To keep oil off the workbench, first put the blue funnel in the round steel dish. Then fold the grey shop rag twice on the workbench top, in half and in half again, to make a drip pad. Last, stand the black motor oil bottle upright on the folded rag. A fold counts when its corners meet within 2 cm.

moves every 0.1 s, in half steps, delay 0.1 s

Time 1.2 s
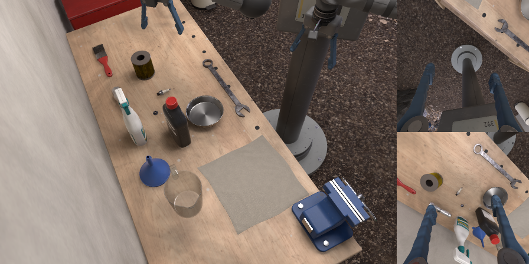C557 R450693486500600500596500471124e526648457 L577703451500600500423500563124e654646421

hold
Re508480507
Re518450521
Re527422537
Re531406551
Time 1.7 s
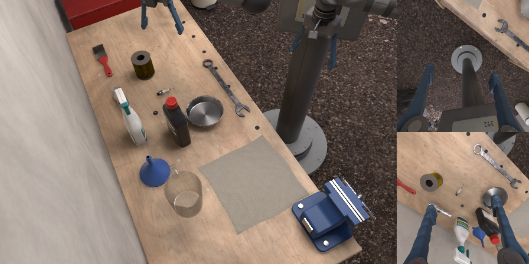C557 R450693486500600500596500471124e527645458 L577703451500600500423500563124e654646422

Re530400561
Re525400570
Re519402579
Re512404587
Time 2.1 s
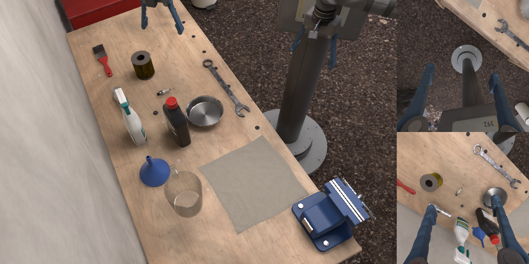C557 R450693486501600500596499471124e531630467 L577703451500600500423500563124e654646421

Re505408595
Re499412601
Re491420607
Re485426611
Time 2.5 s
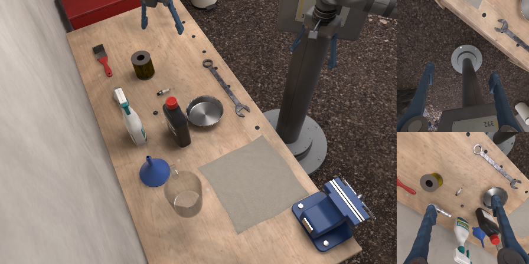C557 R450693486500600500596500471124e533615481 L577703451500600500423500563124e654646421

Re477434615
Re477450598
hold
hold
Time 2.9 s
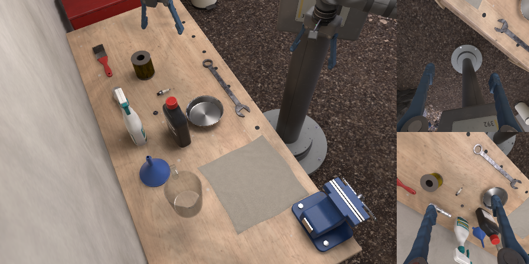C557 R450693486500600500596500471124e530604499 L577703451500600500423500563124e654646421

hold
hold
hold
R498504476497504501460e504510476
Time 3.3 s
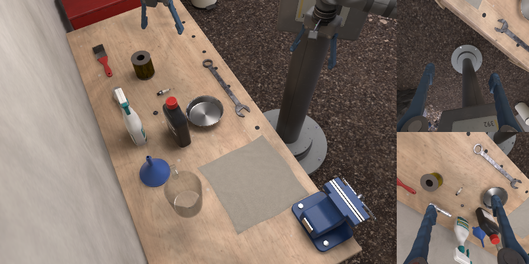C557 R450693486500600500596500471124e529603502 L577703451500600500423500563124e654646421

R495510452495508502460e509524448
R492514419492514506460e515544414
R488518399491518507460
R486520377489520509460
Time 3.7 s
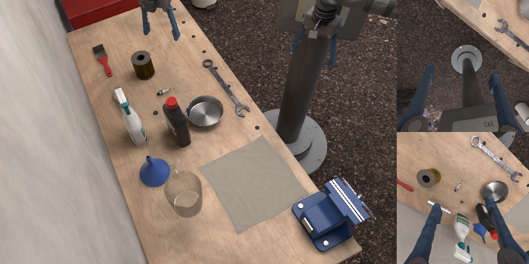C557 R450694478498600497594501466087e530606496 L577703451500600500423500563124e654646422

R484522363486522510466
R484522355484524509500e506552432
R483520352484524509500e505552436
R484518351484526509500e504554440
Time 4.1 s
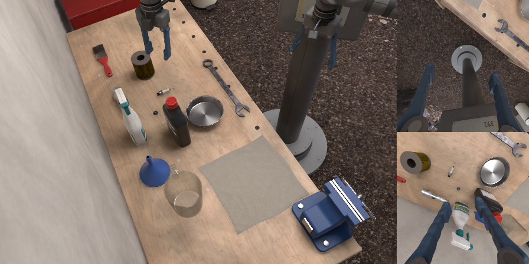C557 R447698457493599492589503455051e531615482 L577703451500600500423500563124e654646422

R484518351483526511500e504558438
R486520349483526511500e504562440
R488524350483524511500
R489534354483524511500
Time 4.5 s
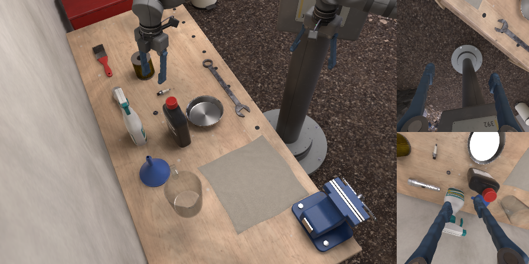C557 R445700434486598486582503442050e532624472 L577703451500600500423500563124e654646422

R489546359483524511500
R489558365483524511500e499580447
R489568373484524509500
R491572385484524509500
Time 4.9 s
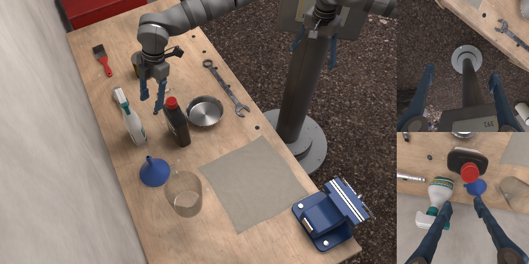C557 R443708411478596481573503432050e532637462 L577703451500600500423500563124e654646422

R493572398485520507500
R495566411489514507500
R495560422492510506500
R495554435
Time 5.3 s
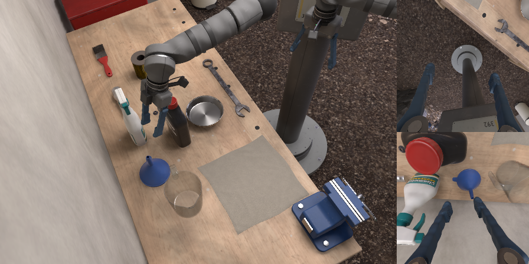C557 R442719395473594477566501425050e530650456 L577703451500600500423500563124e654646422

R497546448
R497530465497500501500
hold
hold
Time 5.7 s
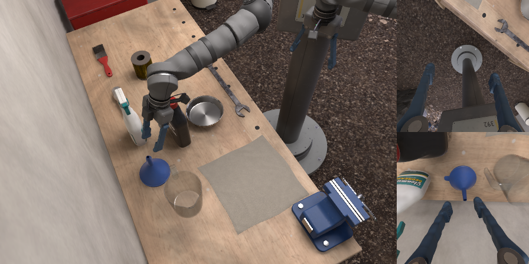C557 R442726387471593477564500423050e527658453 L576703451500600500423500563124e654646422

hold
hold
R494520494500500500492e489506501
R487540489
R478562484
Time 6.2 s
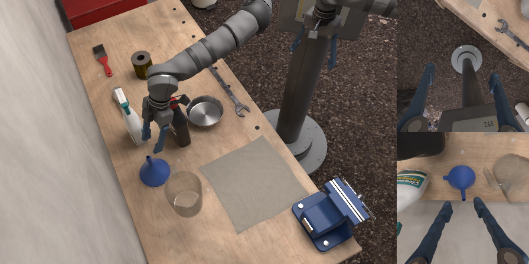C557 R442726387471593476564500423050e526659453 L577703451500600500423500563124e654646421

R473570480
R476568479
R479564482
R482554485
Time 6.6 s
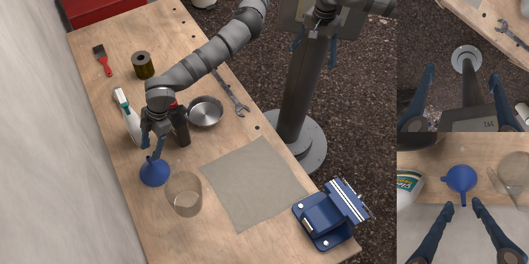C557 R438737384472593477564500423042e520666452 L577703451500600500423500563124e654646421

R485542488
R490526492
R495514496
hold
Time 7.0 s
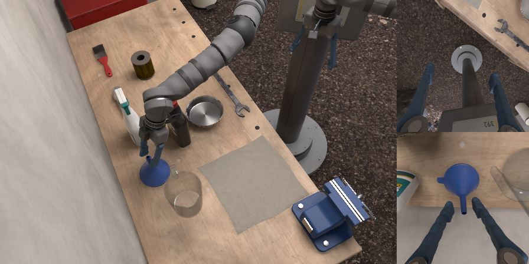C557 R436744382471593477564500423042e516673452 L577703451500600500423500563124e654646422

R501502498498500499460
R500502500500500500460
R500500500500500500460
R500500500500500500460
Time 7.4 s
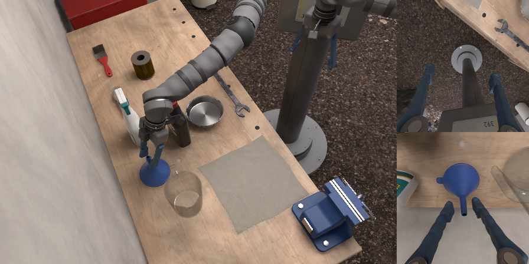C557 R435745382472593476564500423040e516673452 L577703451500600500423500563124e654646421

hold
hold
R500496500
R500480500
R502460501
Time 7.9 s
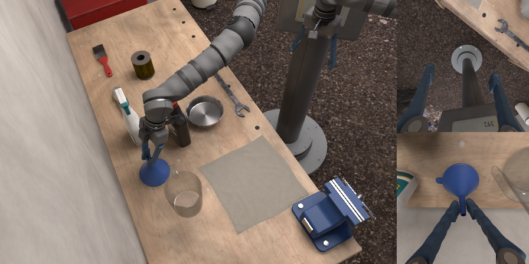C557 R435745382472593476564500423015e516673452 L577703451500600500423500563124e654646421

R504440501
R505430504
R506430506e511456506
R506434506
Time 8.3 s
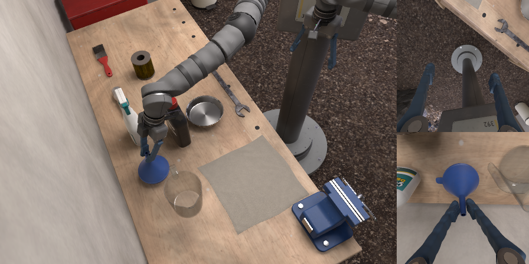C557 R436737382472593476564500423015e517669453 L577703451500600500423500563124e654646421

R506454506
hold
hold
hold
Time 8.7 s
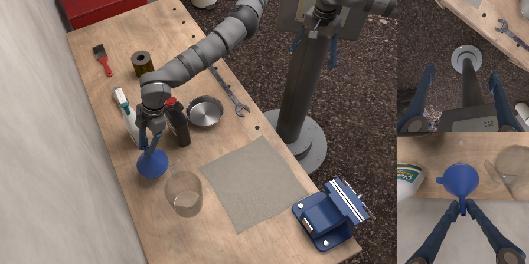C557 R437729383471593476564500423015e518664454 L577703451500600500423500563124e654646421

hold
R504472501499488502500
R507442505501478503500
R510408508501466504500
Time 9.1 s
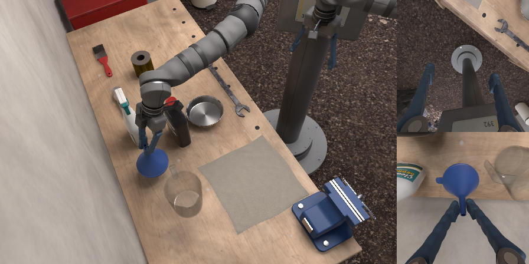C557 R437727383472593475566500425015e518663454 L576703451500600500423500563124e654646421

R513388513502458505500
R516376516502452505500e503414533
R522370522502450505500e503408539
R531370528501448504500
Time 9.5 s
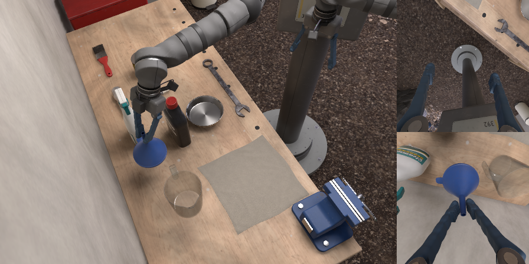C557 R439709385475592470581503442015e520653457 L577703451500600500423500563124e654646421

R540376537502448505500
R555386549502448505500
R568398560502448505500
R580416570502448505500e568400561
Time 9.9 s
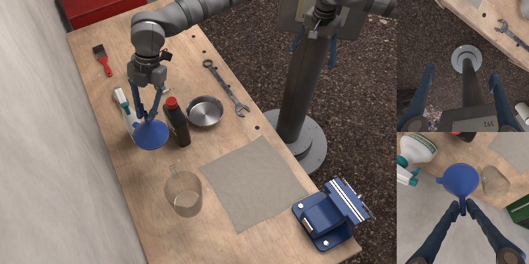C557 R445690391482591464594506467015e523638464 L576703451500600500423500563124e654646421

R589436579502448505500e574402568
R598456585502448505500e579408572
R603474588502448505500e578418574
R606490592504448506500e575428577
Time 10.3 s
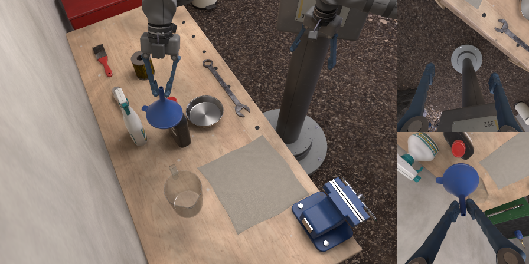C557 R459680403489591460599510495015e534622474 L577703451500600500423500563124e654646421

R605502593505448504500e570434579
R605512593505448504500e563442581
R603518595505448504500e556448583
R598530595504446506500e548454582
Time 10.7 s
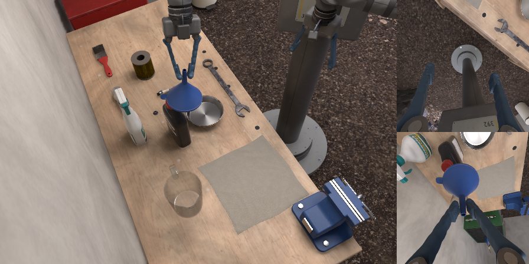C557 R476679417497591459596513523015e547611486 L577703451500600500423500563124e654646421

R591542597502446505500e541460578
R580562593502446505500e527470562
R562580589503448503500e514482539
R537600576505448504500e493498502
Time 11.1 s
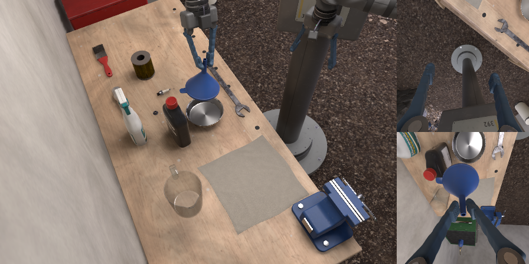C557 R490686432506591460585516550015e554604499 L577703451500600500423500563124e654646421

R514614564504448506500e464504481
R491624550502448505500e444518455
R479628542502450505500e435530437
R474626533501462504500e434536433
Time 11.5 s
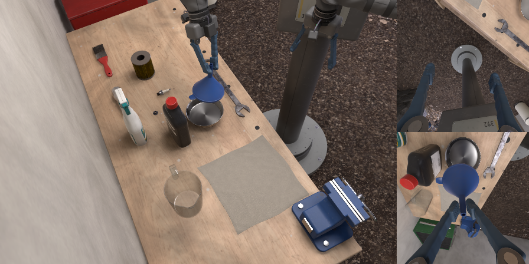C557 R492704442515592464567517573015e550604498 L577703451500600500423500563124e654646421

R476622528e434536441
R480612521501490503500e440532454
R487602514e454536450
R493590508e472542446
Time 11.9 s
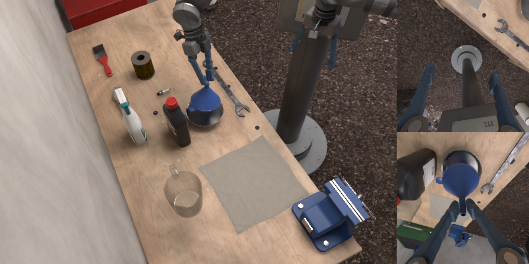C557 R488723446518593467556518581015e539609488 L577703451500600500423500563124e655646421

R496578505e482542449
R497562503499500502500
R499548502
R502530501
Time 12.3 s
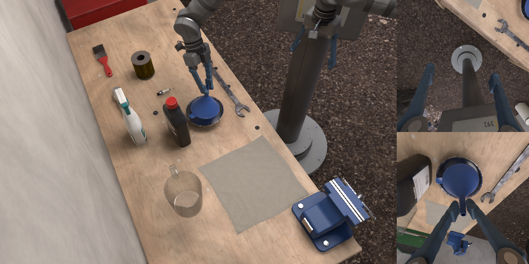C557 R488735447518593467556518581015e534615481 L577703451500600500423500563124e654646422

hold
R500506500
hold
hold
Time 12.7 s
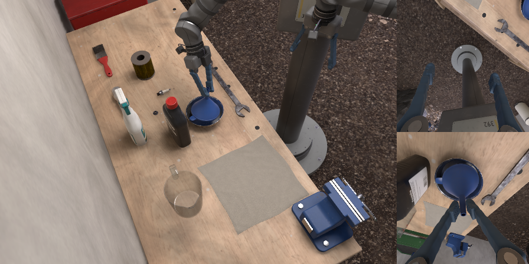C557 R488738447518593467556518581015e533617479 L577703451500600500423500563124e654646421

hold
R499500502500500500530
hold
hold
hold
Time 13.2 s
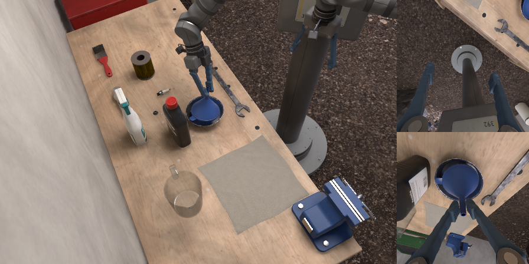C557 R488738447518593467556518581015e533617479 L577703451500600500423500563124e654646421

hold
hold
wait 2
R500488500 L496506494499502502460
R499468504 L484514484497504503460
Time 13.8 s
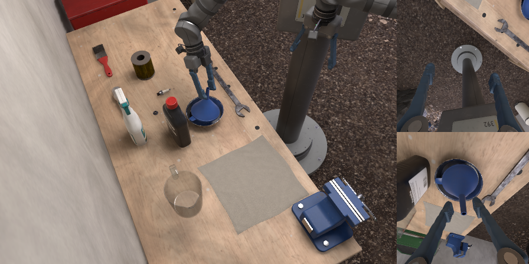C557 R488738447518593467556518581045e533617479 L577703451500600500423500563124e654646421

R496440501502498501500 L473526474496506505460
R492418493501494503500 L462536464494508506500
R491412471504486508500 L452546454493510508460
R489422445505474510500e533492507 L445552445492514510460
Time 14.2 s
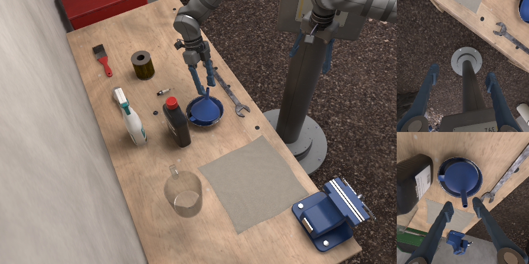C557 R487731447518593467555518582045e536614482 L573706447498600499424499566095e653648421

R488442420507464515485e524510487 L439558439492516512460
R487466402509458518500e508524471 L434562433489516513460
R490488393511456518500e502538456 L432566432489516513478
R494506388508456520500 L433566430489516513500
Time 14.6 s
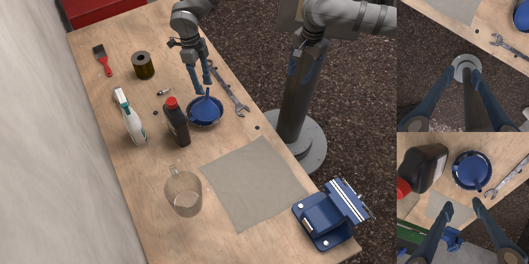C557 R485720437516595473539519590038e541615481 L564715438492600495430498571037e649653419

R496520389508456520500 L432566432489516513500
R500532390508456520500 L431566432489516513500
R503542393508456520500 L431566432488516515500
R508554397508456520500 L431566432488516515500
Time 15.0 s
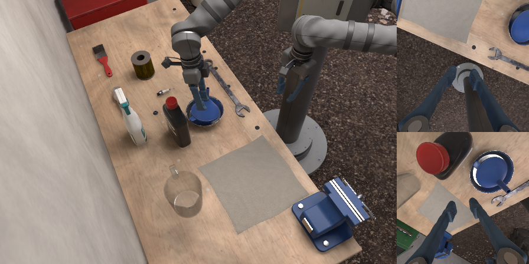C557 R484722420511598482514516598030e541623472 L553725427485598490437498577030e645660417

R509560401506456519500 L432564432488518515500
R511566407506456519500 L434564433489516513500
R512570409506456519500e506590445 L439564439489516513500
R514574412508456520500 L445564445490514511500
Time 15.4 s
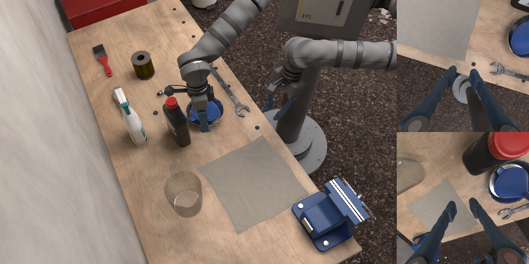C557 R485731404504599489489511599030e540635463 L543736417478597487444498583030e640668416

R512578417508458520500 L454566455490512511500e484560497
R510582427506458519500e508596458 L464566464492512510500
R507584443505464516500e508590465 L471564473493508508500
R506580458502472511500e507578473 L481560481
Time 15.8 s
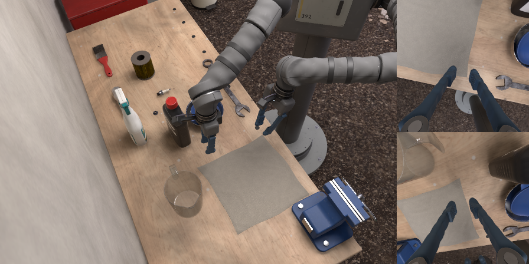C557 R487743390496600495465504594030e540650455 L535746409471595484451500587030e636677415

R503574472501482509500e503562480 L487556487497502503500
R501566484 L492550493
R501550490 L497538497
R499530496 L498524499
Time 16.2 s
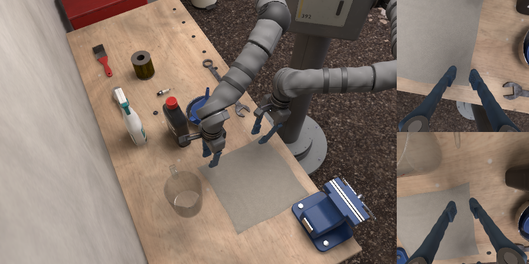C557 R488755385491600496453500588030e541662451 L532755406469594483453500588030e635684415

hold
R500504500
hold
L500500500
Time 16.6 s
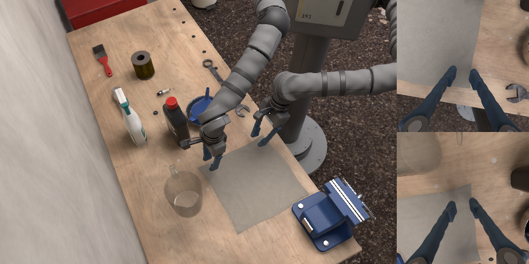C557 R488759384491599495453500588030e540664450 L532758406469593483453500588030e635686415

R500502500 L500502500
R500518500 L500516500
R500534500 L500534500
R502546501 L500546500
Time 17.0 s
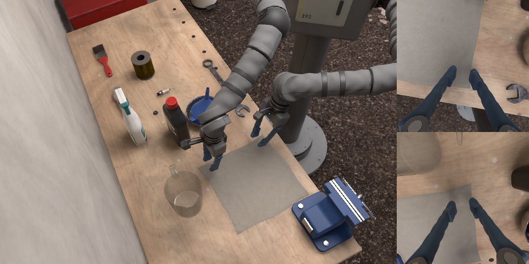C557 R488760384491599495453500588030e541664450 L532759406469593483453500588030e635686415

R502548501 L500550500
R502544501 L500544500
R502536501500500500492 L501536498500500500492
R503524497 L501522496
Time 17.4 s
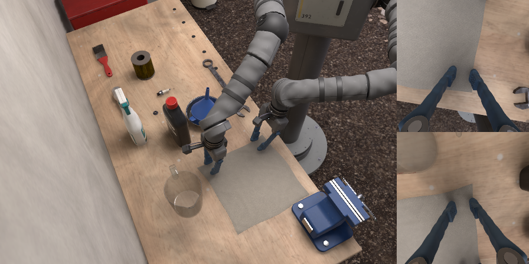C557 R488767384491599495453500588030e540669449 L532767406469594483453500588030e634690416

R505514493500500500485 L505512493500500500485
R505514491 L506512489
R506514489500500500490 L506512487500500500492
R505512491500500500492 L507512486
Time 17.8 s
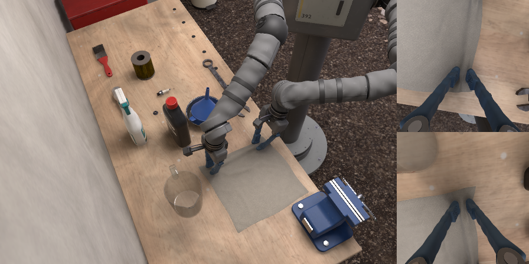C557 R489768383491599495453500588015e540671449 L532768405468593483453500588010e634691416

R506514489500500500493 L506510487500500500495
R506512489500500500495 L507512486
R506512489 L506512487
R505512491
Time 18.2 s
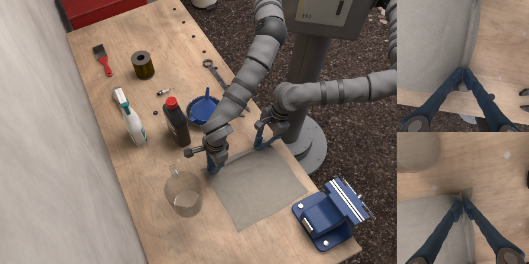C557 R490769382490599495453500588004e539672449 L533768404468593483453500588002e635692415

hold
hold
hold
R503508499e507508498 L503508497
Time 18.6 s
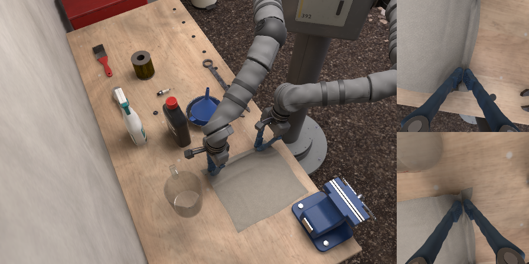C557 R490769381490599495453500588002e539673448 L533768403468593483453500588002e636692415

R502502501e509506499 L503502497
R502492501e511500499 L503492497
R502480501 L503480497
R500466500 L501464498
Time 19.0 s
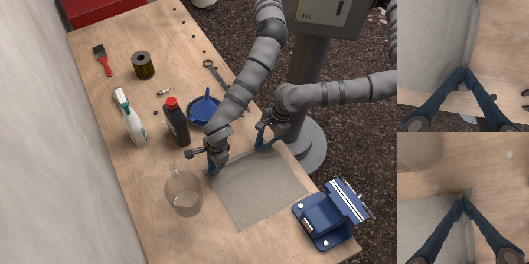C557 R490769381491599495453500588001e540673448 L533768402468593483453500588002e636692415

R500454500 L500452500
R500450500 L500450500
R500454500 L502454501
R500466500 L500468500
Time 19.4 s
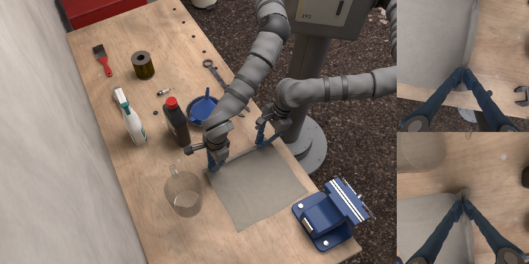C557 R490762381491599495453500588001e541670449 L533761403468593483453500588002e637688415

L500482500
hold
hold
hold
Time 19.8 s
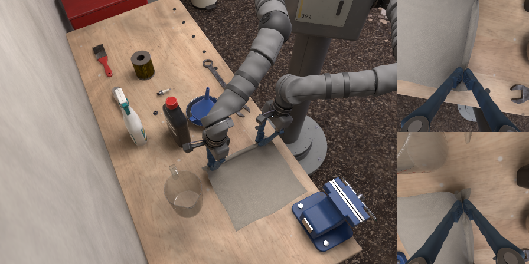C557 R490759381491599495453500588001e542668449 L533758402468593483453500588002e637685415

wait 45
R496480505498500499500 L498480506e500496500
R494458513497500497500 L494458513502500501500
R488432521495500496500 L488432521
R486414529493500495500 L484416528504500501500
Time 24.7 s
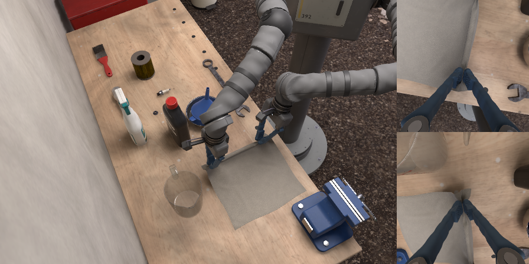C557 R490755382491599494453501588001e542666450 L533754403468593483453500588002e637684415

R483402532493500495500 L482404534
R481396536491500495500e506414532 L481396536504500501500
R481392538491500495500e501414534 L480392540504500501500
R480392540491500495500e498416537 L478392539506500502500
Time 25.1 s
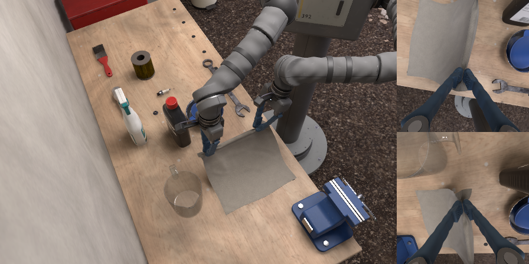C557 R487740387493599489453507588001e545654453 L530739408467593485453498588002e635676416

R480394540493500495500e497422539 L478394539
R480398540493500495500 L480398540504500501500
R481406538493500495500 L481406538504500501500
R481414536493500495500 L481414536
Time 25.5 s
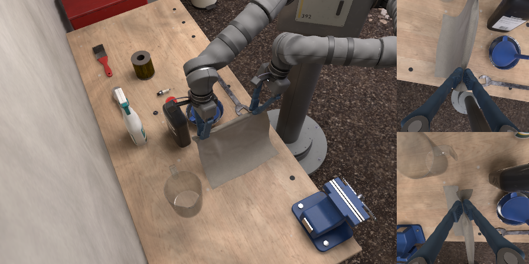C557 R484723393496599484453512587001e545641459 L527722415467593487453495588002e632666418

R485426531495500496500 L483424530504500501500
R486436527495500496500 L487434525
R488446521 L488446521
R490456518497500497500 L492456518502500501500
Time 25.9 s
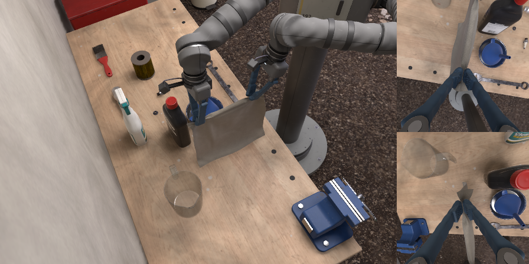C557 R481711398498598481453516587001e544632465 L524710420466593488453494588002e630659421

R494470511 L494470511
L495484507
hold
hold
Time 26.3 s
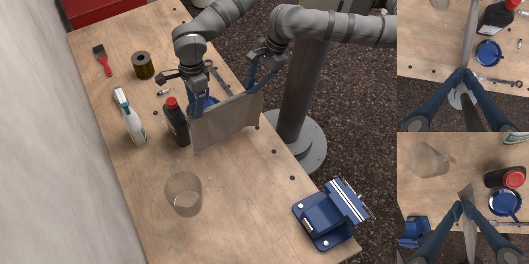C557 R480706400499598480453517587001e543629467 L523706421466593489453493588002e628656423

L500500500
hold
hold
hold
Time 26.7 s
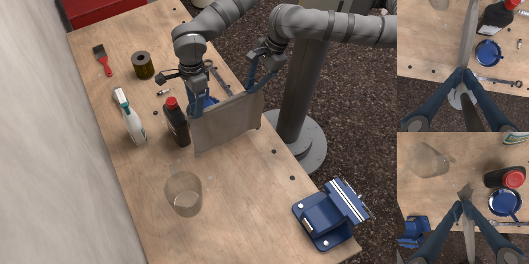C557 R480706400499598480453517587002e543629467 L523706421466593489453493588002e628656423

hold
hold
hold
hold
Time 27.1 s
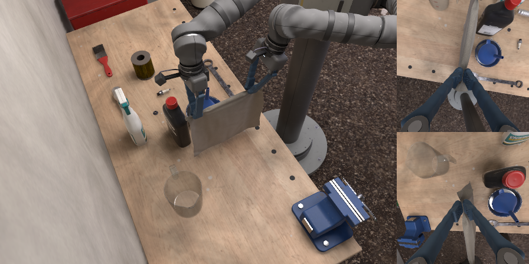C557 R480706400499598480453517587002e543629467 L523706421466593489453493588002e628656423

hold
hold
hold
hold
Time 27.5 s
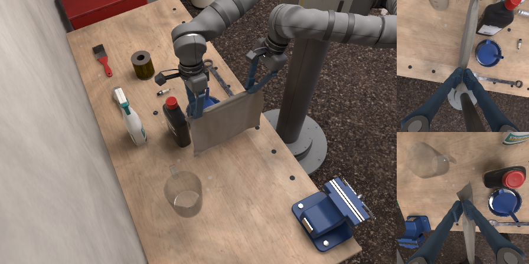C557 R480706400499598480453517587002e543629467 L523706421466593489453493588002e628656423

hold
hold
hold
hold
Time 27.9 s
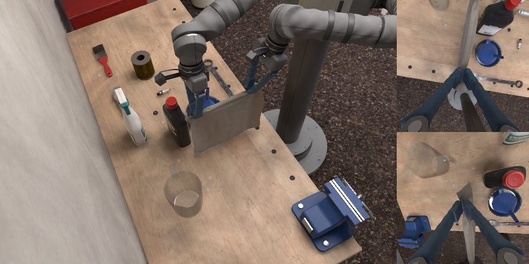C557 R480706400499598480453517587002e543629467 L523706421466593489453493588002e628656423

hold
hold
hold
hold
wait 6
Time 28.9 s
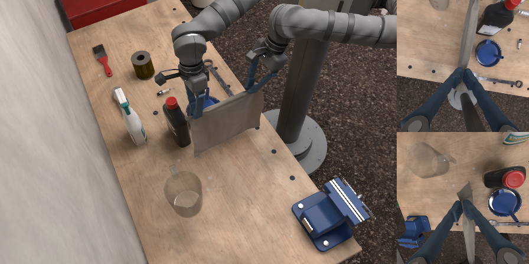C557 R480706400499598480453517587002e543629467 L523706421466593489453493588002e628656423

hold
hold
hold
hold
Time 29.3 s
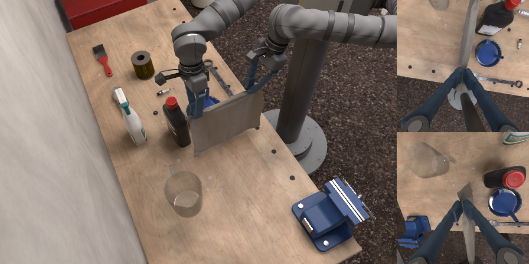C557 R480706400499598480453517587002e543629467 L523706421466593489453493588002e628656423

hold
hold
hold
hold
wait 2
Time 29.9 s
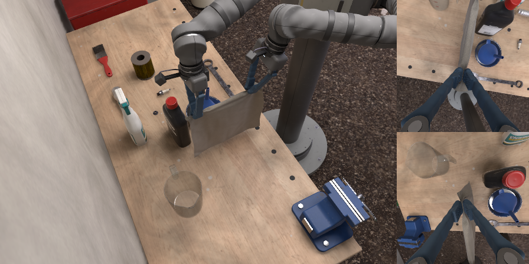C557 R480706400499598480453517587002e543629467 L523706421466593489453493588002e628656423

hold
hold
hold
hold
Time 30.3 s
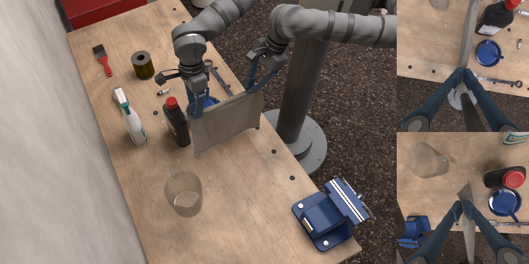C557 R480706400499598480453517587002e543629467 L523706421466593489453493588002e628656423

hold
hold
hold
hold
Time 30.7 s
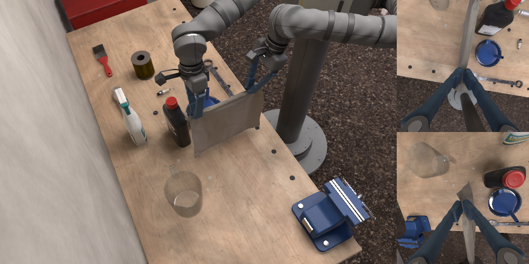C557 R480706400499598480453517587002e543629467 L523706421466593489453493588002e628656423

hold
hold
R508506484498500499500 L508506484496500499500
R518514466496500499500 L518514466491500497500
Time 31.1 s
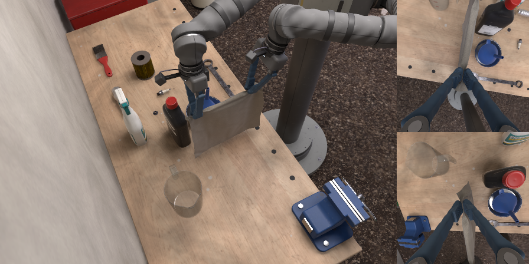C557 R480706400499598480453517587002e543629467 L523706421466593489453493588002e628656423

R529524447495500496500 L529522447486500493500e518506491
R535530434493500495500 L535530434482500492500e520506490
R538536426491500495500 L540536427481500489500
R539542425489500496500 L541542425481500489500
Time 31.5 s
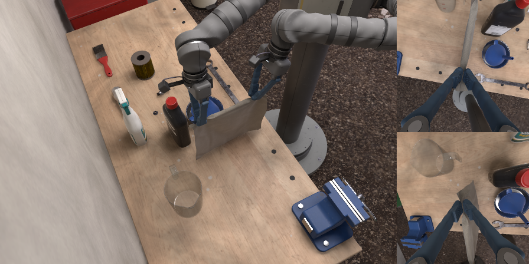C557 R484709393500598478454520586002e543632464 L527708415468593483453500588002e631656422

R541548425489500496500 L541548425481500489500
R539554429489500496500 L539554429481500489500
R536558432491500497500 L536560432479500488500
R535562436491500495500e491542476 L535562436479500488500
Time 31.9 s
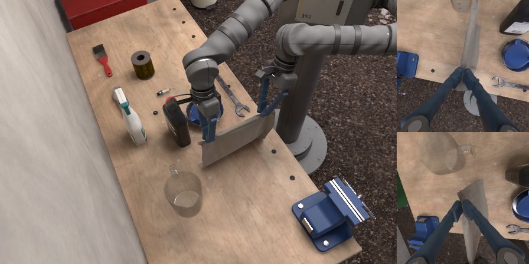C557 R490716381503596473454525585002e543639460 L533716403474593474453512588002e634657420

R532566437491500495500 L534564438479500488500
R532568439489500494500 L532566439479500488500
R530568443489500496500 L530568443479500488500
R529568447489500496500e504558476 L529568447481500489500
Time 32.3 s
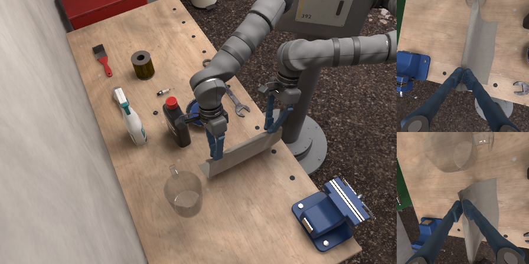C557 R495727371505595469455530584002e542647456 L539726393479591463454524586002e635660419

R527562452491500497500e505558479 L527562452482500492500
R523558457492500497500 L523556457484500492500e497512497
R519548464492500497500 L519548464486500493500e493500502
R514540471 L514540473489500494500e490498503
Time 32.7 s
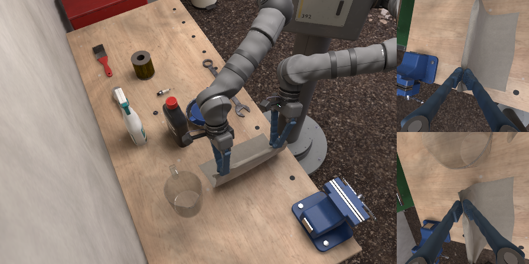C557 R500737363507593465455535582002e542656453 L543736385484587454456535583001e635663418

R511524481 L510526482
R506514489 L506512489496500499500
hold
hold
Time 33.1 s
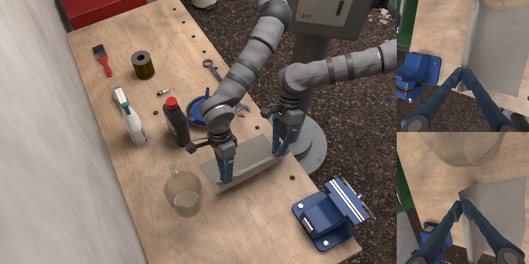C557 R502742360508592462456537582002e541660451 L545741381486585450457540581001e634663418

hold
hold
hold
hold
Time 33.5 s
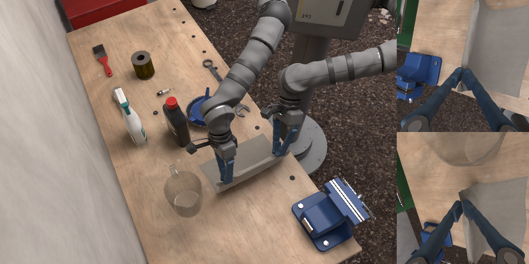C557 R502742359508592462456537582002e541660451 L545741381486585450457541581001e634663418

hold
hold
hold
hold
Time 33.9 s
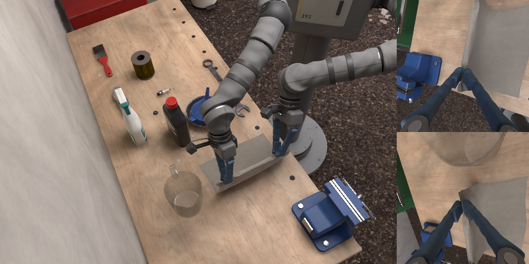C557 R502742359508592462456537582002e541660451 L545741381486585450457541581001e634663418

hold
hold
hold
hold
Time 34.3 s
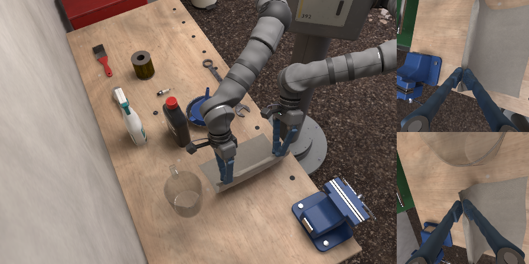C557 R502742359508592462456537582002e541660451 L545741381486585450457541581001e634663418

hold
hold
hold
hold
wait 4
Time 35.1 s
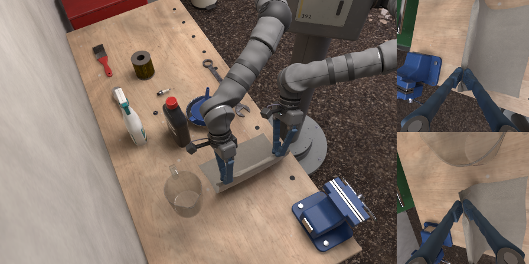C557 R502742359508592462456537582002e541660451 L545741381486585450457541581001e634663418

hold
hold
hold
hold
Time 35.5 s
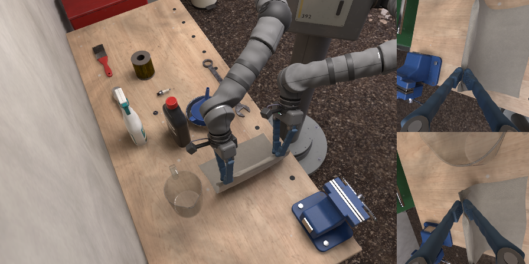C557 R502742359508592462456537582002e541660451 L545741381486585450457541581001e634663418

hold
hold
hold
hold
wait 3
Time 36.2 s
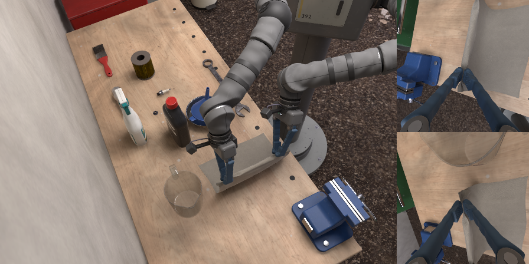C557 R502742359508592462456537582002e541660451 L545741381486585450457541581001e634663418

hold
hold
hold
hold
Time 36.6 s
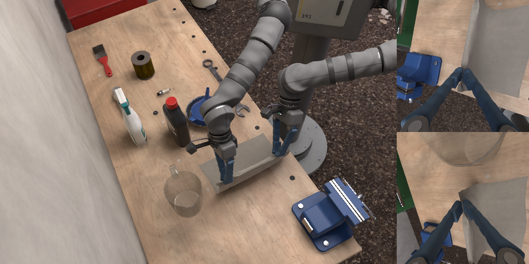C557 R502742359508592462456537582002e541660451 L545741381486585450457541581001e634663418

hold
hold
hold
hold
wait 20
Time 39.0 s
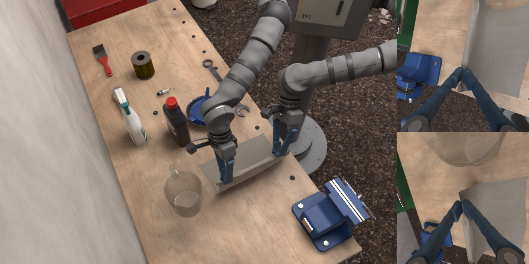C557 R502742359508592462456537582002e541660451 L545741381486585450457541581001e634663418

hold
hold
hold
hold
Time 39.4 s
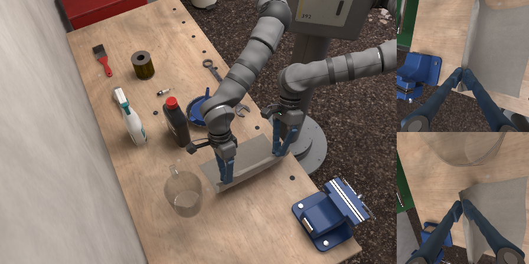C557 R502742359508592462456537582002e541660451 L545741381486585450457541581001e634663418

hold
hold
hold
hold
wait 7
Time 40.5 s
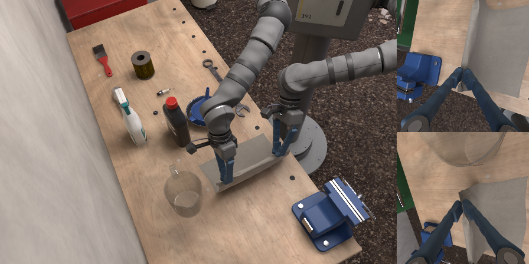C557 R502742359508592462456537582002e541660451 L545741381486585450457541581001e634663418

hold
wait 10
R496508511 L496508511
R492516525 L492516525
R484526539 L486526540
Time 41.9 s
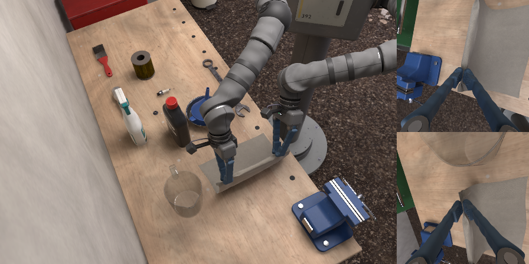C557 R502742360508592462456537582002e541660451 L545741381486585450457541581001e634663418

R480530550 L481532549
R479536556506500502500 L477536554506500502500
R475538559513500505500 L476538557513500506500
R473538559518500508500 L475538559520500509500
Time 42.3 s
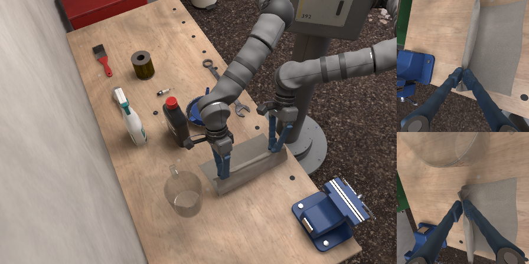C557 R499747367508592462456537582002e543657452 L542746388486585450457540581001e631665419

R473538560521502512500 L473538560523500512500
R473538560523502512500 L471538560525500513500
R473540560523502512500 L471540560525500513500
R470540557523500512500 L472540556525502513500
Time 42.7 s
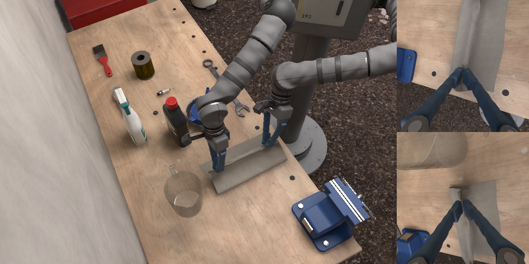C557 R495753376503596472455527585002e545658452 L538752397481590460455529584001e630670418

R471542553523500512500 L474542552525502513500
R477544541521500512500 L480544540523502514500
R487548525519500511500 L488546523521500512500
R497546508518500508500 L496546505518500510500
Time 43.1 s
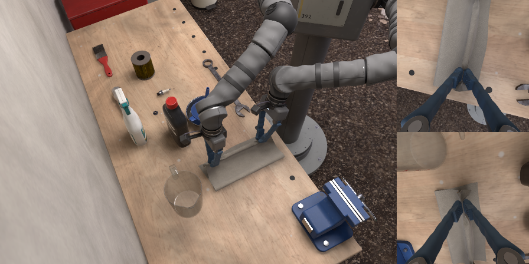C557 R490759384497599484453513588002e546662451 L534759406475593472454514588001e631677417

R504542495516500508500 L505540493516500510500
R506534487513500506500 L506534487514500509500e529546491
R506526487509500505511 L506526487511500506512e525538494
R503514497 L503516497
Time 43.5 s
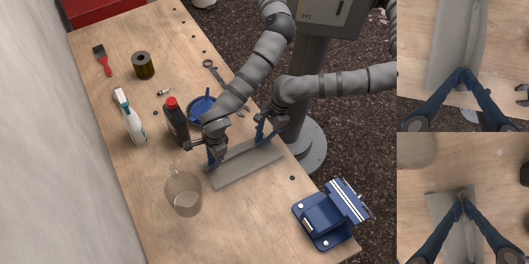C557 R490766385492599493453502588002e545671449 L534765406470593480453503588001e634685416

R496506505501500503523 L498506506504500501523
R494500513 L495500515
R493498514500500500535 L492496516500500500515
R492496516 L492496518
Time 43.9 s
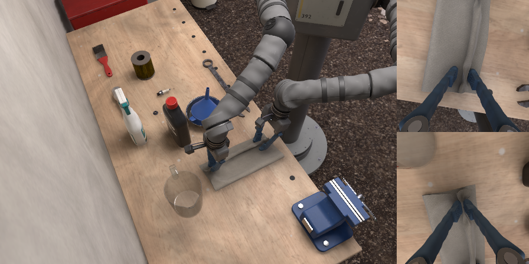C557 R490768385491599495453500588011e545673448 L534767406469594483453500588025e636688415

R492496516 L492496516
R494498513
hold
L499500502
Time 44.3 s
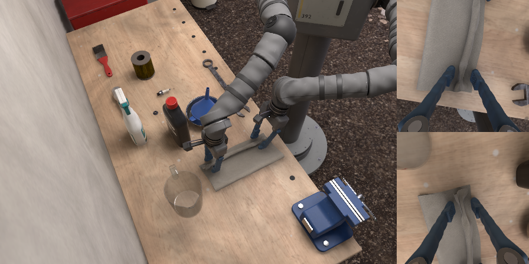C557 R489767387491599495453500588037e546671449 L532766409469593483453500588037e634687416

R499496502 L499498502
R500474500e501478504 L499478502
R500448500500502500500 L500460500500498500495
R500426500498512495500 L503454499504486499500
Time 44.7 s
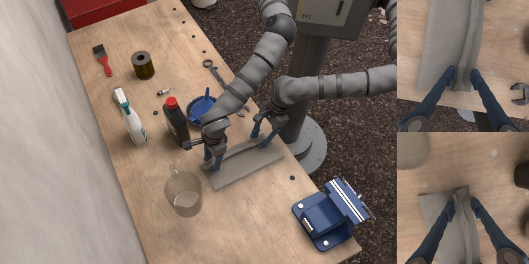C557 R489767388491599495453500588037e546670449 L532766409469594483453500588037e634687416

R501418503498524489500 L503462497507472498500
R497420508495536484500 L503472497510462497500
R492424516496542482540 L503480497511456498500
R487428525495544479540 L506482496512454496500
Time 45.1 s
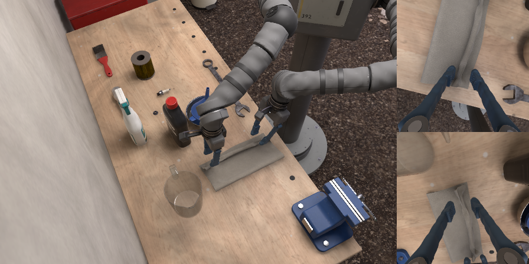C557 R489755388495600494462503593037e546663450 L533759409471594483443498582032e633683416

R483432532495544479540 L506484494512454496500
R479436537495546479540 L507484492512454496500
R476440540495546477539 L510486491510454495500
R475440542495546477500e470450519 L512488489510452495500
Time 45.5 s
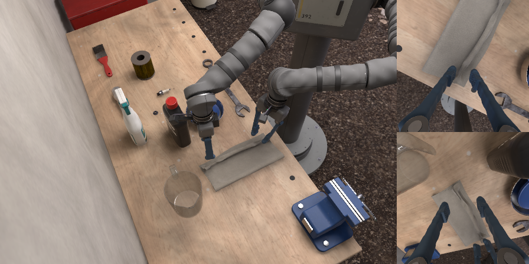C557 R486744393504600491487509599075e543656453 L534757408478596482425494566032e631681417

R472440539495544477500e468450521 L512490489512452496500
R470438538495544479500e467452522 L512490489511452498500
R469440536495544479500 L513492487511454498500
R467440535495546479500 L513494487512454496500
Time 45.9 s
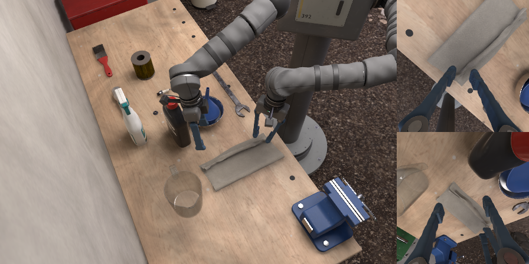C557 R482734399513598486513513598090e539648456 L535755406484597484410493543032e628680418

R465440533495546479500 L513496487512454496500
R464438532495546479500 L513498486512454496500
R462438529495544477500 L513502487510452495500
R460438531495544479500 L513506487510452495500e489514502
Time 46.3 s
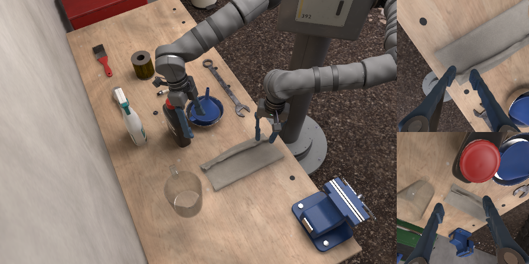C557 R477724404519596478539513591090e534642459 L538754404490599487402492518032e627679418

R459442532495544479500 L510508489510452495500
R459444534495546479500 L510512491512454496500
R457446534495546479500 L509514493511454498500
R455452539495546477500 L506516496511454498500
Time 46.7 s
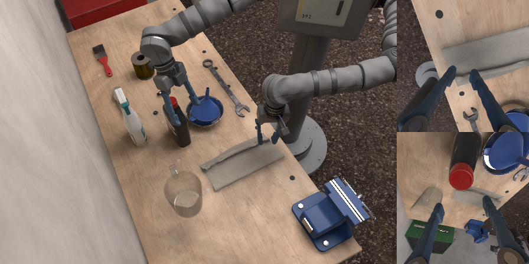C557 R470715409524592470561510579090e529637463 L539755402495599491400495492032e625681419

R452458541495544479500e463474527 L505516498511454498500
R455472544496540482500 L504518499512454496500
R458486541495536484500 L503518499512456496500
R472494531498524489500 L503514499508468496500
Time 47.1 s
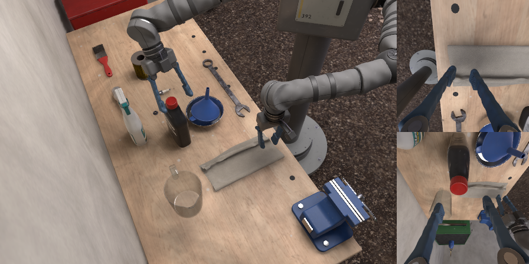C557 R463708415526589461579504561090e524633466 L540758402498600497406497467032e623684419

R484500516498514493500
R494500506
L500500500500498500500
hold
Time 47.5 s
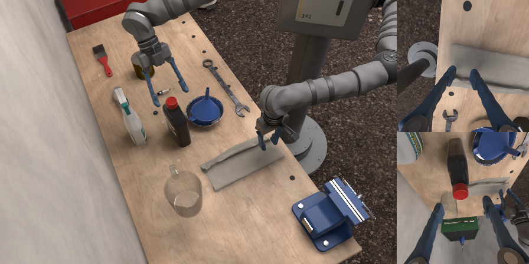C557 R460707419526587457586500552090e521632468 L541759402500600500411500454032e622686420

hold
R514504484501496503500 L500500500
R528508467501490504500 L500500500500502500506
R542510453503478510500 L499500502497512501500
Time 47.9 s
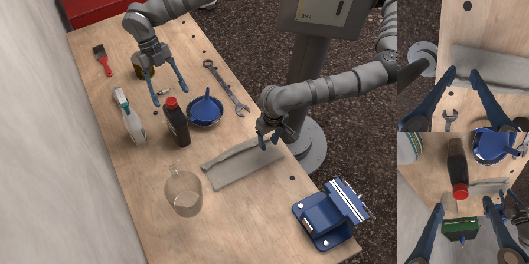C557 R460707418526587457585500552090e522632468 L541759402500600500411500454032e621686420

R547512451504468512500 L497498503495526502500
R547512451505460516500 L496496505493536502500
R547514449504456518460 L494494504490542503500
R547516449506454519460 L495494502490544503500
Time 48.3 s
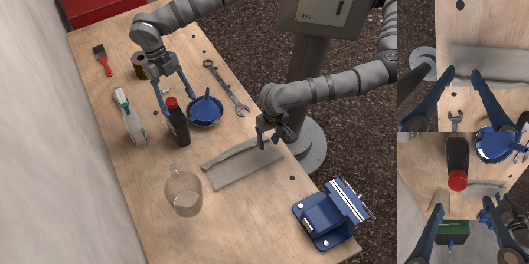C557 R467709411526589464575505566090e526635465 L540759402499600498406498466038e622685420

R547518449506454519460e518518485 L494492504490544503500
R547522449504454518500 L494494504490544503500
R545524450504456518500 L495494507490544503500
R542530451504456518467 L496494505492544504500
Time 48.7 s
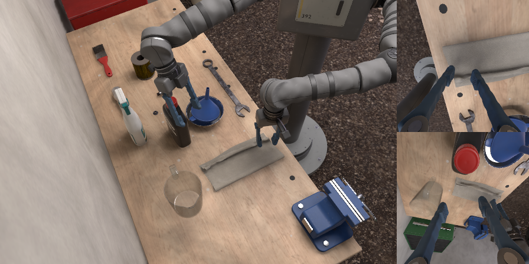C557 R475712402525593473555509583058e529638462 L539758403496600493401496490038e624683419

R542532451504456518500 L494494504493544502500
R541538455504454518500 L494494504493544502500
R538542458504454518500 L494494506491544501500
R534548463504454518500 L494496506490544503500e515500494
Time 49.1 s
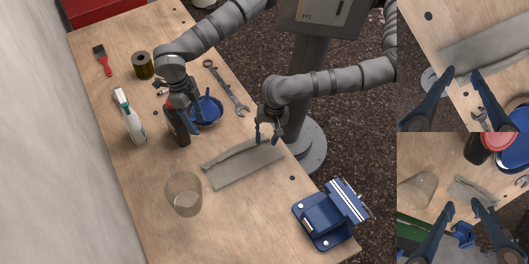C557 R481717395521596482532511594038e532643459 L538757404493599490401494514038e625681419

R531554466504454518500 L494496506490544503500
R525560471504454518500 L494496506492544504500
R521564476505456521500 L494496506492544504500
R517568481505456521500 L494494506490544503500
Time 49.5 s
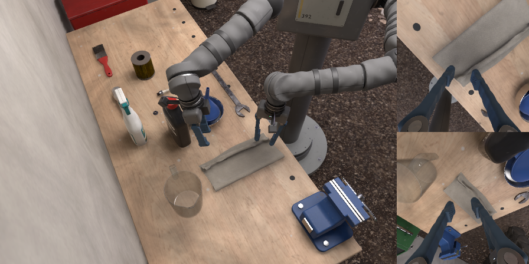C557 R486726390515598489506510599038e535649456 L537756405488598487408494538038e627681418

R514568484504456520500 L494496506490542503500
R511572487504454518500 L494496506490542503500
R510570489504454518500e517532487 L493498508492544504500
R510572489506454519500 L493498508493544502500
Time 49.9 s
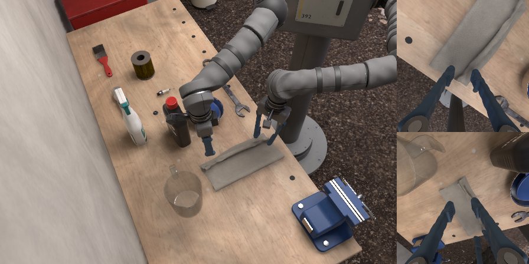C557 R488737387506600494480507598038e538655453 L536756406483597485419495559038e630680417

R507572492504456518500 L494500506493544502500
R505574493503464516500 L494502506490544503500
R504572495502472511500 L494504504490544503500
R503568497 L496508505490542503500
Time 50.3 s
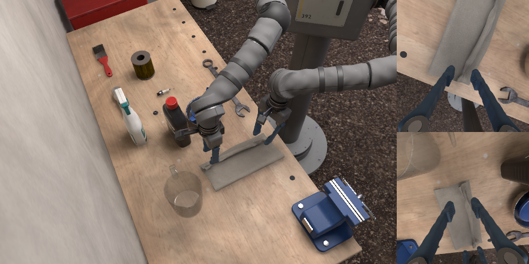C557 R489749386498600497458501591038e541661451 L535756407479597486436497577038e631680417

R501560498501492504500 L496512505493538502500
R501556498 L497526503495526502500
R500554500 L500538500497514501500
R500552500 L500546500
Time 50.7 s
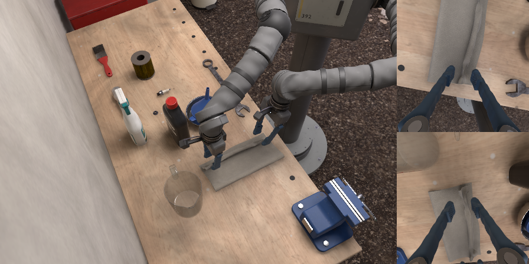C557 R490758385495600498453500588038e542667449 L535758407475596486452500588038e633680416

R500550500 L500548500
R500544500 L500542500e498532499
R500534500500500500486 L500536500500500500487
R500524500 L500524500
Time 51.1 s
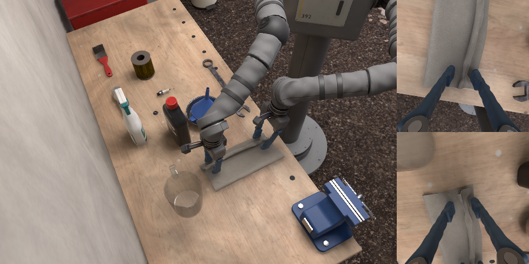C557 R490766385495600498453500588038e541671449 L535765407474596486453500589038e633685416

R500512500500500500474 L500512500500500500474
R500508500 L500508500
R500506500500500500490 L500504500500500500486
R500506500500500500487 L498504499
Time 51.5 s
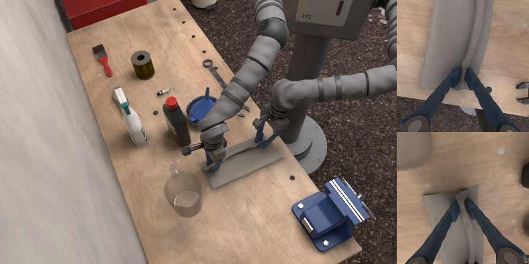C557 R490768385495600498453499588012e541673448 L535768407474596486453500589007e633687416

L498504499
hold
hold
hold
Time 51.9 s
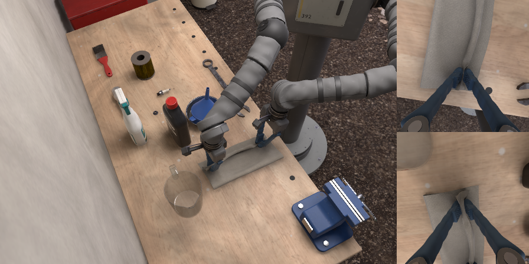C557 R490769385495600498453500588002e540674448 L535768407474596486454500589002e633688416

R500500500 L500500500
R501488496 L501488496
R505474491498500499500 L505474491
R509458480494500498500e499474504 L509458480496500499500
R516450472489500494500e496468505 L516450472491500495500
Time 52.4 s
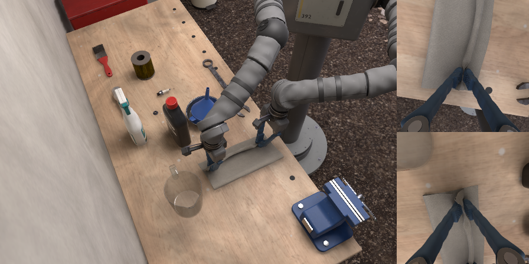C557 R490768385495600498453500588002e541673448 L535767407474596486454500589002e633687416

R521454458486500493500e494470506 L520454460486500493500
R525460452484500490500 L525460452482500490500
R530470445482500490500 L530470445481500489500
R530476443481500489500 L530476443482500490500
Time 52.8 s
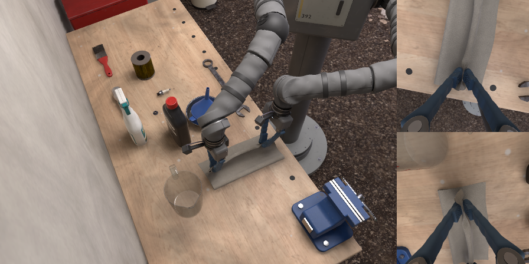C557 R493760379498600491453507588002e540669449 L538760401477595480454507588002e634680416

R529482447481500489500 L527482446482500490500
R525488453484500492500 L524488455486498491500
R510502476492500497500 L512502479493498495500
R497518501504500501500 L499518502502500501500
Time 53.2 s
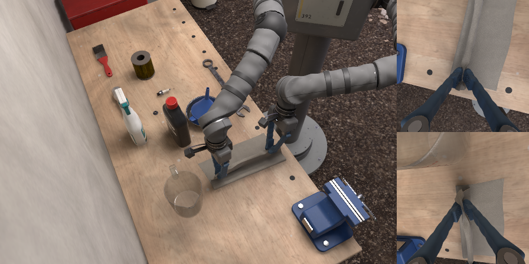C557 R497757371504598482454518587002e539668449 L542756393482594472454518587002e635676416

R488532521511500506500 L488534521509500505500
R482538534514500507500 L482540534514500509500
R481540538516500510500 L478540539516500510500
R479538542516500510500 L479538542518500510500
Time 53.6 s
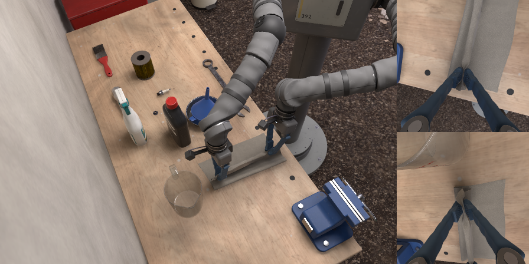C557 R496761372502599485454514587002e538671449 L541760394481595474454515587002e634678416

R481536538516500510500 L480534540516500510500
R481530536514500507500 L481528536514500509500
R486524529513500506500 L483522530513500506500
R488518523511500506500 L487518525511500506500
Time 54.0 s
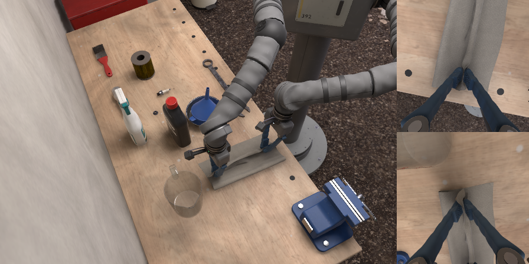C557 R493766378498600493453505588002e539674448 L538766401476596482453505588002e635684415

R492510516 L490510516
hold
hold
hold
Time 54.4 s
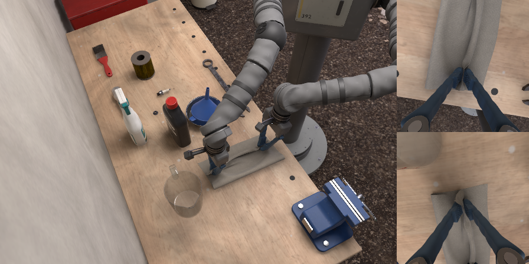C557 R492769381495600498453500588002e539676448 L536768404474596486453500588002e635687416

R498502499
hold
hold
R500502500
hold
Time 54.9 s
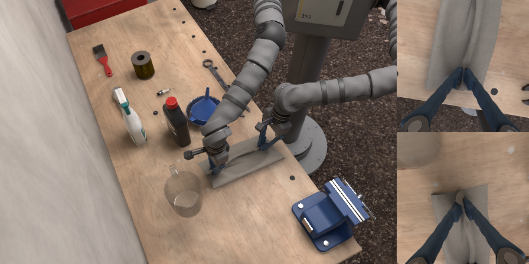C557 R492769382495600498453500588002e539676448 L536768404474596486453500588002e635687416

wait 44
R502492494498500499500 L501494498498500499500
R506482489496500499500 L504488495497500497500
R512472479495500496500 L506482489495500496500
R517468470493500495500 L509478486493500495500e500486500
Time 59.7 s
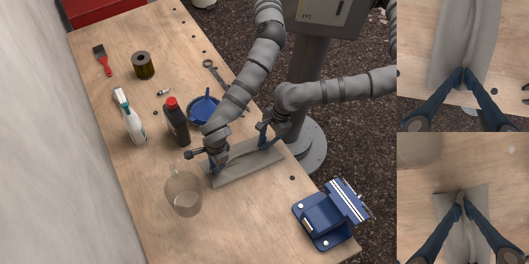C557 R492767381495600497453501588002e539675448 L536767403475596486453501588002e635686416

R519472462493500495500 L509478480491500495500
R521480458491500495500 L510480478491500495500
R521486458491500495500 L512486477491500495500
R519492464 L511492481
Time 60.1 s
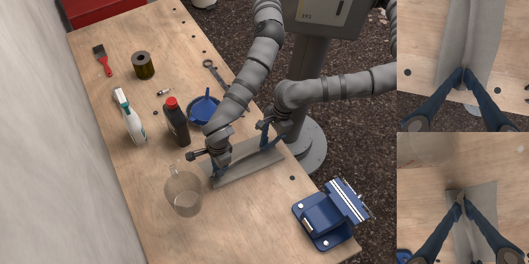C557 R495763375498600493453505588002e538675448 L538764400477596481453506588002e635684416

R508504484498500499500 L505502493498500499500
R498518506503500503500 L495512509503500503500
R488528521507500505500 L488522521509500505500
R486530527509500505500 L485524526511500506500
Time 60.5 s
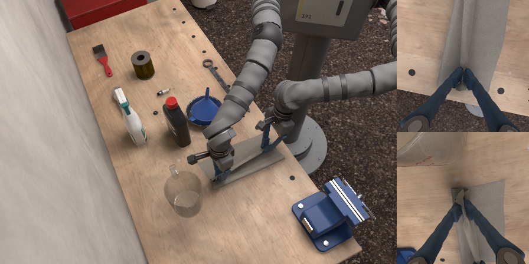C557 R496764373498600492453506588002e537677448 L539764400477595481453507588002e635683415

R487526525509500505500 L488522523509500505500
R488522521509500505500 L489518519507500505500
R493514514 L494512513
hold
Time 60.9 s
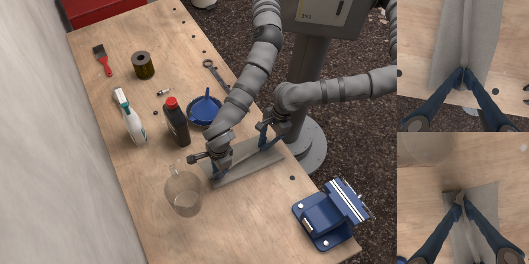C557 R494768377495600497453501588002e537679448 L537767403475596485453501588002e634687416

L499504502502500501500
hold
L500500500
hold
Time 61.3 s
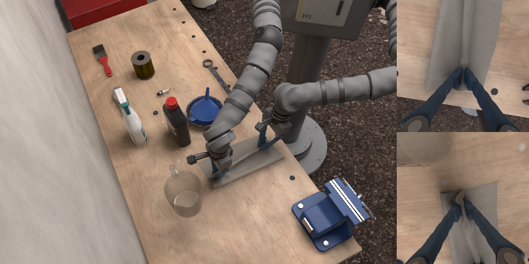C557 R494769377495600498453500588002e538680448 L536768404474596486453500588002e635688416

hold
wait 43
R502490494495500496500 L504488495494500498500
R507480486489500494500 L506476489489500494500
R513466475482500490500 L512462479482500490500
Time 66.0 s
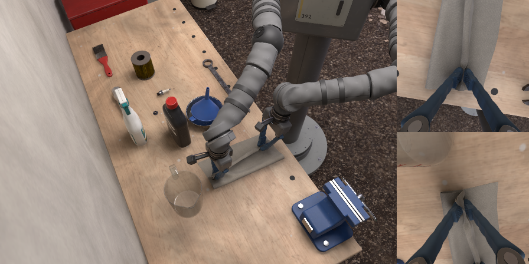C557 R494768377496600497453501588002e538679448 L536767403475596485453501588002e634687416

R519462464477500488500 L517456470477500486500
R525464452473500486500 L524456455474500485500
R530472445470500483500 L529464447472500484500
R532482439469500485500 L532476439470500483500
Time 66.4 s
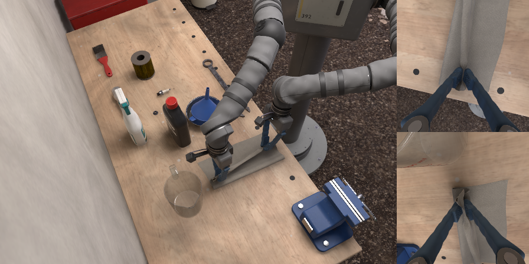C557 R497763371502599484454515587002e539674448 L539761398481595474454515587002e633680416

R532492439471500486500 L532486437471500486500
R529496440477500488500e497516497 L531492441477500488500
R527498446482500492500e497530497 L530498445484500492500
R522500455 L525498452
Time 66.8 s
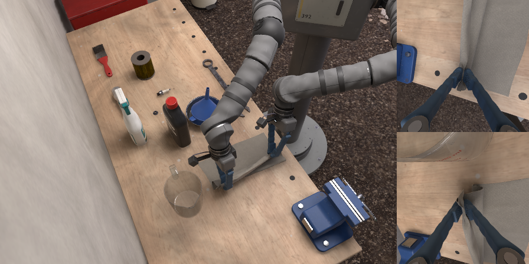C557 R502761362510595471455531584002e538673449 L544758389488591460456531584002e631674417

R521500463 L520500460494500498500
R515500475 L513500475
R506502489 L506500489
R495500507 L497502508
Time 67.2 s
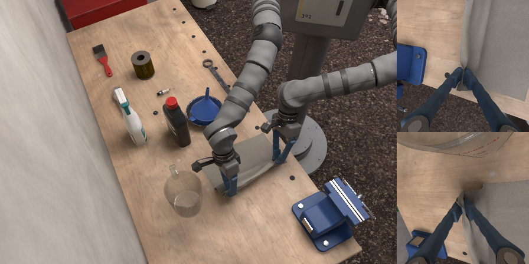C557 R505761356511594467456534583002e537677448 L547758383489590457456534583002e633673417

R486500523500500500500 L488502523
R481500536506500502500 L481506538506500502500
R478502545511500504500 L476508545509500503500
R477506547516500508500 L475512548516500508500
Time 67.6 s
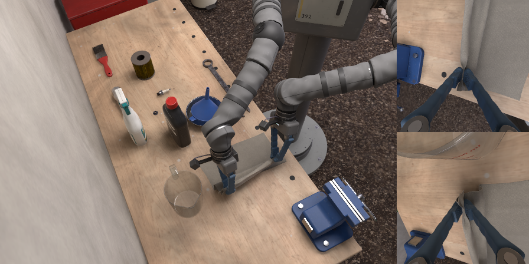C557 R503761359511594468456533583002e538676448 L545759386489590458456533583002e632673417

R475508548521500512500 L475516548519500511500e506530494
R475514548523500512500 L475518547523500512500
R475518547525500513500 L476524545525500513500
R476522545525500513500 L477526543525500513500
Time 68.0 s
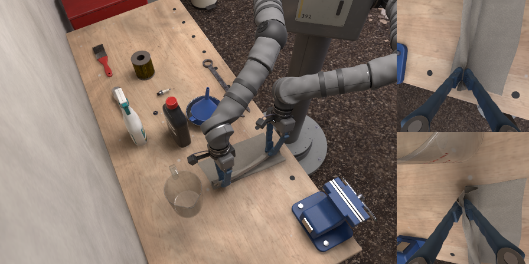C557 R499763367505597478454522586002e540675448 L541761394484593468454522586002e632677417

R477524543523500512500 L477528541523500512500
R481526538521500512500 L481526536521500512500
R482522534520500509500 L483524532519500511500
R486520527516500508500 L487520525516500510500
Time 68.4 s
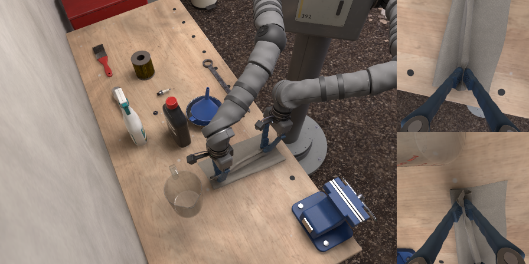C557 R496766373499600490453508588002e540678448 L538765400478595480453508588002e633683416

R488514521513500506500 L489518519513500506500
R493510514 L494510513
hold
L499502504501500503500
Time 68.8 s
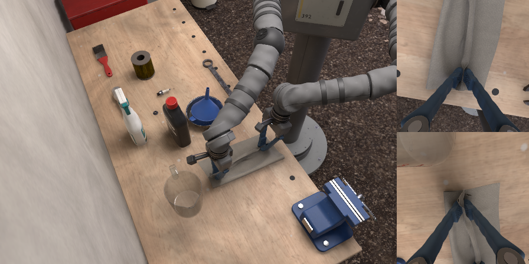C557 R494768377496600497453501588002e539681448 L536768403475596486453501588002e634687416

R500500500502500501500
hold
hold
hold
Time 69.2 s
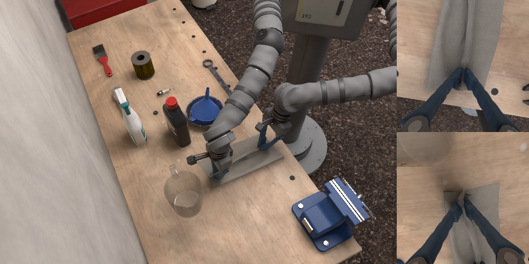C557 R494769377495600498453500588002e539682448 L536768404474596486453500588002e635688415

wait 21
R495498509
R489496519
R485498526
R486502529500500500524 L500500500500500500523
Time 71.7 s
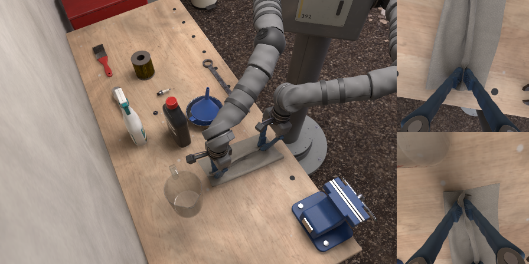C557 R493768378495600498453500588002e539681448 L536768404474596486453500588002e635688415

R491502520 L500498500
R495498513 L499496502
R496496511 L497496509
R493498514 L492500518
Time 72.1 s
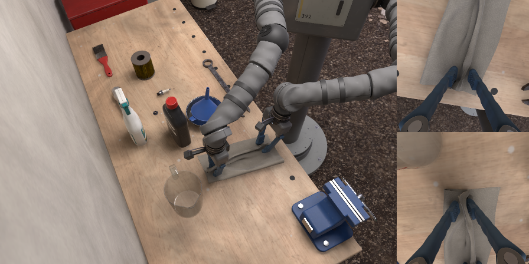C557 R492768382495600498453500588024e542679448 L536768404474596486453500588025e635687415

R488500521 L486500527
R485500526 L482500534
R483500530 L481500538
R483500532 L479500542
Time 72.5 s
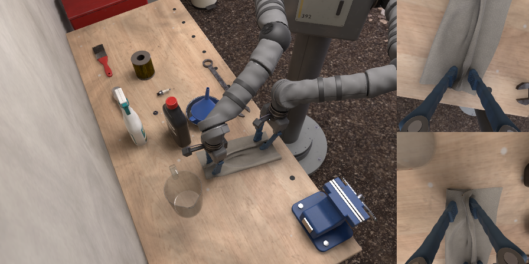C557 R490768385495600498453500588026e543677448 L534768408474596486453500588025e633687416

R482500534 L479500543
R482500534 L479500542
R484500533 L477500541
R485500531 L477500541
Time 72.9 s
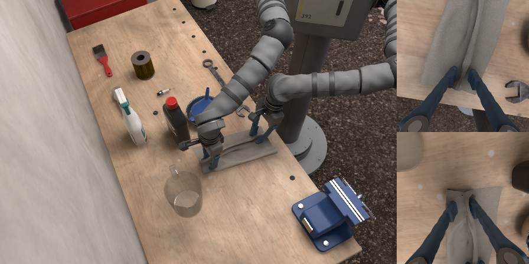C557 R487768390495600498453500588026e544674448 L531768414474596486453500588025e630687417

R486500527 L481500538
R488498521 L484498533
R494488513e499482504 L490488522
R497476503 L495476509
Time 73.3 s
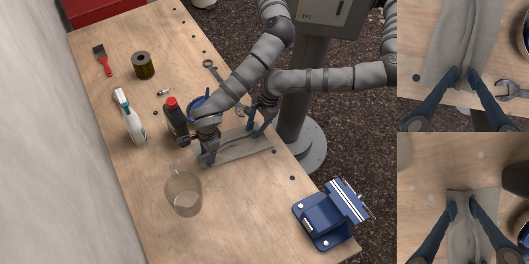C557 R485768394495600498453500588026e545672449 L528767420474596486453500588025e626686418

R502462494 L502460494
R507452486 L507450486e512476496
R512450477 L512448477
R516450472 L514452471
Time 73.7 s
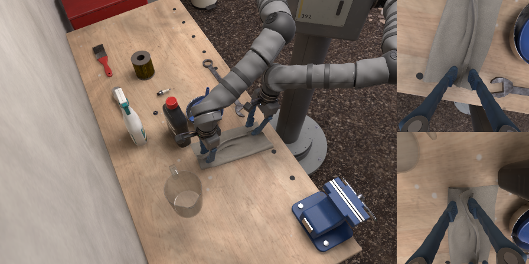C557 R485762393495600498453500588026e545669449 L528761420474596486453500588025e626683418

R516458472 L514456471
R513464475 L514464473
R508476482 L510476482
hold
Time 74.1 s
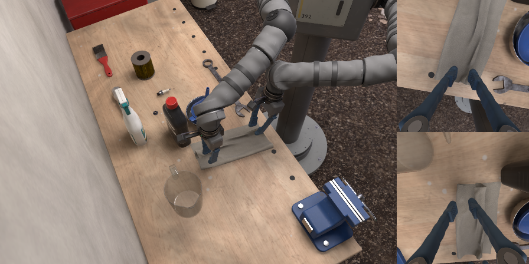C557 R488755389495600498453500588026e545667449 L530755415474596486453500588025e629680417

hold
hold
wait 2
Re490484503
Re481470506
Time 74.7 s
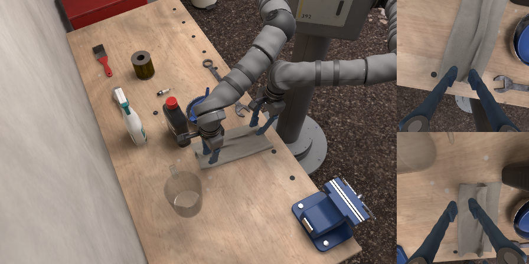C557 R488754388495600498453500588026e545667449 L531754415474596486453500588025e630679417

R500500500e471460509
Re466458512
Re464460513
R501500503500500500508e468464512 L499500502500500500514
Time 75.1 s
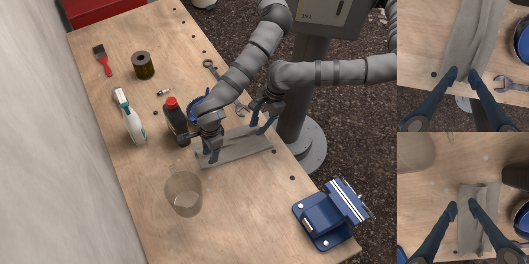C557 R488754388495600498453500588026e541662451 L531754415474596486453500588025e630679417

R497502514499500502500e490470509 L500506506499500502500
R494506530499500504500 L499512515498500506500
R488512547499500508500 L498522523499500510500
R485516561499500510500 L498528525497500514500
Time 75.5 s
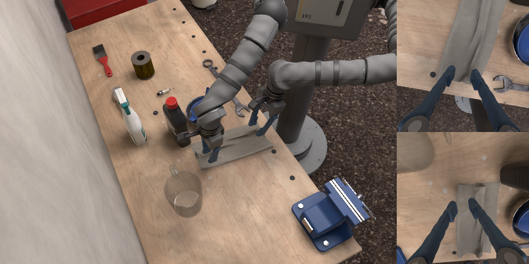C557 R488755390494600498453500588031e538657452 L531754415473595486453500588039e630679417

R481518567501500511500 L497534522497500514500
R482522566501500511500 L498536518497500514500
R485530556499500508500 L498534512498500512500
R488536542500500506500 L500534506
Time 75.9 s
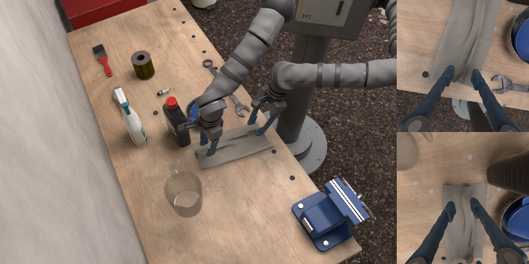C557 R485758400489599497453498588034e543652454 L530759419466593484453498588039e633684416

R493540525 L499530502
R495540513 L499528502499500502500
R499536504 L500522500499500502500
R500528500499500502491 L501518498499500502491
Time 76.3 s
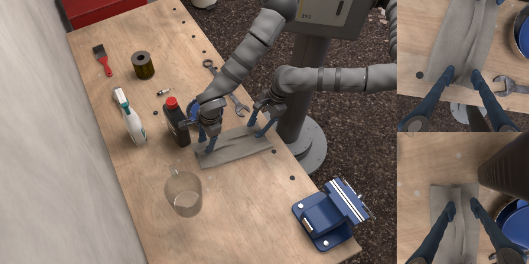C557 R484763405486599497453497588034e544653454 L530764420463592484453497588039e635688416

R503520497 L502512494
R505512493500500500483 L505508491500500500480
R506506489 L506504489
R506504487500500500480 L506502487500500500489
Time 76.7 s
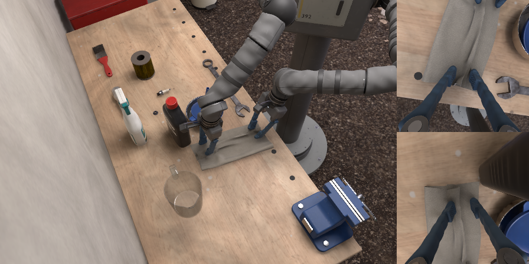C557 R484767405486599497453496588029e544655453 L530767419463591484453497588021e635689415

R506502489 L507502486
R506502487500500500495 L507504486500500500495
R505502487 L505504485500500500495
R504504489 L505504485
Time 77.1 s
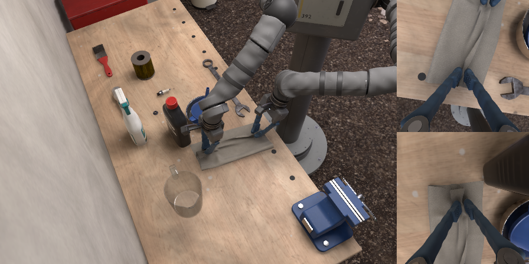C557 R485768403486599497453496588006e545657452 L531767417463591484453497588003e636689415

hold
hold
R501500498
R501498498 L500498500
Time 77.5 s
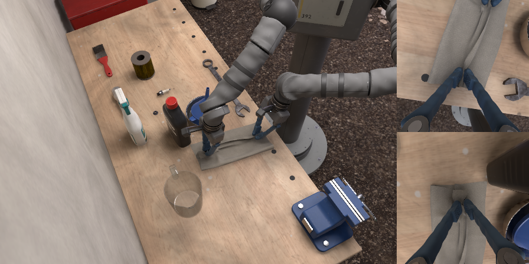C557 R485768402486599497453496588006e545658452 L532767415463591484453497588003e637690415

R502486494499500497500 L501488496499500497500
R505474491495500496500 L505474493497500497500
R508456484494500494500 L506458487496500494500e500472500
R514448477493500491500 L511450481494500494500
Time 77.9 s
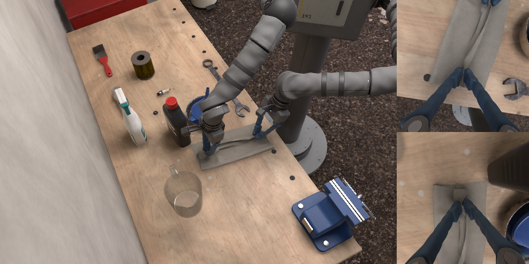C557 R486766401487599496453498588006e545657452 L532765415464592483453498588003e637688415

R518446466491500489500 L517448470494500494500
R523452459492500487500 L521452463494500494500
R526462456493500489500 L523460457494500494500
R526470456493500489500 L523470459494500492500
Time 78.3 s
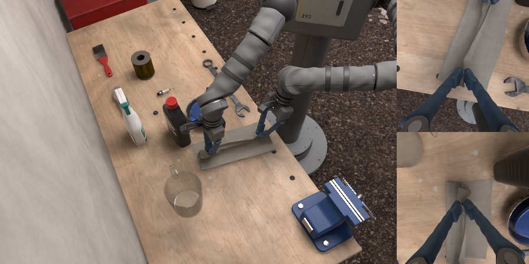C557 R489758395493599491454505588006e543652454 L535757410467592480453503588003e638683415

R524478460494500492500 L519478462494500494500
R520484467494500492500 L517484470496500494500
R512490479 L512490479
hold
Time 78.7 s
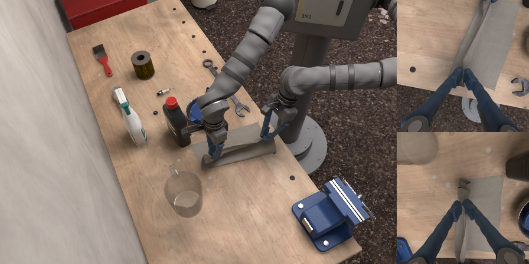C557 R492754389498599488454509588006e542652454 L538754404470593477454507588003e640679415

hold
hold
hold
R501500496 L501500498
R510502484498500499500 L508502488498498499500
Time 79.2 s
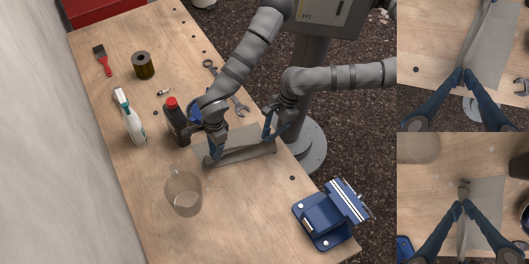C557 R493754389499599488454510588006e542652454 L539753403470593477454507588003e640678415

R520504467496500501500 L516504472
R533510448495500502500 L526508454496496501500
R542514434493500502500 L533514442494494500500
R546522427492500504500 L537522435494494500500
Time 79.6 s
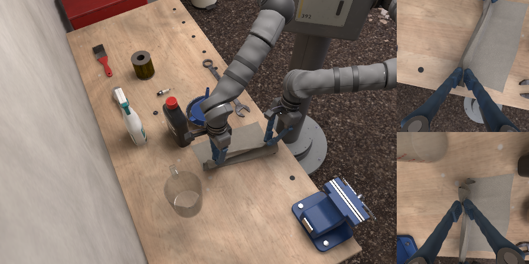C557 R496754383498599486454512588006e543654453 L541754399471592475452508588003e642678414

R545528425490500503500 L539530431492492499500
R543536426490500503500e517570482 L535536434
R539540431491500501500 L534538440494492500500
R535542440493500502500 L528538450494494500500
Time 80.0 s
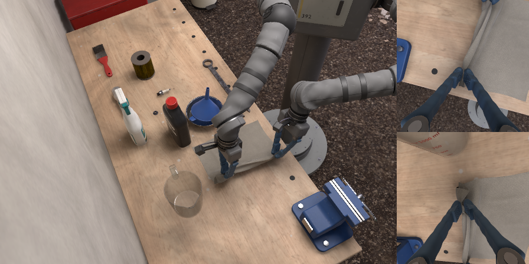C557 R503759371496598482454514587006e545663450 L547759388472591471449511585003e646680413

R530540449493500502500 L523536459
R523534457 L518530466
R519528464496502501510 L514524471498498499513
R514518473 L512516479
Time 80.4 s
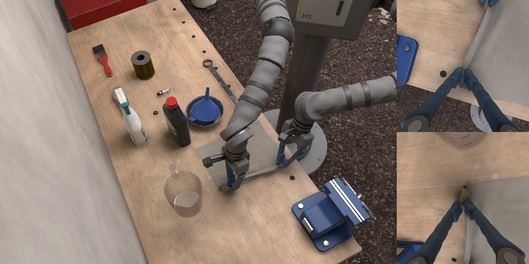C557 R508765363496598479454516587006e545673448 L551764382473591468447513584003e649684413

R512508479498500499526 L510508482498500499529
R509498480 L512500483
R510494478 L514496479
R510488478 L514490479500500500500
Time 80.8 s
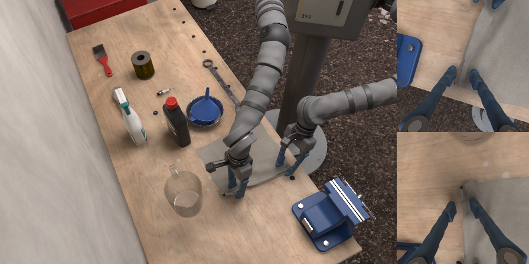C557 R510766360496598479454517587032e543678448 L553765379473591468447514584032e650685413

R511484481e492522499 L511484481
R508476488e500512500 L507474486
R504468495 L502464494
R499456504502500501500 L494454504502500501500
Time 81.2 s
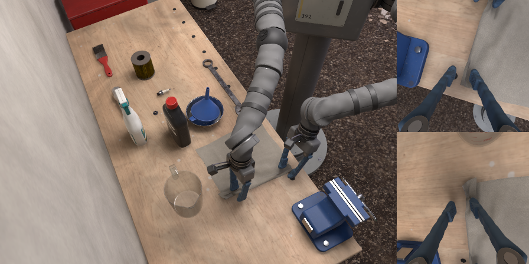C557 R511763357496598479454517587032e541681448 L554763376473591468447514584032e651684413

R491450514506500502500 L484446516504502501500
R481452530509500503500 L472452533508504501500
R472462545513500506500 L460462548510506501500
R465476558513500506500 L453478558512506502500e472498503
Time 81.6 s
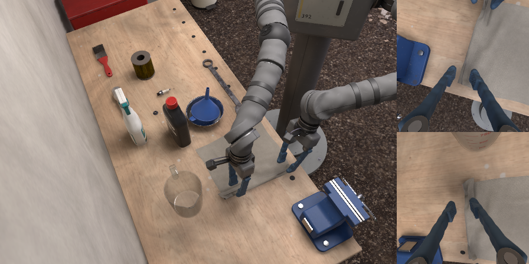C557 R509756359495598481454514588032e543678448 L552755378472591470448512585032e651679413

R464490562513500505500 L451492561512506502500
R467502558513500505500 L454504558512506502500
R468510555513500505500 L458510553510506501500
R473514548511500504500e508488503 L465514547509506503500
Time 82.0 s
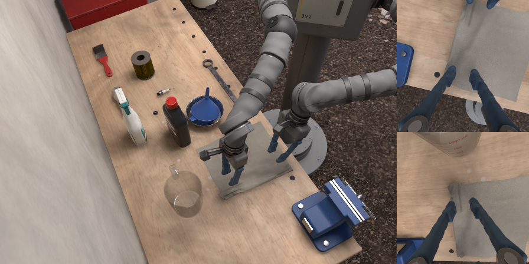C557 R504754369492599488453507588032e547672449 L544754388470593477451506587032e646679414

R477518541509500503500e504488501 L472516543508504503500
R482518534508500503500e499492502 L477520536508504503500
R486518527508500503500e500496500 L483520530
R490512518 L490514518504502501500
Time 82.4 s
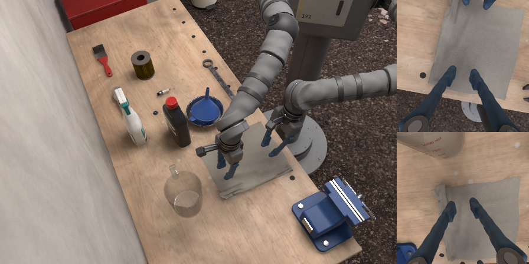C557 R500757375490599492453502588032e548670449 L539756394469593482453501588032e642681414

hold
hold
hold
hold
R503512503 L504512501
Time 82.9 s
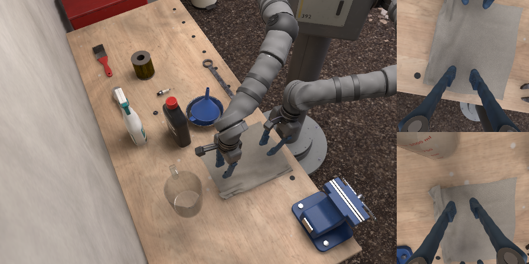C557 R499758377490599494453500588032e547670449 L539757396468593483453500588032e641683414

R507524505e503502499 L510524501
R509538505e503506499 L514538503
R509542505e501510498 L515544501
R507542505e501516498 L510544501
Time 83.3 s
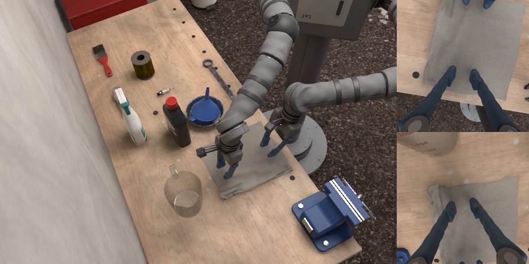C557 R500762377489599494453500588032e548670449 L540761396468593483453500588032e642684414

R503538503e499518497 L506538500
R502534501e499516497 L502532501
R500526500500500500492 L502526501500500500492
R501518496 L501518496
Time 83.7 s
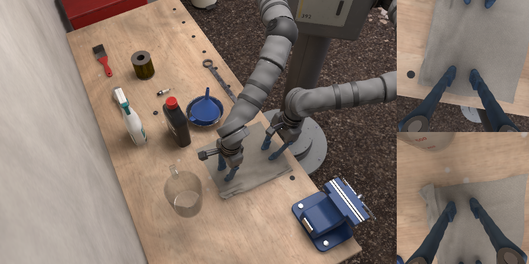C557 R501768378489599494453500588032e547673449 L541767396468593483453500588032e643688414

R504514495500500500490 L505512493501500498490
R505514491 L506514489
R506514489500500500490 L506514487
R506514489500500500490 L506514487500500500490
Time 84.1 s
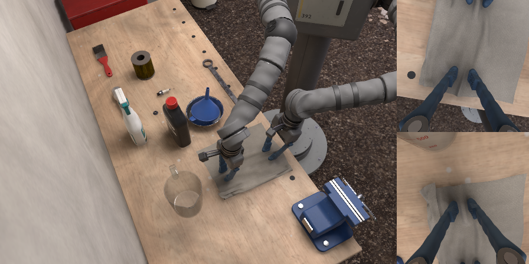C557 R501768377489599494453500588017e547674448 L541768395468593483453500588022e643689414

R506514489500500500492 L506514487500500500490
R506514489500500500494 L506514487500500500493
R506514489 L506514487500500500494
hold
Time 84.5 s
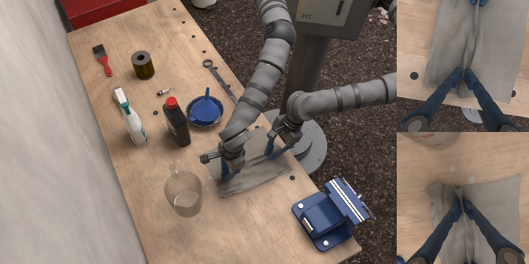C557 R502769375489599494453500588003e546676448 L542768394468593483454500589005e644689414

hold
hold
hold
R503510499 L501508496501500498490
R503504499 L503502497
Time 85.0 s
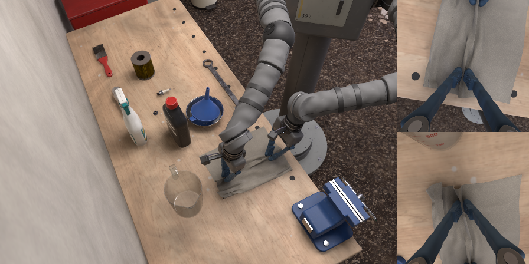C557 R502769374489599494453500588003e546677448 L542768393468593483454500589005e644689414

R503492499 L501490496
R500476500 L501476498
R500456500 L501458498
R498440499 L500442500498500499500
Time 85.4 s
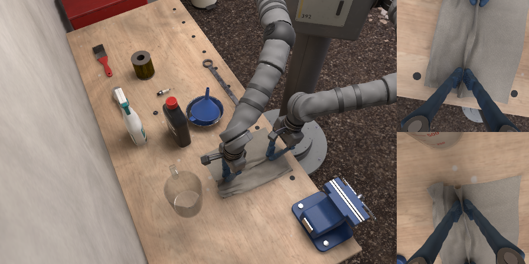C557 R503768374490599494453500588003e546676448 L543767393469593483453500589002e644688414

R501428496495500496500 L501432498494500498500
R504420495490500492500 L503424497489500496500
R505412493486500491500e503424516 L502416494485500495500
R505410491484500490500e498422518 L505414491481500493500
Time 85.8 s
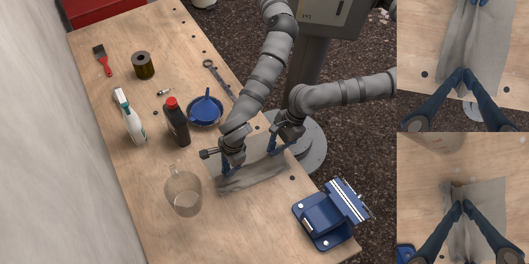C557 R503758374491599492453503588003e548669449 L543757392469593481454503589002e645682414

R508414484485500488500 L507414486481500493500
R513418475485500488500 L512418479481500493500
R522428461485500488500 L518428466481502493500
R528440448485500488500 L525438453481502493500
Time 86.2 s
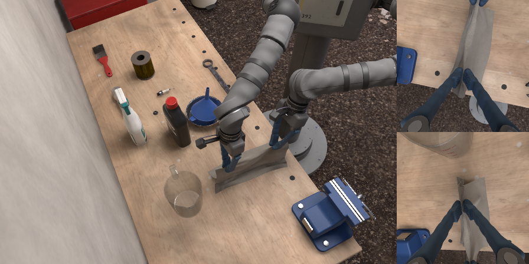C557 R504744372496599483454513588003e547658452 L544744390472592471454513588002e644671415

R532456439485500488500 L530454445481500493500e518472504
R533472435484500490500e487522494 L531466441482500496500
R532484437486500491500e491534490 L531478441484500497500
R531488441486500491500 L528484444484500497500
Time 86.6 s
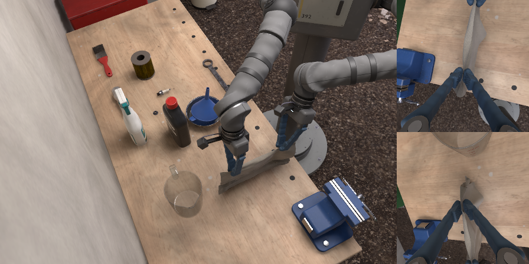C557 R508736363502597476455523586003e545657452 L548735383475589463455523586002e647665416

R528494448488498492500 L526490450487500495500
R523494453489500494500 L522494455487500495500e509482503
R520496460491500495500e487530494 L521496463491500497500e507482505
R518496466491500495500e492528493 L517496468492500497500e507482505
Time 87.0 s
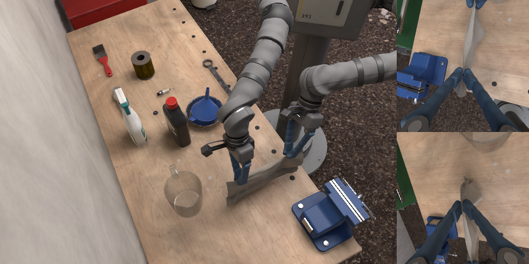C557 R513734354506595469456530584003e542663450 L552733374476587456456531584002e649664416

R512498479 L512496479
R506500487
L501500496498500499500
R501500498
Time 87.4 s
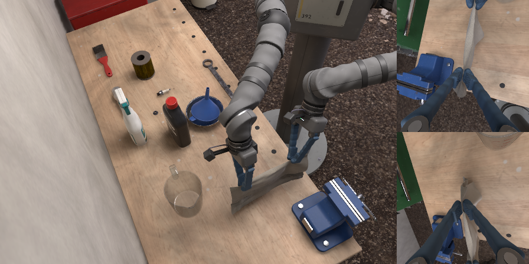C557 R515734350508594466456534583003e541667450 L554733370477585453456534583002e650661416

hold
hold
hold
hold
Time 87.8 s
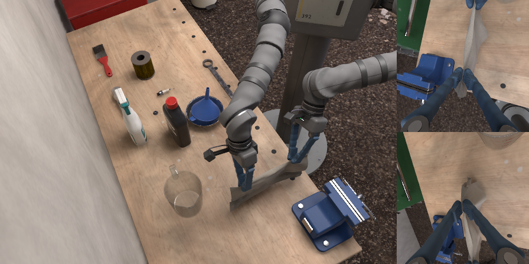C557 R515734350508594466456534583003e541667449 L554733370477585453456535583002e650661416

hold
hold
hold
hold
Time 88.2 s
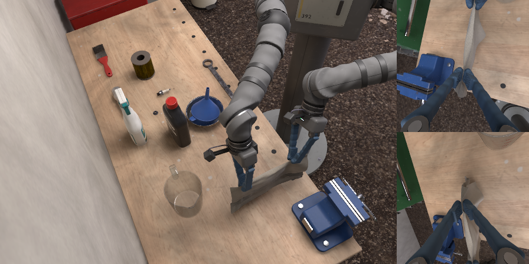C557 R515734350508594466456534583003e541667449 L554733370477585453456535583002e650661416

hold
hold
hold
hold
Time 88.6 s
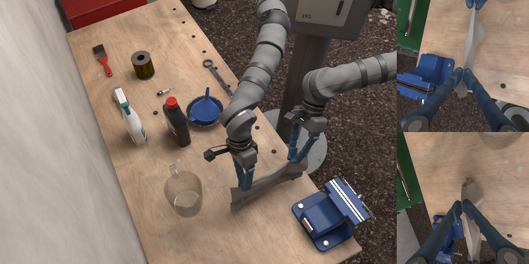C557 R515734350508594466456534583003e541667450 L554733370477585453456535583002e650661416

hold
hold
hold
hold
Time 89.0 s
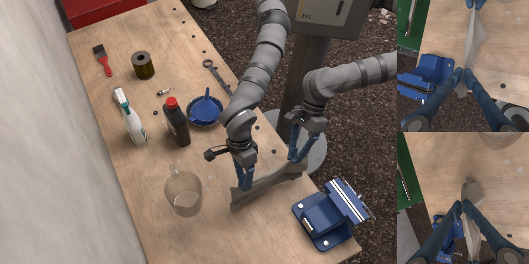C557 R515734350508594466456534583003e541667450 L554733370477585453456535583002e650661416

hold
hold
hold
hold
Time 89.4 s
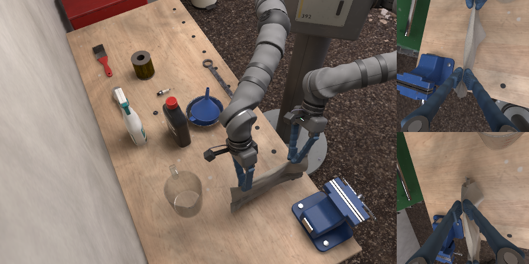C557 R515734350508594466456534583003e541667450 L554733370477585453456535583002e650661416

hold
hold
hold
hold
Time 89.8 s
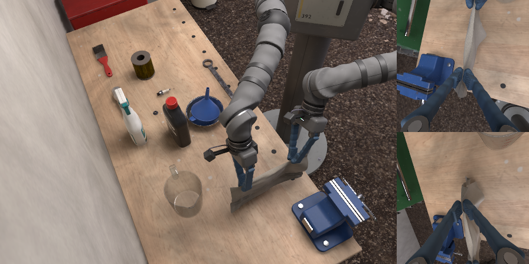C557 R515734350508594466456534583003e541667449 L554733370477585453456535583002e650661416

hold
hold
hold
hold
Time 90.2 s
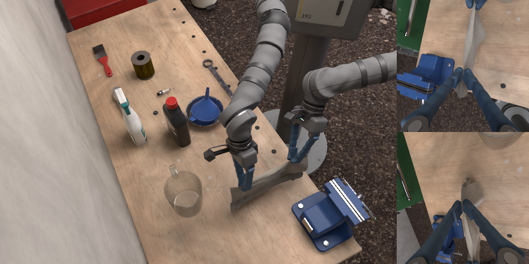C557 R515734350508594466456534583003e541667449 L554733370477585453456535583002e650661416

hold
hold
hold
hold
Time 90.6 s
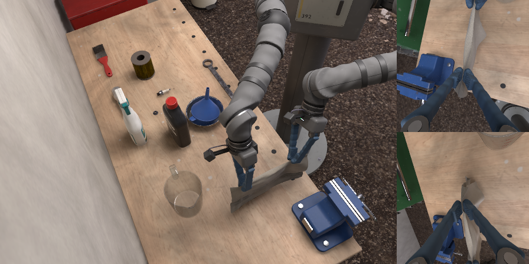C557 R515734350508594466456534583003e541667449 L554733370477585453456535583002e650661416

hold
hold
hold
hold
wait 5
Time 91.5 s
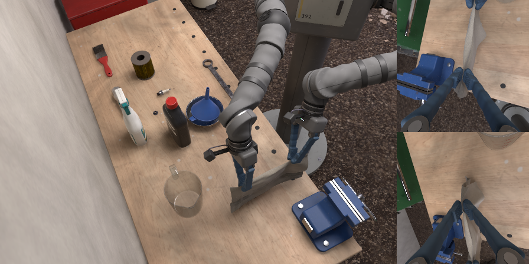C557 R515734350508594466456534583003e541667449 L554733370477585453456535583002e650661416

hold
hold
hold
hold
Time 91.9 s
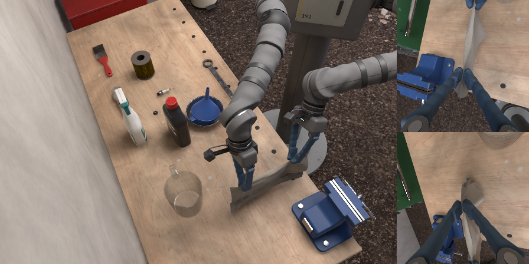C557 R515734350508594466456534583003e541667449 L554733370477585453456535583002e650661416

hold
hold
hold
hold
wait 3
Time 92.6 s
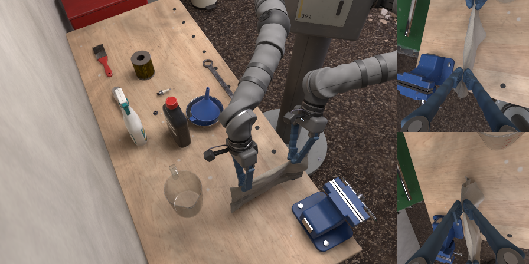C557 R515734350508594466456534583003e541667449 L554733370477585453456535583002e650661416

hold
hold
hold
hold
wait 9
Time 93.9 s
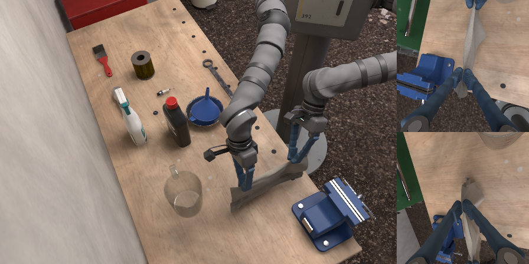C557 R515734350508594466456534583003e541667449 L554733370477585453456535583002e650661416

hold
hold
hold
hold
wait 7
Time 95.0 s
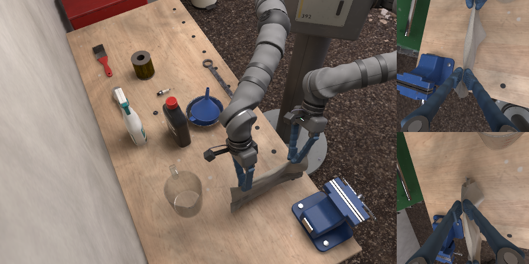C557 R515734350508594466456534583003e541667449 L554733370477585453456535583002e650661416

hold
hold
hold
hold
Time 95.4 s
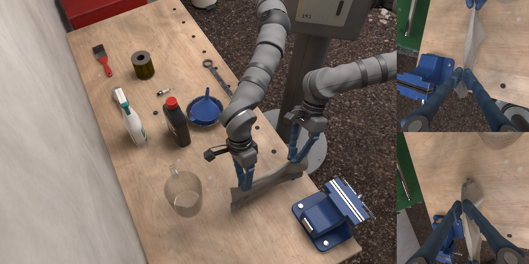C557 R515734350508594466456534583003e541667449 L554733370477585453456535583002e650661416

hold
hold
hold
hold
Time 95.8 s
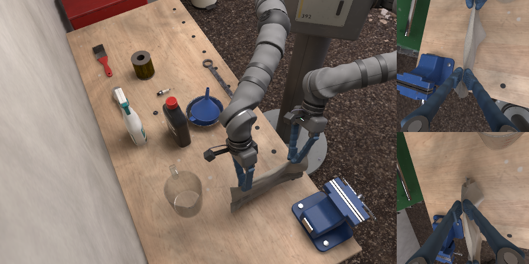C557 R515734350508594466456534583003e541667449 L554733370477585453456535583002e650661416

hold
hold
hold
hold
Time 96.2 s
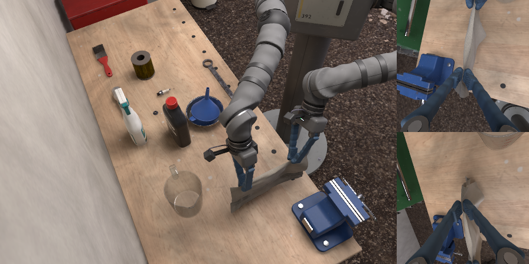C557 R515734350508594466456534583003e541667449 L554733370477585453456535583002e650661416

hold
hold
hold
hold
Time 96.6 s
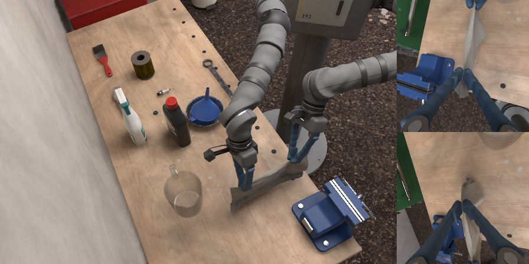C557 R515734350508594466456534583003e541667449 L554733370477585453456535583002e650661416

hold
hold
hold
hold
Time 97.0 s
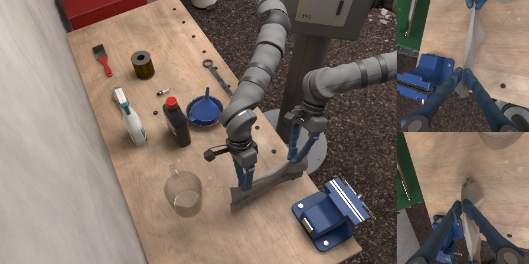C557 R515734350508594466456534583003e541667449 L554733370477585453456535583002e650661416

hold
hold
hold
hold
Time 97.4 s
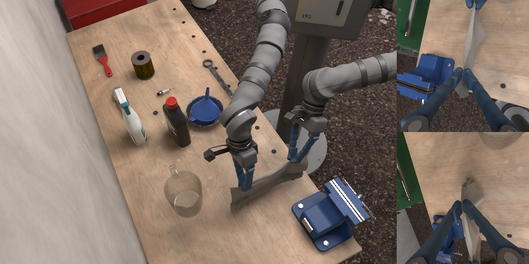C557 R515734350508594466456534583003e541667449 L554733370477585453456535583002e650661416

hold
hold
R494506513 L493506514502500501500
R484512528502500501500 L486512529
R475520547503500503500 L475520548504500501500
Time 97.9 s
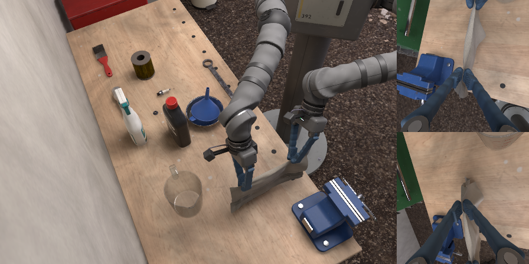C557 R515734351508594466456534583003e541666450 L554733371477585453456534583002e650661416

R469524559 L469526559
R465528566503500503500e525452515 L467530565504500501500
R465532570506500502500e512450515 L466532569503500503500
R463536570e499454515 L466536569505500504500
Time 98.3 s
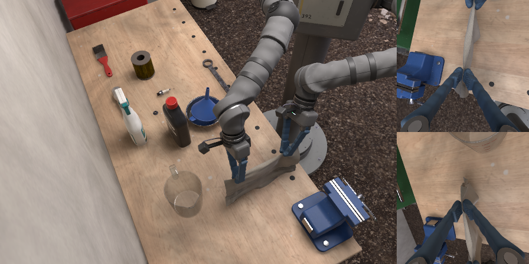C557 R510738359507594467456533584003e547661451 L549737380477586454456533584002e646662416

R466540569506500502500e500464513 L464540568
R466544567506500502500 L465544566506500502500
R467548565506500502500 L467548565
R468552561506500502500 L468552561504500501500
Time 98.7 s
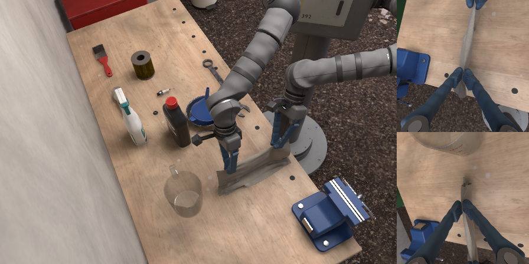C557 R504744370506595469456530584003e547654453 L544743391475587456455530584002e641665417

R471556560505500504500 L470556557504500501500
R472558556505500504500 L470558555505502504500
R473560554505500504500 L471560553
R474560552 L473558554503500503500
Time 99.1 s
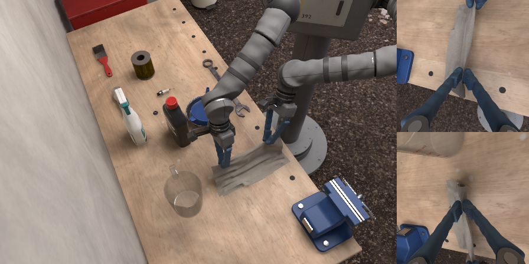C557 R500753380505596471455528585003e547653454 L539752400474587458455527585002e635669417

R474558550504500501500 L474556550
R475552547 L477552547502500501500
R477546541 L479546542
R481538536 L482538534
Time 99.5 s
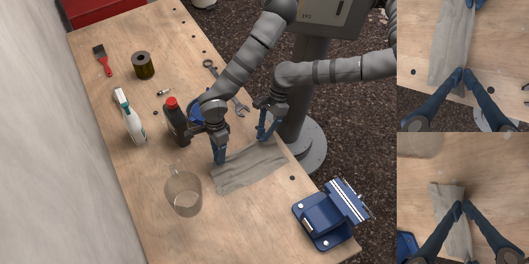C557 R496762387504596473455526585003e545654453 L535761408474588459455526585002e629674418

R486530529500500500527 L484530528500500500528
L492520518
R495510509
L499504504
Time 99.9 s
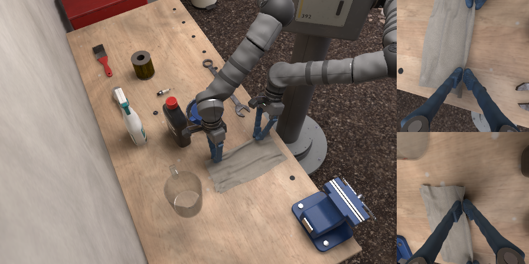C557 R493767392504596473455526585003e543655453 L532766412474588460455526585002e625677419

hold
hold
R499498502 L499498502
R495494509506500502500 L497494509505500504500e510510497
R492490518511500506500 L492490518511500506500
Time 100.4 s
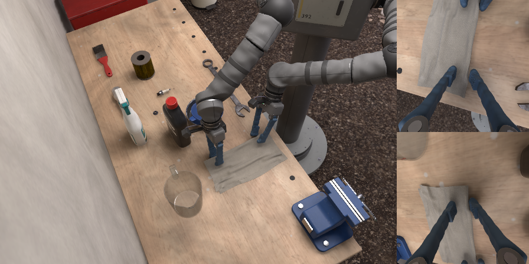C557 R493767392504596473455526585030e542655453 L532766412474588460455526585030e624678419

R487488525516500508500 L489490526516500508500
R485490531518500510500 L485490531518500508500
R483490530519500511500 L485490531519500511500
R486486529518500510500 L486484529518500510500
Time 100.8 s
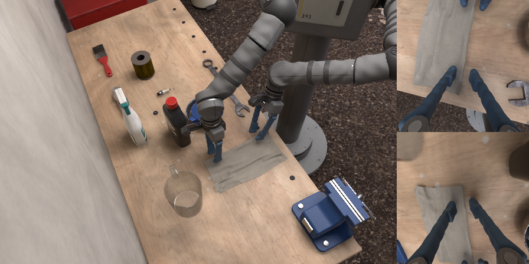C557 R491765395501598480454518587030e545656453 L531765416471589466454519587030e627680418

R490470518514500507500e509488505 L490470518514500507500
R498454506e499470510 L496454505
R508442482e495464513 L508442482
R519440462e498472512 L519438462
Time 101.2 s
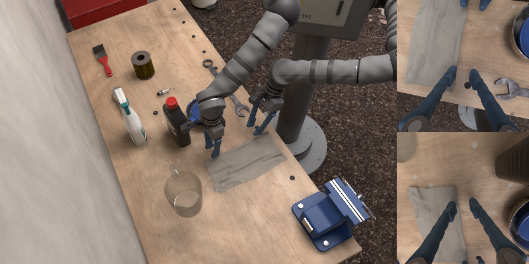C557 R490762399496599488454509588030e547654453 L529761419467590473454509588030e629680417

R529448447e498486506 L529448447
R531458441 L532460439
R530470445 L530470443
R525478452 L526478450
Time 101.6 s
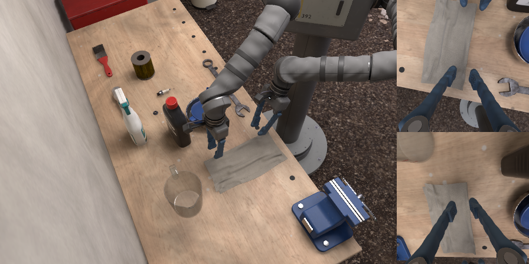C557 R493753392496599488454508588030e547651454 L533752412467590474454509588030e635675416

R517486468 L517486468
hold
R505498493
hold
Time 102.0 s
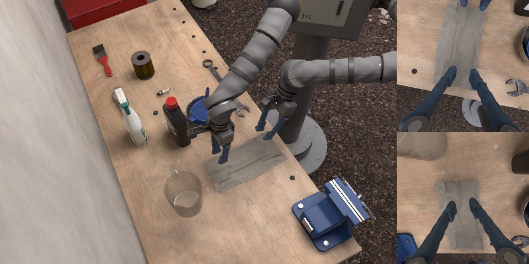C557 R497750386496599489454508588030e547653453 L536749406467591474454508588030e639674415

L501500498
hold
R500486500500500500540 L503500499502492501503
R500462500500500500540e494472511 L506502496506480500500
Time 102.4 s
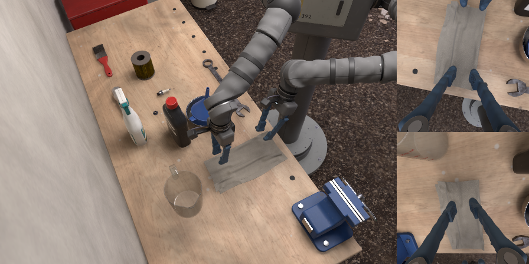C557 R497750385496599489454508588030e547653453 L536749406467590474454509588030e639674415

R500438500499506497540e490460516 L508504494509468499500
R500424500497518490540 L508506494511460498500
R499422502497530484540 L508506494513458498500
R499422502496538480539 L509506493513456498500
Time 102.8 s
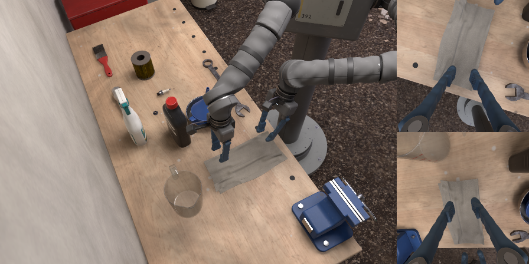C557 R497743385497599488456510589051e546649455 L537750405471592473442505581033e638674415

R493430508497542478500 L511506493513456498500
R480442521498542476500 L511508493513456498500
R468454531498544476500 L510508495513456498500
R459460539498544476500 L508508494513456498500
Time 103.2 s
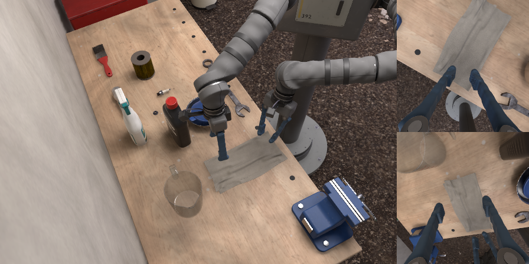C557 R496731386505599486478515596090e543643458 L539751404478594474424500565033e635674416

R457460540498544476500 L508508496513456498500
R453458539498544476500 L508508494513456498500
R453460539498544476500e467478516 L508510496513456498500e484516503
R453460539495542477500e473486510 L508510496513456498500
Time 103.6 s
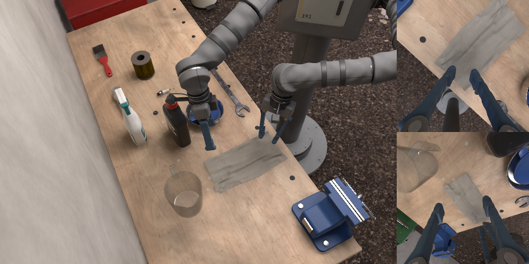C557 R489725393514597482504518598090e538639461 L540752403485596476411497545033e632675417

R455460539495542477500e478488509 L508512496513456498500
R453460539495544477500 L508512496513456498500
R452460541498544476500 L507512498513456498500
R452462541498544476500 L506512500513456498500
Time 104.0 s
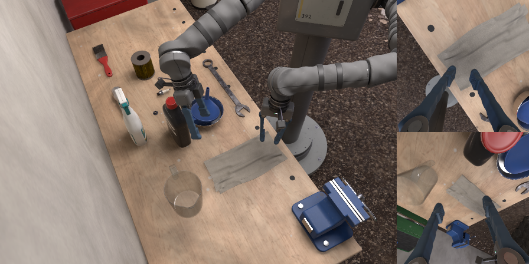C557 R482718399521594475529518594090e533636463 L541754403491598481402495521033e630678417

R452464541498544476500 L504512499513456498500
R452464541497544478500 L504512499513456498500
R451468544497544478500 L504512499515456499500
R450470546497544478500 L504512499515458499500
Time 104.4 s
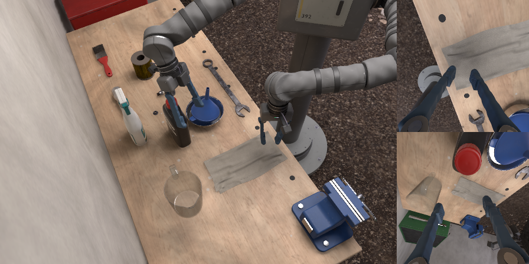C557 R474712405526591468553514583090e528633466 L542755402496599486400495497033e627680418

R448476546495544477500 L503512499513458498500
R448480548498542476500e459482526 L502512501513456498500
R450488548497542478500e460484524 L502512501513456498500
R455492546496538480500 L502514501513458498500
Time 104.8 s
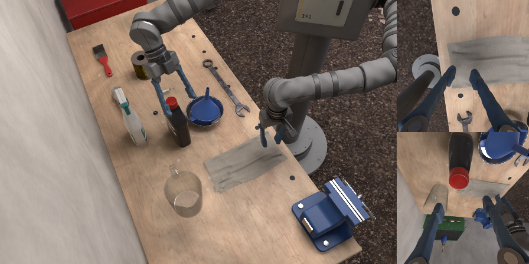C557 R466708412529587459573508568090e522630469 L543757402499600494404497473033e625682418

R464498536497530484500 L502512501511466499500
R480500523499520489500
hold
R497500503 L500502500
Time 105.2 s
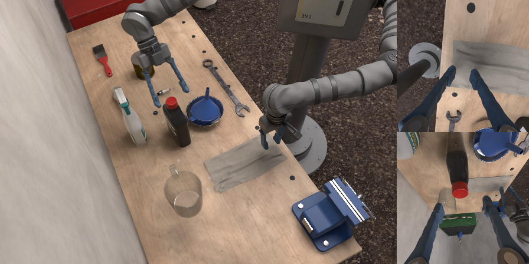C557 R460707419529583453585501553090e518628472 L543759403500600500411500454033e624685419

R499500502500500500500
hold
R500500500
L500502500
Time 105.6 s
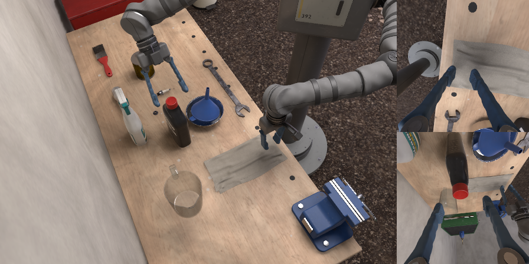C557 R460707419529583452586500552090e517628472 L543759403500600500412500453033e624685419

L500516500
L500532500
L500546500
L500550500
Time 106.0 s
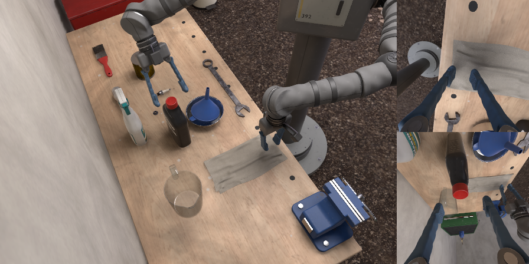C557 R460707419529583452585500552090e517628472 L543762403500600500412500453033e624686419

L500544500
L498536499500500500491
L496524499
L493516495500500500490
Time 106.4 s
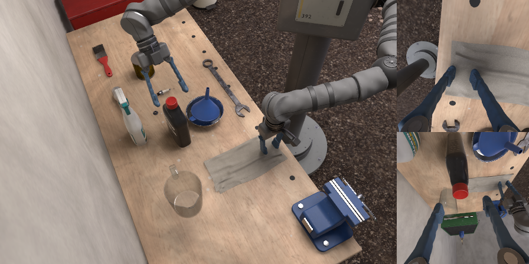C557 R460707419529583452585500552090e517628472 L543768403500600500412500453033e624690419

L491516495
L489516494498500499490
L489516494497500501490
L489516494497500501493
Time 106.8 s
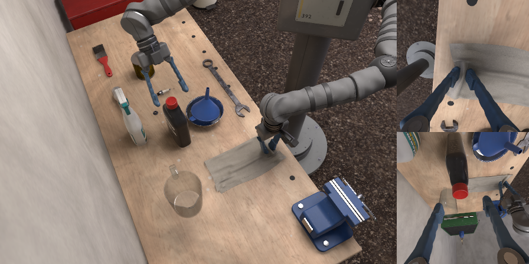C557 R460707419529583452585500552090e517628472 L542769402501600500412501453013e622690420

L488516492499500502493
L490516492
L492516493
hold
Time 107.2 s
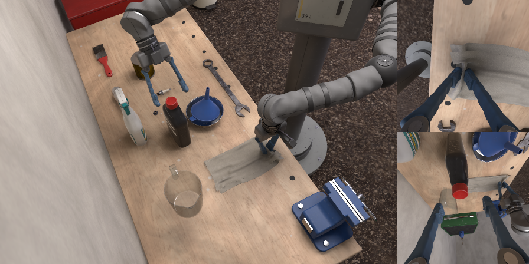C557 R460707419529583452586500552090e517628472 L540769401500600500412500453007e620691421

hold
hold
L500512500
L500508500
L500498500
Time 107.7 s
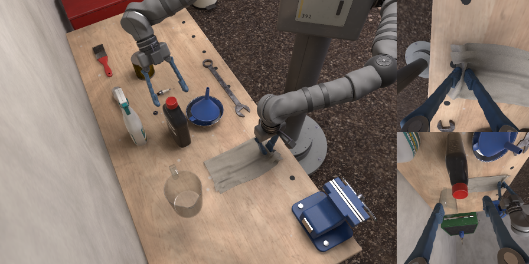C557 R460707419529583452585500552090e517628472 L539769401500600500412500453005e619691421

L500486500
L498470499e503488499
L500456500
L501450498
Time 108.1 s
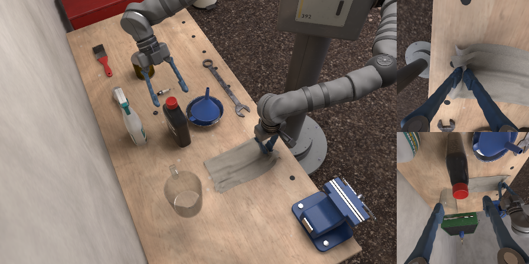C557 R459707419529583452585500552090e517628472 L539767401500600500412500453003e619690421

L501452498
L500466500
L500480500
hold
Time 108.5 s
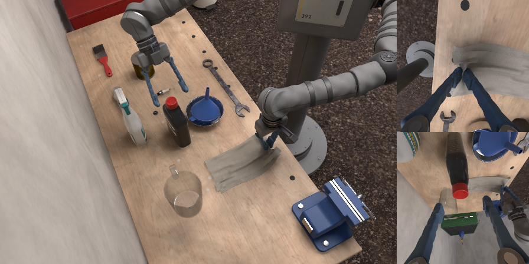C557 R460707419529583452585500552090e517628472 L539760401500600500412500453003e620686421

hold
hold
L504480501
L509460505
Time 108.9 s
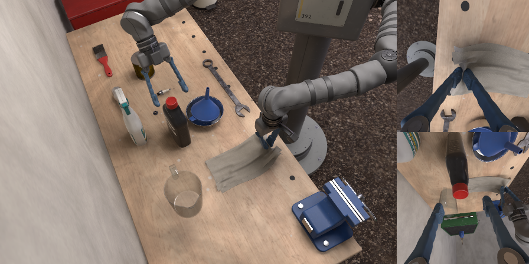C557 R460707419529583452585500552090e517628472 L539759401500600500412500453003e620685421

L514434507
L518416510
L521404512
L525394513
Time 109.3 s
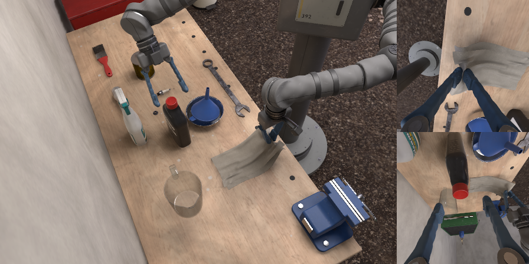C557 R460707419529583452585500552090e517628472 L542749402500600500412500453003e623680420

L526392515
L529390514e527436501
L529394514
L526398515
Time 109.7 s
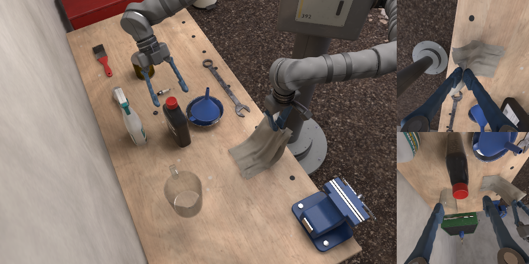C557 R460707419529583452585500552090e517628472 L546732404500600500412499453003e628669419

L525406513
L523414514
L521424512
L519434511
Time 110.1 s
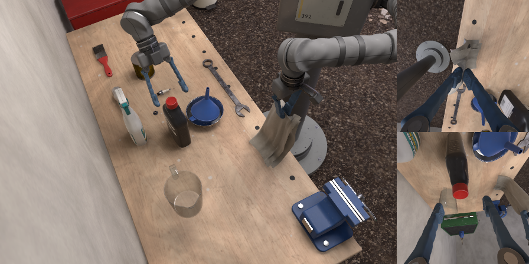C557 R460707419529583452585500552090e517628472 L550717406500600500412499453003e632660420

L516446508
L513456506
L507470505
hold
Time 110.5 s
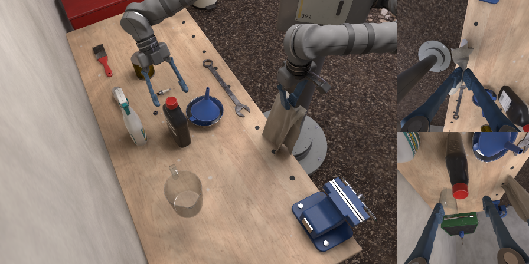C557 R460707419529583452585500552090e517628472 L552708408500600500412500453003e634654422

L502494501501500498500
hold
L500500500
hold
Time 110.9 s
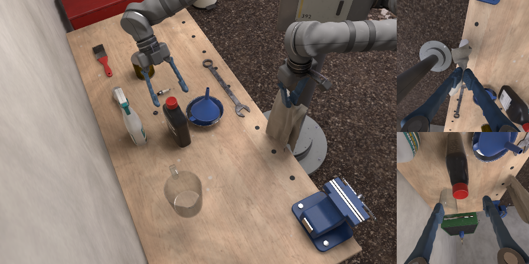C557 R460707419529583452585500552090e517628472 L553707408500600500412500453003e634652422

hold
hold
hold
hold
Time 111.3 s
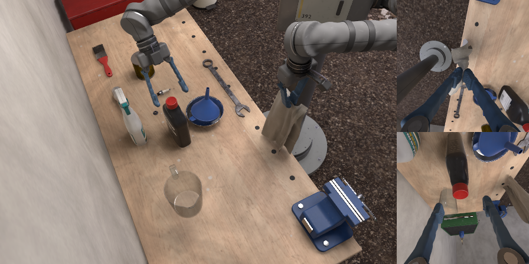C557 R460707419529583452585500552090e517628472 L553707408501600500412501453003e634652422

hold
hold
hold
hold
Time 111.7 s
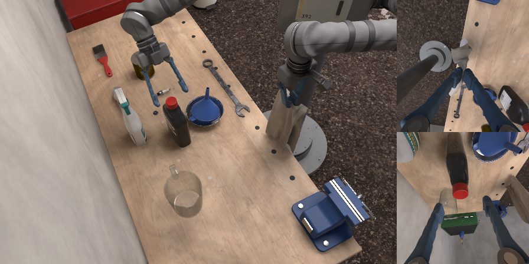C557 R460707419529583452585500552090e517628472 L553707408501600500412501453003e634652422

hold
hold
hold
hold
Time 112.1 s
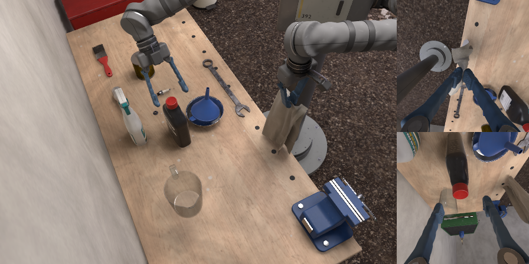C557 R460707419529583452585500552090e517628472 L553707408501600500412501453003e634652422

hold
hold
hold
hold
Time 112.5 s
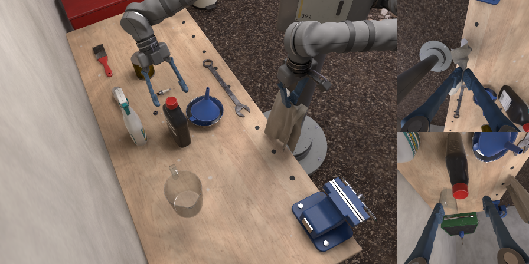C557 R460707419529583452585500552090e517628472 L553707408501600500412501453003e634652422

hold
hold
hold
hold
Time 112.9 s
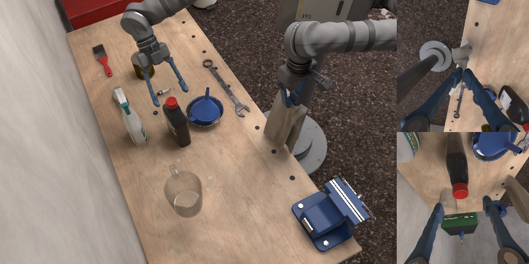C557 R460707419529583452585500552090e517628472 L553707408501600500412501453003e634652422

hold
L496500499499500502500
L486506493499500504500
L470512483495500507500
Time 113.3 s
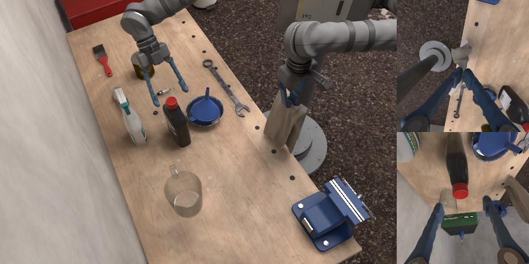C557 R460707419529583452585500552090e517628472 L552707408500600500412500453003e634652422

L452518475494500511500
L437522468493500514500
L430528463492500516500
L426532462490500516500
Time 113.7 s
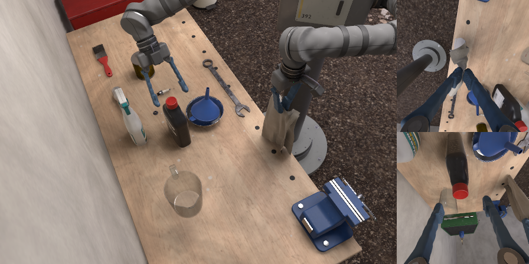C557 R460707419529583452586500552090e517628472 L545710404495600497412494453003e630655422

L427538460490500518500
L428542463490500518500
L432548464490500518500e472554497
L433552466490500518500
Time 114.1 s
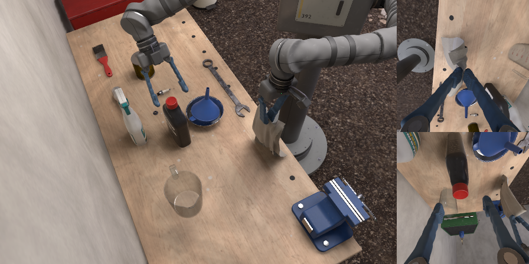C557 R460707419529583452586500552090e517628472 L533716398486599493413484454003e624661423

L437558468489500519500
L440560466489500519500
L441562469491500520500
L443564470490500518500
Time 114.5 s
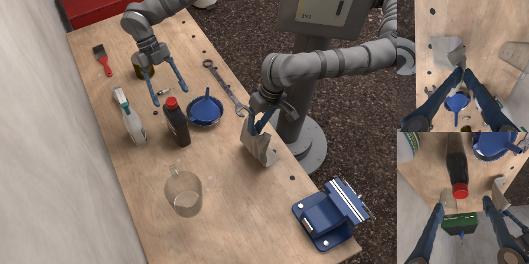C557 R460707419529583452586500552090e517628472 L524725392477596487415474455003e619670423

L446566473490500518500
L450564474490500518500
L455560476492500516500
L460552480493500514500
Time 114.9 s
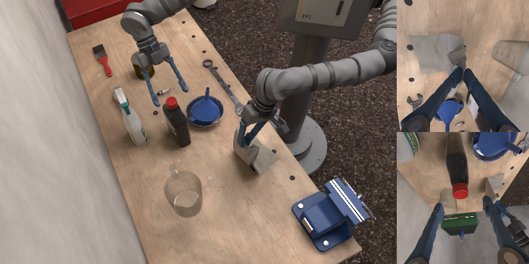C557 R460707419529583452586500552090e517628472 L515735388468593483418464456003e616678423

L468544483494500513500
L475536485
L484524490495500507500
hold
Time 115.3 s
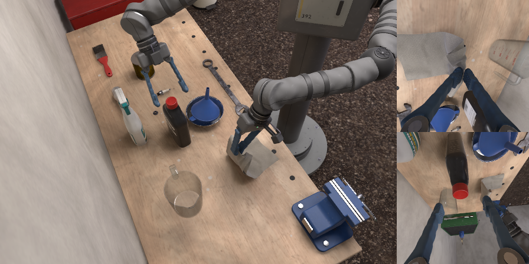C557 R460707419529583452585500552090e517628472 L510742385463591480420458458003e614685424

hold
hold
hold
hold
L511506506503498497500
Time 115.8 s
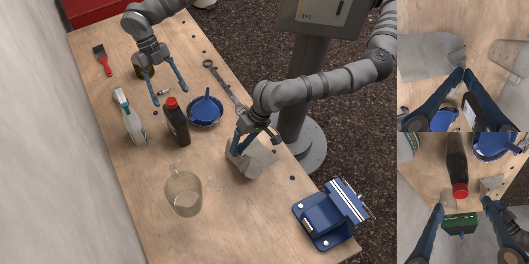C557 R460707419529583452585500552090e517628472 L509743385461590479421456458003e614687424

L526514511505496491500
L542522519510494484500
L552526522514492479500
L557532526517490476500
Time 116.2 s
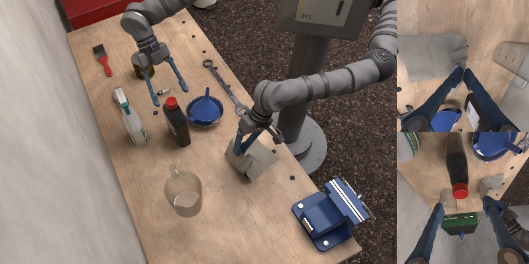C557 R460707419529583452585500552090e517628472 L513745387466592481419461455003e615686423

L558534528518488472500
L557538530519488470500
L553540531519488470500
L549542530518490472500
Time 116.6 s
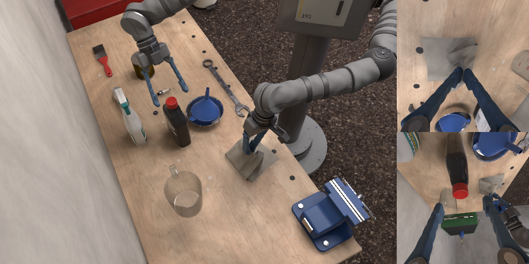C557 R460707419529583452585500552090e517628472 L522751391481597489418478447003e615685423

L543542530515490474500
L537540528515490475500
L530536523512492479500
L526530517510494484500
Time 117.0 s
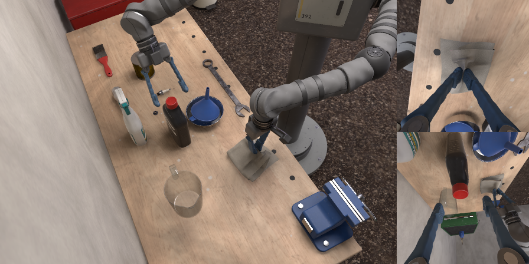C557 R460707419529583452585500552090e517628472 L529757395495600497419494441003e612686425

L518524515
L512516508
hold
hold
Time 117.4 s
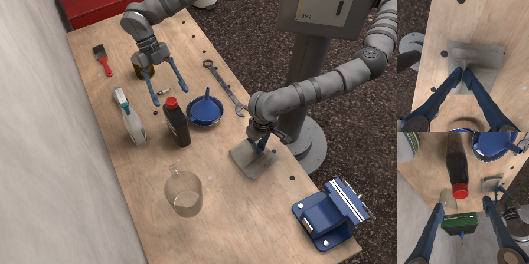C557 R460707419529583452585500552090e517628472 L532761398500600500420500440003e610687426

hold
hold
L508498503500494500500
L513496505500490500500
L517498506500486500500
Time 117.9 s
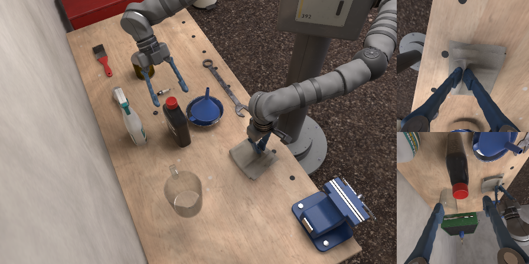C557 R459707419529583452585500552090e517628472 L532761398500600500421500439003e610687426

L514504507500488500500
L509516503500490500500
L502526501
L497530497e491526507
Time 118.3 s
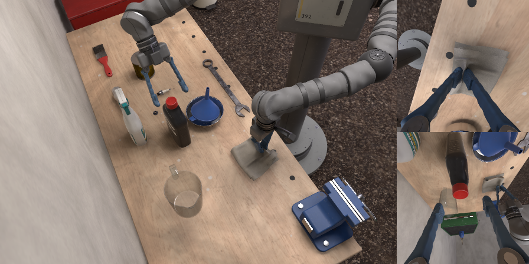C557 R460707419529583452585500552090e517628472 L535762399500600500425500434003e614687424

L492532493
L490530492
L492526493500500500510
L499516497
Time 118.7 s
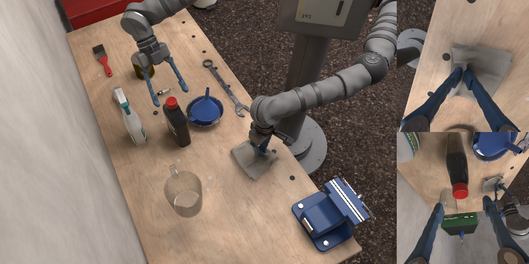C557 R460707419529583452586500552090e517628472 L534767398500600500426500433003e612691425

L505508504500500500521
L512502508
L513498511500500500516
L515498512
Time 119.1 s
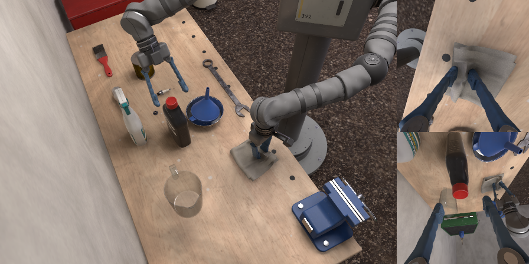C557 R460707419529583452585500552090e517628472 L534768398500600500426500433029e612692425

L515500512
L511500510
hold
hold
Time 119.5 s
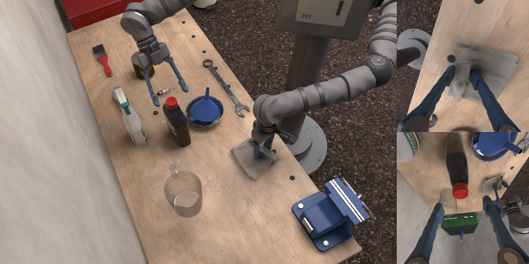C557 R460707419529583452585500552090e517628472 L536768400500600500426500433037e616692423

L500498500
L500486500
L500470500
L500450500
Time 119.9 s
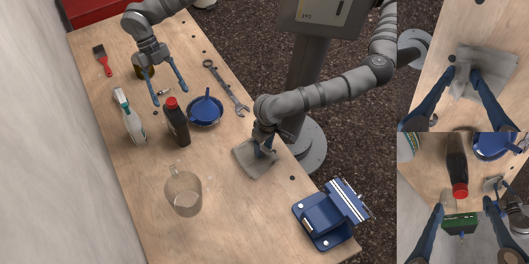C557 R460707419529583452585500552090e517628472 L536767400500600500426500433036e616692423

L500434500
L500426500
L499426502
L500432500
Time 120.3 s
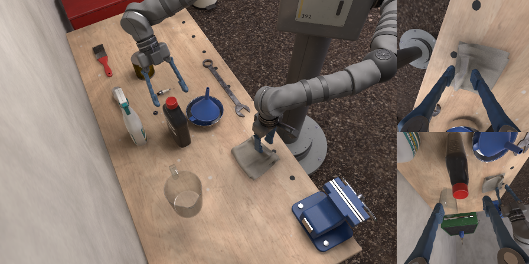C557 R460707419529583452585500552090e517628472 L536757400500600500426500433036e617686422

L500442500
L500462500
hold
hold
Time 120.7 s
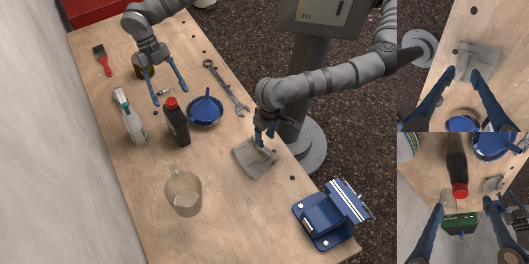C557 R460707419529583452585500552090e517628472 L536748400500600500426500433036e617680422

hold
hold
R500516500496500499500 L513478500500502500500
R500534500493500495500 L525454500
R500554500488500492500 L547430499500502500500
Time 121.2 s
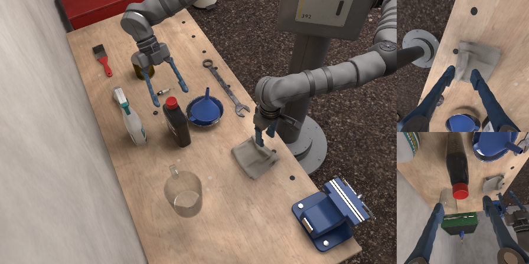C557 R460708419529583452585500552090e517628472 L537747400500600500425500433036e617679422

R501564498486500491500 L565420501500502500500e572454476
R501574498484500490500 L589420501500504500500
R503580499482500490500 L608426501
R501580498482500490500 L621438499501504498500
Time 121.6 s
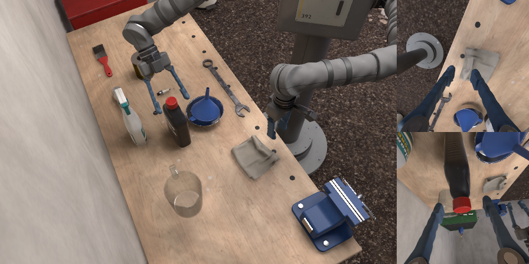C557 R460718419533577446585500552090e512632471 L548734400500600499424499435036e627672419

R500576500482500490500e458548488 L626454501503504499500
R501570498487500494500e470550481 L624468503503504499500
R500564500e486554472 L620478501503504499500
R500556500496500499500e498552470 L609482502
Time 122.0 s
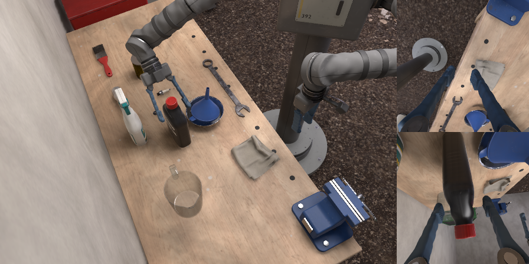C557 R460730418538570440585500553090e505639470 L567727400499600499423499436036e647666415

R499550502e499546472 L597486500503504499500
R500542500 L584488502
R501534498 L570490501
R500522500 L548494502501502498500
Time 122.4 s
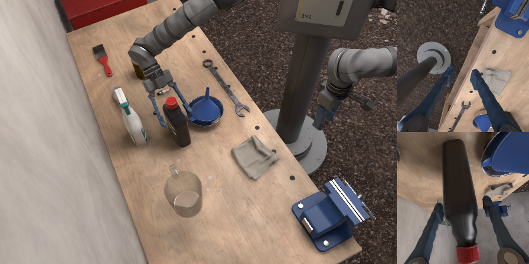C557 R460738419538570439585500553090e504646466 L582725400499600500422499438036e663665415

R500512500
hold
R500502500500500500460
R500502500500500500460
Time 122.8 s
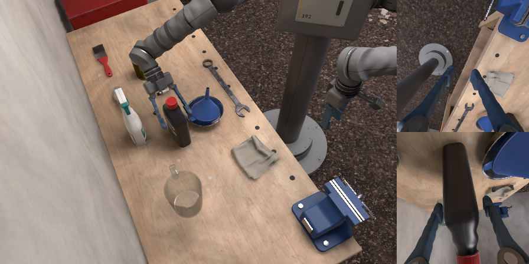C557 R460740419538569439585500553090e504648465 L587724401500600500421500438036e669664416

R500500500500500500460
R500500500
hold
R500500500500500500460
R500500500500500500490
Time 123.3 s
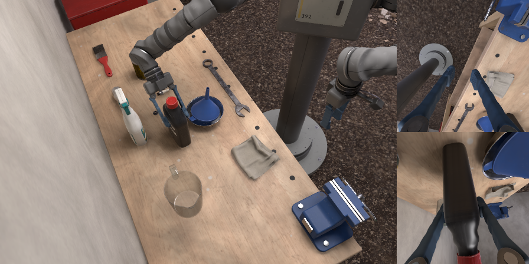C557 R460740418538569439585500553056e504648465 L587724401500600500421500438036e669664416

R500500500500500500490
R500500500500500500490
hold
R500498500
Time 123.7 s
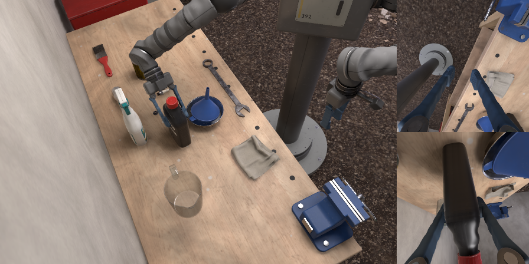C557 R460740418538569439585500553056e504648465 L587724401500600500421500438036e669664416

R500488500
R500478500
R500458500
R500438500
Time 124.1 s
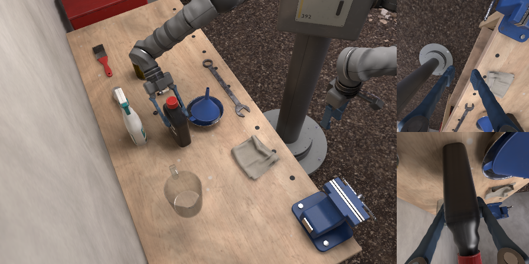C557 R460740419538570439585500553056e504648465 L587724401500600500421500438036e669664416

R500420500
R499418502
R499434502
R499462502
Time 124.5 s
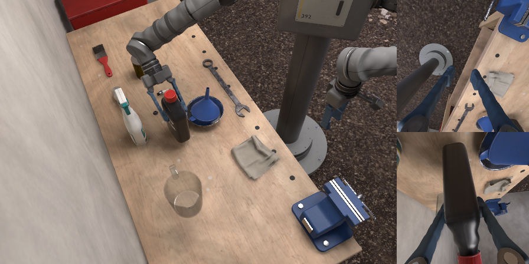C557 R460730418538570439585500552056e507642467 L587724401500600500421500438036e669664416

hold
hold
hold
Re498494506
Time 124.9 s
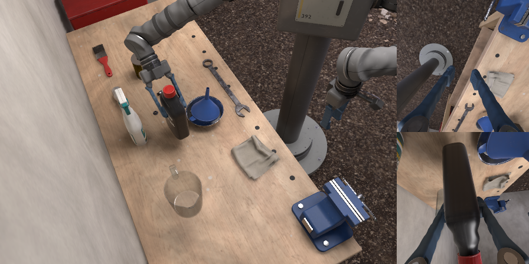C557 R460725418538569439585500553056e508640468 L587724401500600500421500438036e669664416

Re491486514
Re483476526
R503494499e482472528
R518494485500496500500e505490504
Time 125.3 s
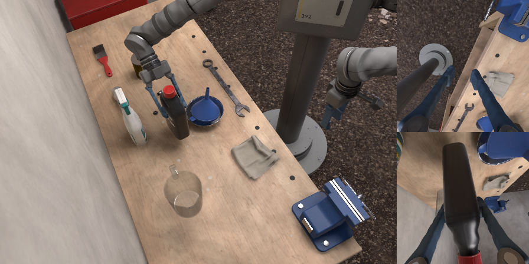C557 R460726418538569439585500553056e507638469 L587724401500600500421500438036e669664416

R539494467500492500500e534512476
R563494446500486500500e557524458
R583494431499482502500e573534447
R599496426500478500500e578532451
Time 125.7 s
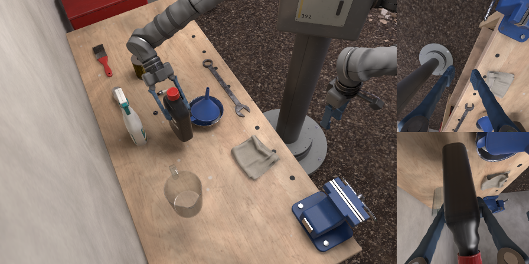C557 R464725414540569440583500555056e510639468 L587724401500600500421500438036e669664416

R611496424500478500500e579524460
R620498429500476500500e578516470
R624498435500476500500e577508478
R632500444500476500500e578506482
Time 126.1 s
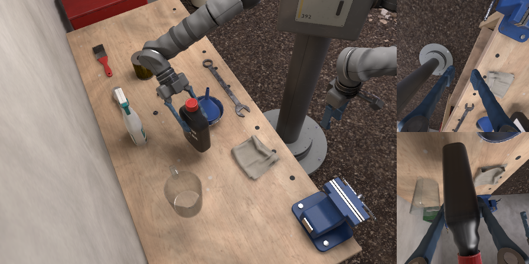C557 R481725402547570445576500565056e522643461 L587724401500600500421500438036e669664416

R635500453500476500500e580502488
R633500463500478500500e582500490
R631502471500478500500e579500493
R622506477500482500500e570496499
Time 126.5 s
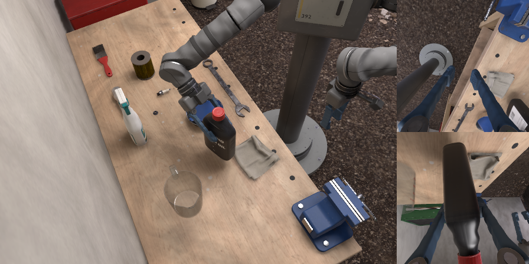C557 R502726394553570452567500574056e535644458 L587724401500600500421500438036e669664416

R610510481500484500500e551488505
R589522486e532486507
R567536489e513492505
R542548495e501504498
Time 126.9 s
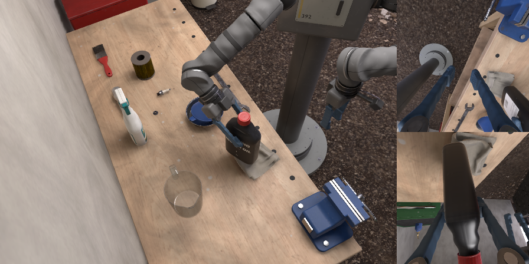C557 R520728390557570457560500580056e545643458 L587724401500600500421500438036e669664416

R522552497e494516492
R508546501e491520489
R504536501e493520491
R502522501
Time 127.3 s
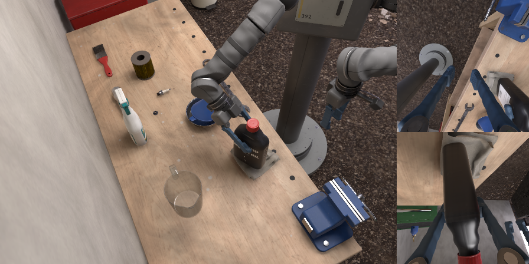C557 R526736390558570458559500581056e545645457 L587724401500600500421500438036e669664416

R499508502500500500500
hold
hold
hold
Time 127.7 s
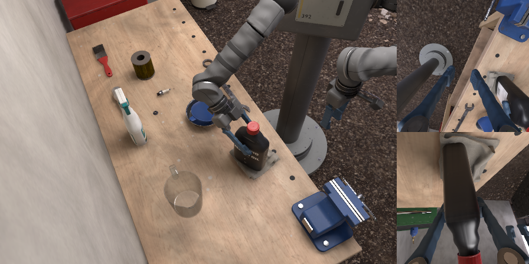C557 R526739390558570458559500581056e544646456 L587724401500600500421500438036e669664416

R500502500500500500538
hold
hold
hold
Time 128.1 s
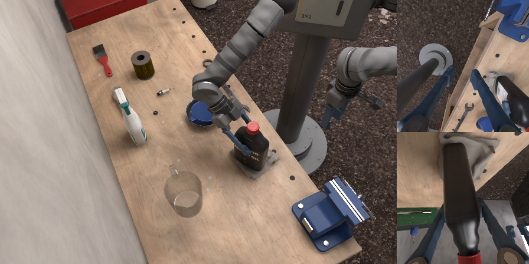C557 R526739390558569457559500581056e544646456 L587724401500600500421500438036e669664416

hold
hold
hold
hold
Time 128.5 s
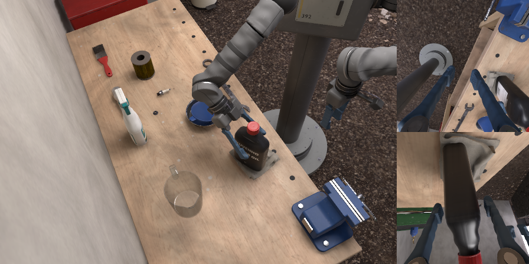C557 R526740390558569457559500581094e544646456 L587724401500600500421500438036e669664416

R491492507
R477478517
R458460530
R441446541
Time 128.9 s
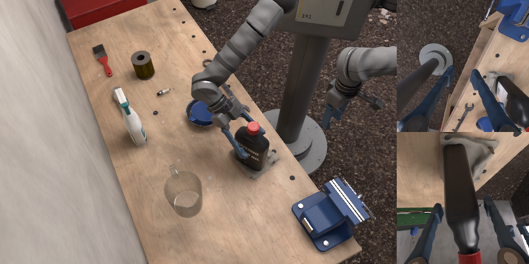C557 R525739390558570458559500581094e544646457 L587724401500600500421500438036e669664416

R431436548
R421430551
R415426545
R415428536e450472523
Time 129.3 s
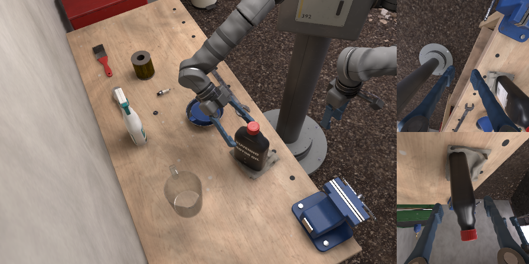C557 R515729397558570457559500580094e538639460 L587724401500600500421500438036e669664416

R419434527e459488513
R425442521e467502503
R434448513
R441456511
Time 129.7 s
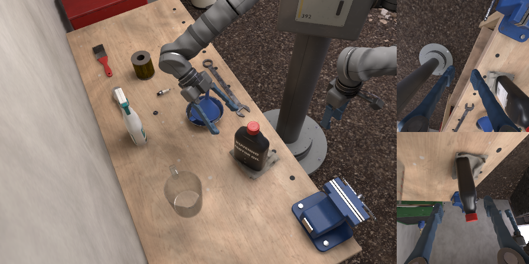C557 R502718402558570457559500581094e531635463 L587724401500600500421500438036e669664416

R455466508e473502504
hold
hold
R496498499
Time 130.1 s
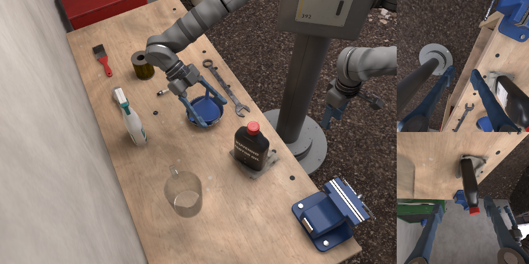C557 R494712404558570458559500581094e526636464 L587724401500600500421500438036e669664416

hold
hold
R516512497
R534526495
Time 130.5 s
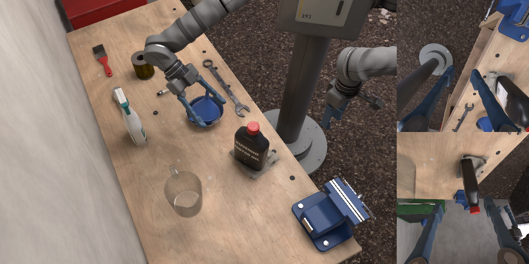C557 R493712404558570458559500581094e526636464 L587724401500600500421500438036e669664416

R556542492
R570552488
R581562481
R587568475
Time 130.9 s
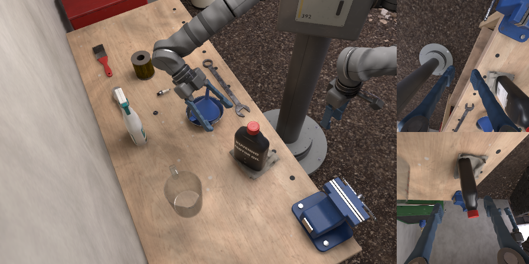C557 R500717403558569457559500581094e532638462 L587724401500600500421500438036e669664416

R585570468
R578566464
R568562462e544534483
R559554463e524518491
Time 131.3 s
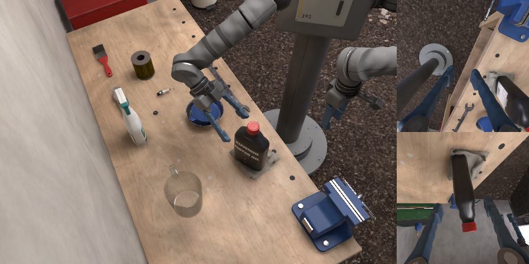C557 R513728398558570458559500581094e542644457 L587724401500600500421500438036e669664416

R550548464e510506497
R545540469e508508496
R536532474e508508496
R529526478e508508496
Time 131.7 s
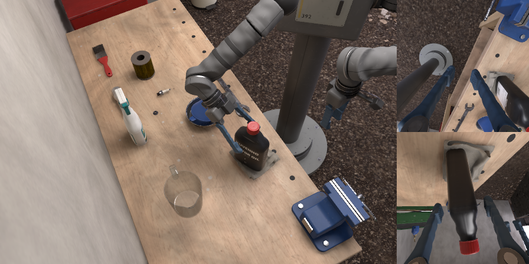C557 R522736392558569458559500581094e545647456 L587724401500600500421500438036e669664416

R520518486e503504499
hold
hold
R500500500500500500460
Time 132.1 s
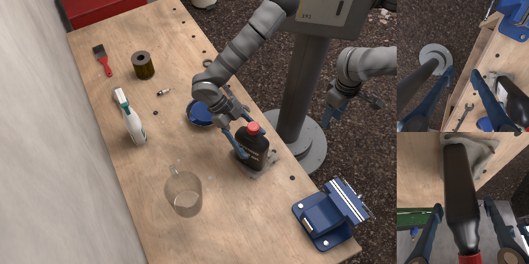C557 R526740390558570458559500581094e546648456 L587724401500600500421500438036e669664416

R500500500500500500460
R500500500500500500460
R500500500
hold
R499500502500500500460
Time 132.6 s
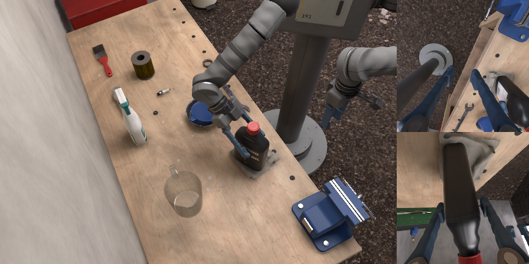C557 R526740390558569458559500581065e546648456 L587724401500600500421500438036e669664416

R500500500500500500460
R500500500500500500490
R500500500500500500490
R500498500500500500490
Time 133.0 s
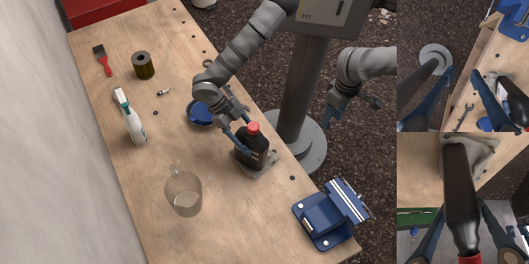C557 R526740390558569457559500581056e546648456 L587724401500600500421500438036e669664416

R498496499
R498488499
R498478499e495480509
R500462500e497470514
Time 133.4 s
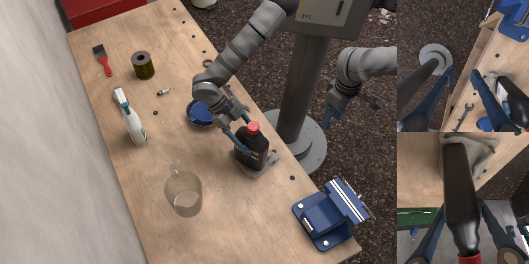C557 R526739390558569458559500581056e546648456 L587724401500600500421500438036e669664416

R500450500e500464517
R500448500e500464519
R499450502e496466518
R497462501e495474513
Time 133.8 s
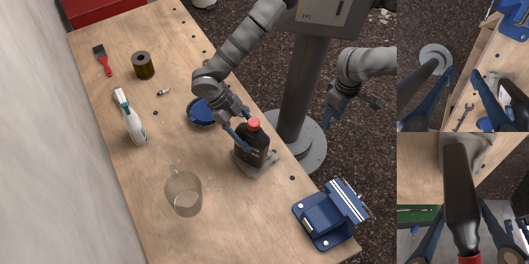C557 R526733390558570458559500581056e546643458 L587724401500600500421500438036e669664416

Re497484509
hold
R500494500
hold
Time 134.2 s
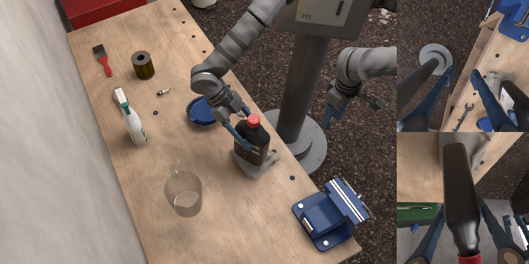C557 R526730390558569458559500581056e545640459 L587724401500600500421500438036e669664416

hold
R508496501500484500500
R516496503500470500500
R522496503500456500500
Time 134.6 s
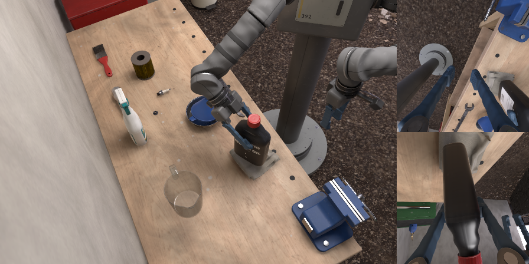C557 R527730390560569460556500583056e545641459 L587724401500600500421500438036e669664416

R523496506500452500500e469526487
R526494505500452500500e474534483
R524494504498452499500e479538482
R526496505498452499500e479540482
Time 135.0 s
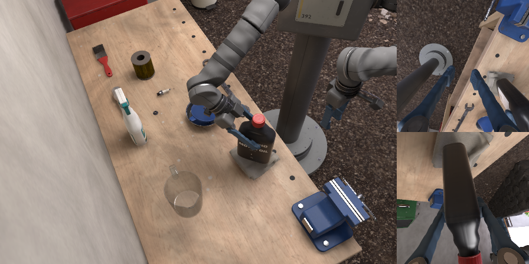C557 R530730390568570477533499594056e540644457 L587724401500600500421500438036e669664416

R523498506498450499500e476542483
R521502505498450499500e476548483
R518508504500452500500e475552481
R514514503500464500500e482550483
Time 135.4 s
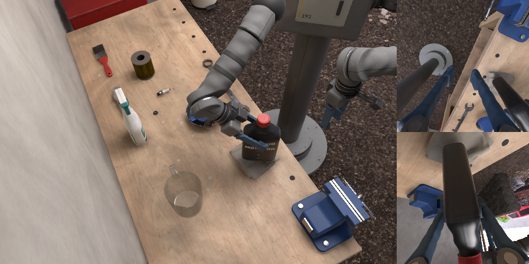C557 R534730391572570496506500600056e536651454 L587724401500600500421500438036e669664416

R509520503498474499500e490542486
R506522502e499532489
R504522501e507526492
R504524501e511524491
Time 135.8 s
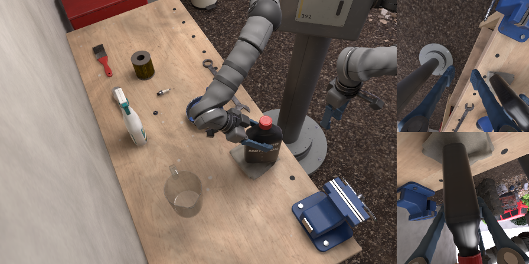C557 R536734392572569506491500600056e534659452 L587724401500600500421500438036e669664416

R506524500
R504524501
R504520501e513522494
R502512501e510516495
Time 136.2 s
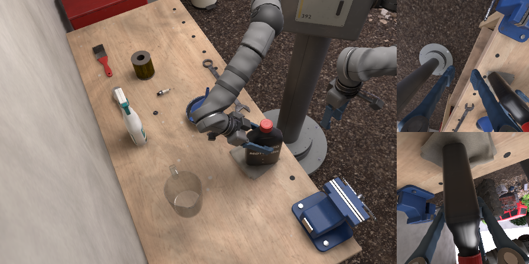C557 R537738391572569506491500600056e536662451 L587724401500600500421500438036e669664416

Re508512496
R500502500502500501500
hold
R499498502
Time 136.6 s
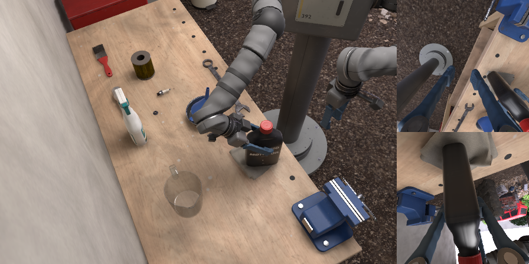C557 R537739392572569507491500600056e537665450 L587724401500600500421500438036e669664416

hold
R502502501500500500538
hold
hold
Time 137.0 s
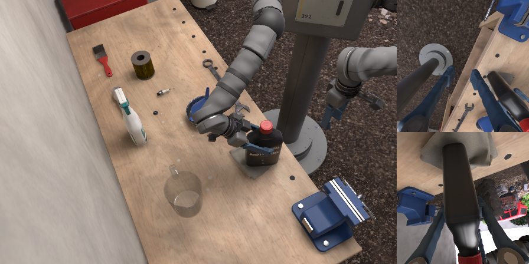C557 R537739392572569506491500600056e537665450 L587724401500600500421500438036e669664416

hold
hold
R499500502
hold
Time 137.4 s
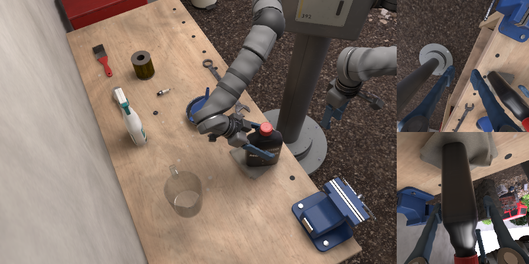C557 R537739392572569507491500600094e537665450 L587724401500600500421500438036e669664416

hold
R500500500
hold
hold
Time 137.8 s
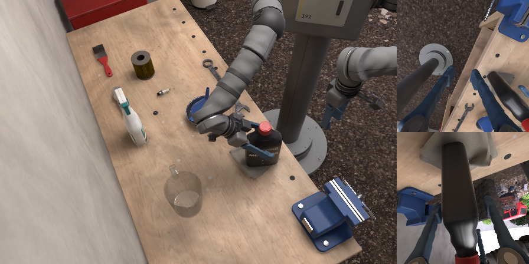C557 R537739392572569507491500600094e537665450 L587724401500600500421500438036e669664416

R482486498
R463470496e478502501
R441450494
R425436495
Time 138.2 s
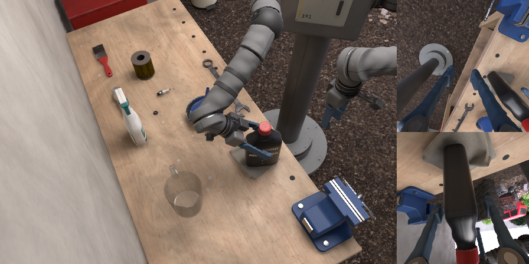C557 R534737391572569507491500600094e536665450 L587724401500600500421500438036e669664416

R414426498499504502500
R406422502501510504500
R410422505501522511500
R415428507501532515500
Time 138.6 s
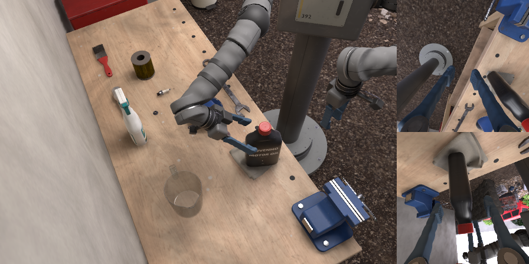C557 R521725391571571505494500600094e526663452 L587724401500600500421500438036e669664416

R423434509502538520500
R428440513502540520500
R436446514502536520500
R445454511501532515500
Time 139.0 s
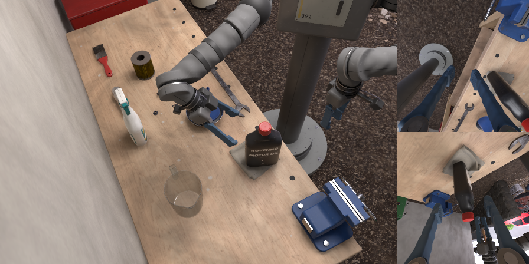C557 R508715392563577492514499599094e526654455 L587724401500600500421500438036e669664416

R463468508501520511500
R480482504
R493494502501504503500
hold
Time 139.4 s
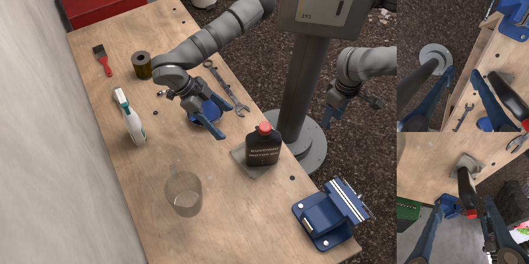C557 R502710394557581485525500597094e529649456 L587724401500600500421500438036e669664416

hold
hold
L487512489495502509500
L474528476488504517500
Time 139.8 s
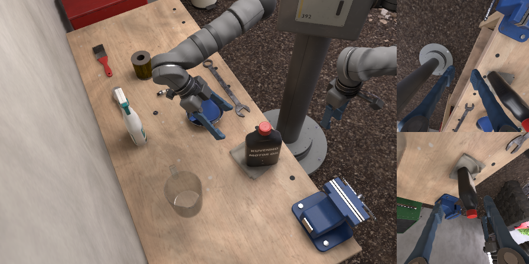C557 R502710394557581485526500597094e530649456 L587724401500600500421500438036e669664416

L459546465482506528500
L449554457477508536500
L444560453476508540500
L443562451472508543500
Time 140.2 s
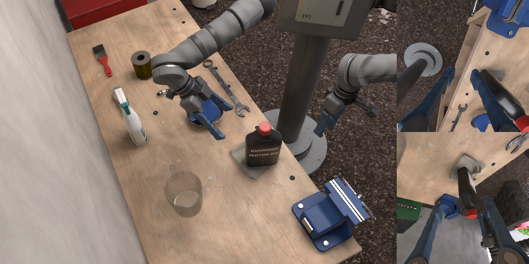C557 R502710394557581485526500597094e530649456 L580731395486599491421483442036e671671415

L441564450472510543500e540602501
L440562452472510545500
L440562452472510545500
L441562450472510545500
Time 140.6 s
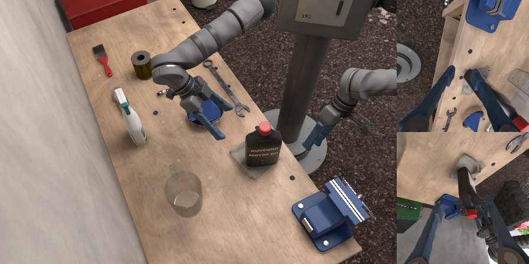C557 R502710394557581485526500597094e530649456 L571741387463590478425457450036e677685415

L441562450472508545500
L443560451472508543500
L448556455473508541500
L452550460475508536500
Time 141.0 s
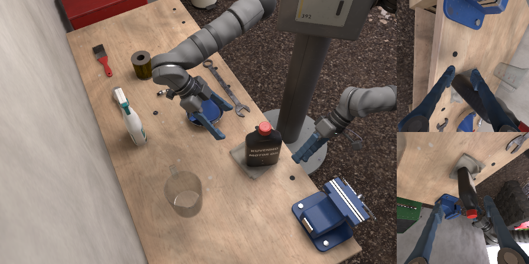C557 R502710394557581485526500597094e530649456 L562751380442575468435434461036e681702417

L461544467480506527500
L469536474487504519500
L481524483
L491514490
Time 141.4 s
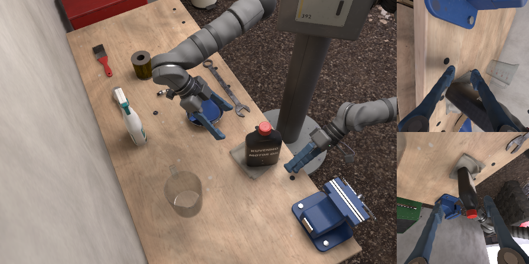C557 R502710394557581485526500597094e530649456 L556757374431563464444422471036e681714420

hold
L498502499
hold
hold
L513486506
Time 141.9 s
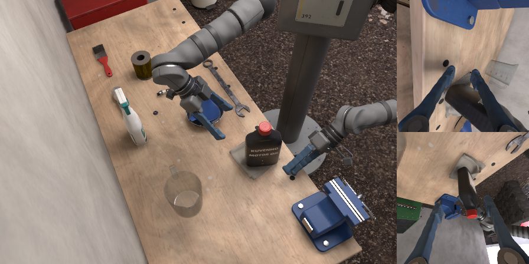C557 R502710394557581485526500597094e530649456 L555759374430562463445421471036e681716421

L525472513
L542452521
L550442526
L557434530
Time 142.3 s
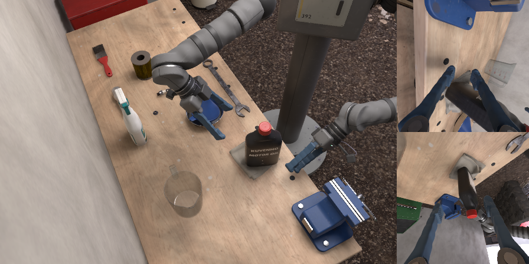C557 R502710394557581485526500597094e530649456 L558755375430562463445421471036e684714421

L560430534
L562430534
L560432534
L557436530
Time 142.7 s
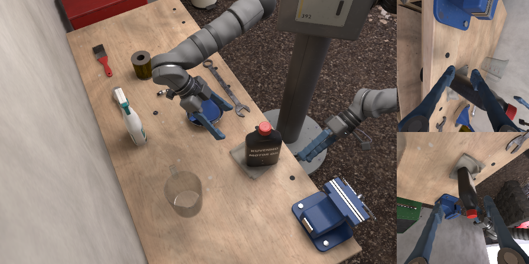C557 R502710394557581485526500597094e530649456 L567744380430561463446421471036e694708423

L552442528
L545448524
L538458519
L525470513
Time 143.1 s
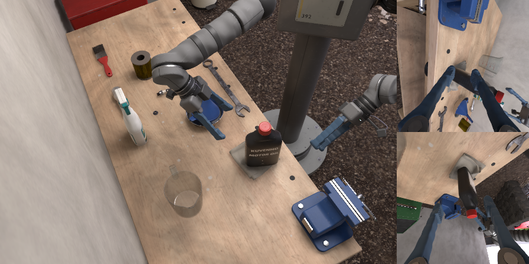C557 R502710394557581485526500597094e530649456 L576735385430561463446421471036e703702426

hold
hold
hold
hold
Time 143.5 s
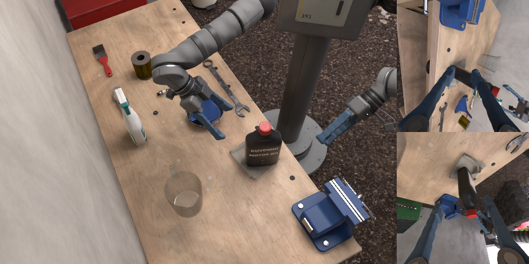C557 R502710394557581485526500597094e530649456 L579731386430562463445421471036e706700427

hold
hold
hold
hold
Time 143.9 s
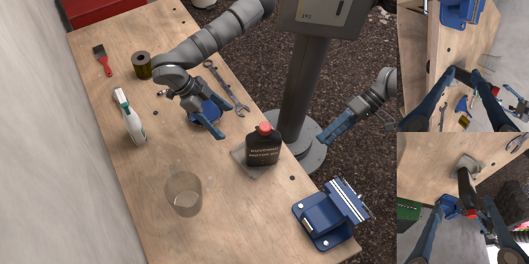C557 R502710394557581485526500597094e530649456 L579731386430562463445421471036e706700427

hold
hold
hold
hold
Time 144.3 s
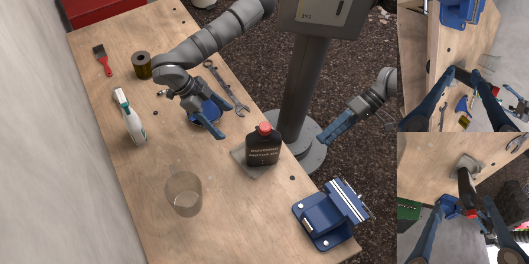C557 R502710394557581485526500597094e530649456 L579731386430562463445421471036e706700427

done
